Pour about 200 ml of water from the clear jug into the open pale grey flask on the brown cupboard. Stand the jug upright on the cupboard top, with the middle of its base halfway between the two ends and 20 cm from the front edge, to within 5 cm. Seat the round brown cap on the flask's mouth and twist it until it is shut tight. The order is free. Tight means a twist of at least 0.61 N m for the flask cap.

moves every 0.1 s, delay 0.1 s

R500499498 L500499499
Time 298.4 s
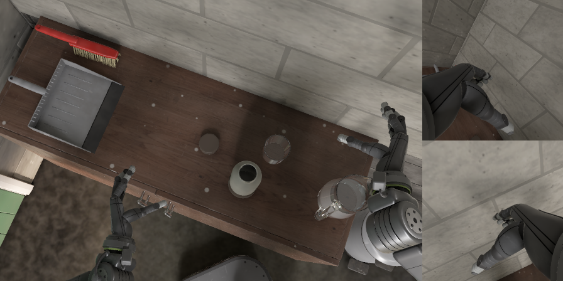C577 R575701301449547572582500557081t513490603i518589604m503589605r489590602l476588586e628711208 L472741277570523567569499428080t513510603i518411604m503411605r489410602l476412586e400767198

Rt500499500i500502500
Rt500493497i500508496m500505498r500502499
Rt499486493i500514492m500512494r500508496l499504497 L500500498
Rt500483489i500521486m500517488r500515490l499509493
Rt500486489i500515489r500516489l498515486
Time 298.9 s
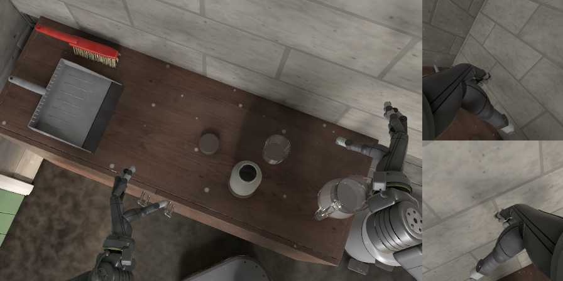C577 R575701301449547572582500557081t512477597i518600599m503600599r489598598l476590584e628711208 L472741277570524567569499428080t513510603i518411604m503411605r489410602l476412586e400767198

Rt500492492i500511490m500510491l499513488
Ri500507493r500508494
Rt500498498
Ri500500498l499503496
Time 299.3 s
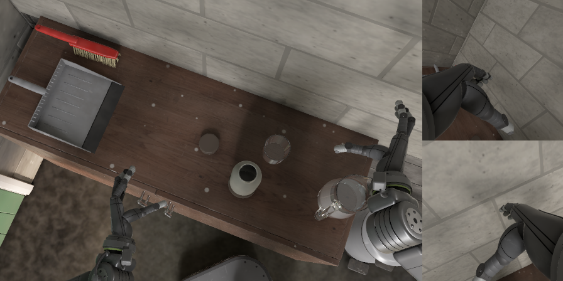C577 R575701301449547572582500557081t512469590i518612589m503610591r489610589l475602574e628711208 L472741277570524567569499428080t513510603i518411604m503411605r489410602l476412586e400767198

R499500499l499503496
R494503500499498502500l499503496
R486508500496494506500
R475514501493489510500
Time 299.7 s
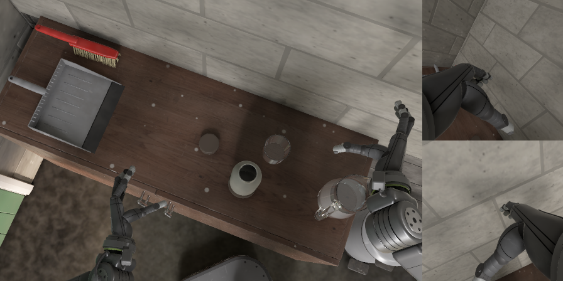C577 R574702301448547572581502558081t512469589i518610589m503610591r489611588l475603573e628711208 L472741277570524567569499428080t513510603i518411604m503411605r489410602l476412586e400767198

R464519500489485515500
R454524498485481521500e505508527
R445526493481477527500l499502497e506512532
R438525487476474533500e507518538
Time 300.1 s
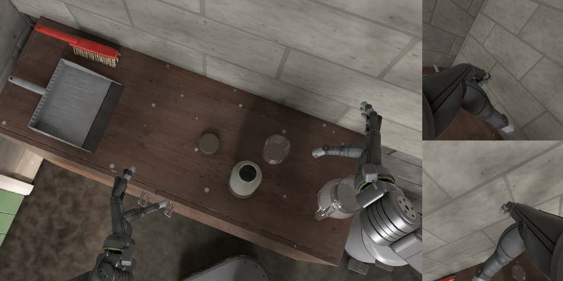C577 R561708301429544555568524569081t512469589i518610589m503610590r489611588l475603572e629713214 L472741277570524567569499428080t513510603i518411604m503411605r489410602l476412586e400767198

R435520479472472539500e507524543
R436513473467471544500
R442502468462471550500
R453489467456473555500
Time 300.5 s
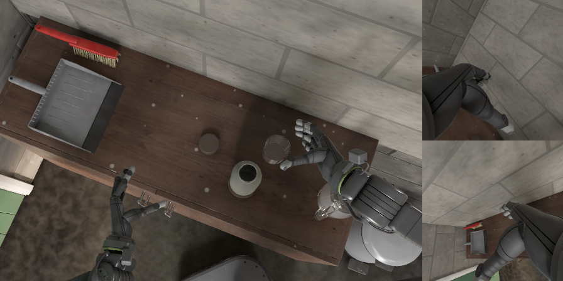C577 R536714292402511514518573566081t512469589i518610589m503610590r489611588l475603572e632722231 L472741277570524567569499428080t513510603i518411604m503411605r489410602l476412586e400767198

R469476471450475559500
R488466480444478561500
R508463494438480562500
R527466510432482561500
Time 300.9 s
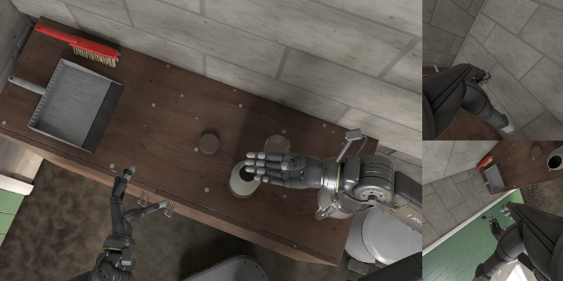C577 R528705284410456500457588519081t512469589i518610589m503610590r489611588l474604572e633734241 L472741277570524567569499428080t513510603i518411604m503411605r489410602l476412586e400767198

R543477525426482559500e502576514 Le500501500
R554493538422481555500e501575503
R562512547420480552500e501573491
R564531550419478549500e501569480
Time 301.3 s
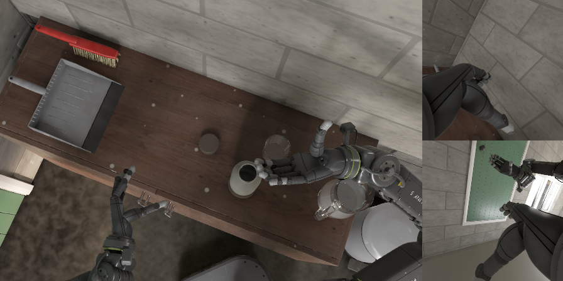C577 R542697294450424541418528451081t512469589i518610589m503610590r489611588l474604571e634758247 L472741277570524567569499428080t513510603i518411604m503411605r489410602l476412586e400767198

R564548548420476548500e500565470
R562561543422475548500e499559462
R559571535426475548500e499553454
R556578525429475549500e498546448
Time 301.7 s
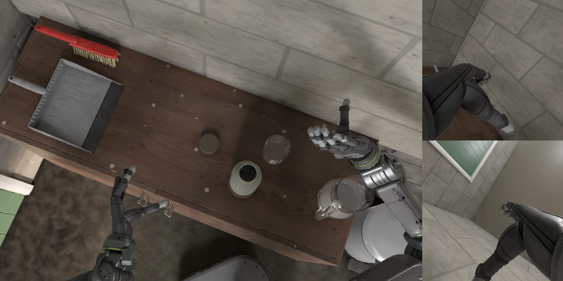C577 R564713312465463586444435449081t512469589i518610589m503610590r489611588l474604571e634779239 L472741277570524567569499428080t513510603i518411604m503411605r489410602l476412586e400767198

R554582513433476549500e497540441
R553584501438478550500e494534435
R553584490442482550500e492528428
R553584478447486550500
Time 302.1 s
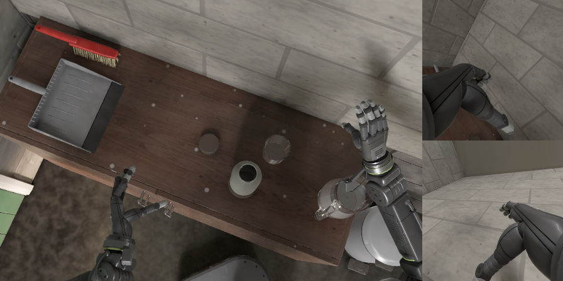C577 R581742316448506585502400508081t512469589i518610589m503610590r489611588l474604571e634793221 L472741277570524567569499428080t513510603i518411604m503411605r489410602l476412586e400767198

R555582466452490549500
R554576457458495547500
R551566451464499542500
R546555449470502536500e477486425
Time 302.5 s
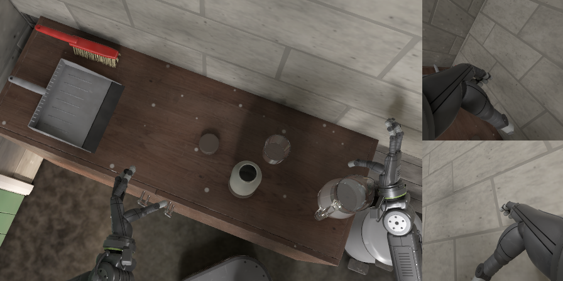C577 R598769306432515572547434559081t512469589i518610589m503610590r489611588l474605571e628799194 L472741277570524567569499428080t513510603i518411604m503411605r489410602l476412586e400767198

R540544450476504530500e476482435
R534533454482506525500e477481444
R528524458486506521500e478481454
R522517465490506517500
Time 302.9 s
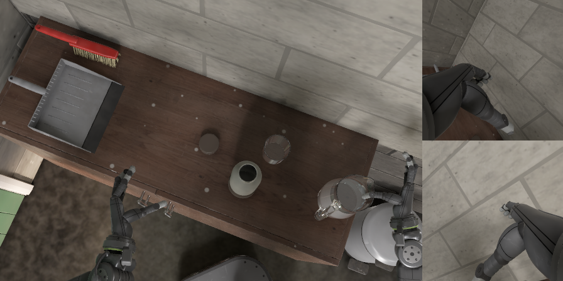C577 R612784288431509572568475569081t512469589i518610589m503610590r489611588l474605571e618794167 L472741277570524567569499428080t513510603i518411604m503411605r489410602l476412586e400767198

R517512472492504513500
R512507480495503509500
R507504488
hold
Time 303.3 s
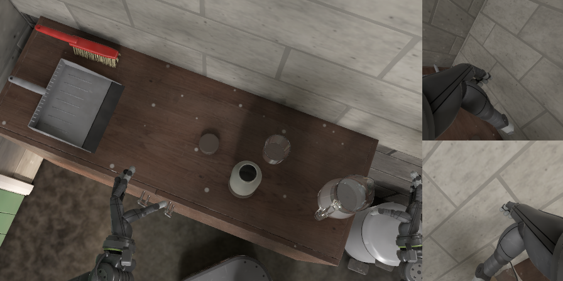C577 R617787281433506574573488567081t512469589i518610589m503610590r489611588l474605570e614791161 L472741277570523567569499428080t513510603i518411604m503411605r489410602l476412586e400767198

hold
hold
hold
Lt512493502i500495498m500498500
Lt538470498i502485492m500488498r500495498l499499499
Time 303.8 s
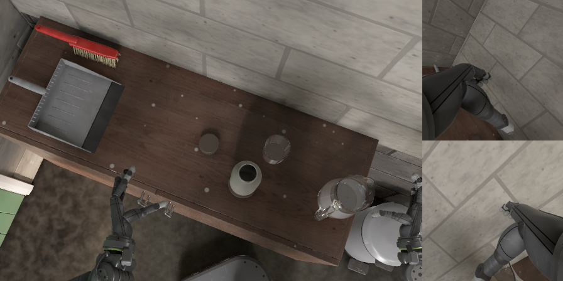C577 R617787280433506574573489567081t512469589i518610589m503610590r489611588l474605570e613791160 L472741277570524567569499428080t513510603i518411604m503410605r489410602l476412586e400767199

Lt550444484i503478487m500474491r498486494l497497498
Lt535427467i504476481m500468485r497474485l494491493
Lt502430461m500475484r497480487l492486488
Lt483454473m500488491r497484487l493487487
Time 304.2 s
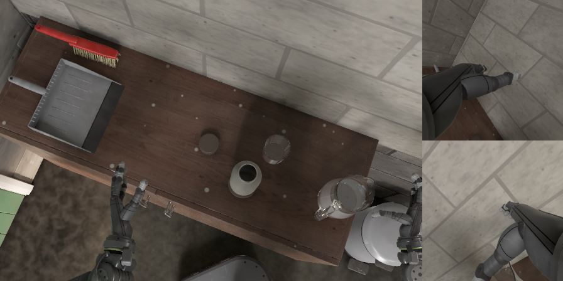C577 R617787280433506574573489567081t512469589i518610589m503610590r489611588l474605570e613791160 L472741277570524567569499428051t567447583i521387590m503380594r487390593l473408583e400767198

Lt483479488i501496496m500495495r498492492
Lt491494498i500503502m500501500
Lt499500500i499520509m501515509r501506504l499499498
Lt502503502i498539507m501537513r502526513l501512506
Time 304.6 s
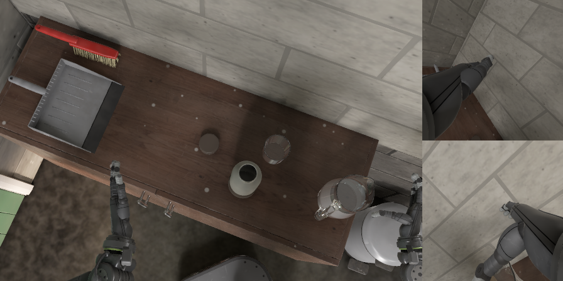C577 R617787280433506574573489567081t512469589i518610589m503610590r489611588l474605570e613791160 L472741277570524567569499428022t550415564i522386588m503374589r485379583l468399575e400767198

Lt503504503i498541498m501545506r503540509l504529508
Lt504504503i499526494m500536498r503541500l505538501
Lm500519495r502527496l504529494
Li500504498l502514494
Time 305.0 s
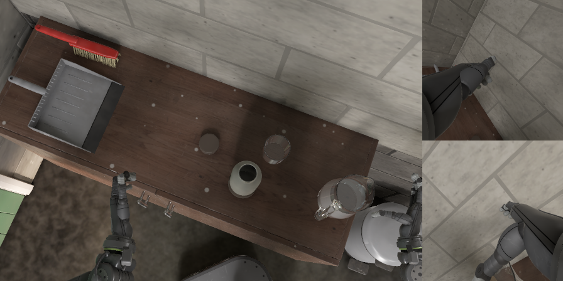C577 R617787280433506574573489567081t512469589i518610589m503610590r489611588l474605570e613791160 L472741277570524567569499428000t553419567i520430590m504423597r489424592l472434581e400767198

Lm500505497r500507498l501505497
L499500499
R502502498499498500500 L492506500501501499500
R506507496499496500500 L482515502502502498500
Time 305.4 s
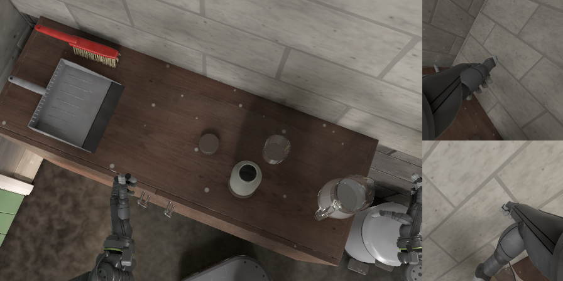C577 R617787280433506574573489567081t512469589i518610589m503610590r489611588l474605570e613791160 L472741277570523567569499428000t554420567i520432589m504429593r489434589l474442577e400767198

R510513493498492500500 L467528504504504496500
R515519490497489501500e495518508 L455538506505505494500
R517522489496486501500e496521512 L447545506506506493500
R519524489495486501500e498522516 L444548506507506492500
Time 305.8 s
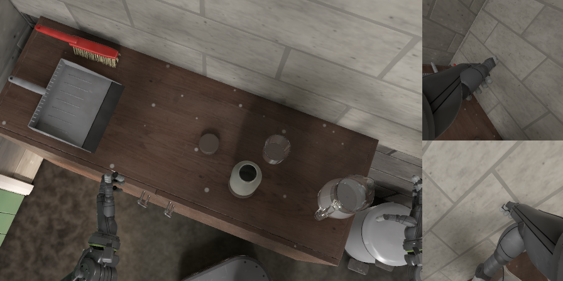C577 R621792278427507567567491574081t512469589i518610589m503610590r489611588l474605570e612793161 L461750279574517565566499425000t554420567i520433589m504429593r489434589l474443577e397773187

R517525490496486500500e500520518 L443549506507506493500
R515526491496487500500e500520519 L444549506506506493500
R510527494496487500500e500520520 L445550508506506493500
R506528496496489499500e499520520 L448551509506505492500
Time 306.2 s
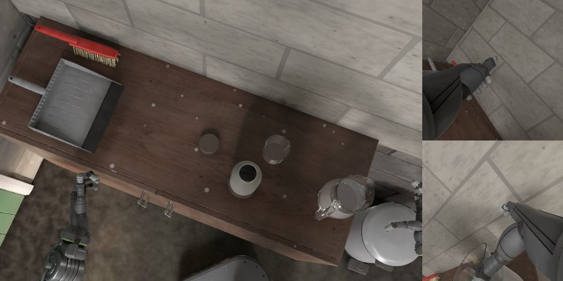C577 R626800274417510554554495584081t512469589i518610589m503610590r489611588l474605570e611801166 L443766281580506560560499420000t554420567i520433589m504429593r489434589l474443577e395776169

R501530500496490499500e497519520 L455553512506505492500
R497530502496492499500e498515517 L463556515506505492500
R495528503497493499500 L474560519505505492500
R495525502497494499500 L482565523505504492500
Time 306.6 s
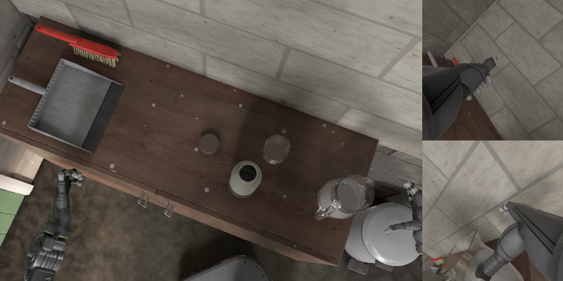C577 R626810274411512544544499590081t512469589i518610589m503610590r489611588l474605570e611807173 L428784285583494555555500416000t554420567i520433589m504429593r489434589l474443577e396778168

R496519502498495499500 L488567525504504491500
R498513501 L491568526504503491500
L493564525503503491500
L495557522503503492500
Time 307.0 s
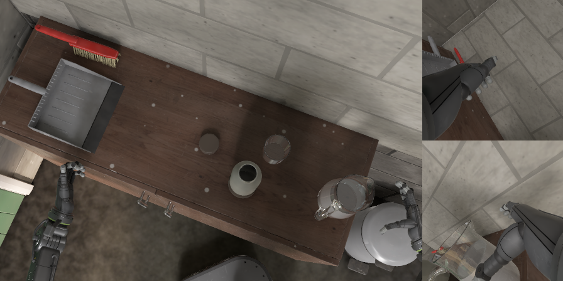C577 R625817274409514539540500592081t512469589i518610589m503610590r489611588l474605570e611809176 L423806294585483550550499414000t554420567i520433589m504429593r489434589l474443577e400788180

L497543517
L498530511502501496500
L499516506
hold
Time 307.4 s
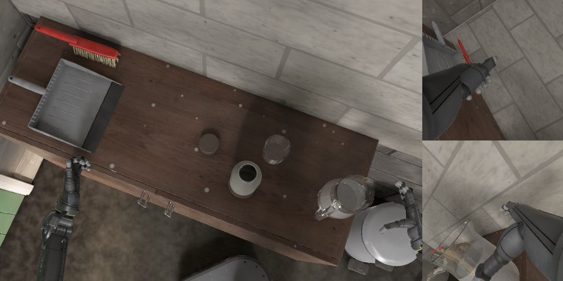C577 R625817275409514539540500592081t512469589i518610589m503610590r489611588l474605570e611809176 L422820299585476547548498412000t554420567i520433589m504429593r489434589l474443577e409797193

hold
hold
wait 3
R500499498 L500499498
hold
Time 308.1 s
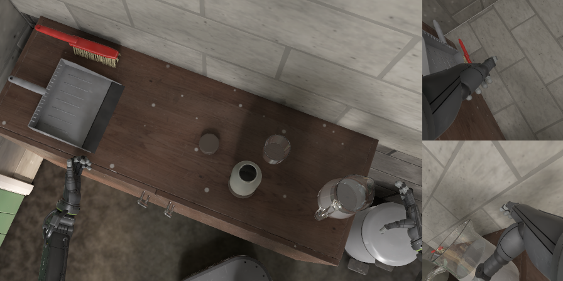C577 R625817274409514539540500592081t512469589i518610589m503610590r489611588l474605570e611809176 L422821300585476547548498412000t554420567i520433589m504429593r489434589l474443577e411798195

hold
hold
L500499499
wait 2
R495500500
R490501501
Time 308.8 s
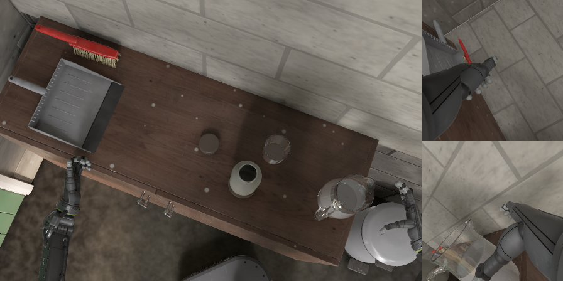C577 R625817274409514539540500592081t512469589i518610589m503610590r489611588l474605570e611809176 L422821299585476547548498412000t554420567i520433589m504429593r489434589l474443577e410798195

R480503503
R474504505
R469504507
R467504508
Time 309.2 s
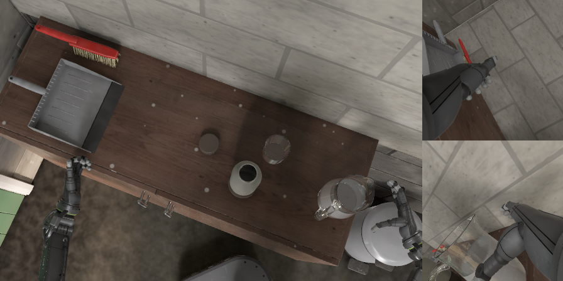C577 R618818276409514539540500592081t512469589i518610589m503610590r489611588l474605570e609811175 L422821299585476547548498412000t554420567i520433589m504429593r489434589l474443577e410798195

R468504509
R470504510
R474504510
R479503508
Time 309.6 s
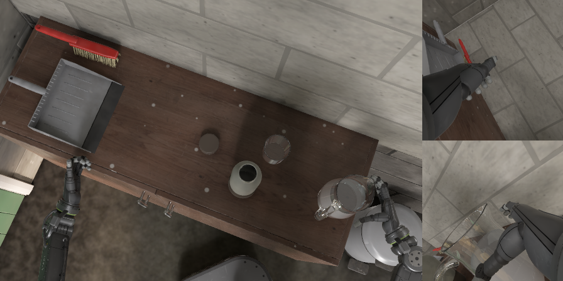C577 R607819279409514539540500592081t512469589i518610589m503610590r489611588l474605570e605813174 L422821299585476547548498412000t554420567i520433589m504429593r489434589l474443577e410798195

R485502505
R490501503
hold
R498500500
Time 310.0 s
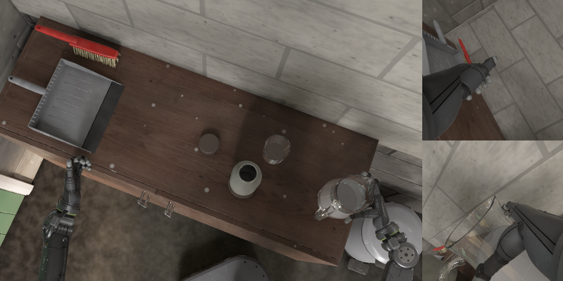C577 R602820281409514539540500592081t512469589i518610589m503610590r489611588l474605570e603814175 L422821299585476547548498412000t554420567i520433589m504429593r489434589l474443577e410798195

hold
Rt500503503i500497503m500498503r500496503l501497503
Rt500505504i500495504m500495504r500494505l502495505
Ri500496504r500494504l502495505
Rt500503502i500496503m500495504r500494504l501495505
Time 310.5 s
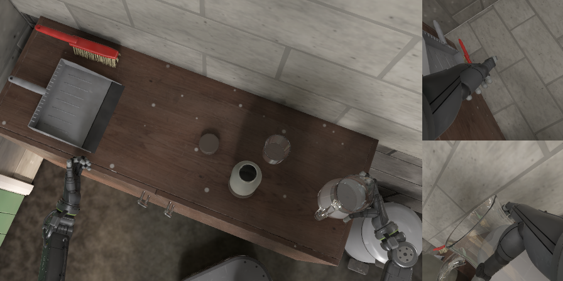C577 R602820281409514539540500592081t513472592i517606592m503607593r489607591l476600576e603814175 L422821299585476547548498412000t554420567i520433589m504429593r489434589l474443577e410798195

Rt500498498i500496503m500496503r500495504l500495504
Rt500497497i500496503m500496503r500496503l500495504
Ri500496503m500495503r500495503
Ri500496503m500496504r500495503l500495504
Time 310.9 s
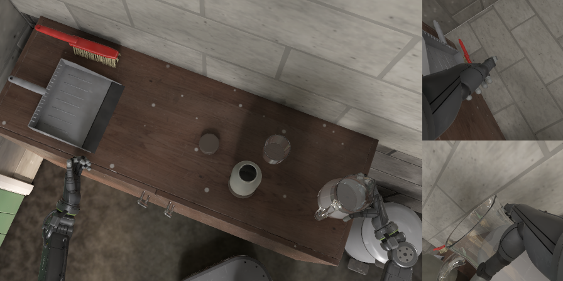C577 R602820281409514539540500592081t513471591i517602595m503603597r490602595l477594581e603814175 L422821299585476547548498412000t554420567i520433589m504429593r489434589l474443577e410798195

Ri500496503m500496503r500495503
Ri500496503m500495503r500496503l500499500
Ri500495503m500494503r500496503l500501499
Ri500495503m500495503r500496503
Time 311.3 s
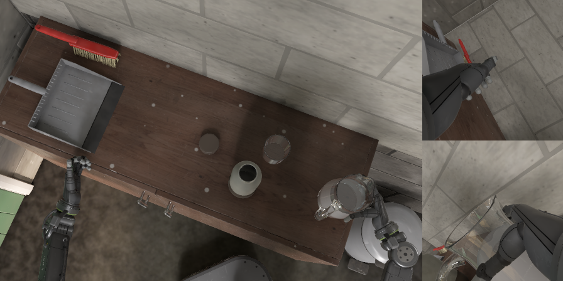C577 R602820282409514539540500592081t513470590i517598599m503597601r490596599l477591584e603814175 L422821299585476547548498412000t554420567i520433589m504429593r489434589l474443577e410798195

Ri500495503m500496503r500494503
Ri500495503m500495502r500499500
Ri501500500m500494502
Rt500503502i500496501m500498500r500497501l499497502
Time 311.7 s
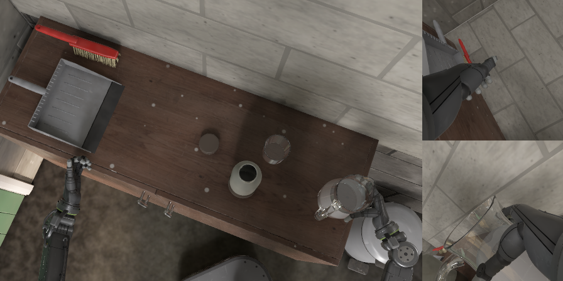C577 R602820282409514539540500592081t513470589i517594602m503592604r490593601l477591584e603814175 L422821300585476547548498412000t554420567i520433589m504429593r489434589l474443577e410798195

Rt500514510i500487504m500494501l499497502
Rt501527514i500478505m500488501r500494502l499496502
Rt501534513i500475504m500484501r500491502
Rt502530508i499477503m500485501r500491502l499496503
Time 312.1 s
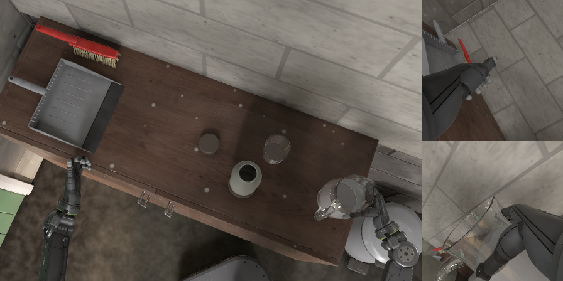C577 R603820282409514539540500592081t512480599i518588604m504589605r490592601l477588586e603814175 L422821300585476547548498412000t554420567i520433589m504429593r489434589l474443577e410798195

Rt502537506i499469501m500476499r500490502l499495503
Rt501541505i499469501m500475499r500490502
Rr500489502l499497502
Rt500539504i499468501l500496502
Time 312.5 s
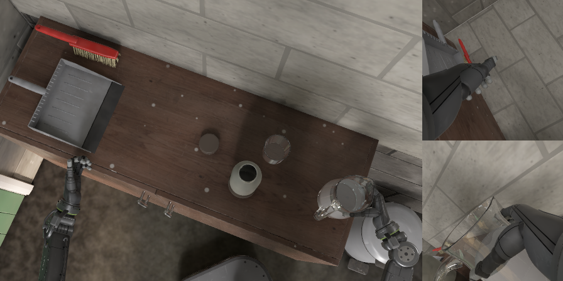C577 R603820282409514540540499592081t513483601i518587604m504588605r490590602l477586587e603815175 L422821300585476547548498412000t554420567i520433589m504429593r489434589l474443577e410798195

hold
R497498499t499537504
R497497499
R496493499t498536504i499467501m500474499r500488503l499495503e507494497
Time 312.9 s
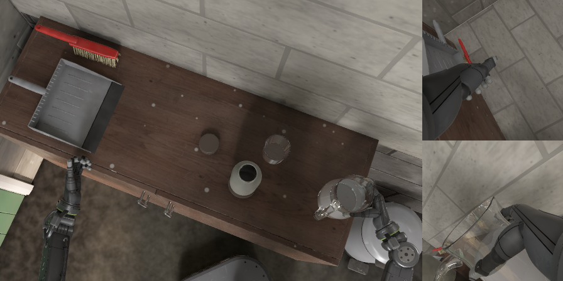C577 R603821282409514540540499592081t514483601i518587604m504589605r490590602l477587586e603815175 L422821299585476547548498412000t554420567i520433589m504429593r489434589l474443577e410798195

R497488499e508492496
R497483499
R498478498i500466501m501473499r502489503l501495502
R500476497t504546502i501467501m502478499r502493502l501497501
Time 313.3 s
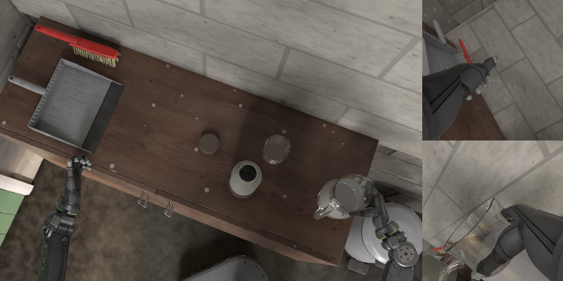C577 R602819282409514539540500592081t510483601i516587604m502589605r488591602l476587586e604813174 L422821300585476547548498412000t554420567i520433589m504429593r489434589l474443577e410798195

R500475496l501498501
R500480497i501467501l501500500 L499499497
R499486498
hold
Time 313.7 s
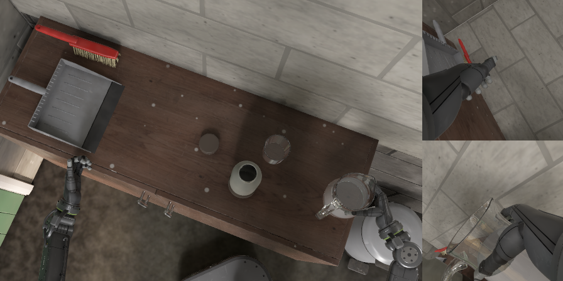C577 R602812282409514539540500592081t507486601i516589603m501591604r488593601l476590584e607811173 L422821300585476547548498412000t554420567i520433589m504429593r489434589l474443577e410798195

hold
hold
R499492498
R497487500
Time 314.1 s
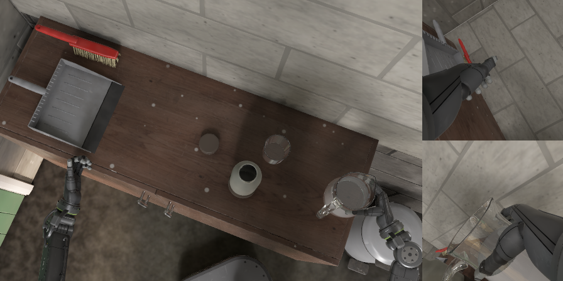C577 R602812282409514539540500592081t506486601i516589603m501591604r488593601l476591584e607810173 L422821300585476547548498412000t554420567i520433589m504429593r489434589l474443577e410798195

R495478502
R492469504
R489461507
R485456511
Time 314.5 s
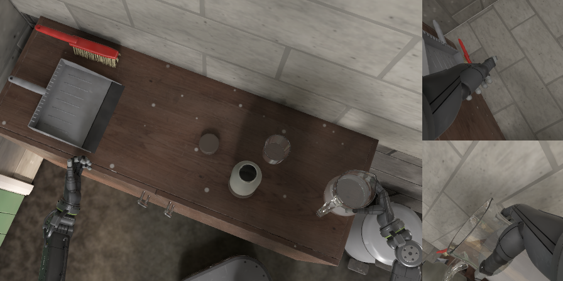C577 R601806283409514539540500592081t506486601i516589603m501591604r488594601l476591584e611808173 L422821300585476547548498412000t554420567i520433589m504429593r489434589l474443577e410798195

R481455516e524488515
R477456522e526489523
R473459529e527492533
R470461534e529491541
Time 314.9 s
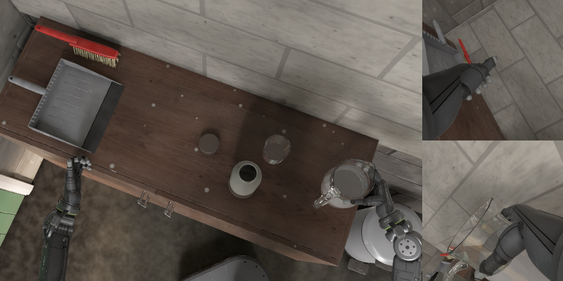C577 R596794289409514539540501592081t506486601i516589603m501591604r488594601l476591584e617805177 L422821300585476547548498412000t554420567i520433589m504429593r489434589l474443577e410798195

R467464537e532486547
R466466537e533481551
R463469536e528482554
R460472535501501500500e517492558
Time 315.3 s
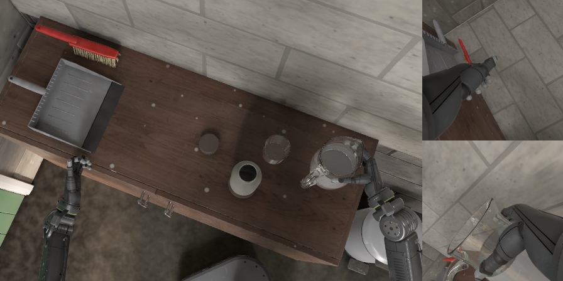C577 R585784301409514539539501592081t506486601i516589603m501591604r488594601l477591584e627801191 L422821300585476547548498412000t554420567i520433589m504429593r489434589l474443577e410798195

R457476533501502500500
R454480532
R452484530501503500500
R451486529501503500500
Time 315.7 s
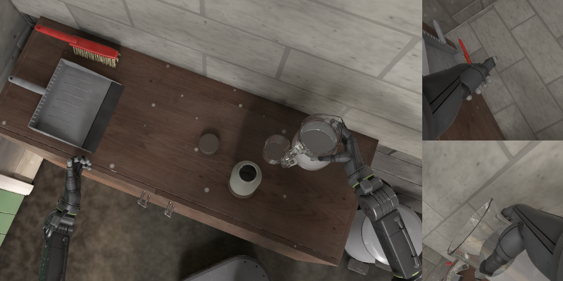C577 R571777313409514539540501592081t506486601i516589603m501591604r488594601l477591584e630800211 L422821300585476547548498412000t554420567i520433589m504429593r489434589l474443577e410798195

R449487529500504499500
R448487528
R447488525500503499500
R447489521501503500500
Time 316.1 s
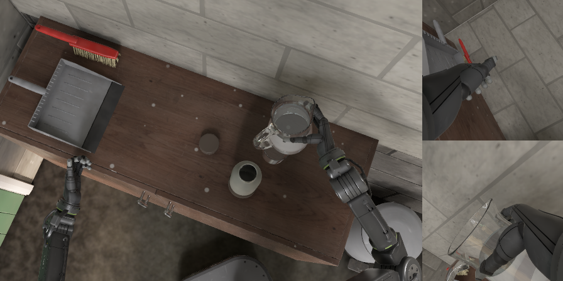C577 R555775324410514542543501590081t505486601i515589603m501591604r488594601l477591584e622806231 L422821300585476547548498412000t554420567i520433589m504429593r489434589l474443577e410798194

R446490516501504500500
R444490511501504500500
R441491505501504500500
R438492499501503501500
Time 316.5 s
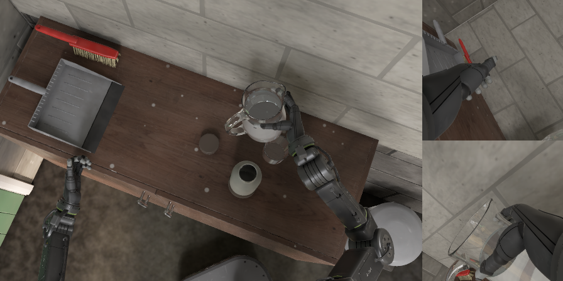C577 R535773332412514546547501588081t505486601i515589603m501591604r488594601l477591584e603813249 L422821300585476547548498412000t554420567i520433589m504429593r489434589l474443577e410798194

R437492496501503501500
R437493494501504501500e434513519
R437493492501504501500e435509516
R438494490500504501500e437507511
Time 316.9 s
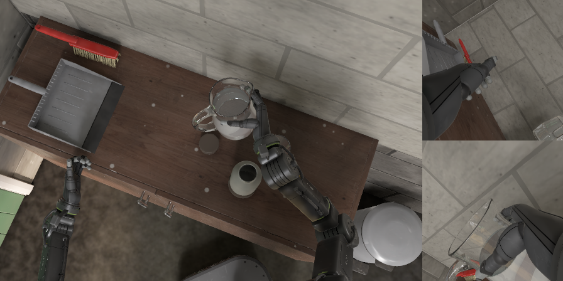C577 R517773333414513549550501587081t505486601i515589603m501591604r489594601l477591584e587817254 L422821300585476547548498412000t554420567i520433589m504429593r489434589l474443577e410798194

R438496487500503501500e439505506
R439498485501503501500e443503501
R441500481501502501500e452500501
R443502477501502501500e462495504
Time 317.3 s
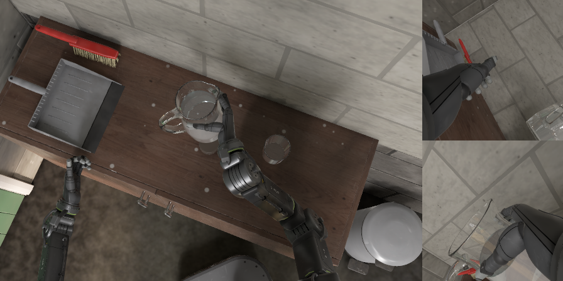C577 R497774331416512553554501584081t505486601i515589603m501591604r489594601l477591584e568819256 L422821300585476547548498412000t554420567i520433589m504429593r489434589l474443577e410798194

R445505474501502501500e465495502
R448508473501502501500e464498495
R454513475e467502488 L502498498
R460519477500501502500e472504484
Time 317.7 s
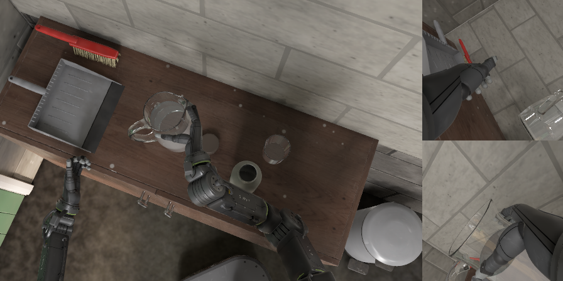C577 R476777323418511556557501582081t505486601i515588603m501591604r488594601l477591584e552819255 L422821300585475547548498412000t554420567i520433589m504429593r489434589l474443577e410798194

R470527481e483507483
R479535485500500502500e493510482
R490544491500500502500e503512482
R497550494e509512482
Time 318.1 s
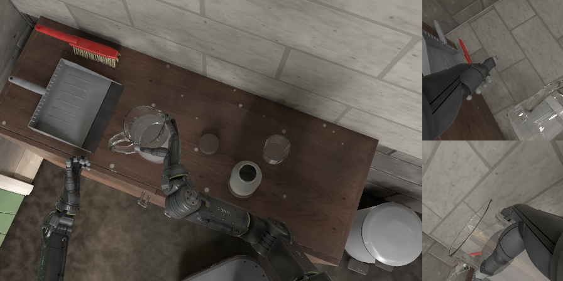C577 R465786318418509557558502582081t505486601i515589603m501591604r488593601l477591584e548821250 L422821300585475547548498412000t554420567i520433589m504429593r489434589l474443577e410798194

R502555496500500502500e513512483
R504554496e512510484
R504546497t508544502r501491502l500496502e509508488
R503535497500500501500e505505492
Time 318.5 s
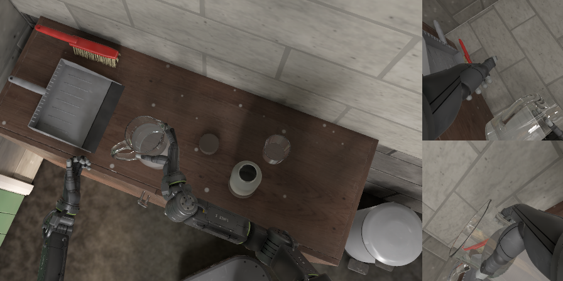C577 R465807317418507557558503582081t504486601i515588603m501591604r488593601l477591584e552826242 L422821300585475547548498412000t554420567i520433589m504429593r489434589l474443577e410798194

R503524498
R502516498r501492502l499498502
R502511498
R502508498
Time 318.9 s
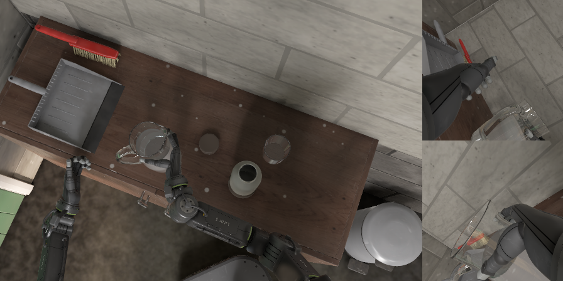C577 R465816317418507557557503582081t502487601i515588603m501591604r488594601l477591583e553827241 L422821300585475547548498412000t554420567i520433589m504429593r489434589l474443577e410798194

R502507498500500500500l500495504
R500507499
Rt505544501
hold
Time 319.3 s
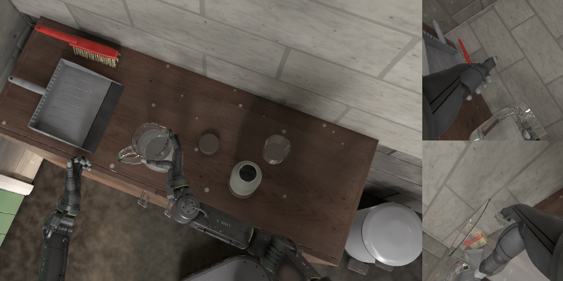C577 R466818316418506557558502582081t507486601i517588603m503591604r490594600l478591584e554827240 L422821299585476547548498412000t554420567i520433589m504429593r489434589l474443577e410798195

Rt501544501r500493502l498497502
hold
Rt500544501
hold
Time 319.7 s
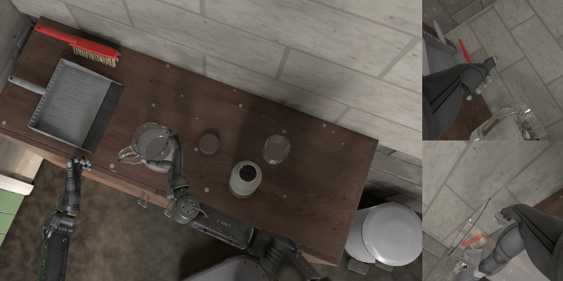C577 R466818316418506557558501582081t508486602i518588603m503591604r490594600l478591583e554827240 L422821299585476547548498412000t554420567i520433589m504429593r489434589l474443577e410798195

R499503499t498544501
R501503498
R504502498
R505501498
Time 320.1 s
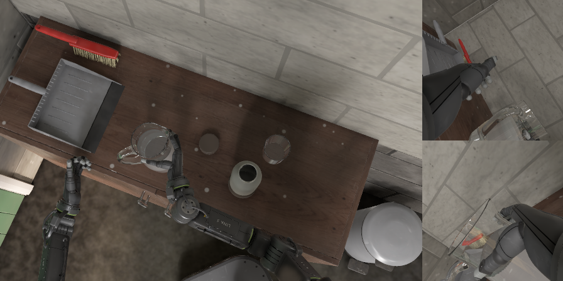C577 R466818316418506557557502582081t507486601i517589603m503591604r490594600l478591583e554827240 L422821299585476547548498412000t554420567i520433589m504429593r489434589l474443577e410798195

R505503498t498522504i500483503m500487501r500496501l500499501
Rt501500500i501500500m501500500r501500500l501500500
Rt501499500i501501500m501501500r501501499l501501499
Rt501499500i501501499m500501499r500502499l500502499
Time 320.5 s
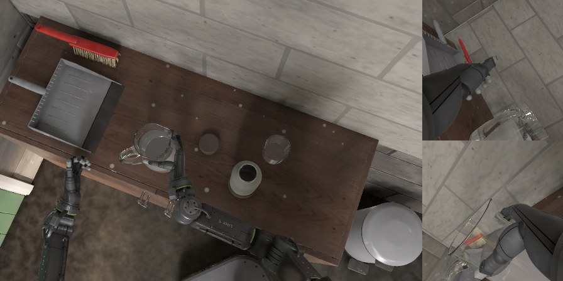C577 R467818316418506557557503582081t506485601i517590603m502592604r490594600l478592583e555828240 L422821299585475547548498412000t554420567i520433589m504429593r489434589l474443577e410798195

Rt500499500i500501499m500501499r500502499
Rt500499500i500501499m500502498r500503498l500502498
Rt502494496i501509494m501508494r500507495l500505495
Rt506487491i502517488m501513490r500509493l498509491
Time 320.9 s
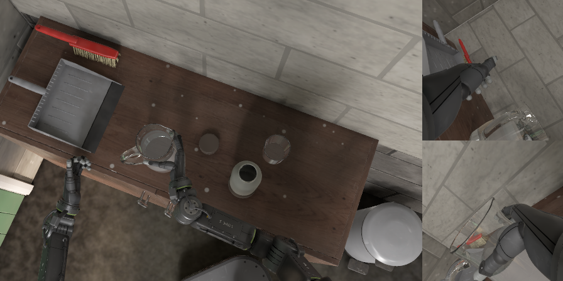C577 R467818316418506557557503582081t507483600i516594601m503595602r490597599l478594581e555828240 L422821299585475547548498412000t554420567i520433589m504429593r489434589l474443577e410798195

Rt503486489i502518486m501516488r500511491l497512486
Rt503491492i501512491m500510493r499508493l498508490
Ri500502498m500504497r499505496l499504496
Ri500498502
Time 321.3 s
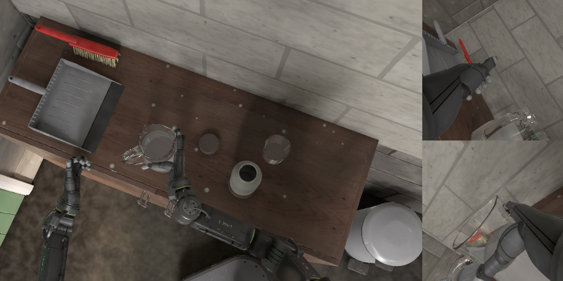C577 R467819316418506557557503582081t511469590i518613587m504611591r490609589l474606568e555828240 L422821299585475547548498412000t554420567i520433589m504429593r489434589l474443577e410798195

Rl500499501
Rl500499501
Ri500499501
Rl500499502
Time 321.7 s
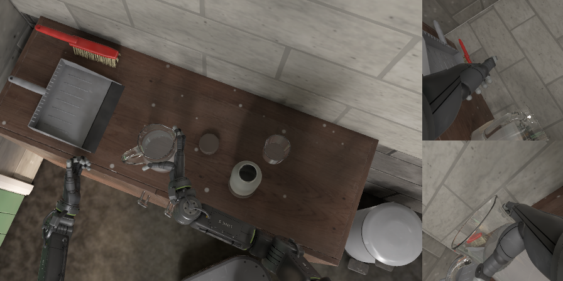C577 R467819316418507557557503582081t512468589i518611589m503611591r489611588l474605569e555828240 L422821299585475547548498412000t554420567i520433589m504429593r489434589l474443577e410798195

hold
Rl501500500
Rl500501499
Rt500501500
hold
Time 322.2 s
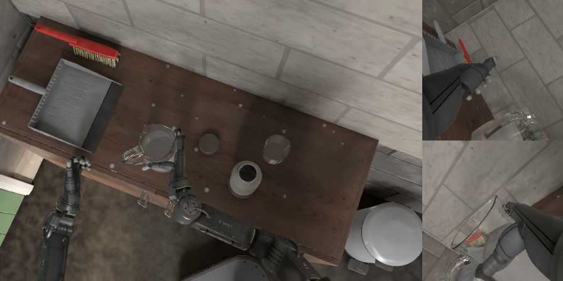C577 R467819316418507557557503582081t512468589i518610590m503611591r489611588l474606569e555828240 L422821299585475547548498412000t554420567i520433589m504429593r489434589l474443577e410798195

R502499500
hold
hold
R508498495
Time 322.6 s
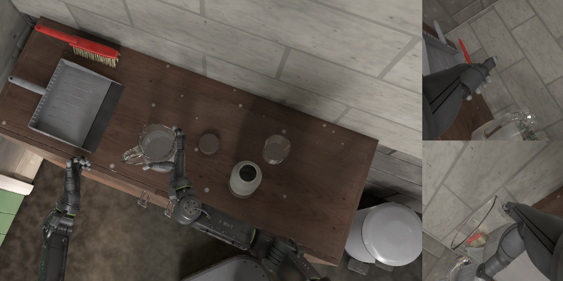C577 R467819316418507557557503582081t512469589i518610590m503611591r489611588l474606569e555828240 L422821299585475547548498412000t554420567i520433589m504429593r489434589l474443577e410798195

R514496491
R524494484
R530492480t500502503i500497503m500497503r500497502l501498503e529505491
R532489479501498498500t500508507i500492507m500491507r500491507l502493508
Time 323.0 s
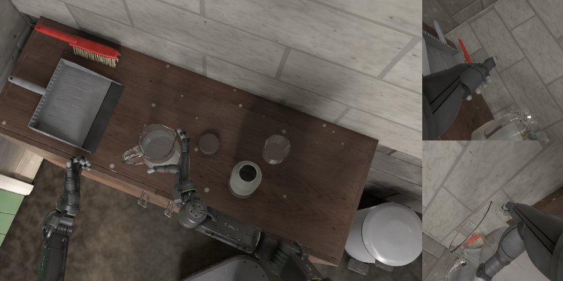C577 R472818313418507557557503582081t512469589i518610590m503611591r489611588l474606569e559829238 L422821299585475547548498412000t554420567i520433589m504429593r489434589l474443577e410798195

R529485481501496496500t501511509i500487509m500488509r500488509l502490511
R522480486502492492500t501510507i500486509m500488509r500488508l501490510
R515474491503488488500i500487508m500488508r500488507l501489509
R510470495504485485500t500503502i500494504m500495503r500496503l500495504
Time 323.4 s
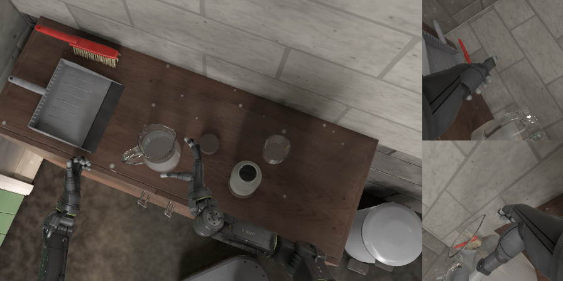C577 R481813307416511553553499585081t513480598i518596600m504598601r489598598l476595581e570830236 L422821299585475547548498412000t554420567i520433589m504429593r489434589l474443577e410798195

R508468497505483483500t500504502i500495503m500494503r500496502l500495503e531478539
R507469498505483483500t500505503r500497502e530472543
R507470499505483482500t500505502m500499500
R507472500505483482500t500508502i500493502m500495501
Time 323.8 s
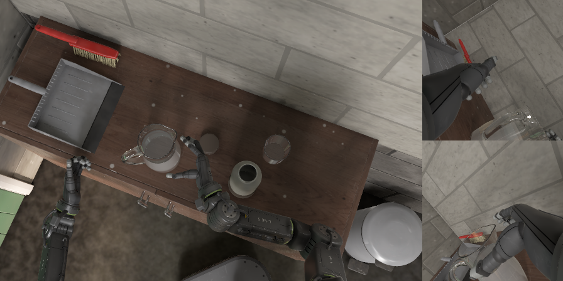C577 R483802305411528536533484593081t513486602i518590604m504591605r489591601l477586587e583821251 L422821299585475547548498412000t554420567i520433589m504429593r489434589l474443577e410798195

R507474501505482482500t500501500i500499500m500499500
R508476503506482483500t500503501i500499500
R508478504506482483500t500499500i500503499m500501500
R509481506506483483500t500500501
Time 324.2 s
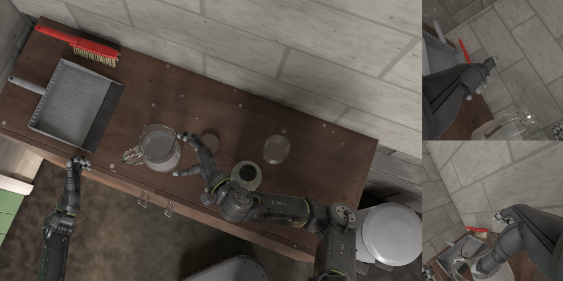C577 R485796306412542522512475596081t513489603i518588604m504590605r489591602l477586587e589812260 L422821299585475547548498412000t554420567i520433589m504429593r489434589l474443577e410798195

R509483506506483483500
R510484507507483483500i500501500
R509486508507482483500
R510488509507482483500
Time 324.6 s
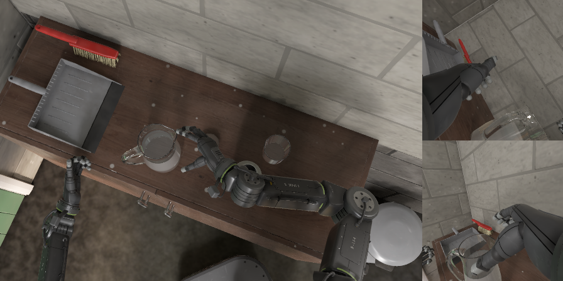C577 R488791308420560508484467593081t513489603i518590604m504590605r489591602l477586587e598794271 L422821299585475547548498412000t554420567i520433589m504429593r489434589l474443577e410798195

R510489509506482483500
R510490509506482483500
R510491509507482484500
R510492510507482484500
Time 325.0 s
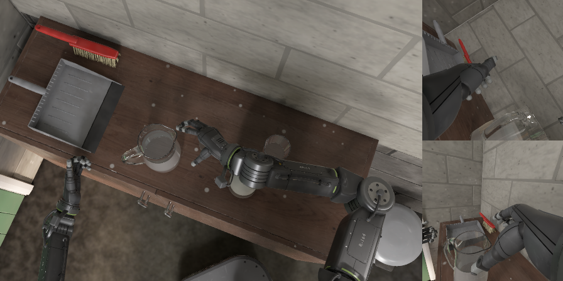C577 R491788310431573498462466586081t513489603i518590604m504590605r489591602l477586587e602783274 L422821299585475547548498412000t554420567i520433589m504429593r489434589l474443577e410798195

R510494510507482485500
R510495510506482485500
R509497510506481485500
R509499511506481485500
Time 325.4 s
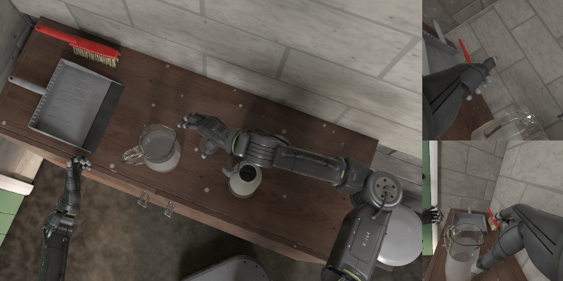C577 R494787314446584491440469574081t513489603i518590604m504590605r489591602l477586587e603773277 L422821299585475547548498412000t554420567i520433589m504429593r489434589l474443577e410798195

R509501511507480485500
R509503511507480486500
R509505511506479486500
R508508511506479487500
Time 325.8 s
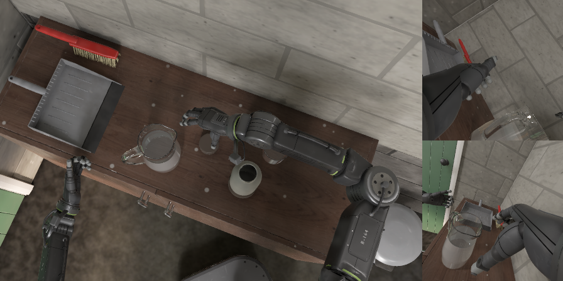C577 R498789318466593487418477553081t513489603i518590604m504590605r489591602l477586587e599769280 L422821299585476547548498412000t554420567i520433589m504429593r489434589l474443577e410798194

R508510511506479487500
R507514511506479488500e479497509
R507518510506478489500
R506522509505478490500
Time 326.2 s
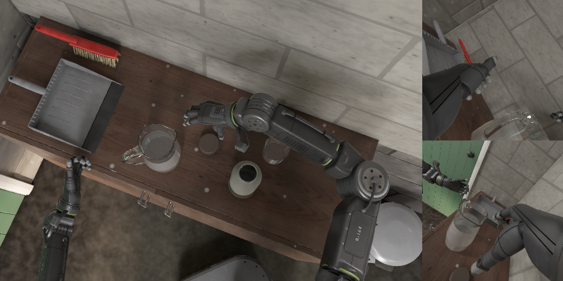C577 R501792322481597486407486533081t513489603i518590604m504590605r489591602l477586587e594769282 L422821299585476547548498412000t554420567i520433589m504429593r489434589l474443577e410798194

R505525508505477491500
R504530507505477491500
R503534506506477493500 L501499499
R503541505507477495500 L504501500
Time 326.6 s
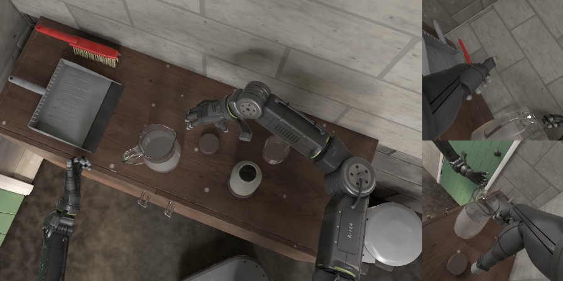C577 R503801325494599488400495507081t513489603i518590604m504590605r489591602l477586587e587770284 L422821299585476547548498412000t554420567i520433589m504429593r489434589l474443577e410798194

R502546503507477497500 L508503502
R502551501507477498500 L516506505
R502554500507479499500e481519499 L521509507
R501554499506483500500e483519497 L525511508500501500500
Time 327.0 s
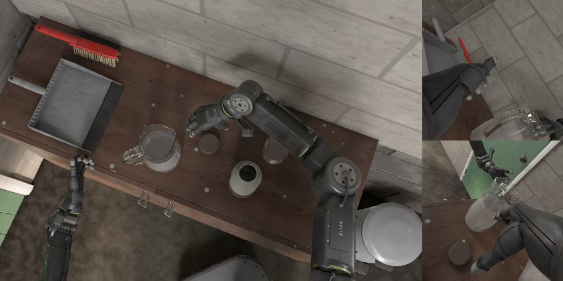C577 R504817326500600495402499480081t513489603i518590604m504590605r489591602l477586587e580775285 L425822301585475547548498412000t554420567i520433589m504429593r489434589l474443577e411799195

R501552499505488501500e484520497 L525511508
R501546499503493500500e485518496 L524509508
R501540499 L520508507
R501529499501499500500 L515506505
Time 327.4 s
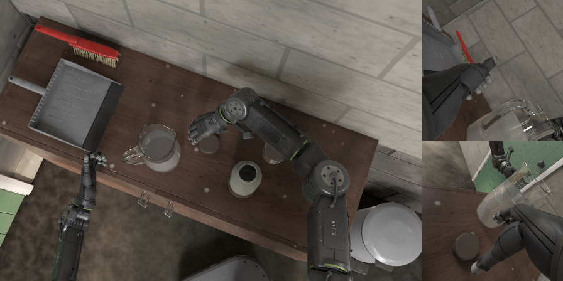C577 R504834327500600500406500467081t513489603i518590604m504590605r489591602l477586587e576782283 L433826304585476546547498412000t554420567i520433589m504429593r489434589l474443577e415802198

R500519499 L510504503
hold
R500503499 L503500499
hold
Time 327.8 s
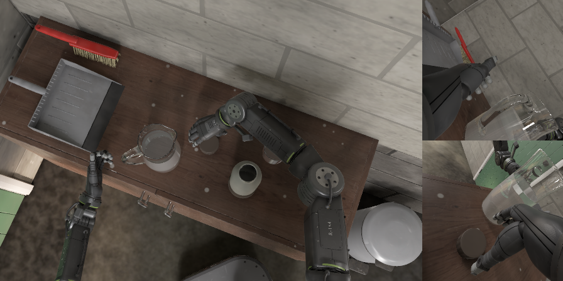C577 R504841327500600500406500466081t513489603i518590604m504590605r489591602l477586587e573785282 L436828305585476546547498412000t554420567i520433589m504429593r489434589l474443577e417804200

hold
hold
hold
hold
R500499498
hold
R500499498
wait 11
R500506498t500505501i500499500m500499500r500496500l500499500 L505498504
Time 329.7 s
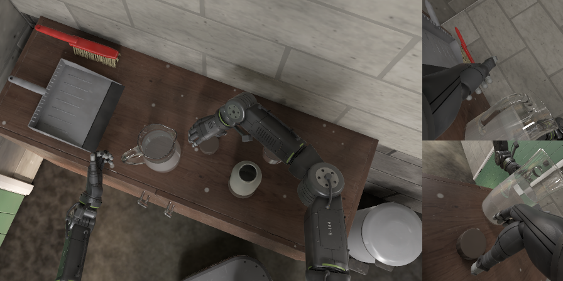C577 R504841327500600500406500466081t513489603i518590604m504590605r489591602l477586587e573785282 L436828305585476546547498412000t554420567i520433589m504429593r489434589l474443577e417804200

R501514497t500503501i500497501m500497500 L510496509500501500500
R501526496 L520493515
R502533496l499502499 L527492517
R501532497 L533490515
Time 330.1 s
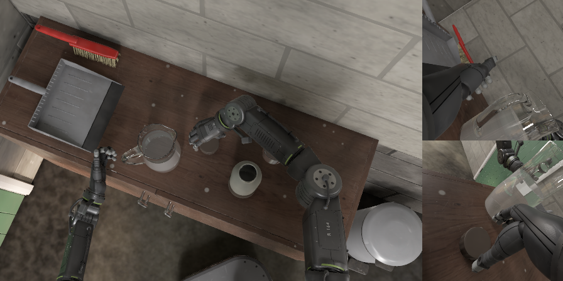C577 R504846326500600500406500466081t513492604i518587605m504587605r489587602l477583588e572787282 L440827308586476546546498411000t554420567i520433589m504429593r489434589l474443577e419804202

R501526498 L533490509
R500518498 L530492502
R500512498 L525494497
R500506498 L519495495
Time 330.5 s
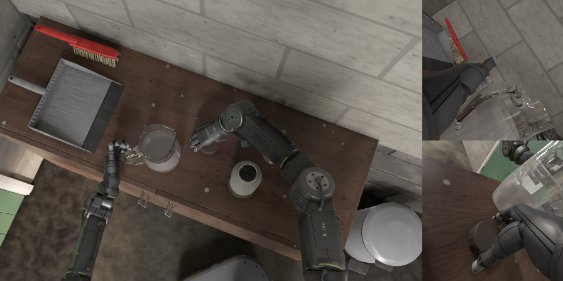C577 R504855326500600500406500466081t513492604i518587605m504587605r489587602l477584588e569791280 L450824312586476546546498411000t554420567i520433589m504429593r489434589l474443577e421805204

L513496494
R501500499
hold
hold
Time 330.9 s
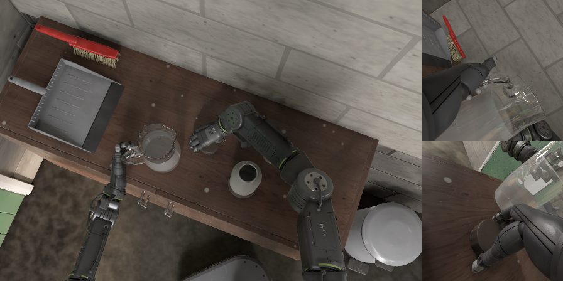C577 R504856326500600500406500466081t513492604i518587605m504587605r489587602l477584588e568792280 L454823310586476546547498412000t554420567i520433589m504429593r489434589l474443577e421807201

Rt500504500i500497500m500497500r500497500l500497501 Li500506497m500507497r500507497l500505497
Rt500506500i500495500m500494500r500495500l500495502 Li499511494m500512494r501511493l501509494
Rt500506500i500495500r500494500l500495502 Li499510494m500512493r501511493l501508494
Rt500505500i500495500m500494500r500494500l500494502 Li500509493m500510492r501509492l501508494
Rt499506500i500495500m500495500r500494500l499495501 Li500508492m500509491r500508492l501506493
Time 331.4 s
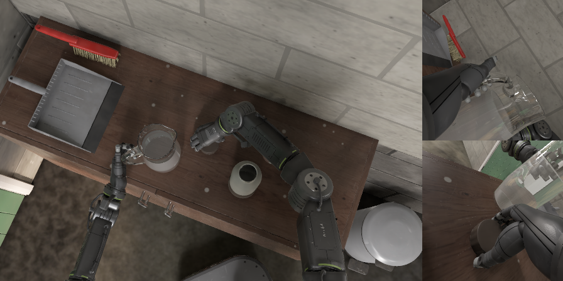C577 R504856326500600500406500466071t513498604i518582605m504582605r489582602l478577591e568792280 L454823310586476546546498411000t554420567i519442583m504440588r490445583l474450571e421807201

Rt499506500i500495500m500495500r500494500l499496500 Li500507492m500508491r500507491l501506493
Rt500506500i500495500m500495500r500495500l499499499 Li500506492m500507491r500506491l500500501
Rt500505500i500495500m500495500r500495500l499501499 Li500505491m500506491r500505491
Rt500501500i500499500m500495500r500495500l499502498 Li500505491m500506490r500505491
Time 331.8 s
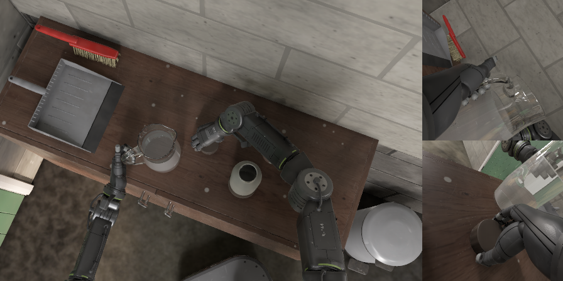C577 R504856326500600500406500466060t512504604i518576605m504576605r489575602l478569593e568792280 L454823310586476545546498411000t554420567i519451573m504451576r490454572l476457565e421807202

Rt500509500i500495500m500498500l499503498 L501498498i500505491m500505490r500505490
Rt502528497i499486500m500494500 L501497499i500503496m500505489r500505490
Rt503544489i499477498m500490499 L500496499i500500501m500501498r500501498l500501499
Rt504546486i499474497m500487498 L500495498t499500500i500500499m500500499r500499500
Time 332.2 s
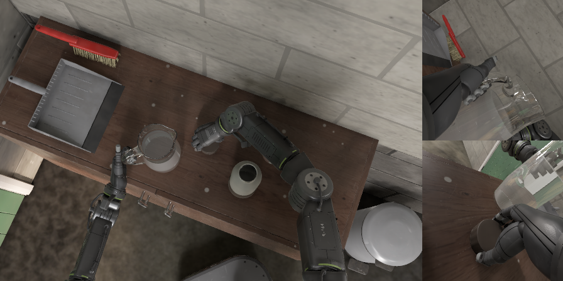C577 R504856326500600500406500466057t513505604i518575605m504575605r489570602l477570592e568792280 L455823310586476545546498411000t554420567i519457564m504457564r490460560l475454568e421807202

R500497498t504545485i499471496m500484497r500499500l500499500 L500494498t498499499m500500499r500500499l500501498
R500495498i499470495m501483497r500498500 L500494498t497499499m500500498r500500499l500502498
R500491498m501483497 L500494498t496498499i500501497m500500497r500500498l500502498
R500488498r500494500 L500493498t496498499i500501497m500500497r500500498l500502498
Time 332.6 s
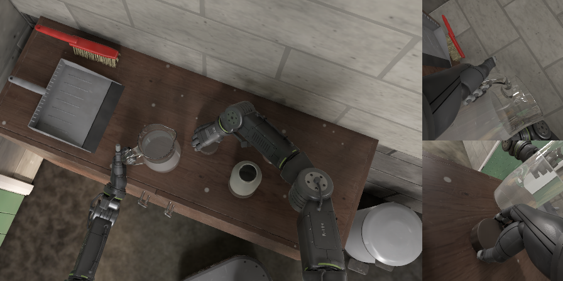C577 R504856326500600500406500466055t513508605i517576605m503575605r489570602l477570591e569792280 L455822311586476545546498411000t552419567i519457564m504458561r490460559l475455567e421807201

R501486498 L500492497t496498499i500501497l501502498
R501484497 L500491498i500501496m500500496r500500497
R501485498 L499491498t497499500r500500497l500501498
R500486498 L499491498t498499500i500501496m500500497r500500497l500501498
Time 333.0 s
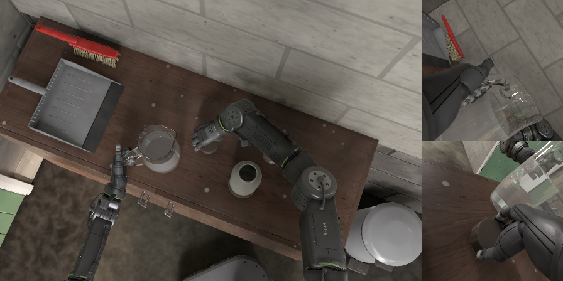C577 R504852326500600500406500466055t513508605i517575605m503575605r489568602l477570591e571790280 L455821310586475545546498411000t548417566i518459563m504458558r490460557l476458564e421807201

R500490498 Lm500500497r500500497
L499493498m500500497l500501498
Rt502545484r501497500 Li501501496m500500497r500500497
Lm500500497
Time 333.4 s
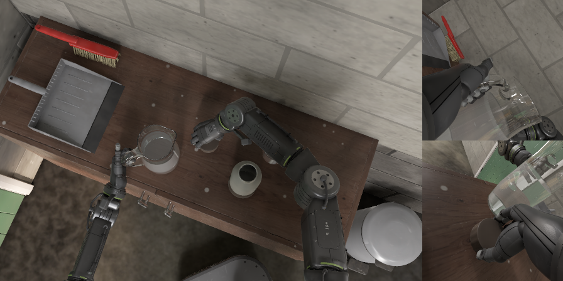C577 R504849326500600500406500466055t513508605i517575605m503575605r489568602l477570591e572789281 L455821310585475546547498412000t546416566i518460561m504459556r490460554l475458562e420807200

Lm500500497r500500497l500501498
Rr500495499 Lm500500497
Li500500496m500499496
Lm500499496r500500497l500501498
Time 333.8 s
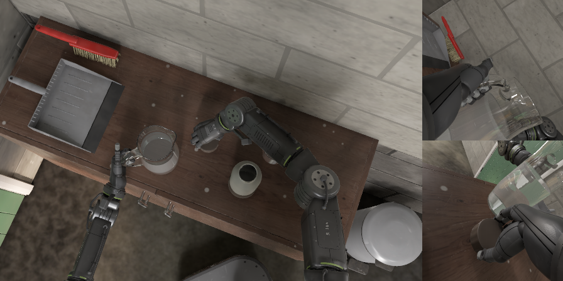C577 R504849326500600500406500466055t512508605i517575605m503575605r489568602l477570591e572789281 L455820310585475546547498412000t546416566i519461561m504460555r490461552l475459560e420807200

R501498496
Li501500496m500499496
Ll500501498
Rr501497500 Lr500500497
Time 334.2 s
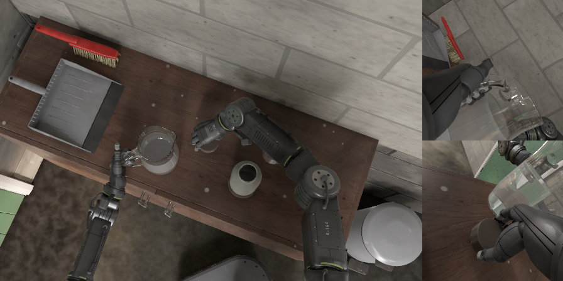C577 R504849326500600500406500466055t512508605i517575605m503575605r489567602l477570591e572789281 L454820311585476546547498412000t546416566i518462560m504460554r490462552l475459559e420807200

Li500500496m500499496
Ll500500498
Rr501495499
R502493498e498495503 Li501500496
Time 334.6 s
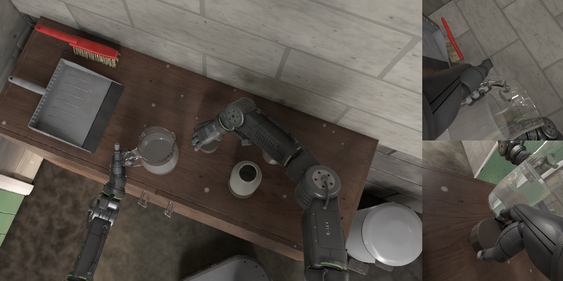C577 R504849326500600500406500466055t512508605i517575605m503575605r489568602l477570591e572789281 L454820311585476546547498412000t546416566i518462559m504461554r490462551l475459557e420807200

R504484499e503491504 Ll500500499
R507470500500501500500e510486505 L501493498l500500499
R510456501500502500500e515482506 L501487497
R514447501500503500500e519478506 L502478498t502501500l500500499
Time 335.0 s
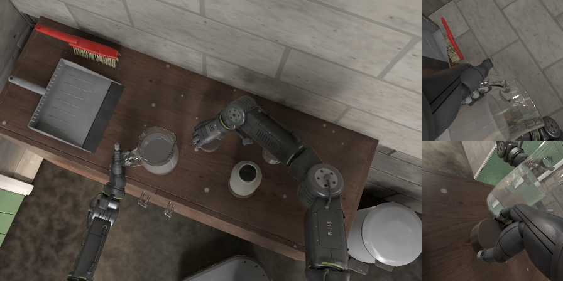C577 R505845326500600500406500467055t512508605i518575605m503575605r489568602l477570591e575787282 L454820311585476546547498412000t546416566i518462559m504461554r490462551l475459556e420807200

R518442500500503500500 L502469498r500499497
R522442499500503500500 L506462502499502499500t501500500m501499496l500500499
R526443498500503500500e526470502 L511455509498504498500t499500500i501499494l500500499
R530444497500503500500e527467501 L518454516497506497500r499499497l500500499
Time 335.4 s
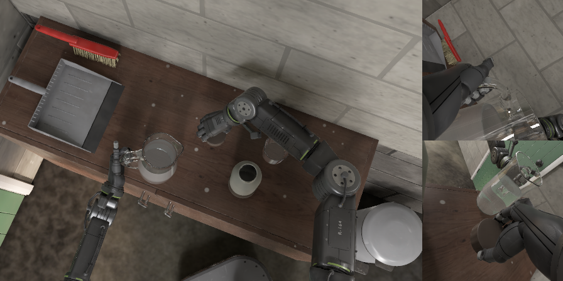C577 R510828327500600501405500470054t512508605i518575605m503575605r489568602l477570591e583779283 L455814311586477546547499412000t547417566i518465561m504462554r490463549l475459555e417805199

R533446496499503500500e529464498 L525456523496506496500i501498494m500498496l500500499
R536450495499503500500e530465495 L530462523496506498500i501498494m500498496l500500499
R537453493499503500500e530469492 L534466517496506502500i501498494r500499497l500500499
R541458490499503500500e532473488 L536471506498505507500l500500499
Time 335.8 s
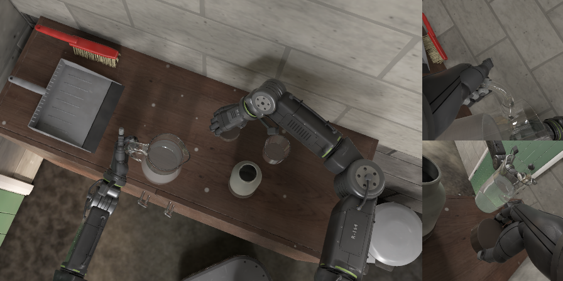C577 R521808326500600501404500474054t512508605i518575605m503575605r489568602l477570591e597765281 L463800318589478540540497408000t546416566i517467559m504463553r490464548l475459553e417796209

R543463485499503500500e535476484 L537474495500505512500m501498495l500500499
R547470479500503500500 L539477488501504515500t499499500l500500499
R550477476500503500500 L540479484502504517500l500500499
R550483475 L540478484502504518500i502497493l500500499
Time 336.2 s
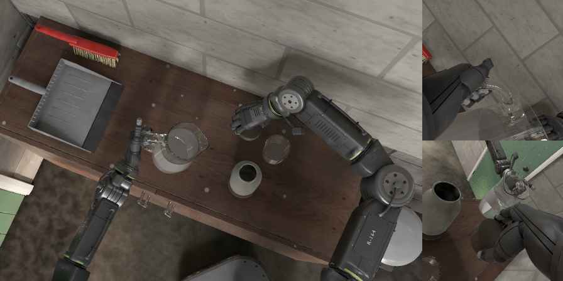C577 R534798323500600501403500477054t512508605i518575605m503575605r489568602l477570591e607759276 L474794319593489535536502407000t546416566i517467559m504464552r490464548l475459552e417794211

R547488477499502500500 L540479484503504518500i502497493r500499497l500500499
R538491480 L538480486502504518500m500497495
R527493485 L535482486502504516500i501497494l500500499
R516495489 L531484487502504515500
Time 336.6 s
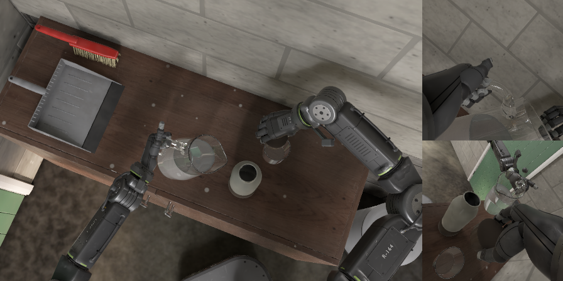C577 R550793316500600501402500480054t512508605i518575605m503575605r489568602l477570591e621758265 L489789314595510531529515406000t545416566i517468557m504464551r490465547l475459552e416789214

R508497493 L525486488501503512500l500500499
L519488490500502510500i502497494
L513490492500502507500r500499497l500500499
L508492494499501505500m501497496
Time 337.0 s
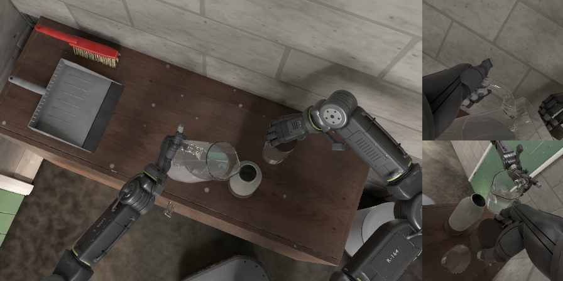C577 R553792314500600500402500479054t512508605i518575605m503575605r489568602l477570591e622758264 L496786311594520529525521405000t545416566i517468556m504464550r490465547l475459551e417787216

Li501498494
L501495496497501502500
Ll500500499
L499495497
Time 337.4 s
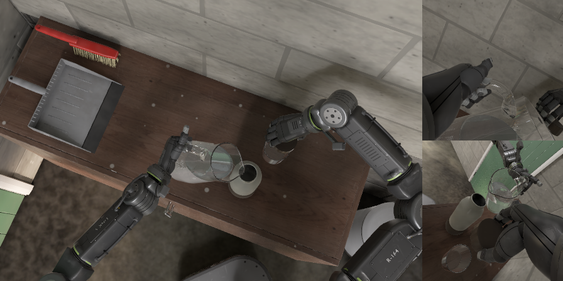C577 R554792314500600500402500479054t512508605i518575605m503575605r489568602l477570591e622758264 L499785310593524528523522405000t545416566i518469555m504464550r490465546l475459551e417785217

Lm500497496
Rt502545484m502484497r500496500 L500495497498500502500
hold
hold
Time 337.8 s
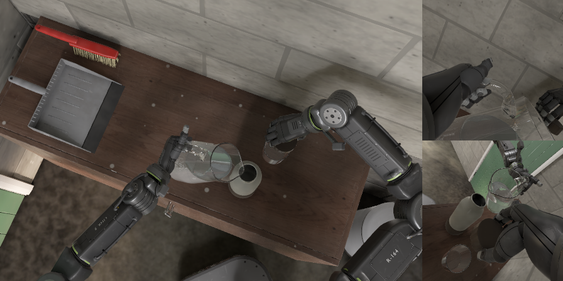C577 R554792314500600500402500479054t512508605i518575605m503575605r489568602l477570591e622758264 L498785311593524527522522405000t545416566i517469555m504465550r490465546l475459551e416784217

hold
L499496496498500501500
hold
hold
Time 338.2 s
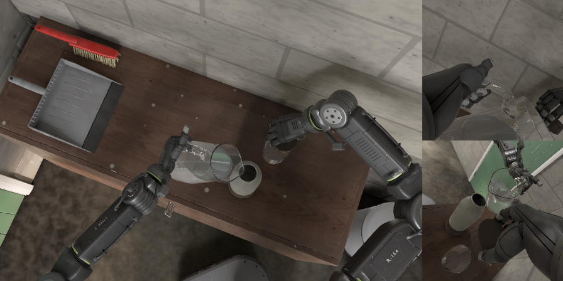C577 R554792314500600500402500479055t510508605i518575605m504575605r489568602l477570591e622758264 L499785310593525527522522405000t545416566i517469555m504465550r490465546l475459551e416783218

L500495497
hold
Rt506545484m500483497r500494499
hold
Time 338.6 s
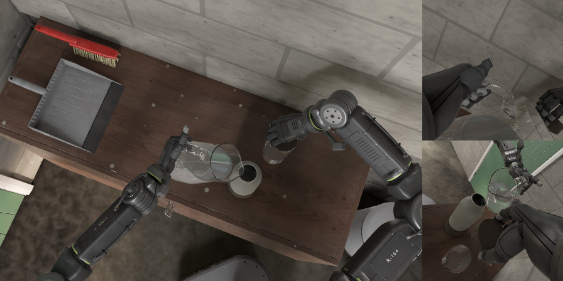C577 R554792314500600500402500479055t510508605i518575605m504575605r489568602l477570591e622758264 L498785310593525527522521405000t545416566i517469555m504465550r490465546l475459551e416783217

hold
Rr501497500
hold
hold
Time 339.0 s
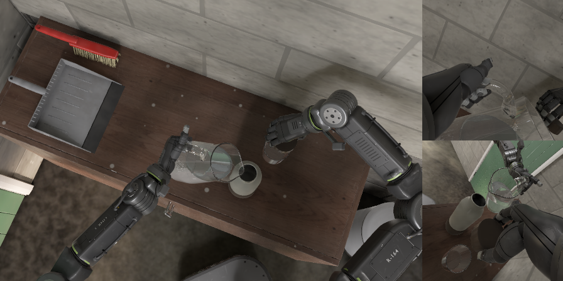C577 R554792314500600500402500479054t512508605i518575605m503575605r489568602l477570591e622758264 L499785310593525527522521405000t545416566i517469555m504465550r490465546l475459551e416783218

Rm501484497r500495499
hold
hold
Rr501497500
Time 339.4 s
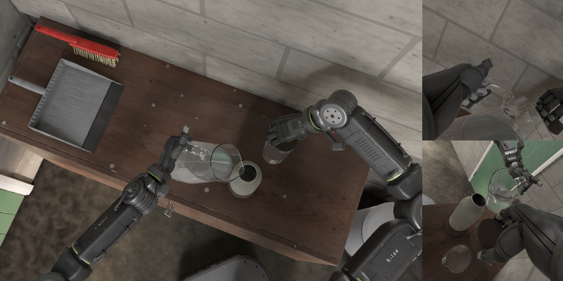C577 R554792314500600500402500479054t512508605i518575605m503575605r489567602l477570591e622758264 L499785311593525527522521405000t545416566i517469555m504465550r490465546l475459551e416783218

L500496497
L502497498499500503500
L505498499500500506500
Rr500495499 L509498500501500510500
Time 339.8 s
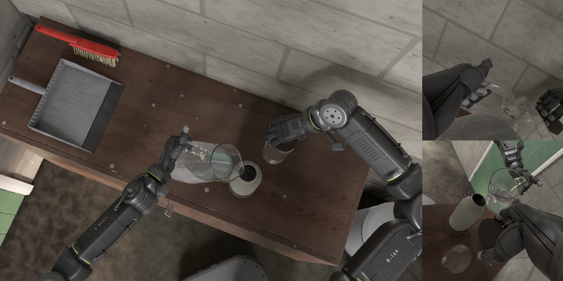C577 R554792314500600500402500479054t512508605i518575605m504575605r489568602l477570591e622758264 L499786311593525528522522405000t545416566i517469555m504465550r490465546l475459551e416783218

L511497500503500513500
L512492499503500515500
Rr501497500 L510488497504500516500t501501500
L509484495503500516500t503501500i501498494e502474511
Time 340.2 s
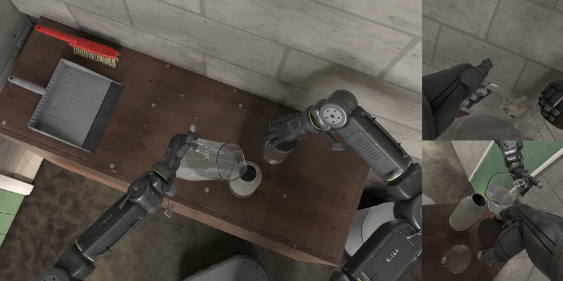C577 R554792314500600500402500479054t512508605i518575605m504575605r489567602l477570591e622758264 L502786312589534529520528406000t545416566i517469555m504465550r490465546l475459551e418781220

L507484494503500514500t505502501e501474509
L505487494501500511500t507503501r499498497e501477508
Rr500495499 L503491495501501508500t506503501e499478506
L501493496m500497496e500484505
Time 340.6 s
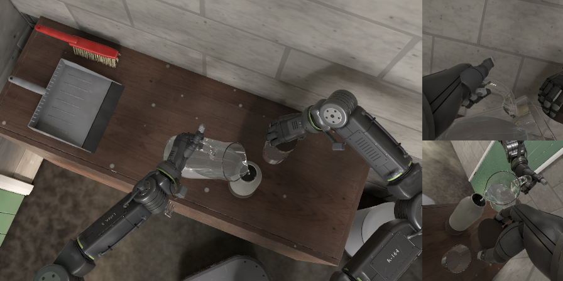C577 R554792314500600500402500479054t512508605i518575605m504575605r489568602l477570591e622757264 L505783311584545531516535408000t550417566i517469553m504465550r490465546l475460551e418777222

L500494497e500484505
Rt505545484r501497500 L500494497499500504500e500486504
Le499484504
L500494496499500505500e500486504
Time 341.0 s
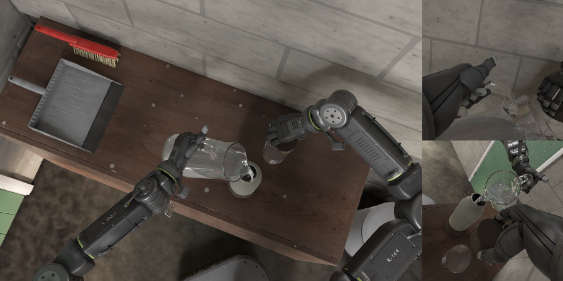C577 R554792314500600500402500479054t512508605i518575605m504575605r489567602l477570591e622757264 L505783311583547531514536408000t553419567i517469553m504465549r490466546l475460551e419775223

L500494496e500486504
L500494496500500504500e500486504
L500494496500500504500e500486504
Le500486504
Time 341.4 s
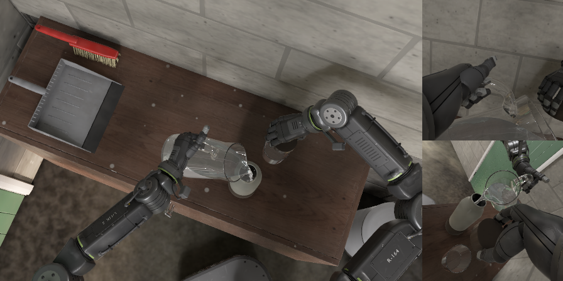C577 R554792314500600500402500479054t513508605i518575605m504575605r489568602l477570591e622757264 L505783311582548531514537408000t553419567i517469553m504465549r490466546l475460551e419775223

L500494497499500504500e500486504
L501494496499500504500e500483505
Le500483505
L501494496500500504500e500485504
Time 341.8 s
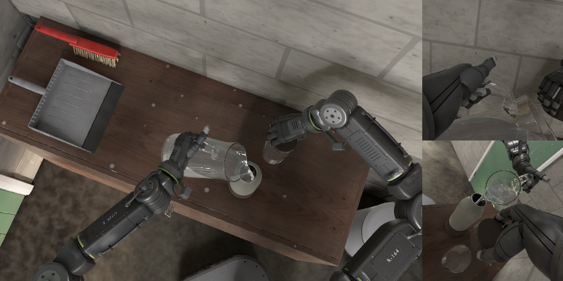C577 R554792314500600500402500479054t513508605i518575605m504575605r489568602l477570591e622757264 L506782311581549532513538408000t553419567i517469553m504465549r490466546l475460551e419774224

L500494496499500504500e500485504
L500494496499500505500e501487504
Le500485504
L500494497500501504500e500484504
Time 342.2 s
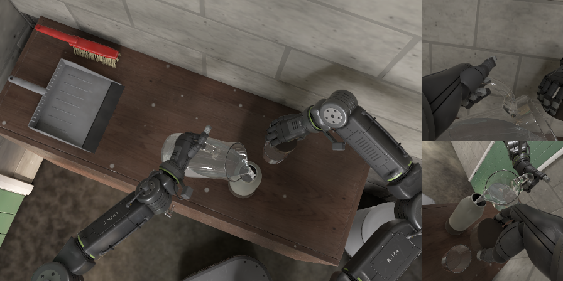C577 R554792314500600500402500479054t513508605i518575605m504575605r489568602l477570591e622757264 L506782311580550532513538409000t553419567i517469553m504465549r490466546l475460551e419773224

L500494496500501504500e500485504
Rt503545484 L500494497e500484504
L500494496499500504500e501487504
L500494496499500504500e501487504
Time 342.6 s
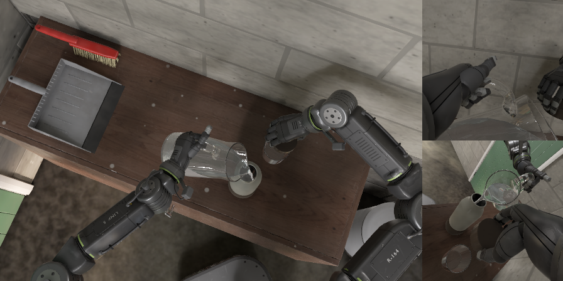C577 R554792314500600500402500479054t513508605i518575605m504575605r489568602l477570591e622757264 L506782311580551532512539409000t553419567i517469553m504465549r490466546l475460551e419773224

L501494496e501486504
L501494496500500504500e500484504
L501494496500500504500e500483504
L500495496500500505500e500484504
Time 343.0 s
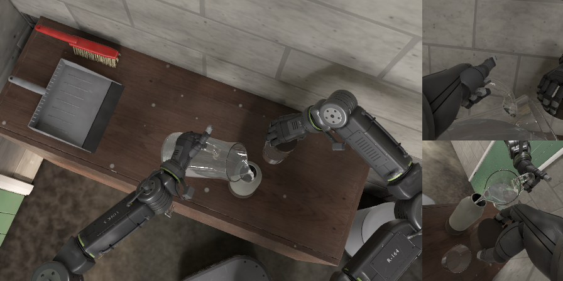C577 R554792314500600500402500479054t513508605i518575605m504575605r489568602l477570591e622757264 L507781311579552533511540409000t553419567i517469553m504465549r490466546l475460551e419772225

L500495496m501498496e501486504
L500495496e501486504
L500494496499500504500e501485504
L500494496499500504500e501485504
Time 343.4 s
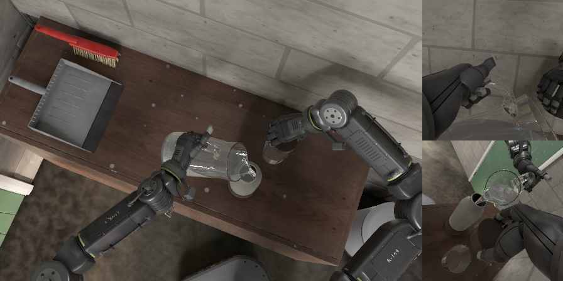C577 R554792314500600500402500479054t513508605i518575605m504575605r489568602l477570591e622757264 L507781311578553533511541409000t553419567i517469553m504465549r490466546l475460551e419771225

L500495497499500503500l500500498e500486503
L497500498497500498500e500496501
L493505499495500493500e499505498
L490508500494500488500e499515495
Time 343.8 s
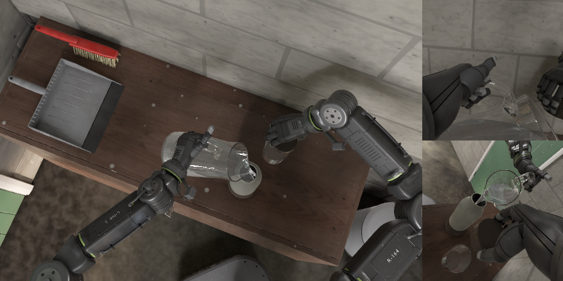C577 R554792314500600500402500479054t513508605i518575605m504575605r489568602l477570591e622757264 L507781311578553533511540409000t554419567i517469553m504465549r490466546l475460551e419771225

L489509500493500486500e500518494
L491507500494500487500m500497496e500514495
L493504499494500490500e500507497
L496500498496500494500e500500500
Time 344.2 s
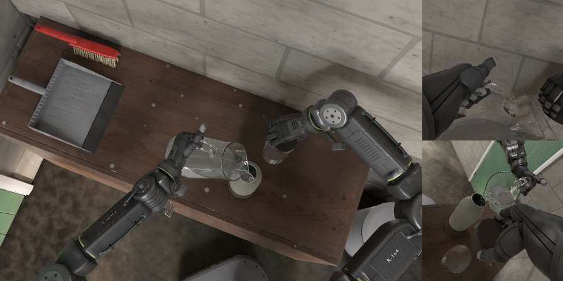C577 R553792314500600500402500479054t513508605i518575605m504575605r489568602l477570591e622757264 L504785313586541530517532407000t554419567i517469553m504465549r490466546l475460551e419780222

Rt502545484 L498497497e499495501
Le499493502
Le499491503
Le498489503
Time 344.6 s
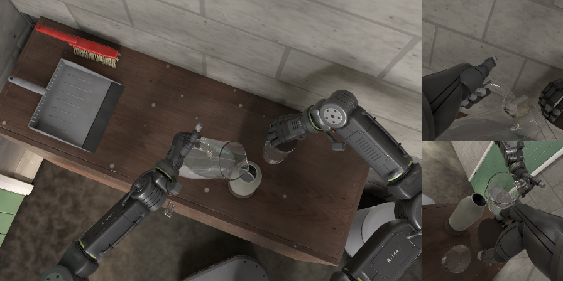C577 R554792314500600500402500479054t511508604i518575605m504575605r489568602l477570591e622757264 L503786313589535529519529406000t554419567i517469553m504465549r489465546l475460551e420783221

Rr501495499 Le498489503
Le498489503
Le498489503
hold
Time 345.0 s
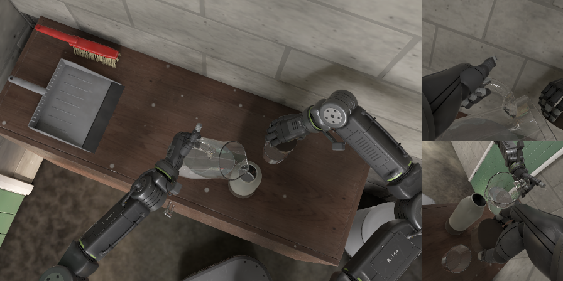C577 R554792314500600500402500479054t511508604i518575605m504575605r489568602l477570591e622757264 L503786313589535529519529406000t554419567i517469553m504465549r489465546l475460551e420783221

hold
hold
hold
hold
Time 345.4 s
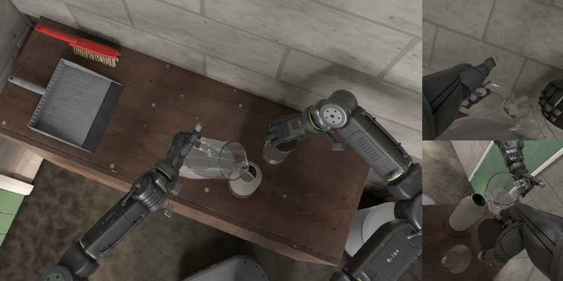C577 R554792314500600500402500479054t511508604i518575605m504575605r489568602l477570591e622757264 L503786313589535529519529406000t554419567i517469553m504465548r489465546l475460551e420783221

hold
Rt505545484r500495500
hold
hold
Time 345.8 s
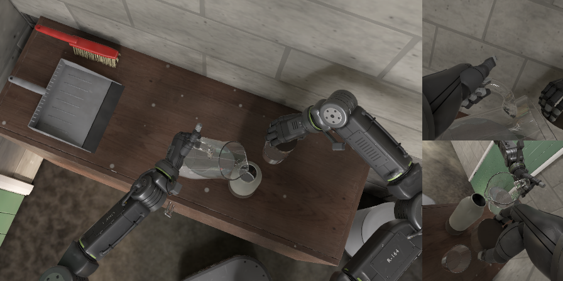C577 R554792314500600500402500479054t511508604i518575605m504575605r489568602l477570591e622757264 L503786313589535529519529406000t554419567i517469553m504465548r489465546l475460551e420783221

Rr501497500
hold
L500495496499500503500
L501494496500500505500
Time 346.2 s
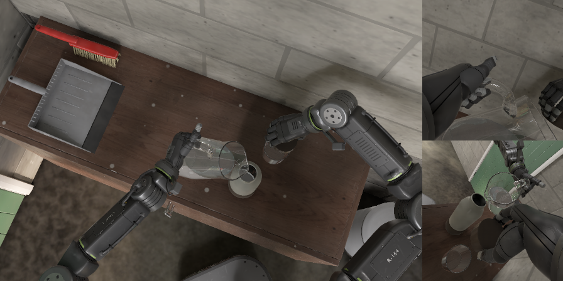C577 R554792314500600500402500479054t512508604i518575605m504575605r489568602l477570591e622757264 L503786313589535529519529406000t554419567i517469553m504465548r489465546l475460551e420783221

L502491495501500508500
L504489494502500511500
L506486493503500514500
L507485492503501516500
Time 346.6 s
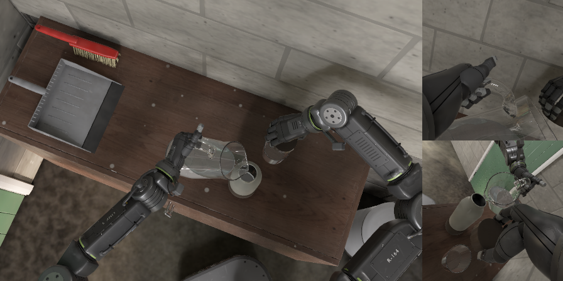C577 R554792314500600500402500479054t512508604i518575605m504575605r489568602l477570591e622757264 L504785312586541530517533407000t554419567i517469553m504465548r489465546l475460551e419780222

L506485492503501516500
L505487493503501513500
L503490495502500510500
L502492496501500508500
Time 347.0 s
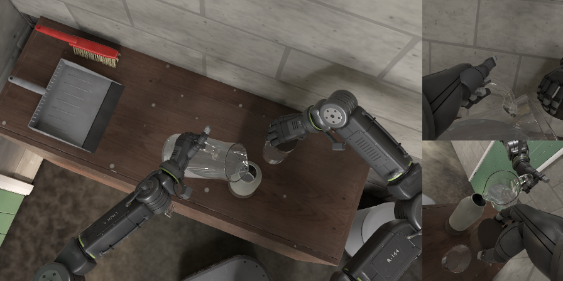C577 R554792314500600500402500479054t512508604i518575605m504575605r489568602l477570591e622757264 L506782311580550532512539409000t554419567i517469552m504465548r489466546l475460551e419775224

L501493496
L501494495499500505500
L501494495499500505500
L501493495
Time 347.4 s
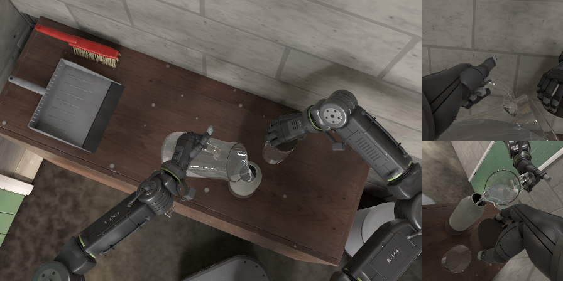C577 R554792314500600500402500479054t512508604i518575605m504575605r489568602l477570591e622757264 L507782311578553533511541409000t554419567i517469552m504465548r489466546l475460551e419773224

L501493496500500505500
L501493496
L501493496500500505500
L500493496500501505500
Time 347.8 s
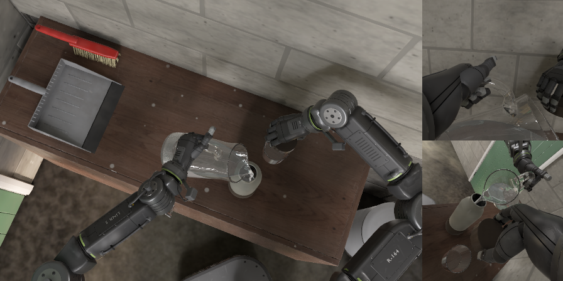C577 R554792314500600500402500479054t512508604i518575605m504575605r489568602l477570591e622757264 L507781311577555534510542410000t554419567i517469552m504465548r489466546l475460551e420772225

L500494496
Rt506545484r500496499
L499495496499500504500
hold
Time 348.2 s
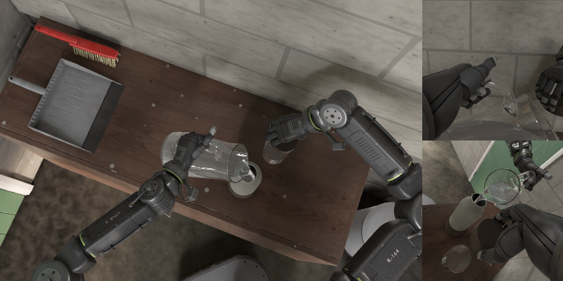C577 R554792314500600500402500479054t512508605i518575605m504575605r489568602l477570591e622757264 L508781311576556533509542410000t554419567i517469552m504465548r489466546l475460551e420772225

Rt503545484i499470495r500499500
hold
hold
L498497497499500501500
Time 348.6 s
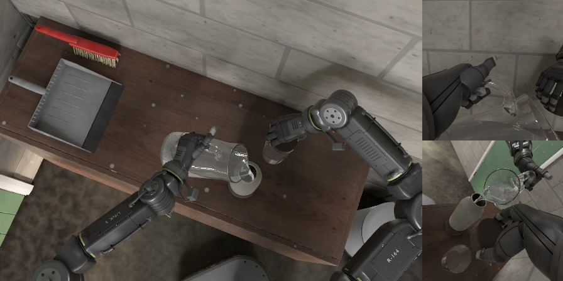C577 R554792314500600500402500479054t514508605i518575605m504574605r489567602l477570591e622757264 L508781311576556533509542410000t554419567i517469552m504465548r489466546l475460551e419771225

Rr501497500 L496499498497500498500
L493504499495500493500
L490507500494500488500
L489509500493500485500
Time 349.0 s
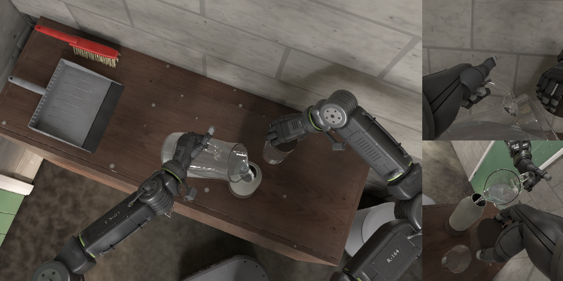C577 R554792314500600500402500479054t514508605i518575605m504574605r489567602l477570591e622757264 L506782311579552532511539409000t554419567i517469552m504465548r489466546l475460551e419775224

Rt502545484r500498499 L489509500493500485500
L492506499494500487500
L494503499495499491500
Rr501496500
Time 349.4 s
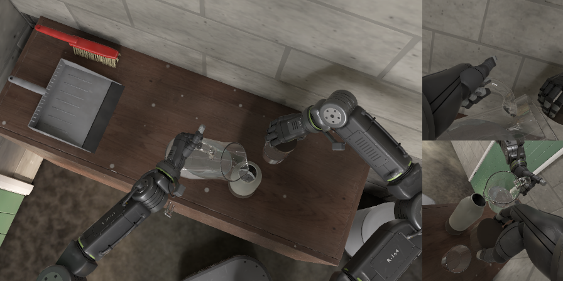C577 R554792314500600500402500479054t513508605i518575605m504575605r489567602l477570591e622757264 L504786312588538529518531406000t554419567i517469552m504465548r489465546l475460551e419782221

hold
L499496496498500501500
hold
hold
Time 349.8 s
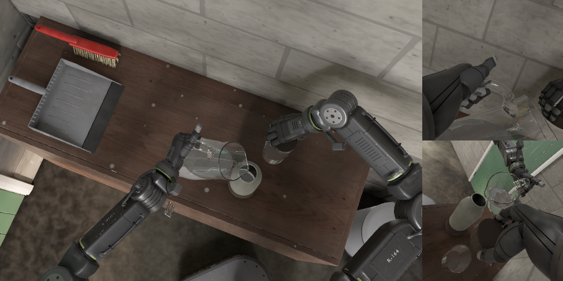C577 R554792314500600500402500479054t513508605i518575605m504575605r489567602l477570591e622757264 L503786312589535529519529406000t554420567i517469552m504465548r489465546l475460551e420783221

hold
hold
hold
hold
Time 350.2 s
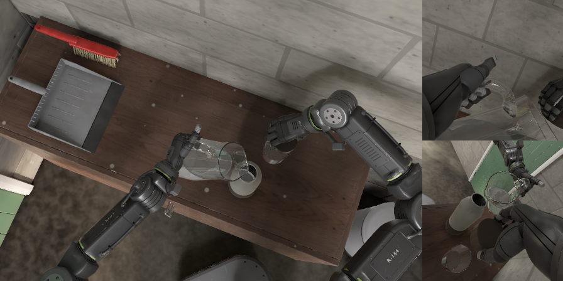C577 R554792314500600500402500479054t513508605i518575605m504575605r489567602l477570591e622757264 L503786312589535529519528406000t554420567i517469552m504465548r489465546l475460551e419783221

L495496500499499499500
L490497504498497495500
L483499511498495490500
L477501515497493486500
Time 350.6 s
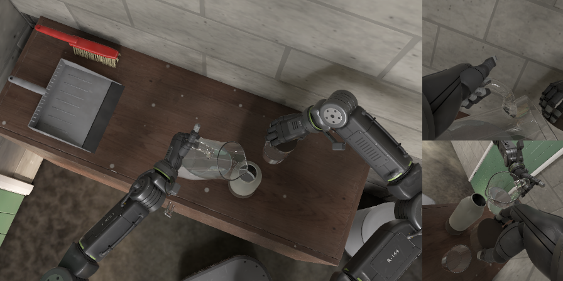C577 R554792314500600500402500479054t513508605i518575605m504575605r489567602l477570591e622757264 L502786313590533530521528406000t554420567i517469552m504465548r489465546l475460551e420785220

L474502518497492484500
L472502519497491483500
L472502519497491482500
L472502518497491482500
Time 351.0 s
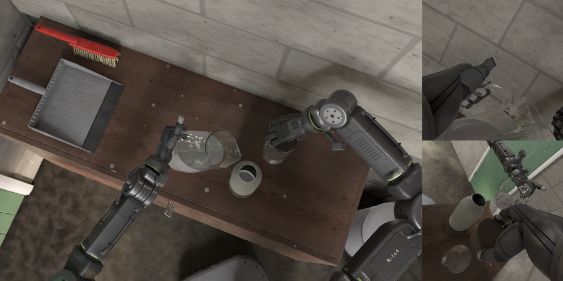C577 R554792314500600500402500479054t513508605i518575605m504575605r489567602l477570591e622757264 L493788321591515538534520408000t554420567i517469552m504465548r489465546l475460550e424794218

L473503518497491481500
L473505518497490481500
L474509517498489481500
L474513516498488482500r500498497
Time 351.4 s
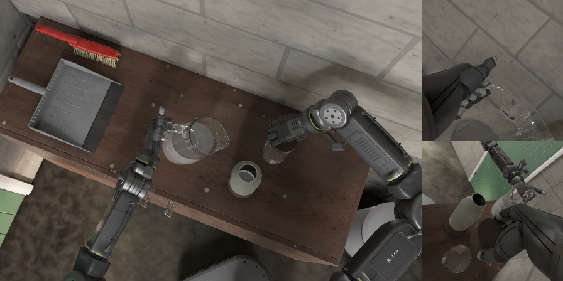C577 R554792314500600500402500479054t513508605i518575605m504575605r489567602l477570591e622757264 L485789327589500545545512411000t554420567i517470553m504465548r489465546l475460550e428799218

L475518515498487483500
L474522514498486483500t498499500
L475527512499485483500t495498499
L475531511499484483500
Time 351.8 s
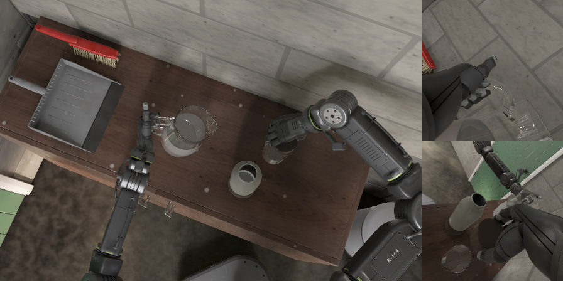C577 R554792314500600500402500479054t513508605i518575605m504575605r489567602l477570591e622757264 L475795334581484557558502418000t553419567i517470553m504465549r490466545l475460550e437808217

L476534510499484484500t495498499
L478534509499484484500t496498499
L483531507499487486500
L488526505499490488500
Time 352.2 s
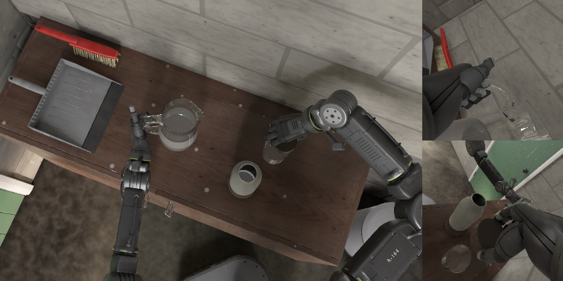C577 R554792314500600500402500479054t513508605i518575605m504575605r489567602l477570591e622757264 L466807338567473569570493429000t548417566i517470553m504466549r490466545l475460550e449813217

L494519503499494491500
L498514501e508492513
L501509500e503491511
L501506499e501492510
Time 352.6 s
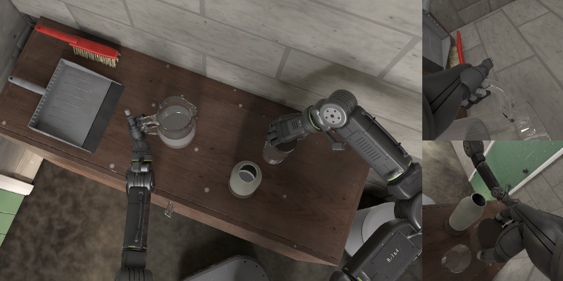C577 R554792314500600500402500479054t513508605i518575605m504575605r489567602l477570591e622757264 L462816340559468574575488435000t546416565i517470553m503466549r490466545l475460550e455813220

L500504498498499494500e501493508
L500501498e501494507
Le502496505
hold
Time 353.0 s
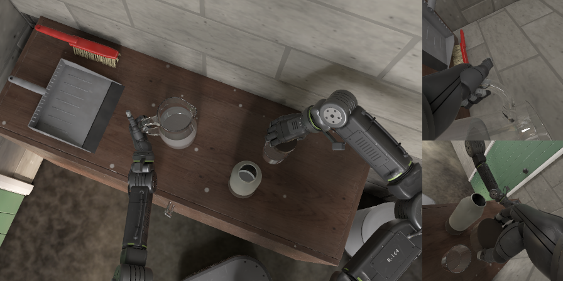C577 R554792314500600500402500479054t513508605i518575605m504575605r489567602l477570591e622757264 L462820340557467575576487436000t546416565i517470553m503466549r490466545l475460550e455811222

hold
hold
L501498498
L500503497501500496500i502498495m501498496r500499498l500500499
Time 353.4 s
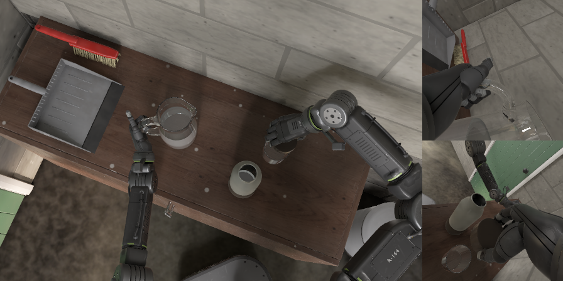C577 R554792314500600500402500479054t513508605i518575605m504575605r489567602l477570591e622757264 L462820340557467575576486436000t546416565i517470553m503466549r490466545l475460550e455810222

Lt502501501i502496505m501499507r501501508l500500504
Lt505502501i502485524m501490529r501493529l500495517
R499499499 Lt507503501i503466533m500471541r499472540l498483525
Lt506503501i503466527m497466535r497472532l498484519
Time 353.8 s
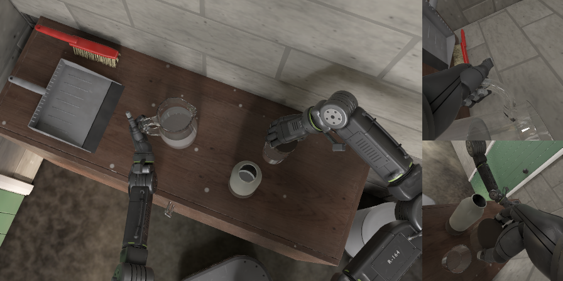C577 R554792313500600500402500479054t513508605i518575605m504575605r489567602l477570591e622757264 L462820340557465575576486436000t548417566i517468561m506466558r492467555l476460556e455809223

Li501475511m498472517r497478515l498489508
Li500489503m501486505r501489504l499494503
Lm501494501r500493502
Ll500498501
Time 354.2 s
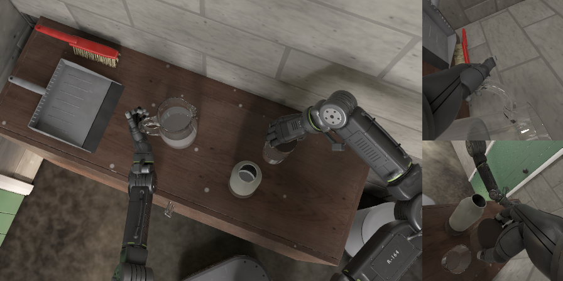C577 R553792314500600500402500479054t513508605i518575605m504575605r489567602l477570591e622757264 L462820340556465575575485436000t553419567i520434587m503432593r488439588l473445575e455809223

Rt502545484r501497499
hold
hold
Rr501495499 L497503497
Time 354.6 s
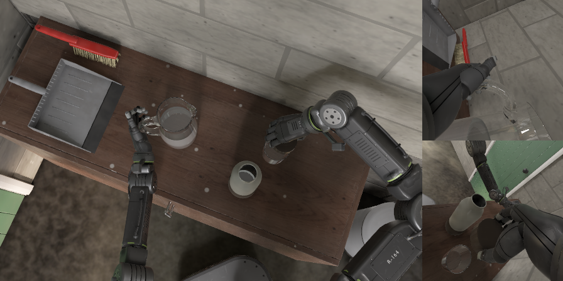C577 R553792314500600500402500479054t511508604i518575605m504575605r490568602l477570591e622757264 L462820340556465575575485436000t554420567i520433588m504429593r489434589l473443576e455809223

L491506495e493499501
L481511489e485502495
L472515480e477507487
L466518469500500500500
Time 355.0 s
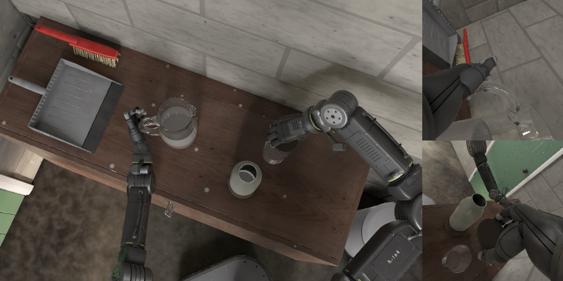C577 R554792314500600500402500480054t511508604i518575605m504575605r490568602l477570591e622757264 L460822339556464575575484436000t554420567i520433588m504429593r489434589l473443576e453809223

L468517459500502501500
R500499498 L481511454500506504500
Rt505545484 L499502451499510507500
L516494451499515510500
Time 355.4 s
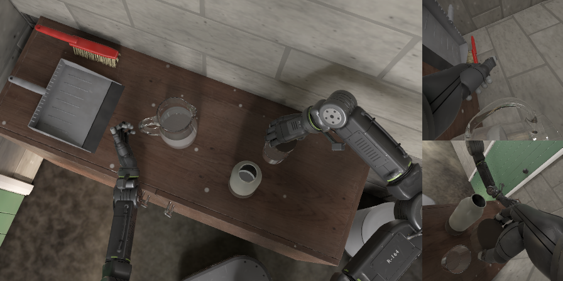C577 R553792314500600500402500479054t511508604i518575605m504575605r490568602l477570591e622757264 L450827328558465574574485435000t554420567i520433588m504429593r489434589l473443576e443815212

R500499499 L526488450498517512500
L532485450499519514500
R498499498 L534484451499520514500
R492499495500498500500 L537486454498520514500
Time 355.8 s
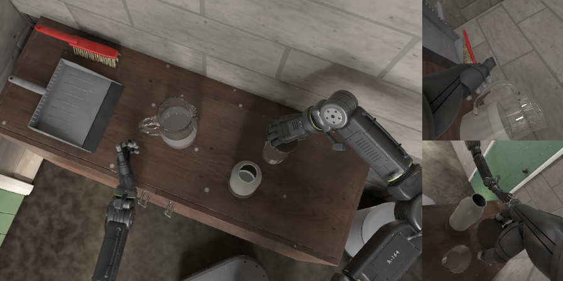C577 R554792314500600500402500479054t512508604i518575605m504575605r490567601l477570591e622757264 L457825312573475564564492424000t554420567i520433588m504429593r489434589l473443576e431818195

R485499492500495500500 L540488459498519514500
R474500489500491500500 L544491466498518515500
R466501486500488500500 L549494473497518515500
R461502483501486500500 L554498481497517515500
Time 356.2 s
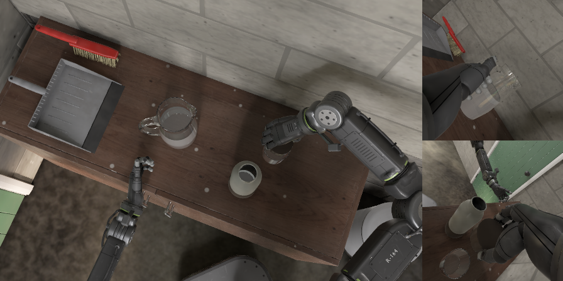C577 R550792312500600500403500475054t512508604i518575605m504575605r490567601l477570591e620758266 L470821298587489547548498412000t554420567i520433588m504429593r489434589l473443576e421813188

R459502482501486500500e477498520 L559502488496516515500
R458501481500485500500t506545484i498470495r500495500e476495520 L562504493496515515500
R459501482500486500500e473491520 L564505495496514515500e504492523
R462501483500486500500e473491518 L559505496496513514500e510492535
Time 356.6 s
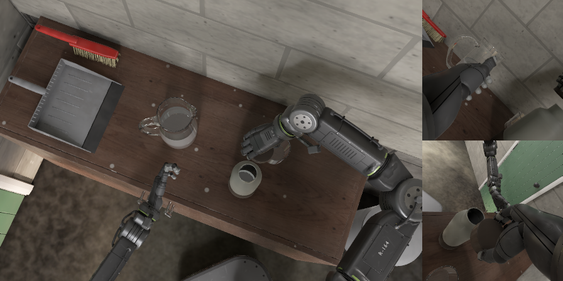C577 R536793307500600500408500460054t512508604i518575605m504575605r490567602l477570591e613757272 L489822293595506531531501405000t554420567i520433588m504429593r489434589l473443576e419809193

R466501485500488500500r501499500e476493515 L552504497496512513500
R474500488500491501500t503545484r501501500e480496512 L539502498497509510500
R482500491500494501500 L526502498498506507500
R490499494t502545484r500497500 L514501498
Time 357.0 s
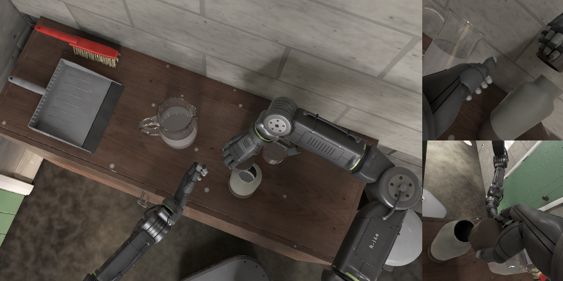C577 R525794302500600500415500447054t515508605i517575605m503574605r490567602l477570591e605755277 L507824292596521517518500402000t554420567i520433588m504429593r489434589l473443576e423807203

Rr500495499
Rr500496500
Rt502545484r501499500
hold
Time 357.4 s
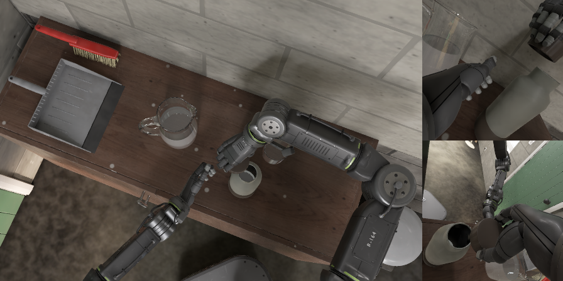C577 R522794301500600500417500445054t514508605i517575605m503574605r489566602l477570591e603755278 L511825291596524515515500401000t554420567i520433588m504429593r489434589l473443576e424806206

hold
hold
Rt502545484r501497500
R499500499
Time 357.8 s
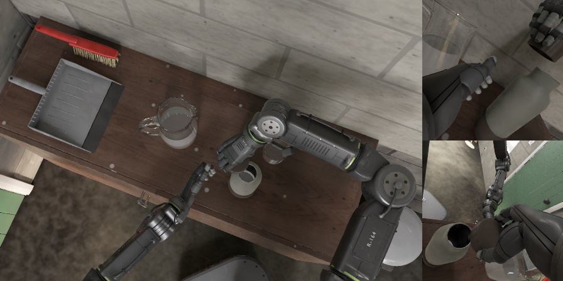C577 R522794301499600500417500445054t513508604i517575605m503574605r489567602l477570591e603755278 L510825291596524515515500401000t554420567i520433588m504429593r489434589l473443576e424806206

hold
hold
R499499499
hold
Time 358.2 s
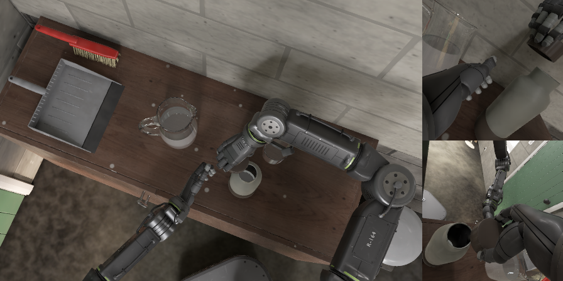C577 R522794301499600500417500445054t513508604i517575605m503574605r490567602l477570591e603755278 L510825291596524515515500401000t554420567i520433588m504429593r489434589l473443576e424806206

hold
Lt503502501i500498501
Lt515522512i499489506m500494502r500498501l500499501
Lt512553525i499473506m500482502r500490503l500492505
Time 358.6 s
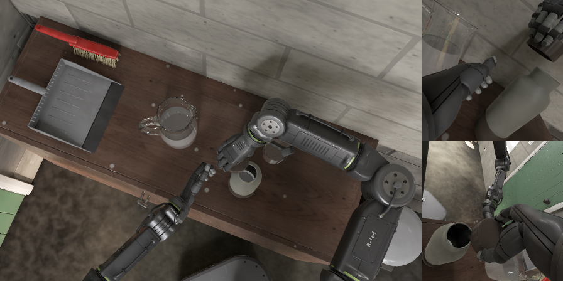C577 R522794301499600500417500445054t513508604i517575605m503574605r490567602l477570591e603755279 L510825291596524515515500401000t554420567i520432589m504429593r489434589l473443576e424806206

Lt488580530i498467502m500473502r501474504l501475507
Lt451588513i498472496m500469496r501464500l501460497
Lt448561501r501471498l502465490
Lt464535489i500492496m500488495r500483495l501479488
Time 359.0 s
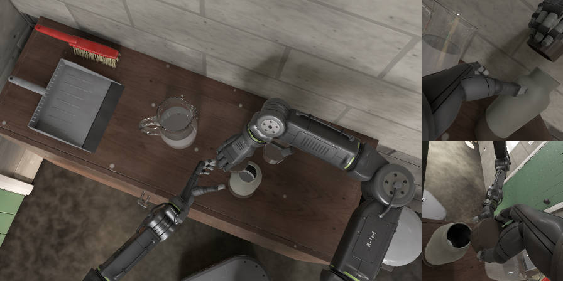C577 R522794301499600500417500445054t513508604i517575605m503574605r490567602l477570591e603755279 L510825291596524515515500401080t549496600i518398593m504402596r489409594l474417584e424806206

Lt489513492r500491496
Lt496505495l500496496
Rt502545484r500497499 Lt499502498
hold
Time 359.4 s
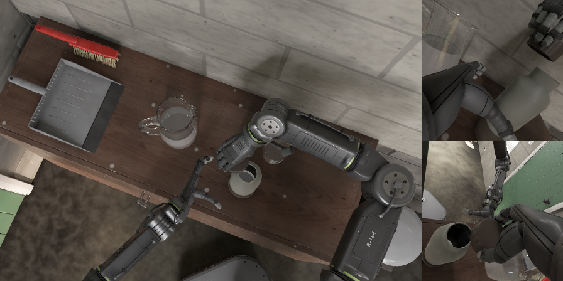C577 R522794301499600500417500445054t513508604i517575605m503574605r490567602l477570591e603755279 L510825291596524515515500401080t515531591i518390589m504390591r489390588l474396571e424806206

Lt499498501i500503502m500502502r500503502l501503503
Rr501496500 L505501499t499492507i500508507m500508507r500509507l502508508
L512503500t499489509i500511509m500511509r500512509l502509510
L522506502t499490507i500511508m500512508r500512508l501508507
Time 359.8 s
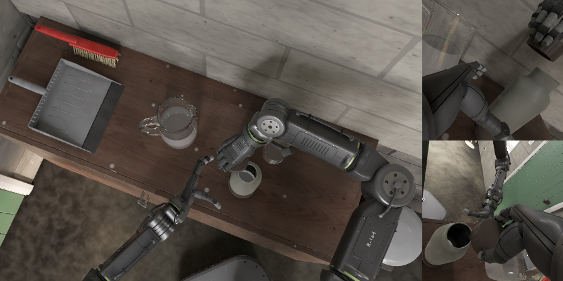C577 R522794301499600500417500445054t511508604i517575605m503575605r489568602l477570591e603755279 L511825291596524515515500401080t513529591i518393592m504392593r489393591l475399574e424807206

L529508504i500506504m500506504r500505503l501503503
L532509505t500496502i500505503m500505503r500504503l500504503
L531508504t500496502i500504502l500502502
L525506503t500495502i500505502m500504501
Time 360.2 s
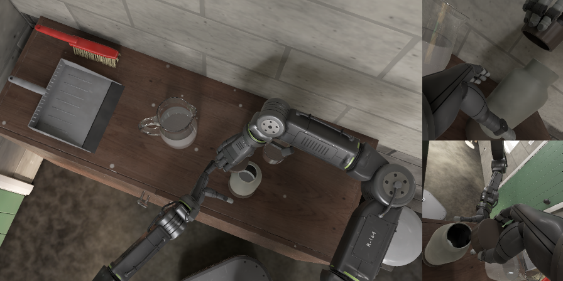C577 R522794301500600500417500445054t511508604i517575605m503575605r489568602l477570591e603755279 L519827293596524514515500401080t512519599i518403600m504403601r489403598l476406581e431811208

L519505501t500505497i500501501m500501501
L513503500t500500501
L509502500t500490503i500504502m500503501
Lt500500499i500501500m499500500
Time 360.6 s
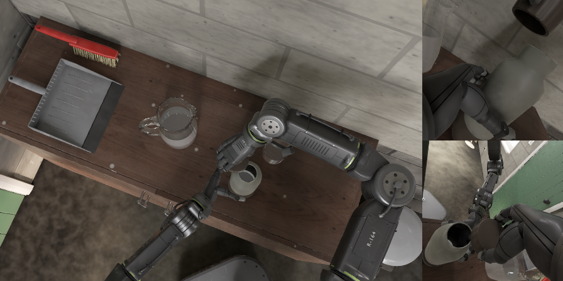C577 R522794301499600500417500445054t511508604i517575605m503575605r489568602l477570591e603755279 L527830294596524515515500401080t513519599i518406601m504406603r489405600l476407582e438815209

Lt500496501i500502501m500501500
Lt500504499i500497499m500498500
Lt500502500i500501501m500502502r500504502l500505503
Lt500498501i500505502m500504502r500506502l500506504
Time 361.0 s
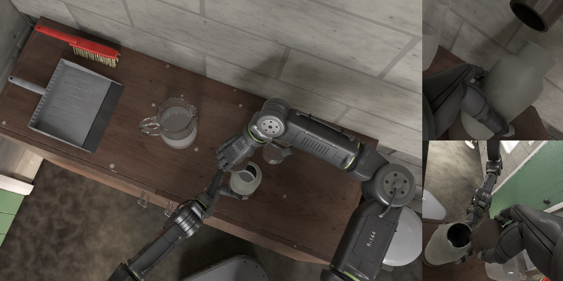C577 R522794301499600500417500445054t511508604i517575605m503575605r489568602l477570591e603755279 L528830294596524515515500401080t512514601i518407602m503407603r489405600l476407582e439815209

Lt500495503i500506503m500506502r500506502
Lm500506501r500505501
Lt500495502m500505500r500506501l500501501
Lt500494502i500499500m500505500r500506500l500501501
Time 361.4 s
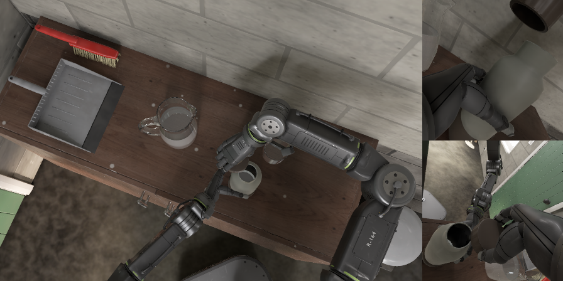C577 R522794301499600500417500445054t511508604i517575605m503575605r489568602l477570591e603755279 L528830294596524515515500401080t512511603i518411604m503412605r489411602l476413586e439815209

Lt500498501m500505500r500505500
Li500501500m500501500r500499500l501503502
Lt500481504i500510503m500505501r500503501l501504502
Rt505545484r500496499 Lt501462502i499519504m500509500r500505501
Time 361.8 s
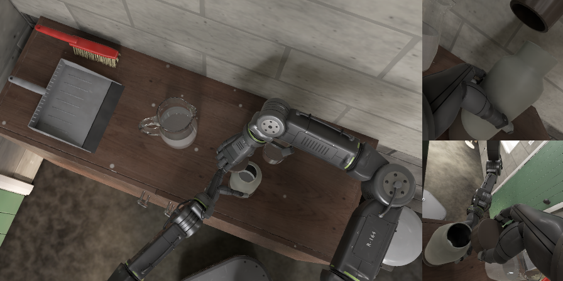C577 R522794301499600500417500445054t511508604i517575605m503575605r489568602l477570591e603755279 L528830294596524515515500401080t513510603i518411604m504415605r489415602l476415587e439815209

Lt502448497i499526503m500514500r500506501
Li499525503r500507501
Lt502450496i500526503m500517499l500501501
R502500498r501498500 Lt502451496
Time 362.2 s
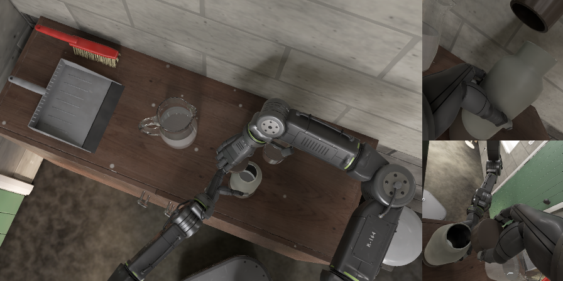C577 R522794301499600500417500445054t512508604i517575605m503574605r489567602l477570591e603755278 L528830294596524515515500401077t513505605i517415605m503415605r489416602l477418589e439815209

R505501495 L500500499
R511502490
R518503484r501496500
R520506482
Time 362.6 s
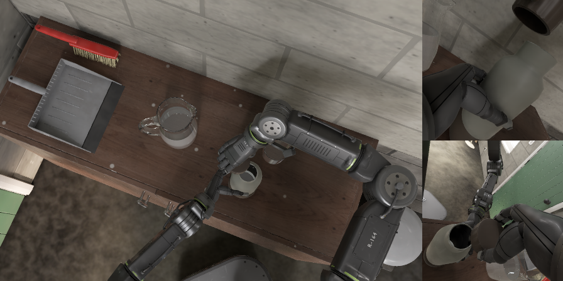C577 R524795300499600500417500445054t512508604i517575605m503575605r489567602l477570591e605755278 L528830294596524515515500401077t513505605i518414605m503416605r489416602l477420590e439815209

R519508484
R513509488r500498499
R507509493
R503507496
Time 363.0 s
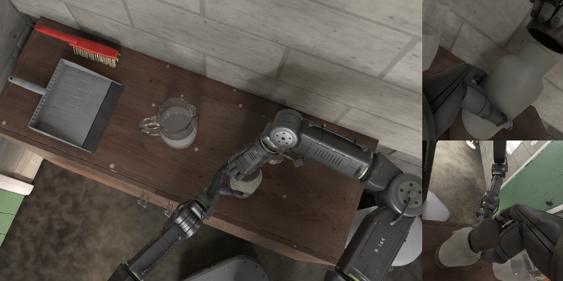C577 R530797295499600500417500445054t512508604i517575605m503574605r489567602l477570591e611757273 L528830294596524515515500401077t513505605i518414605m503416605r489416602l477420590e439815209

Rr501496500
R500501499
hold
hold
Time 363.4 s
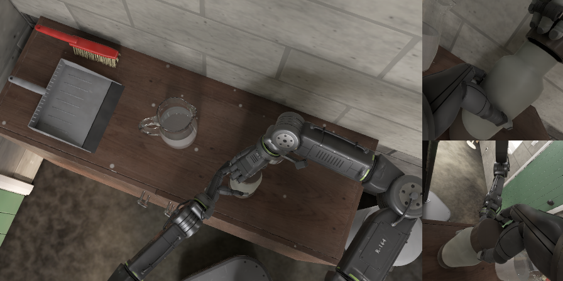C577 R531799295499600500417500445054t512508604i517575605m503574605r489567602l477570591e612757273 L528830294596524515515500401077t513505605i518414605m503416605r489416602l477420590e439815209

Rt503545484r500498500 Lt500451496i499525503r501508501
R499501500
R499503500
R500505500
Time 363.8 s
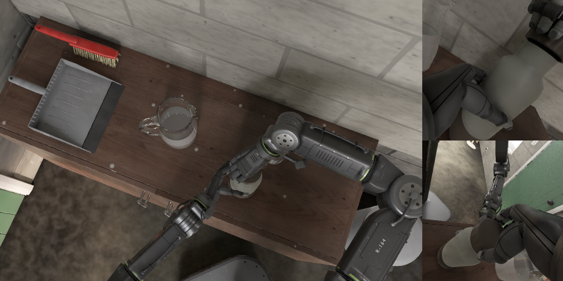C577 R531799295499600500417500445054t512508604i517575605m503575605r489567602l477570591e612757273 L528830294596524515515500401077t513505605i517414605m503416605r490416602l477420590e439815209

R500505499
R500506498
R499506498
R499507499
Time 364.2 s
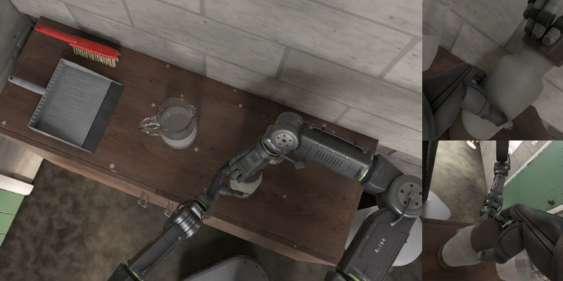C577 R531801295500600500417500445054t512508604i517575605m503575605r489567602l477570591e612758273 L528830294596524515515500401077t513505605i517414605m503416605r490416602l477420590e439815209

R500506499
R500506499
R500505499
R500505499
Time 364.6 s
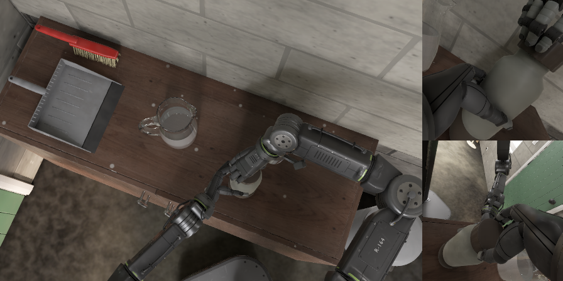C577 R531803295499600500417500445054t512508604i517575605m503575605r489567602l477570591e612759273 L528830294596524515515500401077t513505605i517414605m503416605r490416602l477420590e439815209

hold
R500502499
Lt500452496i500525503r500508501
hold
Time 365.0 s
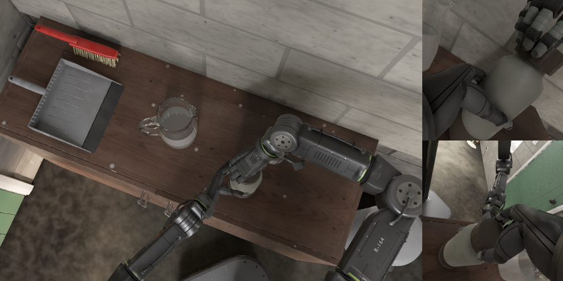C577 R531805295499600500417500445054t512508604i517575605m503575605r489567602l477570591e612759273 L528830294596524515515500401077t513505605i517414605m503416605r490416602l477420590e439815209

hold
R499500499500511499500
R500501498500531499500
R500501498500549500500r501497499
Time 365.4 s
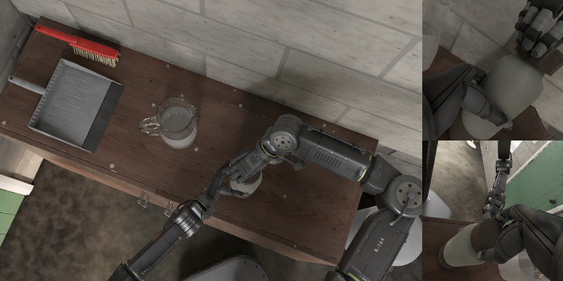C577 R531805295500600500414500449054t512508604i517575605m503575605r489567602l477570591e614759271 L528830294596524515515500401077t513505605i518414605m503416605r489416602l477420590e439815209

R501501497500560500500
R500500497500564501500
R499500497500565501500r501495500
R499500497501565501500
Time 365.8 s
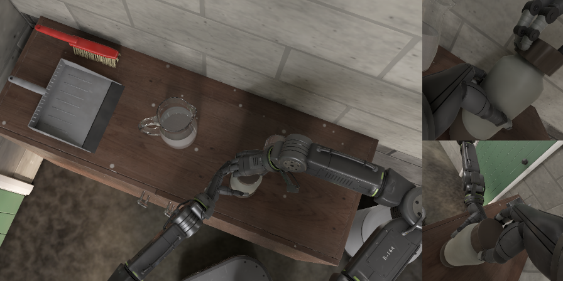C577 R531805295501600500401501513054t511508604i517575605m504575605r489568602l477570591e622758264 L528830294596524515515500401077t513505605i518414605m503416605r489416602l477420590e439815209

R499501497501565500500
R498501498501565500500
R498501498501565500500
R494504495499565501500 Lt500453497
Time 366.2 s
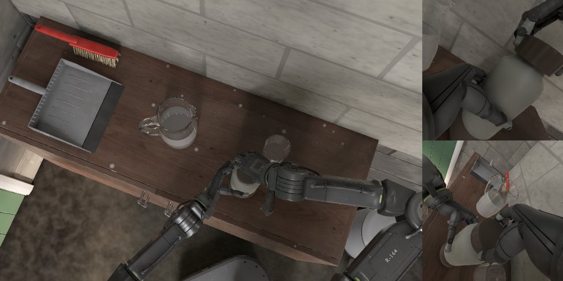C577 R531805294501600499435501576054t511508604i517575605m504575605r489568602l477570591e619759267 L528830294596524515515500401077t512505605i518414605m503416605r489416602l477420590e439815209

R494502495499565500500t506545484r501496499
R497499498500565499500
R502499502501567497500t510545485i500472496m500484498r501494500
R506500505501570496500 Li499522503m500515500
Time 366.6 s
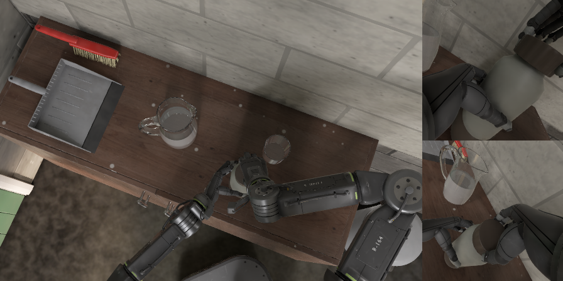C577 R528805293498600498500502600054t506509604i517575605m503576604r489570601l477570592e597733277 L527830294596524515515500401077t511506605i518416606m504417605r490417603l477420590e439815209

R505500503501568497500
R502499501501556498500
R499499500501535499500
Rt506545484m501486498
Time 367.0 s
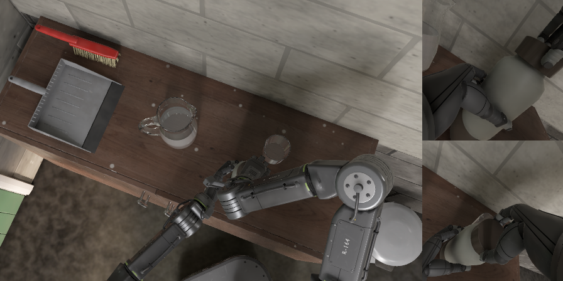C577 R530805294500600500562500579054t508508604i518575605m503575605r489568602l477570592e577718276 L528830294596524514515500401077t512506605i518415605m504416606r489417603l477420590e439815209

R500499499
hold
hold
Rt505535491i499479498m500489499r501496499e496497498
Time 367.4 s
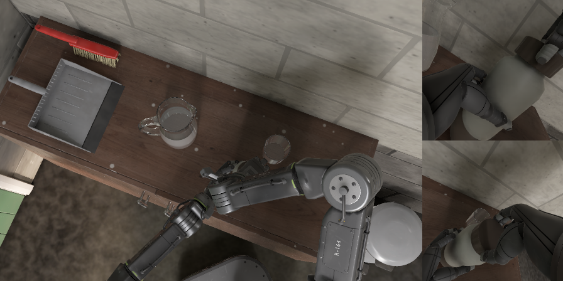C577 R530805294500600500572500570054t507508604i518575605m504575605r489568602l477570592e572716276 L528830294596524515515500401077t512506605i518415605m504417606r489417603l477420590e439815209

Rt501513499i499493500m500496500r500498500
Rt500499500i500501500m500501500r500501500l500501500
Rt500499500i500501500m500501500r500501500l500502500
Rt500499500i500502500m500502500r500502500l500503500
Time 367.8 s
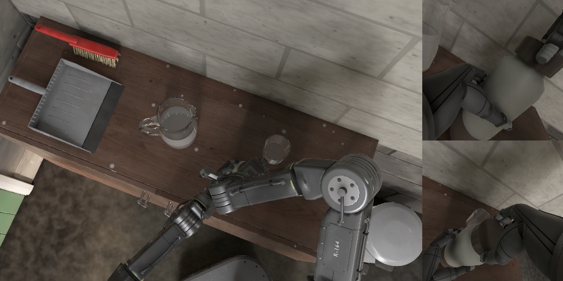C577 R530805294500600500572500569058t507506604i518577605m504577605r489569602l477571592e571715275 L528830294596524515515500401077t512506605i518415605m504417606r489417603l477420590e439815209

Rt500499500i500502500m500502500r500503500
Rt501495499i500505500m500505500r500506500l500503500 Lt502452497m500516500
Rt504488499i500508500m500510500r500510500l500507498
R500500499t504486500i499507500m500510500r501512500l500510496
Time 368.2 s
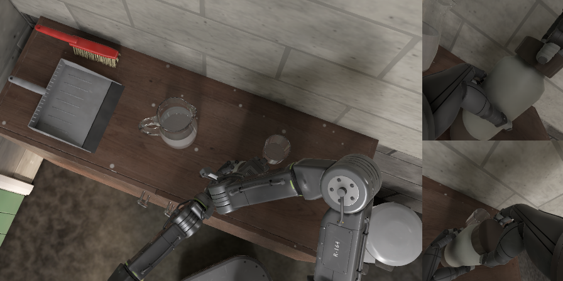C577 R530805294500600500572500569063t507504604i518579605m504579605r489573602l477574591e571715275 L528830294596524515515500401077t512506605i518415606m504417606r489417603l477420590e439815209

Rt504491501i499506499m500507500r501510500
Rr501506500l500505498
Ri500501500
R500499499500497500500i500499500m500499500e499497499
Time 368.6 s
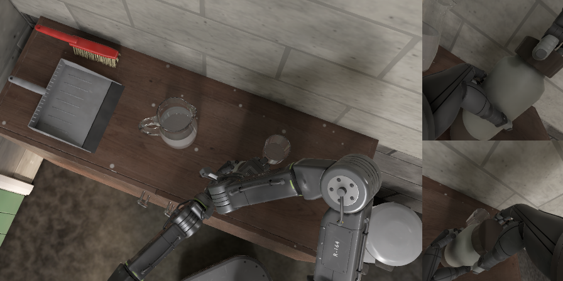C577 R529805294500600500572500569081t512491604i518588604m503589605r490586603l477584588e571715275 L528830294596524515515500401077t512506605i518415606m504417606r489417603l477420590e439815209

R501499499500479500500t501501500i500498501m500497500l500501499e504488492
R501499499500459500500
R501499498500443500500e545499492
R502499497499436500500e570520496
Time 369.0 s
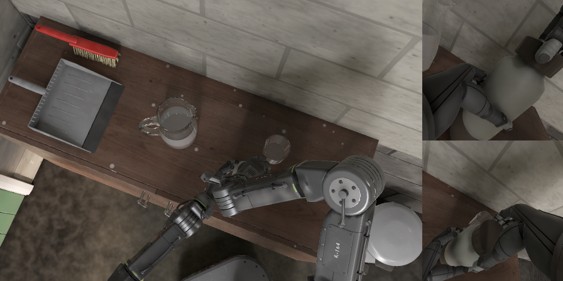C577 R530805295500600500558500582081t513493604i518587605m503587605r490586603l477584588e573712273 L528830294596524515515500401077t512506605i518415606m504417606r489417603l477420590e440815209

R502500497500434500500e589547498
R501500498500433501500e598565492
R502499499501433501500e593575483
R502499500501433501500e578574476
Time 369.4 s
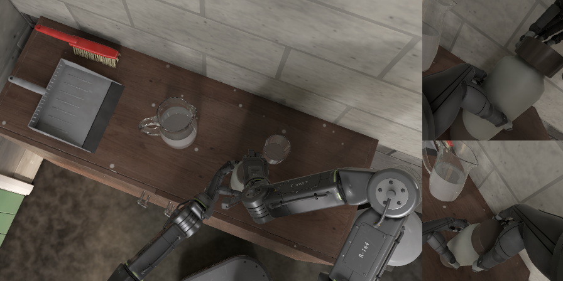C577 R530805294501600499487502599081t513493604i518587605m503587605r490586603l477583588e598723272 L528830294596524515515500401077t512506605i518415606m504417606r489417603l477420590e439815209

R503499501501434501500e559565475
R502499501501434502500e537550480
R502498502501434502500e519533489
R501498502500434503500
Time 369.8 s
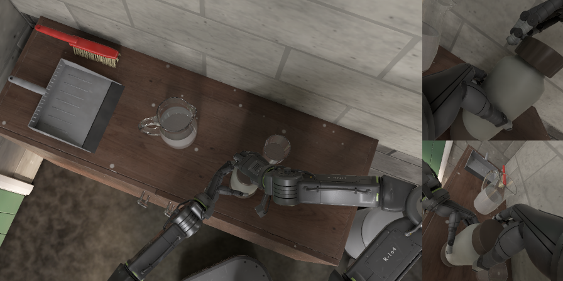C577 R530806294503600499422503563081t513493604i518587605m503587605r490586603l477583588e620744265 L528830294596524515515500401077t512506605i518415606m504417606r489417603l477420590e439815209

R500498502500434503500
R499498502499434503500
R498498501499433502500
R498497500499436502500e464499529
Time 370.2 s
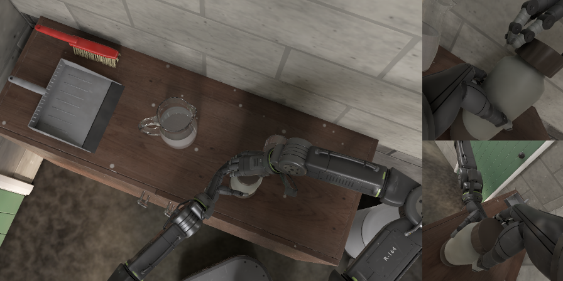C577 R531806295502600501400502492081t513493604i518587605m503587605r490586603l477584588e619749267 L528830294596524515515500401077t512506605i518415606m504417606r489417603l477420590e439815209

R498497499499454502500
hold
R499499498499491500500
Rt500505501i500498500m500497500r500499500l500497502
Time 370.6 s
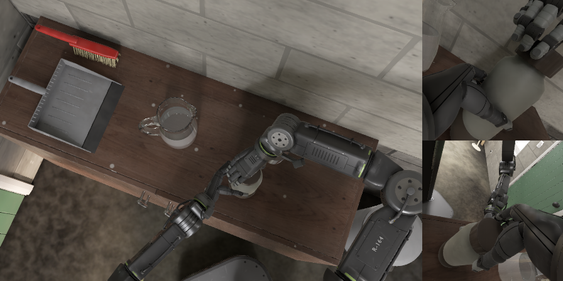C577 R530805295499600500421500438081t513493604i518587605m503587605r490586603l477584588e609749274 L528830294596524515515500401077t512506605i518415606m504417606r489417603l477420590e439815209

Rt500507501i500496500m500495500r500496500l500495502
Ri500496500m500495500 Lt503453497m499516499r501507501
R500499499t500505500i500495500m500495500r500496500
Rt500504500i500495500m500495500r500496500l500496502
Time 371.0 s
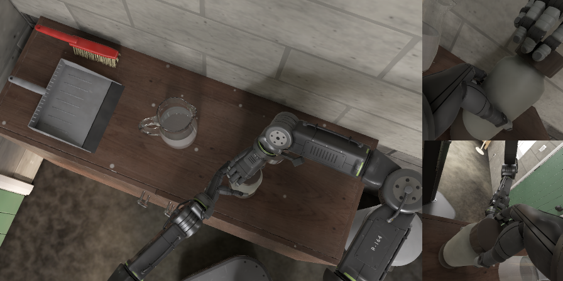C577 R530805295500600500422500437071t513499605i517582605m503582605r490583603l477580590e609749274 L528830294596524515515500401077t512506605i518415606m504417606r489417603l477420590e439815209

Ri500495500m500495500l500491502
Rt500504500i500495500m500495500r500496500l500490502
Ri500501500m500495500r500496500l500494500
Rt500504500i500501500m500495500l500496500
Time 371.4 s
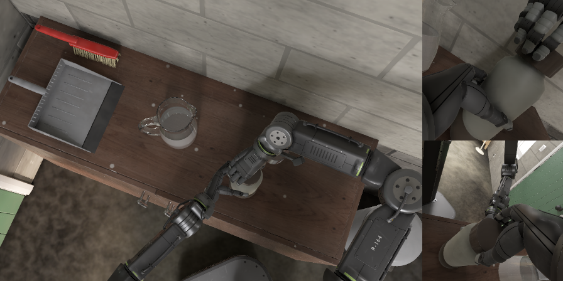C577 R531805295500600500422500437062t513503605i517577605m504576605r490579603l477571592e609749274 L528830294596524515515500401077t513506605i518415606m503417606r490418603l477420590e439815209

Rt499500500i500499500m499500500r500495500l499500500
Rt500517499i500489500m500495499r500494500l500504500
Rt502534494i500480499m500490499
Rt504546486i499474497m501486498
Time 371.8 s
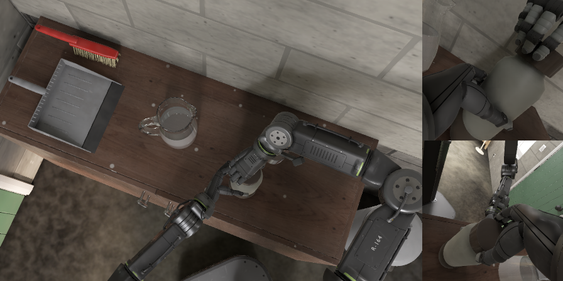C577 R531805295500600500422500437058t513505605i518577605m503575605r490573603l477570592e609749274 L528830294596524515515500401077t513506605i518415606m503417606r490418603l477420590e440815209

Rt504544487
Rt503544485i499471496m500482497r499497500l500497500
Ri500471496
hold
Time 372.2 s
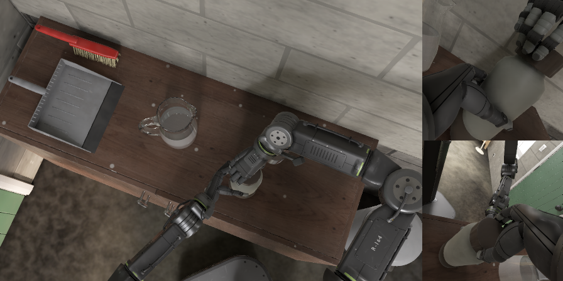C577 R531805295500600500422500437055t513508605i517576605m503575605r490570603l477572592e609749274 L528830294596524515515500401077t513506605i518415606m503417606r490418603l477420590e439815209

hold
hold
R500499498500511500500
R500500498501532500500
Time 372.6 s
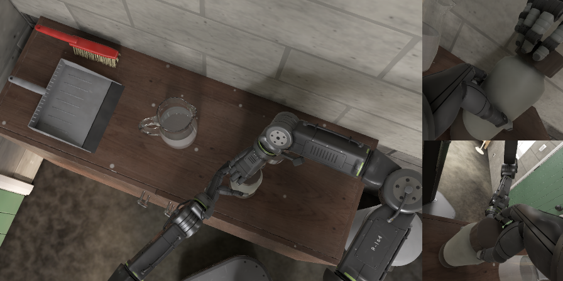C577 R531805295500600500422500437055t513508605i518576605m502575605r489569603l477570592e609749274 L528830294596524515515500401077t513506605i518415606m503417606r490418603l477420590e440815209

R500501498501551500500
R500502497501562500500
R500502497500566501500
R499501497500567501500
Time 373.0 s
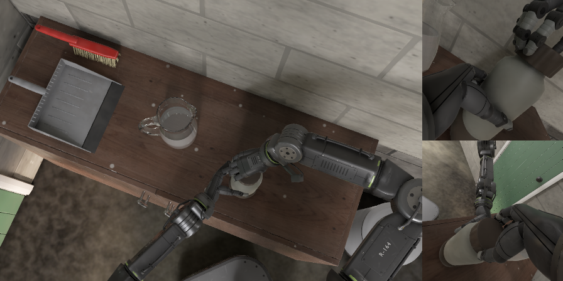C577 R531805295501600501402501479055t512508605i518576605m503575605r489568603l477570592e617749268 L528830294596524515515500401077t513506605i517415606m503417606r490418603l477420590e439815209

R498501497500560501500
R498501498500549501500 Lt502453497i500521503m500515499r500507501
R498501498501538501500t507545485m501483497r501493499
R498501499501532500500
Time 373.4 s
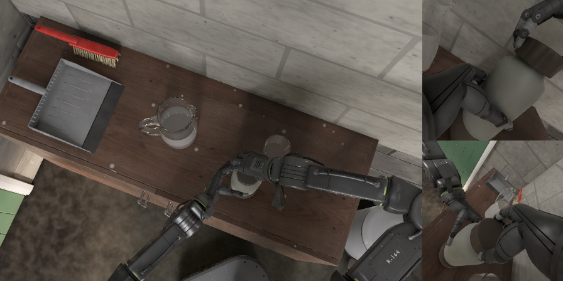C577 R531806294500600499411501546055t510508604i518575605m503574605r489568603l477570592e622750263 L528830294596524515515500401077t513506605i517415606m503417606r490418603l477420590e439815209

R498501499501530500500r501496499
R498502499500530500500t508546484r500501500
R498501499500529500500
R498501499500530499500t510546484i498473496r500497500
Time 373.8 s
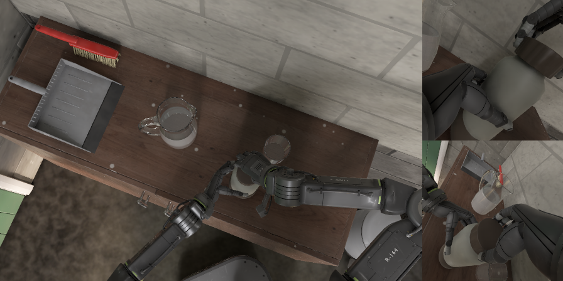C577 R531806294500600500433500575055t509507604i519575605m503574605r489567602l477570592e620750265 L528830294596524515515500401077t512506605i518415606m503417606r489418603l477420590e439815209

R499501499501530499500t513545484r500494499
R499501500501530499500
R499501500500527499500t517546484r500496499
R500501500500522499500t518546484i496475496r500498500
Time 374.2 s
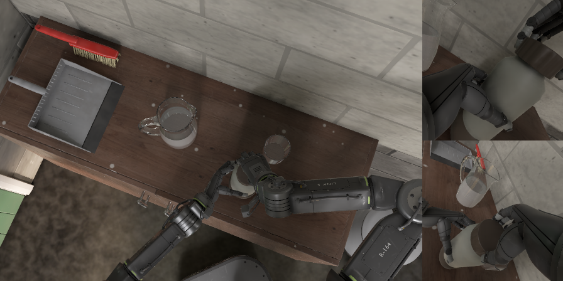C577 R530806294499600500461500592054t505507604i520573605m504574605r489567602l477570592e615749270 L527830294596524514514500401077t512506604i518415606m503417606r489418603l477420590e439814210

R500501500500517499500t521546484
R500499499500500500500 L500499499500500500500
Rt523547483i495475496r501496500
hold
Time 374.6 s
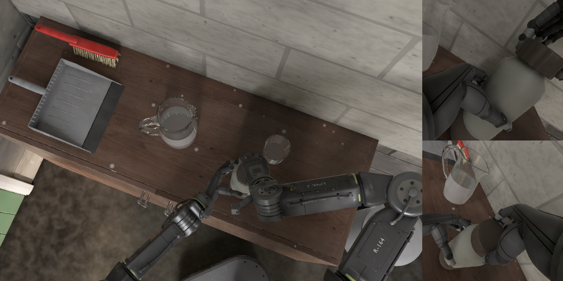C577 R530806294499600500474500597054t505507604i520573605m504574605r488567602l477570592e612748272 L527830294596524513513499401077t512506604i518416606m503417606r489419603l477420590e437813211

Rt521547483i496474496r501500500
Rr500503500
hold
R499500500500504500500r500499500
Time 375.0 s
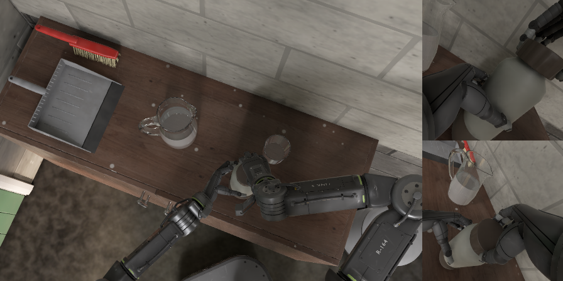C577 R530806294499600500471500596054t509507604i519574605m503574605r489567602l477570592e613749272 L527830294596524512513499401076t511506604i518417606m503418606r489420603l477420590e437812211

R500500500500506500500m500485498r501493499e493494504 Lt505452497i499519502m501513500r500504500
R500500500500507500500
R499500500500508499500r501500500e488491507
R499500500500509499500r500503500e487490507
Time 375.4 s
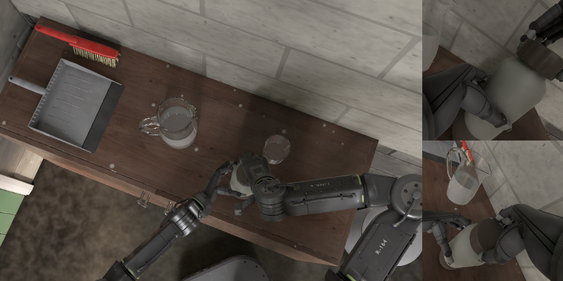C577 R530806294499600500474500596054t510507604i518574605m503573605r489566602l477570592e612747272 L526830294596524512513499401075t511506604i518417606m503419606r489420603l477420590e437812211

R499500500500510499500
R500499499500499500500i497474496m500485497r500496499 L500499499500500500500
R500499499500497500500r501494499
hold
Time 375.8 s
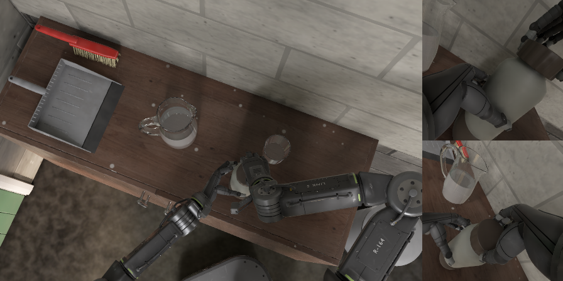C577 R530805294499600500477500597054t509507604i518574605m503573605r489567602l477570592e611746272 L526830294596524511512499401075t511506605i518418606m504419606r489421603l477420590e436811212

Ri497473496r500501500 Lt506452497i499518502r499504500
Rr500503501
hold
R500500500500501500500r500498500
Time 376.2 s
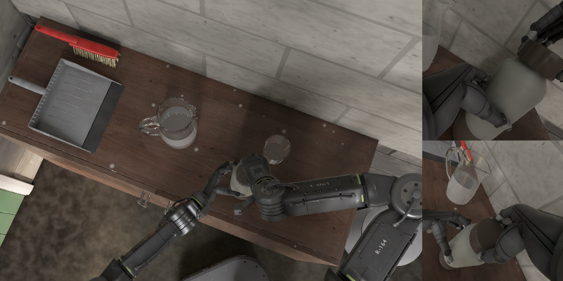C577 R530805294499600499474500597054t512507604i517574605m502573605r489567602l477570592e612746272 L526830294596524510511499401074t511506605i518418606m504419606r489421603l477420590e435811212

R500500500500499500500t513539489i498478497m501488498r500495499 Lt505461500i499513502m500510500
Rt506516499i499492500m500496500r500498500 Lt502485502i500505501m500503500r500501500l500499500
Rt499500500i500501500m500501500r500502500 Lt500501500i500499500m500499500r500499500
R499499499501501499500t500499500i500501500r500503500l500502500 Lm500498500r500498500
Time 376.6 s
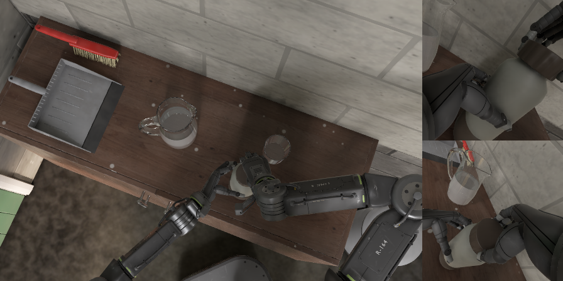C577 R530805294498600499472500596055t512506604i517575605m502573605r489566602l477570592e612746271 L526830294596524511511499401075t511506604i517418606m504420606r488421603l477420590e435811212

Rt500499500i500502500m500502500r500504500l500503500 Lt500501500i500498499m500498500r500497500l500498499
Rt501499500i500502500m500503500r500504500l500503500 Lt501500500i500497499m500497500r500497500l500498499
Rt502497499i500505500m500505500r500506500l500502500 Lt501503499i500493498m500494500r500494500l500495498
R500500499t503490499i500507501m501510500r500510500l500506499 Lt502509495i500484492m500486495r500485496l500487492
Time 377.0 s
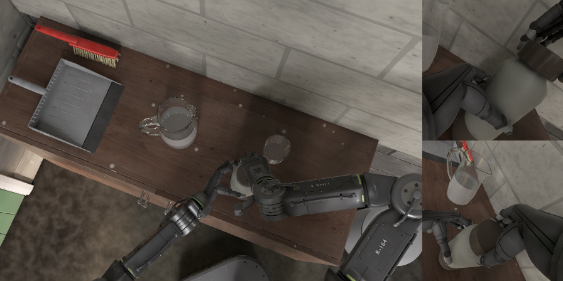C577 R530805294499600500473500596061t510502604i517577605m502575605r489570602l477573592e612746272 L526830294596524512512499401080t511510603i517417606m504417606r488418603l477418589e436812211

Rt503486499i500510499m501513500r500514500l500510497 Lt505516490i500480489m500483492r501484493l499484488
Rt501488499i500508499r501514500l500511495 Lt498516490i500480487m500480488r501480488l498484487
Rt500495499m501505500r501510500l500508496 Lt499513490i500486490m500487491r501483488l498488488
Rl499506497 Li500493493m500491492l498492491
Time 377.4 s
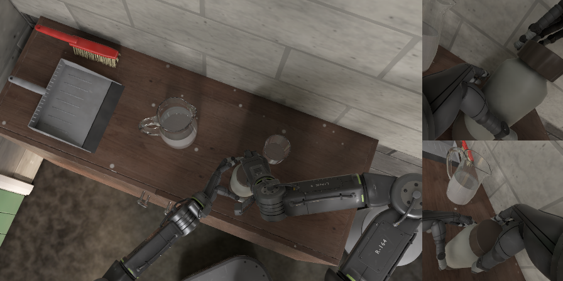C577 R530806294499600500473500596081t513489603i517586605m503588605r489585603l477582589e612746272 L527830294596524512512499401080t514524596i517399599m504399599r489401596l476403579e437812211

Lt501503496i501494494l499495494
Rt500501500 Lt501501498i501496495l499497496
Li500497497m500499499
hold
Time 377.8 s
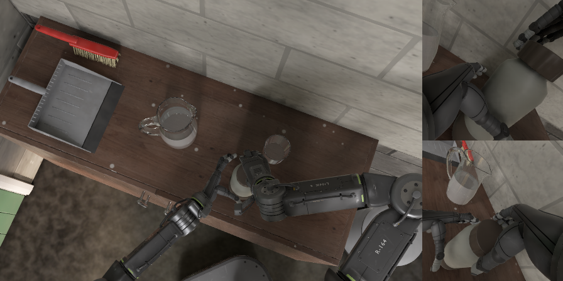C577 R530806294499600500473500596081t513489603i517589604m503590605r490590602l476587586e612746272 L526830294596524512513499401080t513531589i518390591m503390591r490389588l474395571e437812211

hold
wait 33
R499498499
R499493499 L494498498
R499486499 L486495496
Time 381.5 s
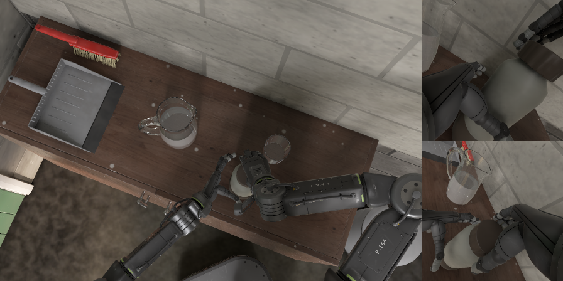C577 R530805294499600500473500596081t513490603i517589604m503590605r490590602l476588586e612746272 L526830294596524512513499401080t513531589i517389590m503390591r490389588l474395569e437812211

R500474499 L474491495
R501464501e505484493 L465487493
R504458505e507481490 L458486492
R507458509e509477487 L456485491
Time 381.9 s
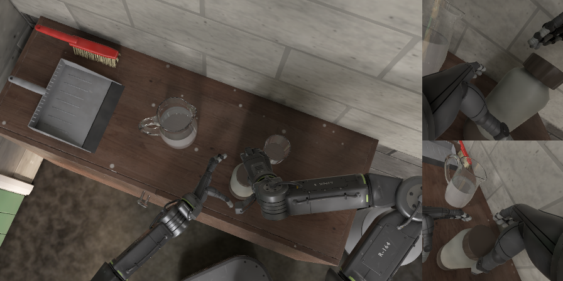C577 R531797294499600500473500596081t513490603i517589604m503590605r490590602l476588586e613744271 L518827293596524512513499401080t513531589i517389590m503390591r490389588l474395569e430809210

R509462511e509482487 L459486492
R509467511 L465487493
R507476509 L473490495
R505483507 L482493496
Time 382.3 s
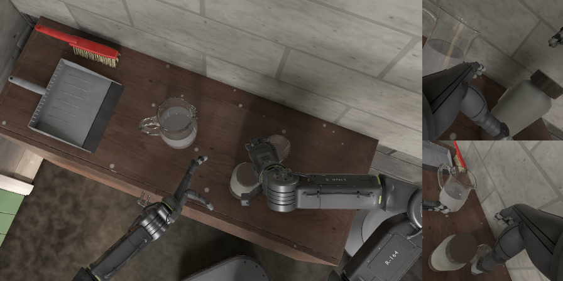C577 R533785298499600500473500596081t513490603i517589604m503590605r490590602l476588586e616737266 L505822290596524512513499401080t513531589i517389590m503390591r490389588l474395569e419801207

R503491503500500500500 L490496497
hold
hold
R500499499
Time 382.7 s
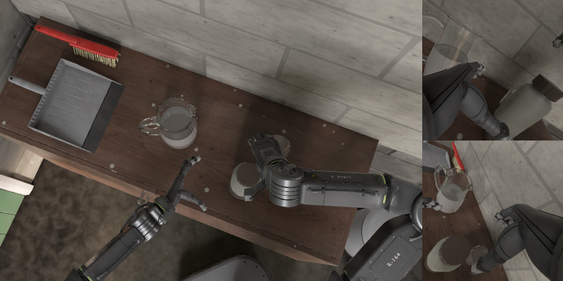C577 R534782300499600500473500596081t513490603i517589604m503590605r490590602l476588586e617737265 L501821290596524512513499401080t513531589i517389590m503390591r490389588l474395569e415796206

hold
hold
hold
hold
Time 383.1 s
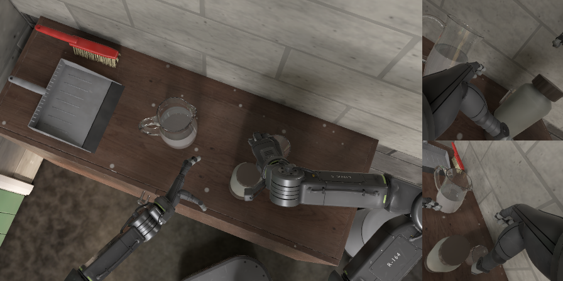C577 R534782300499600500473500596081t513490603i517589604m503590605r490590602l476588586e617737265 L501821290596524512513499401080t513531589i517389590m503390591r490389588l474395569e415796206

hold
hold
hold
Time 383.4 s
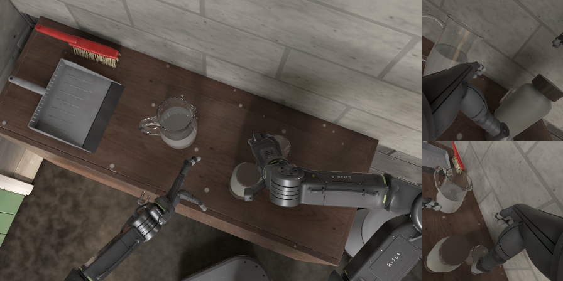C577 R534782300499600500473500596081t513490603i517589604m503590605r490590602l476588586e617737265 L501821290596524512513499401080t513531589i517389590m503390591r490389588l474395569e415796206

hold
hold
hold
hold
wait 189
done
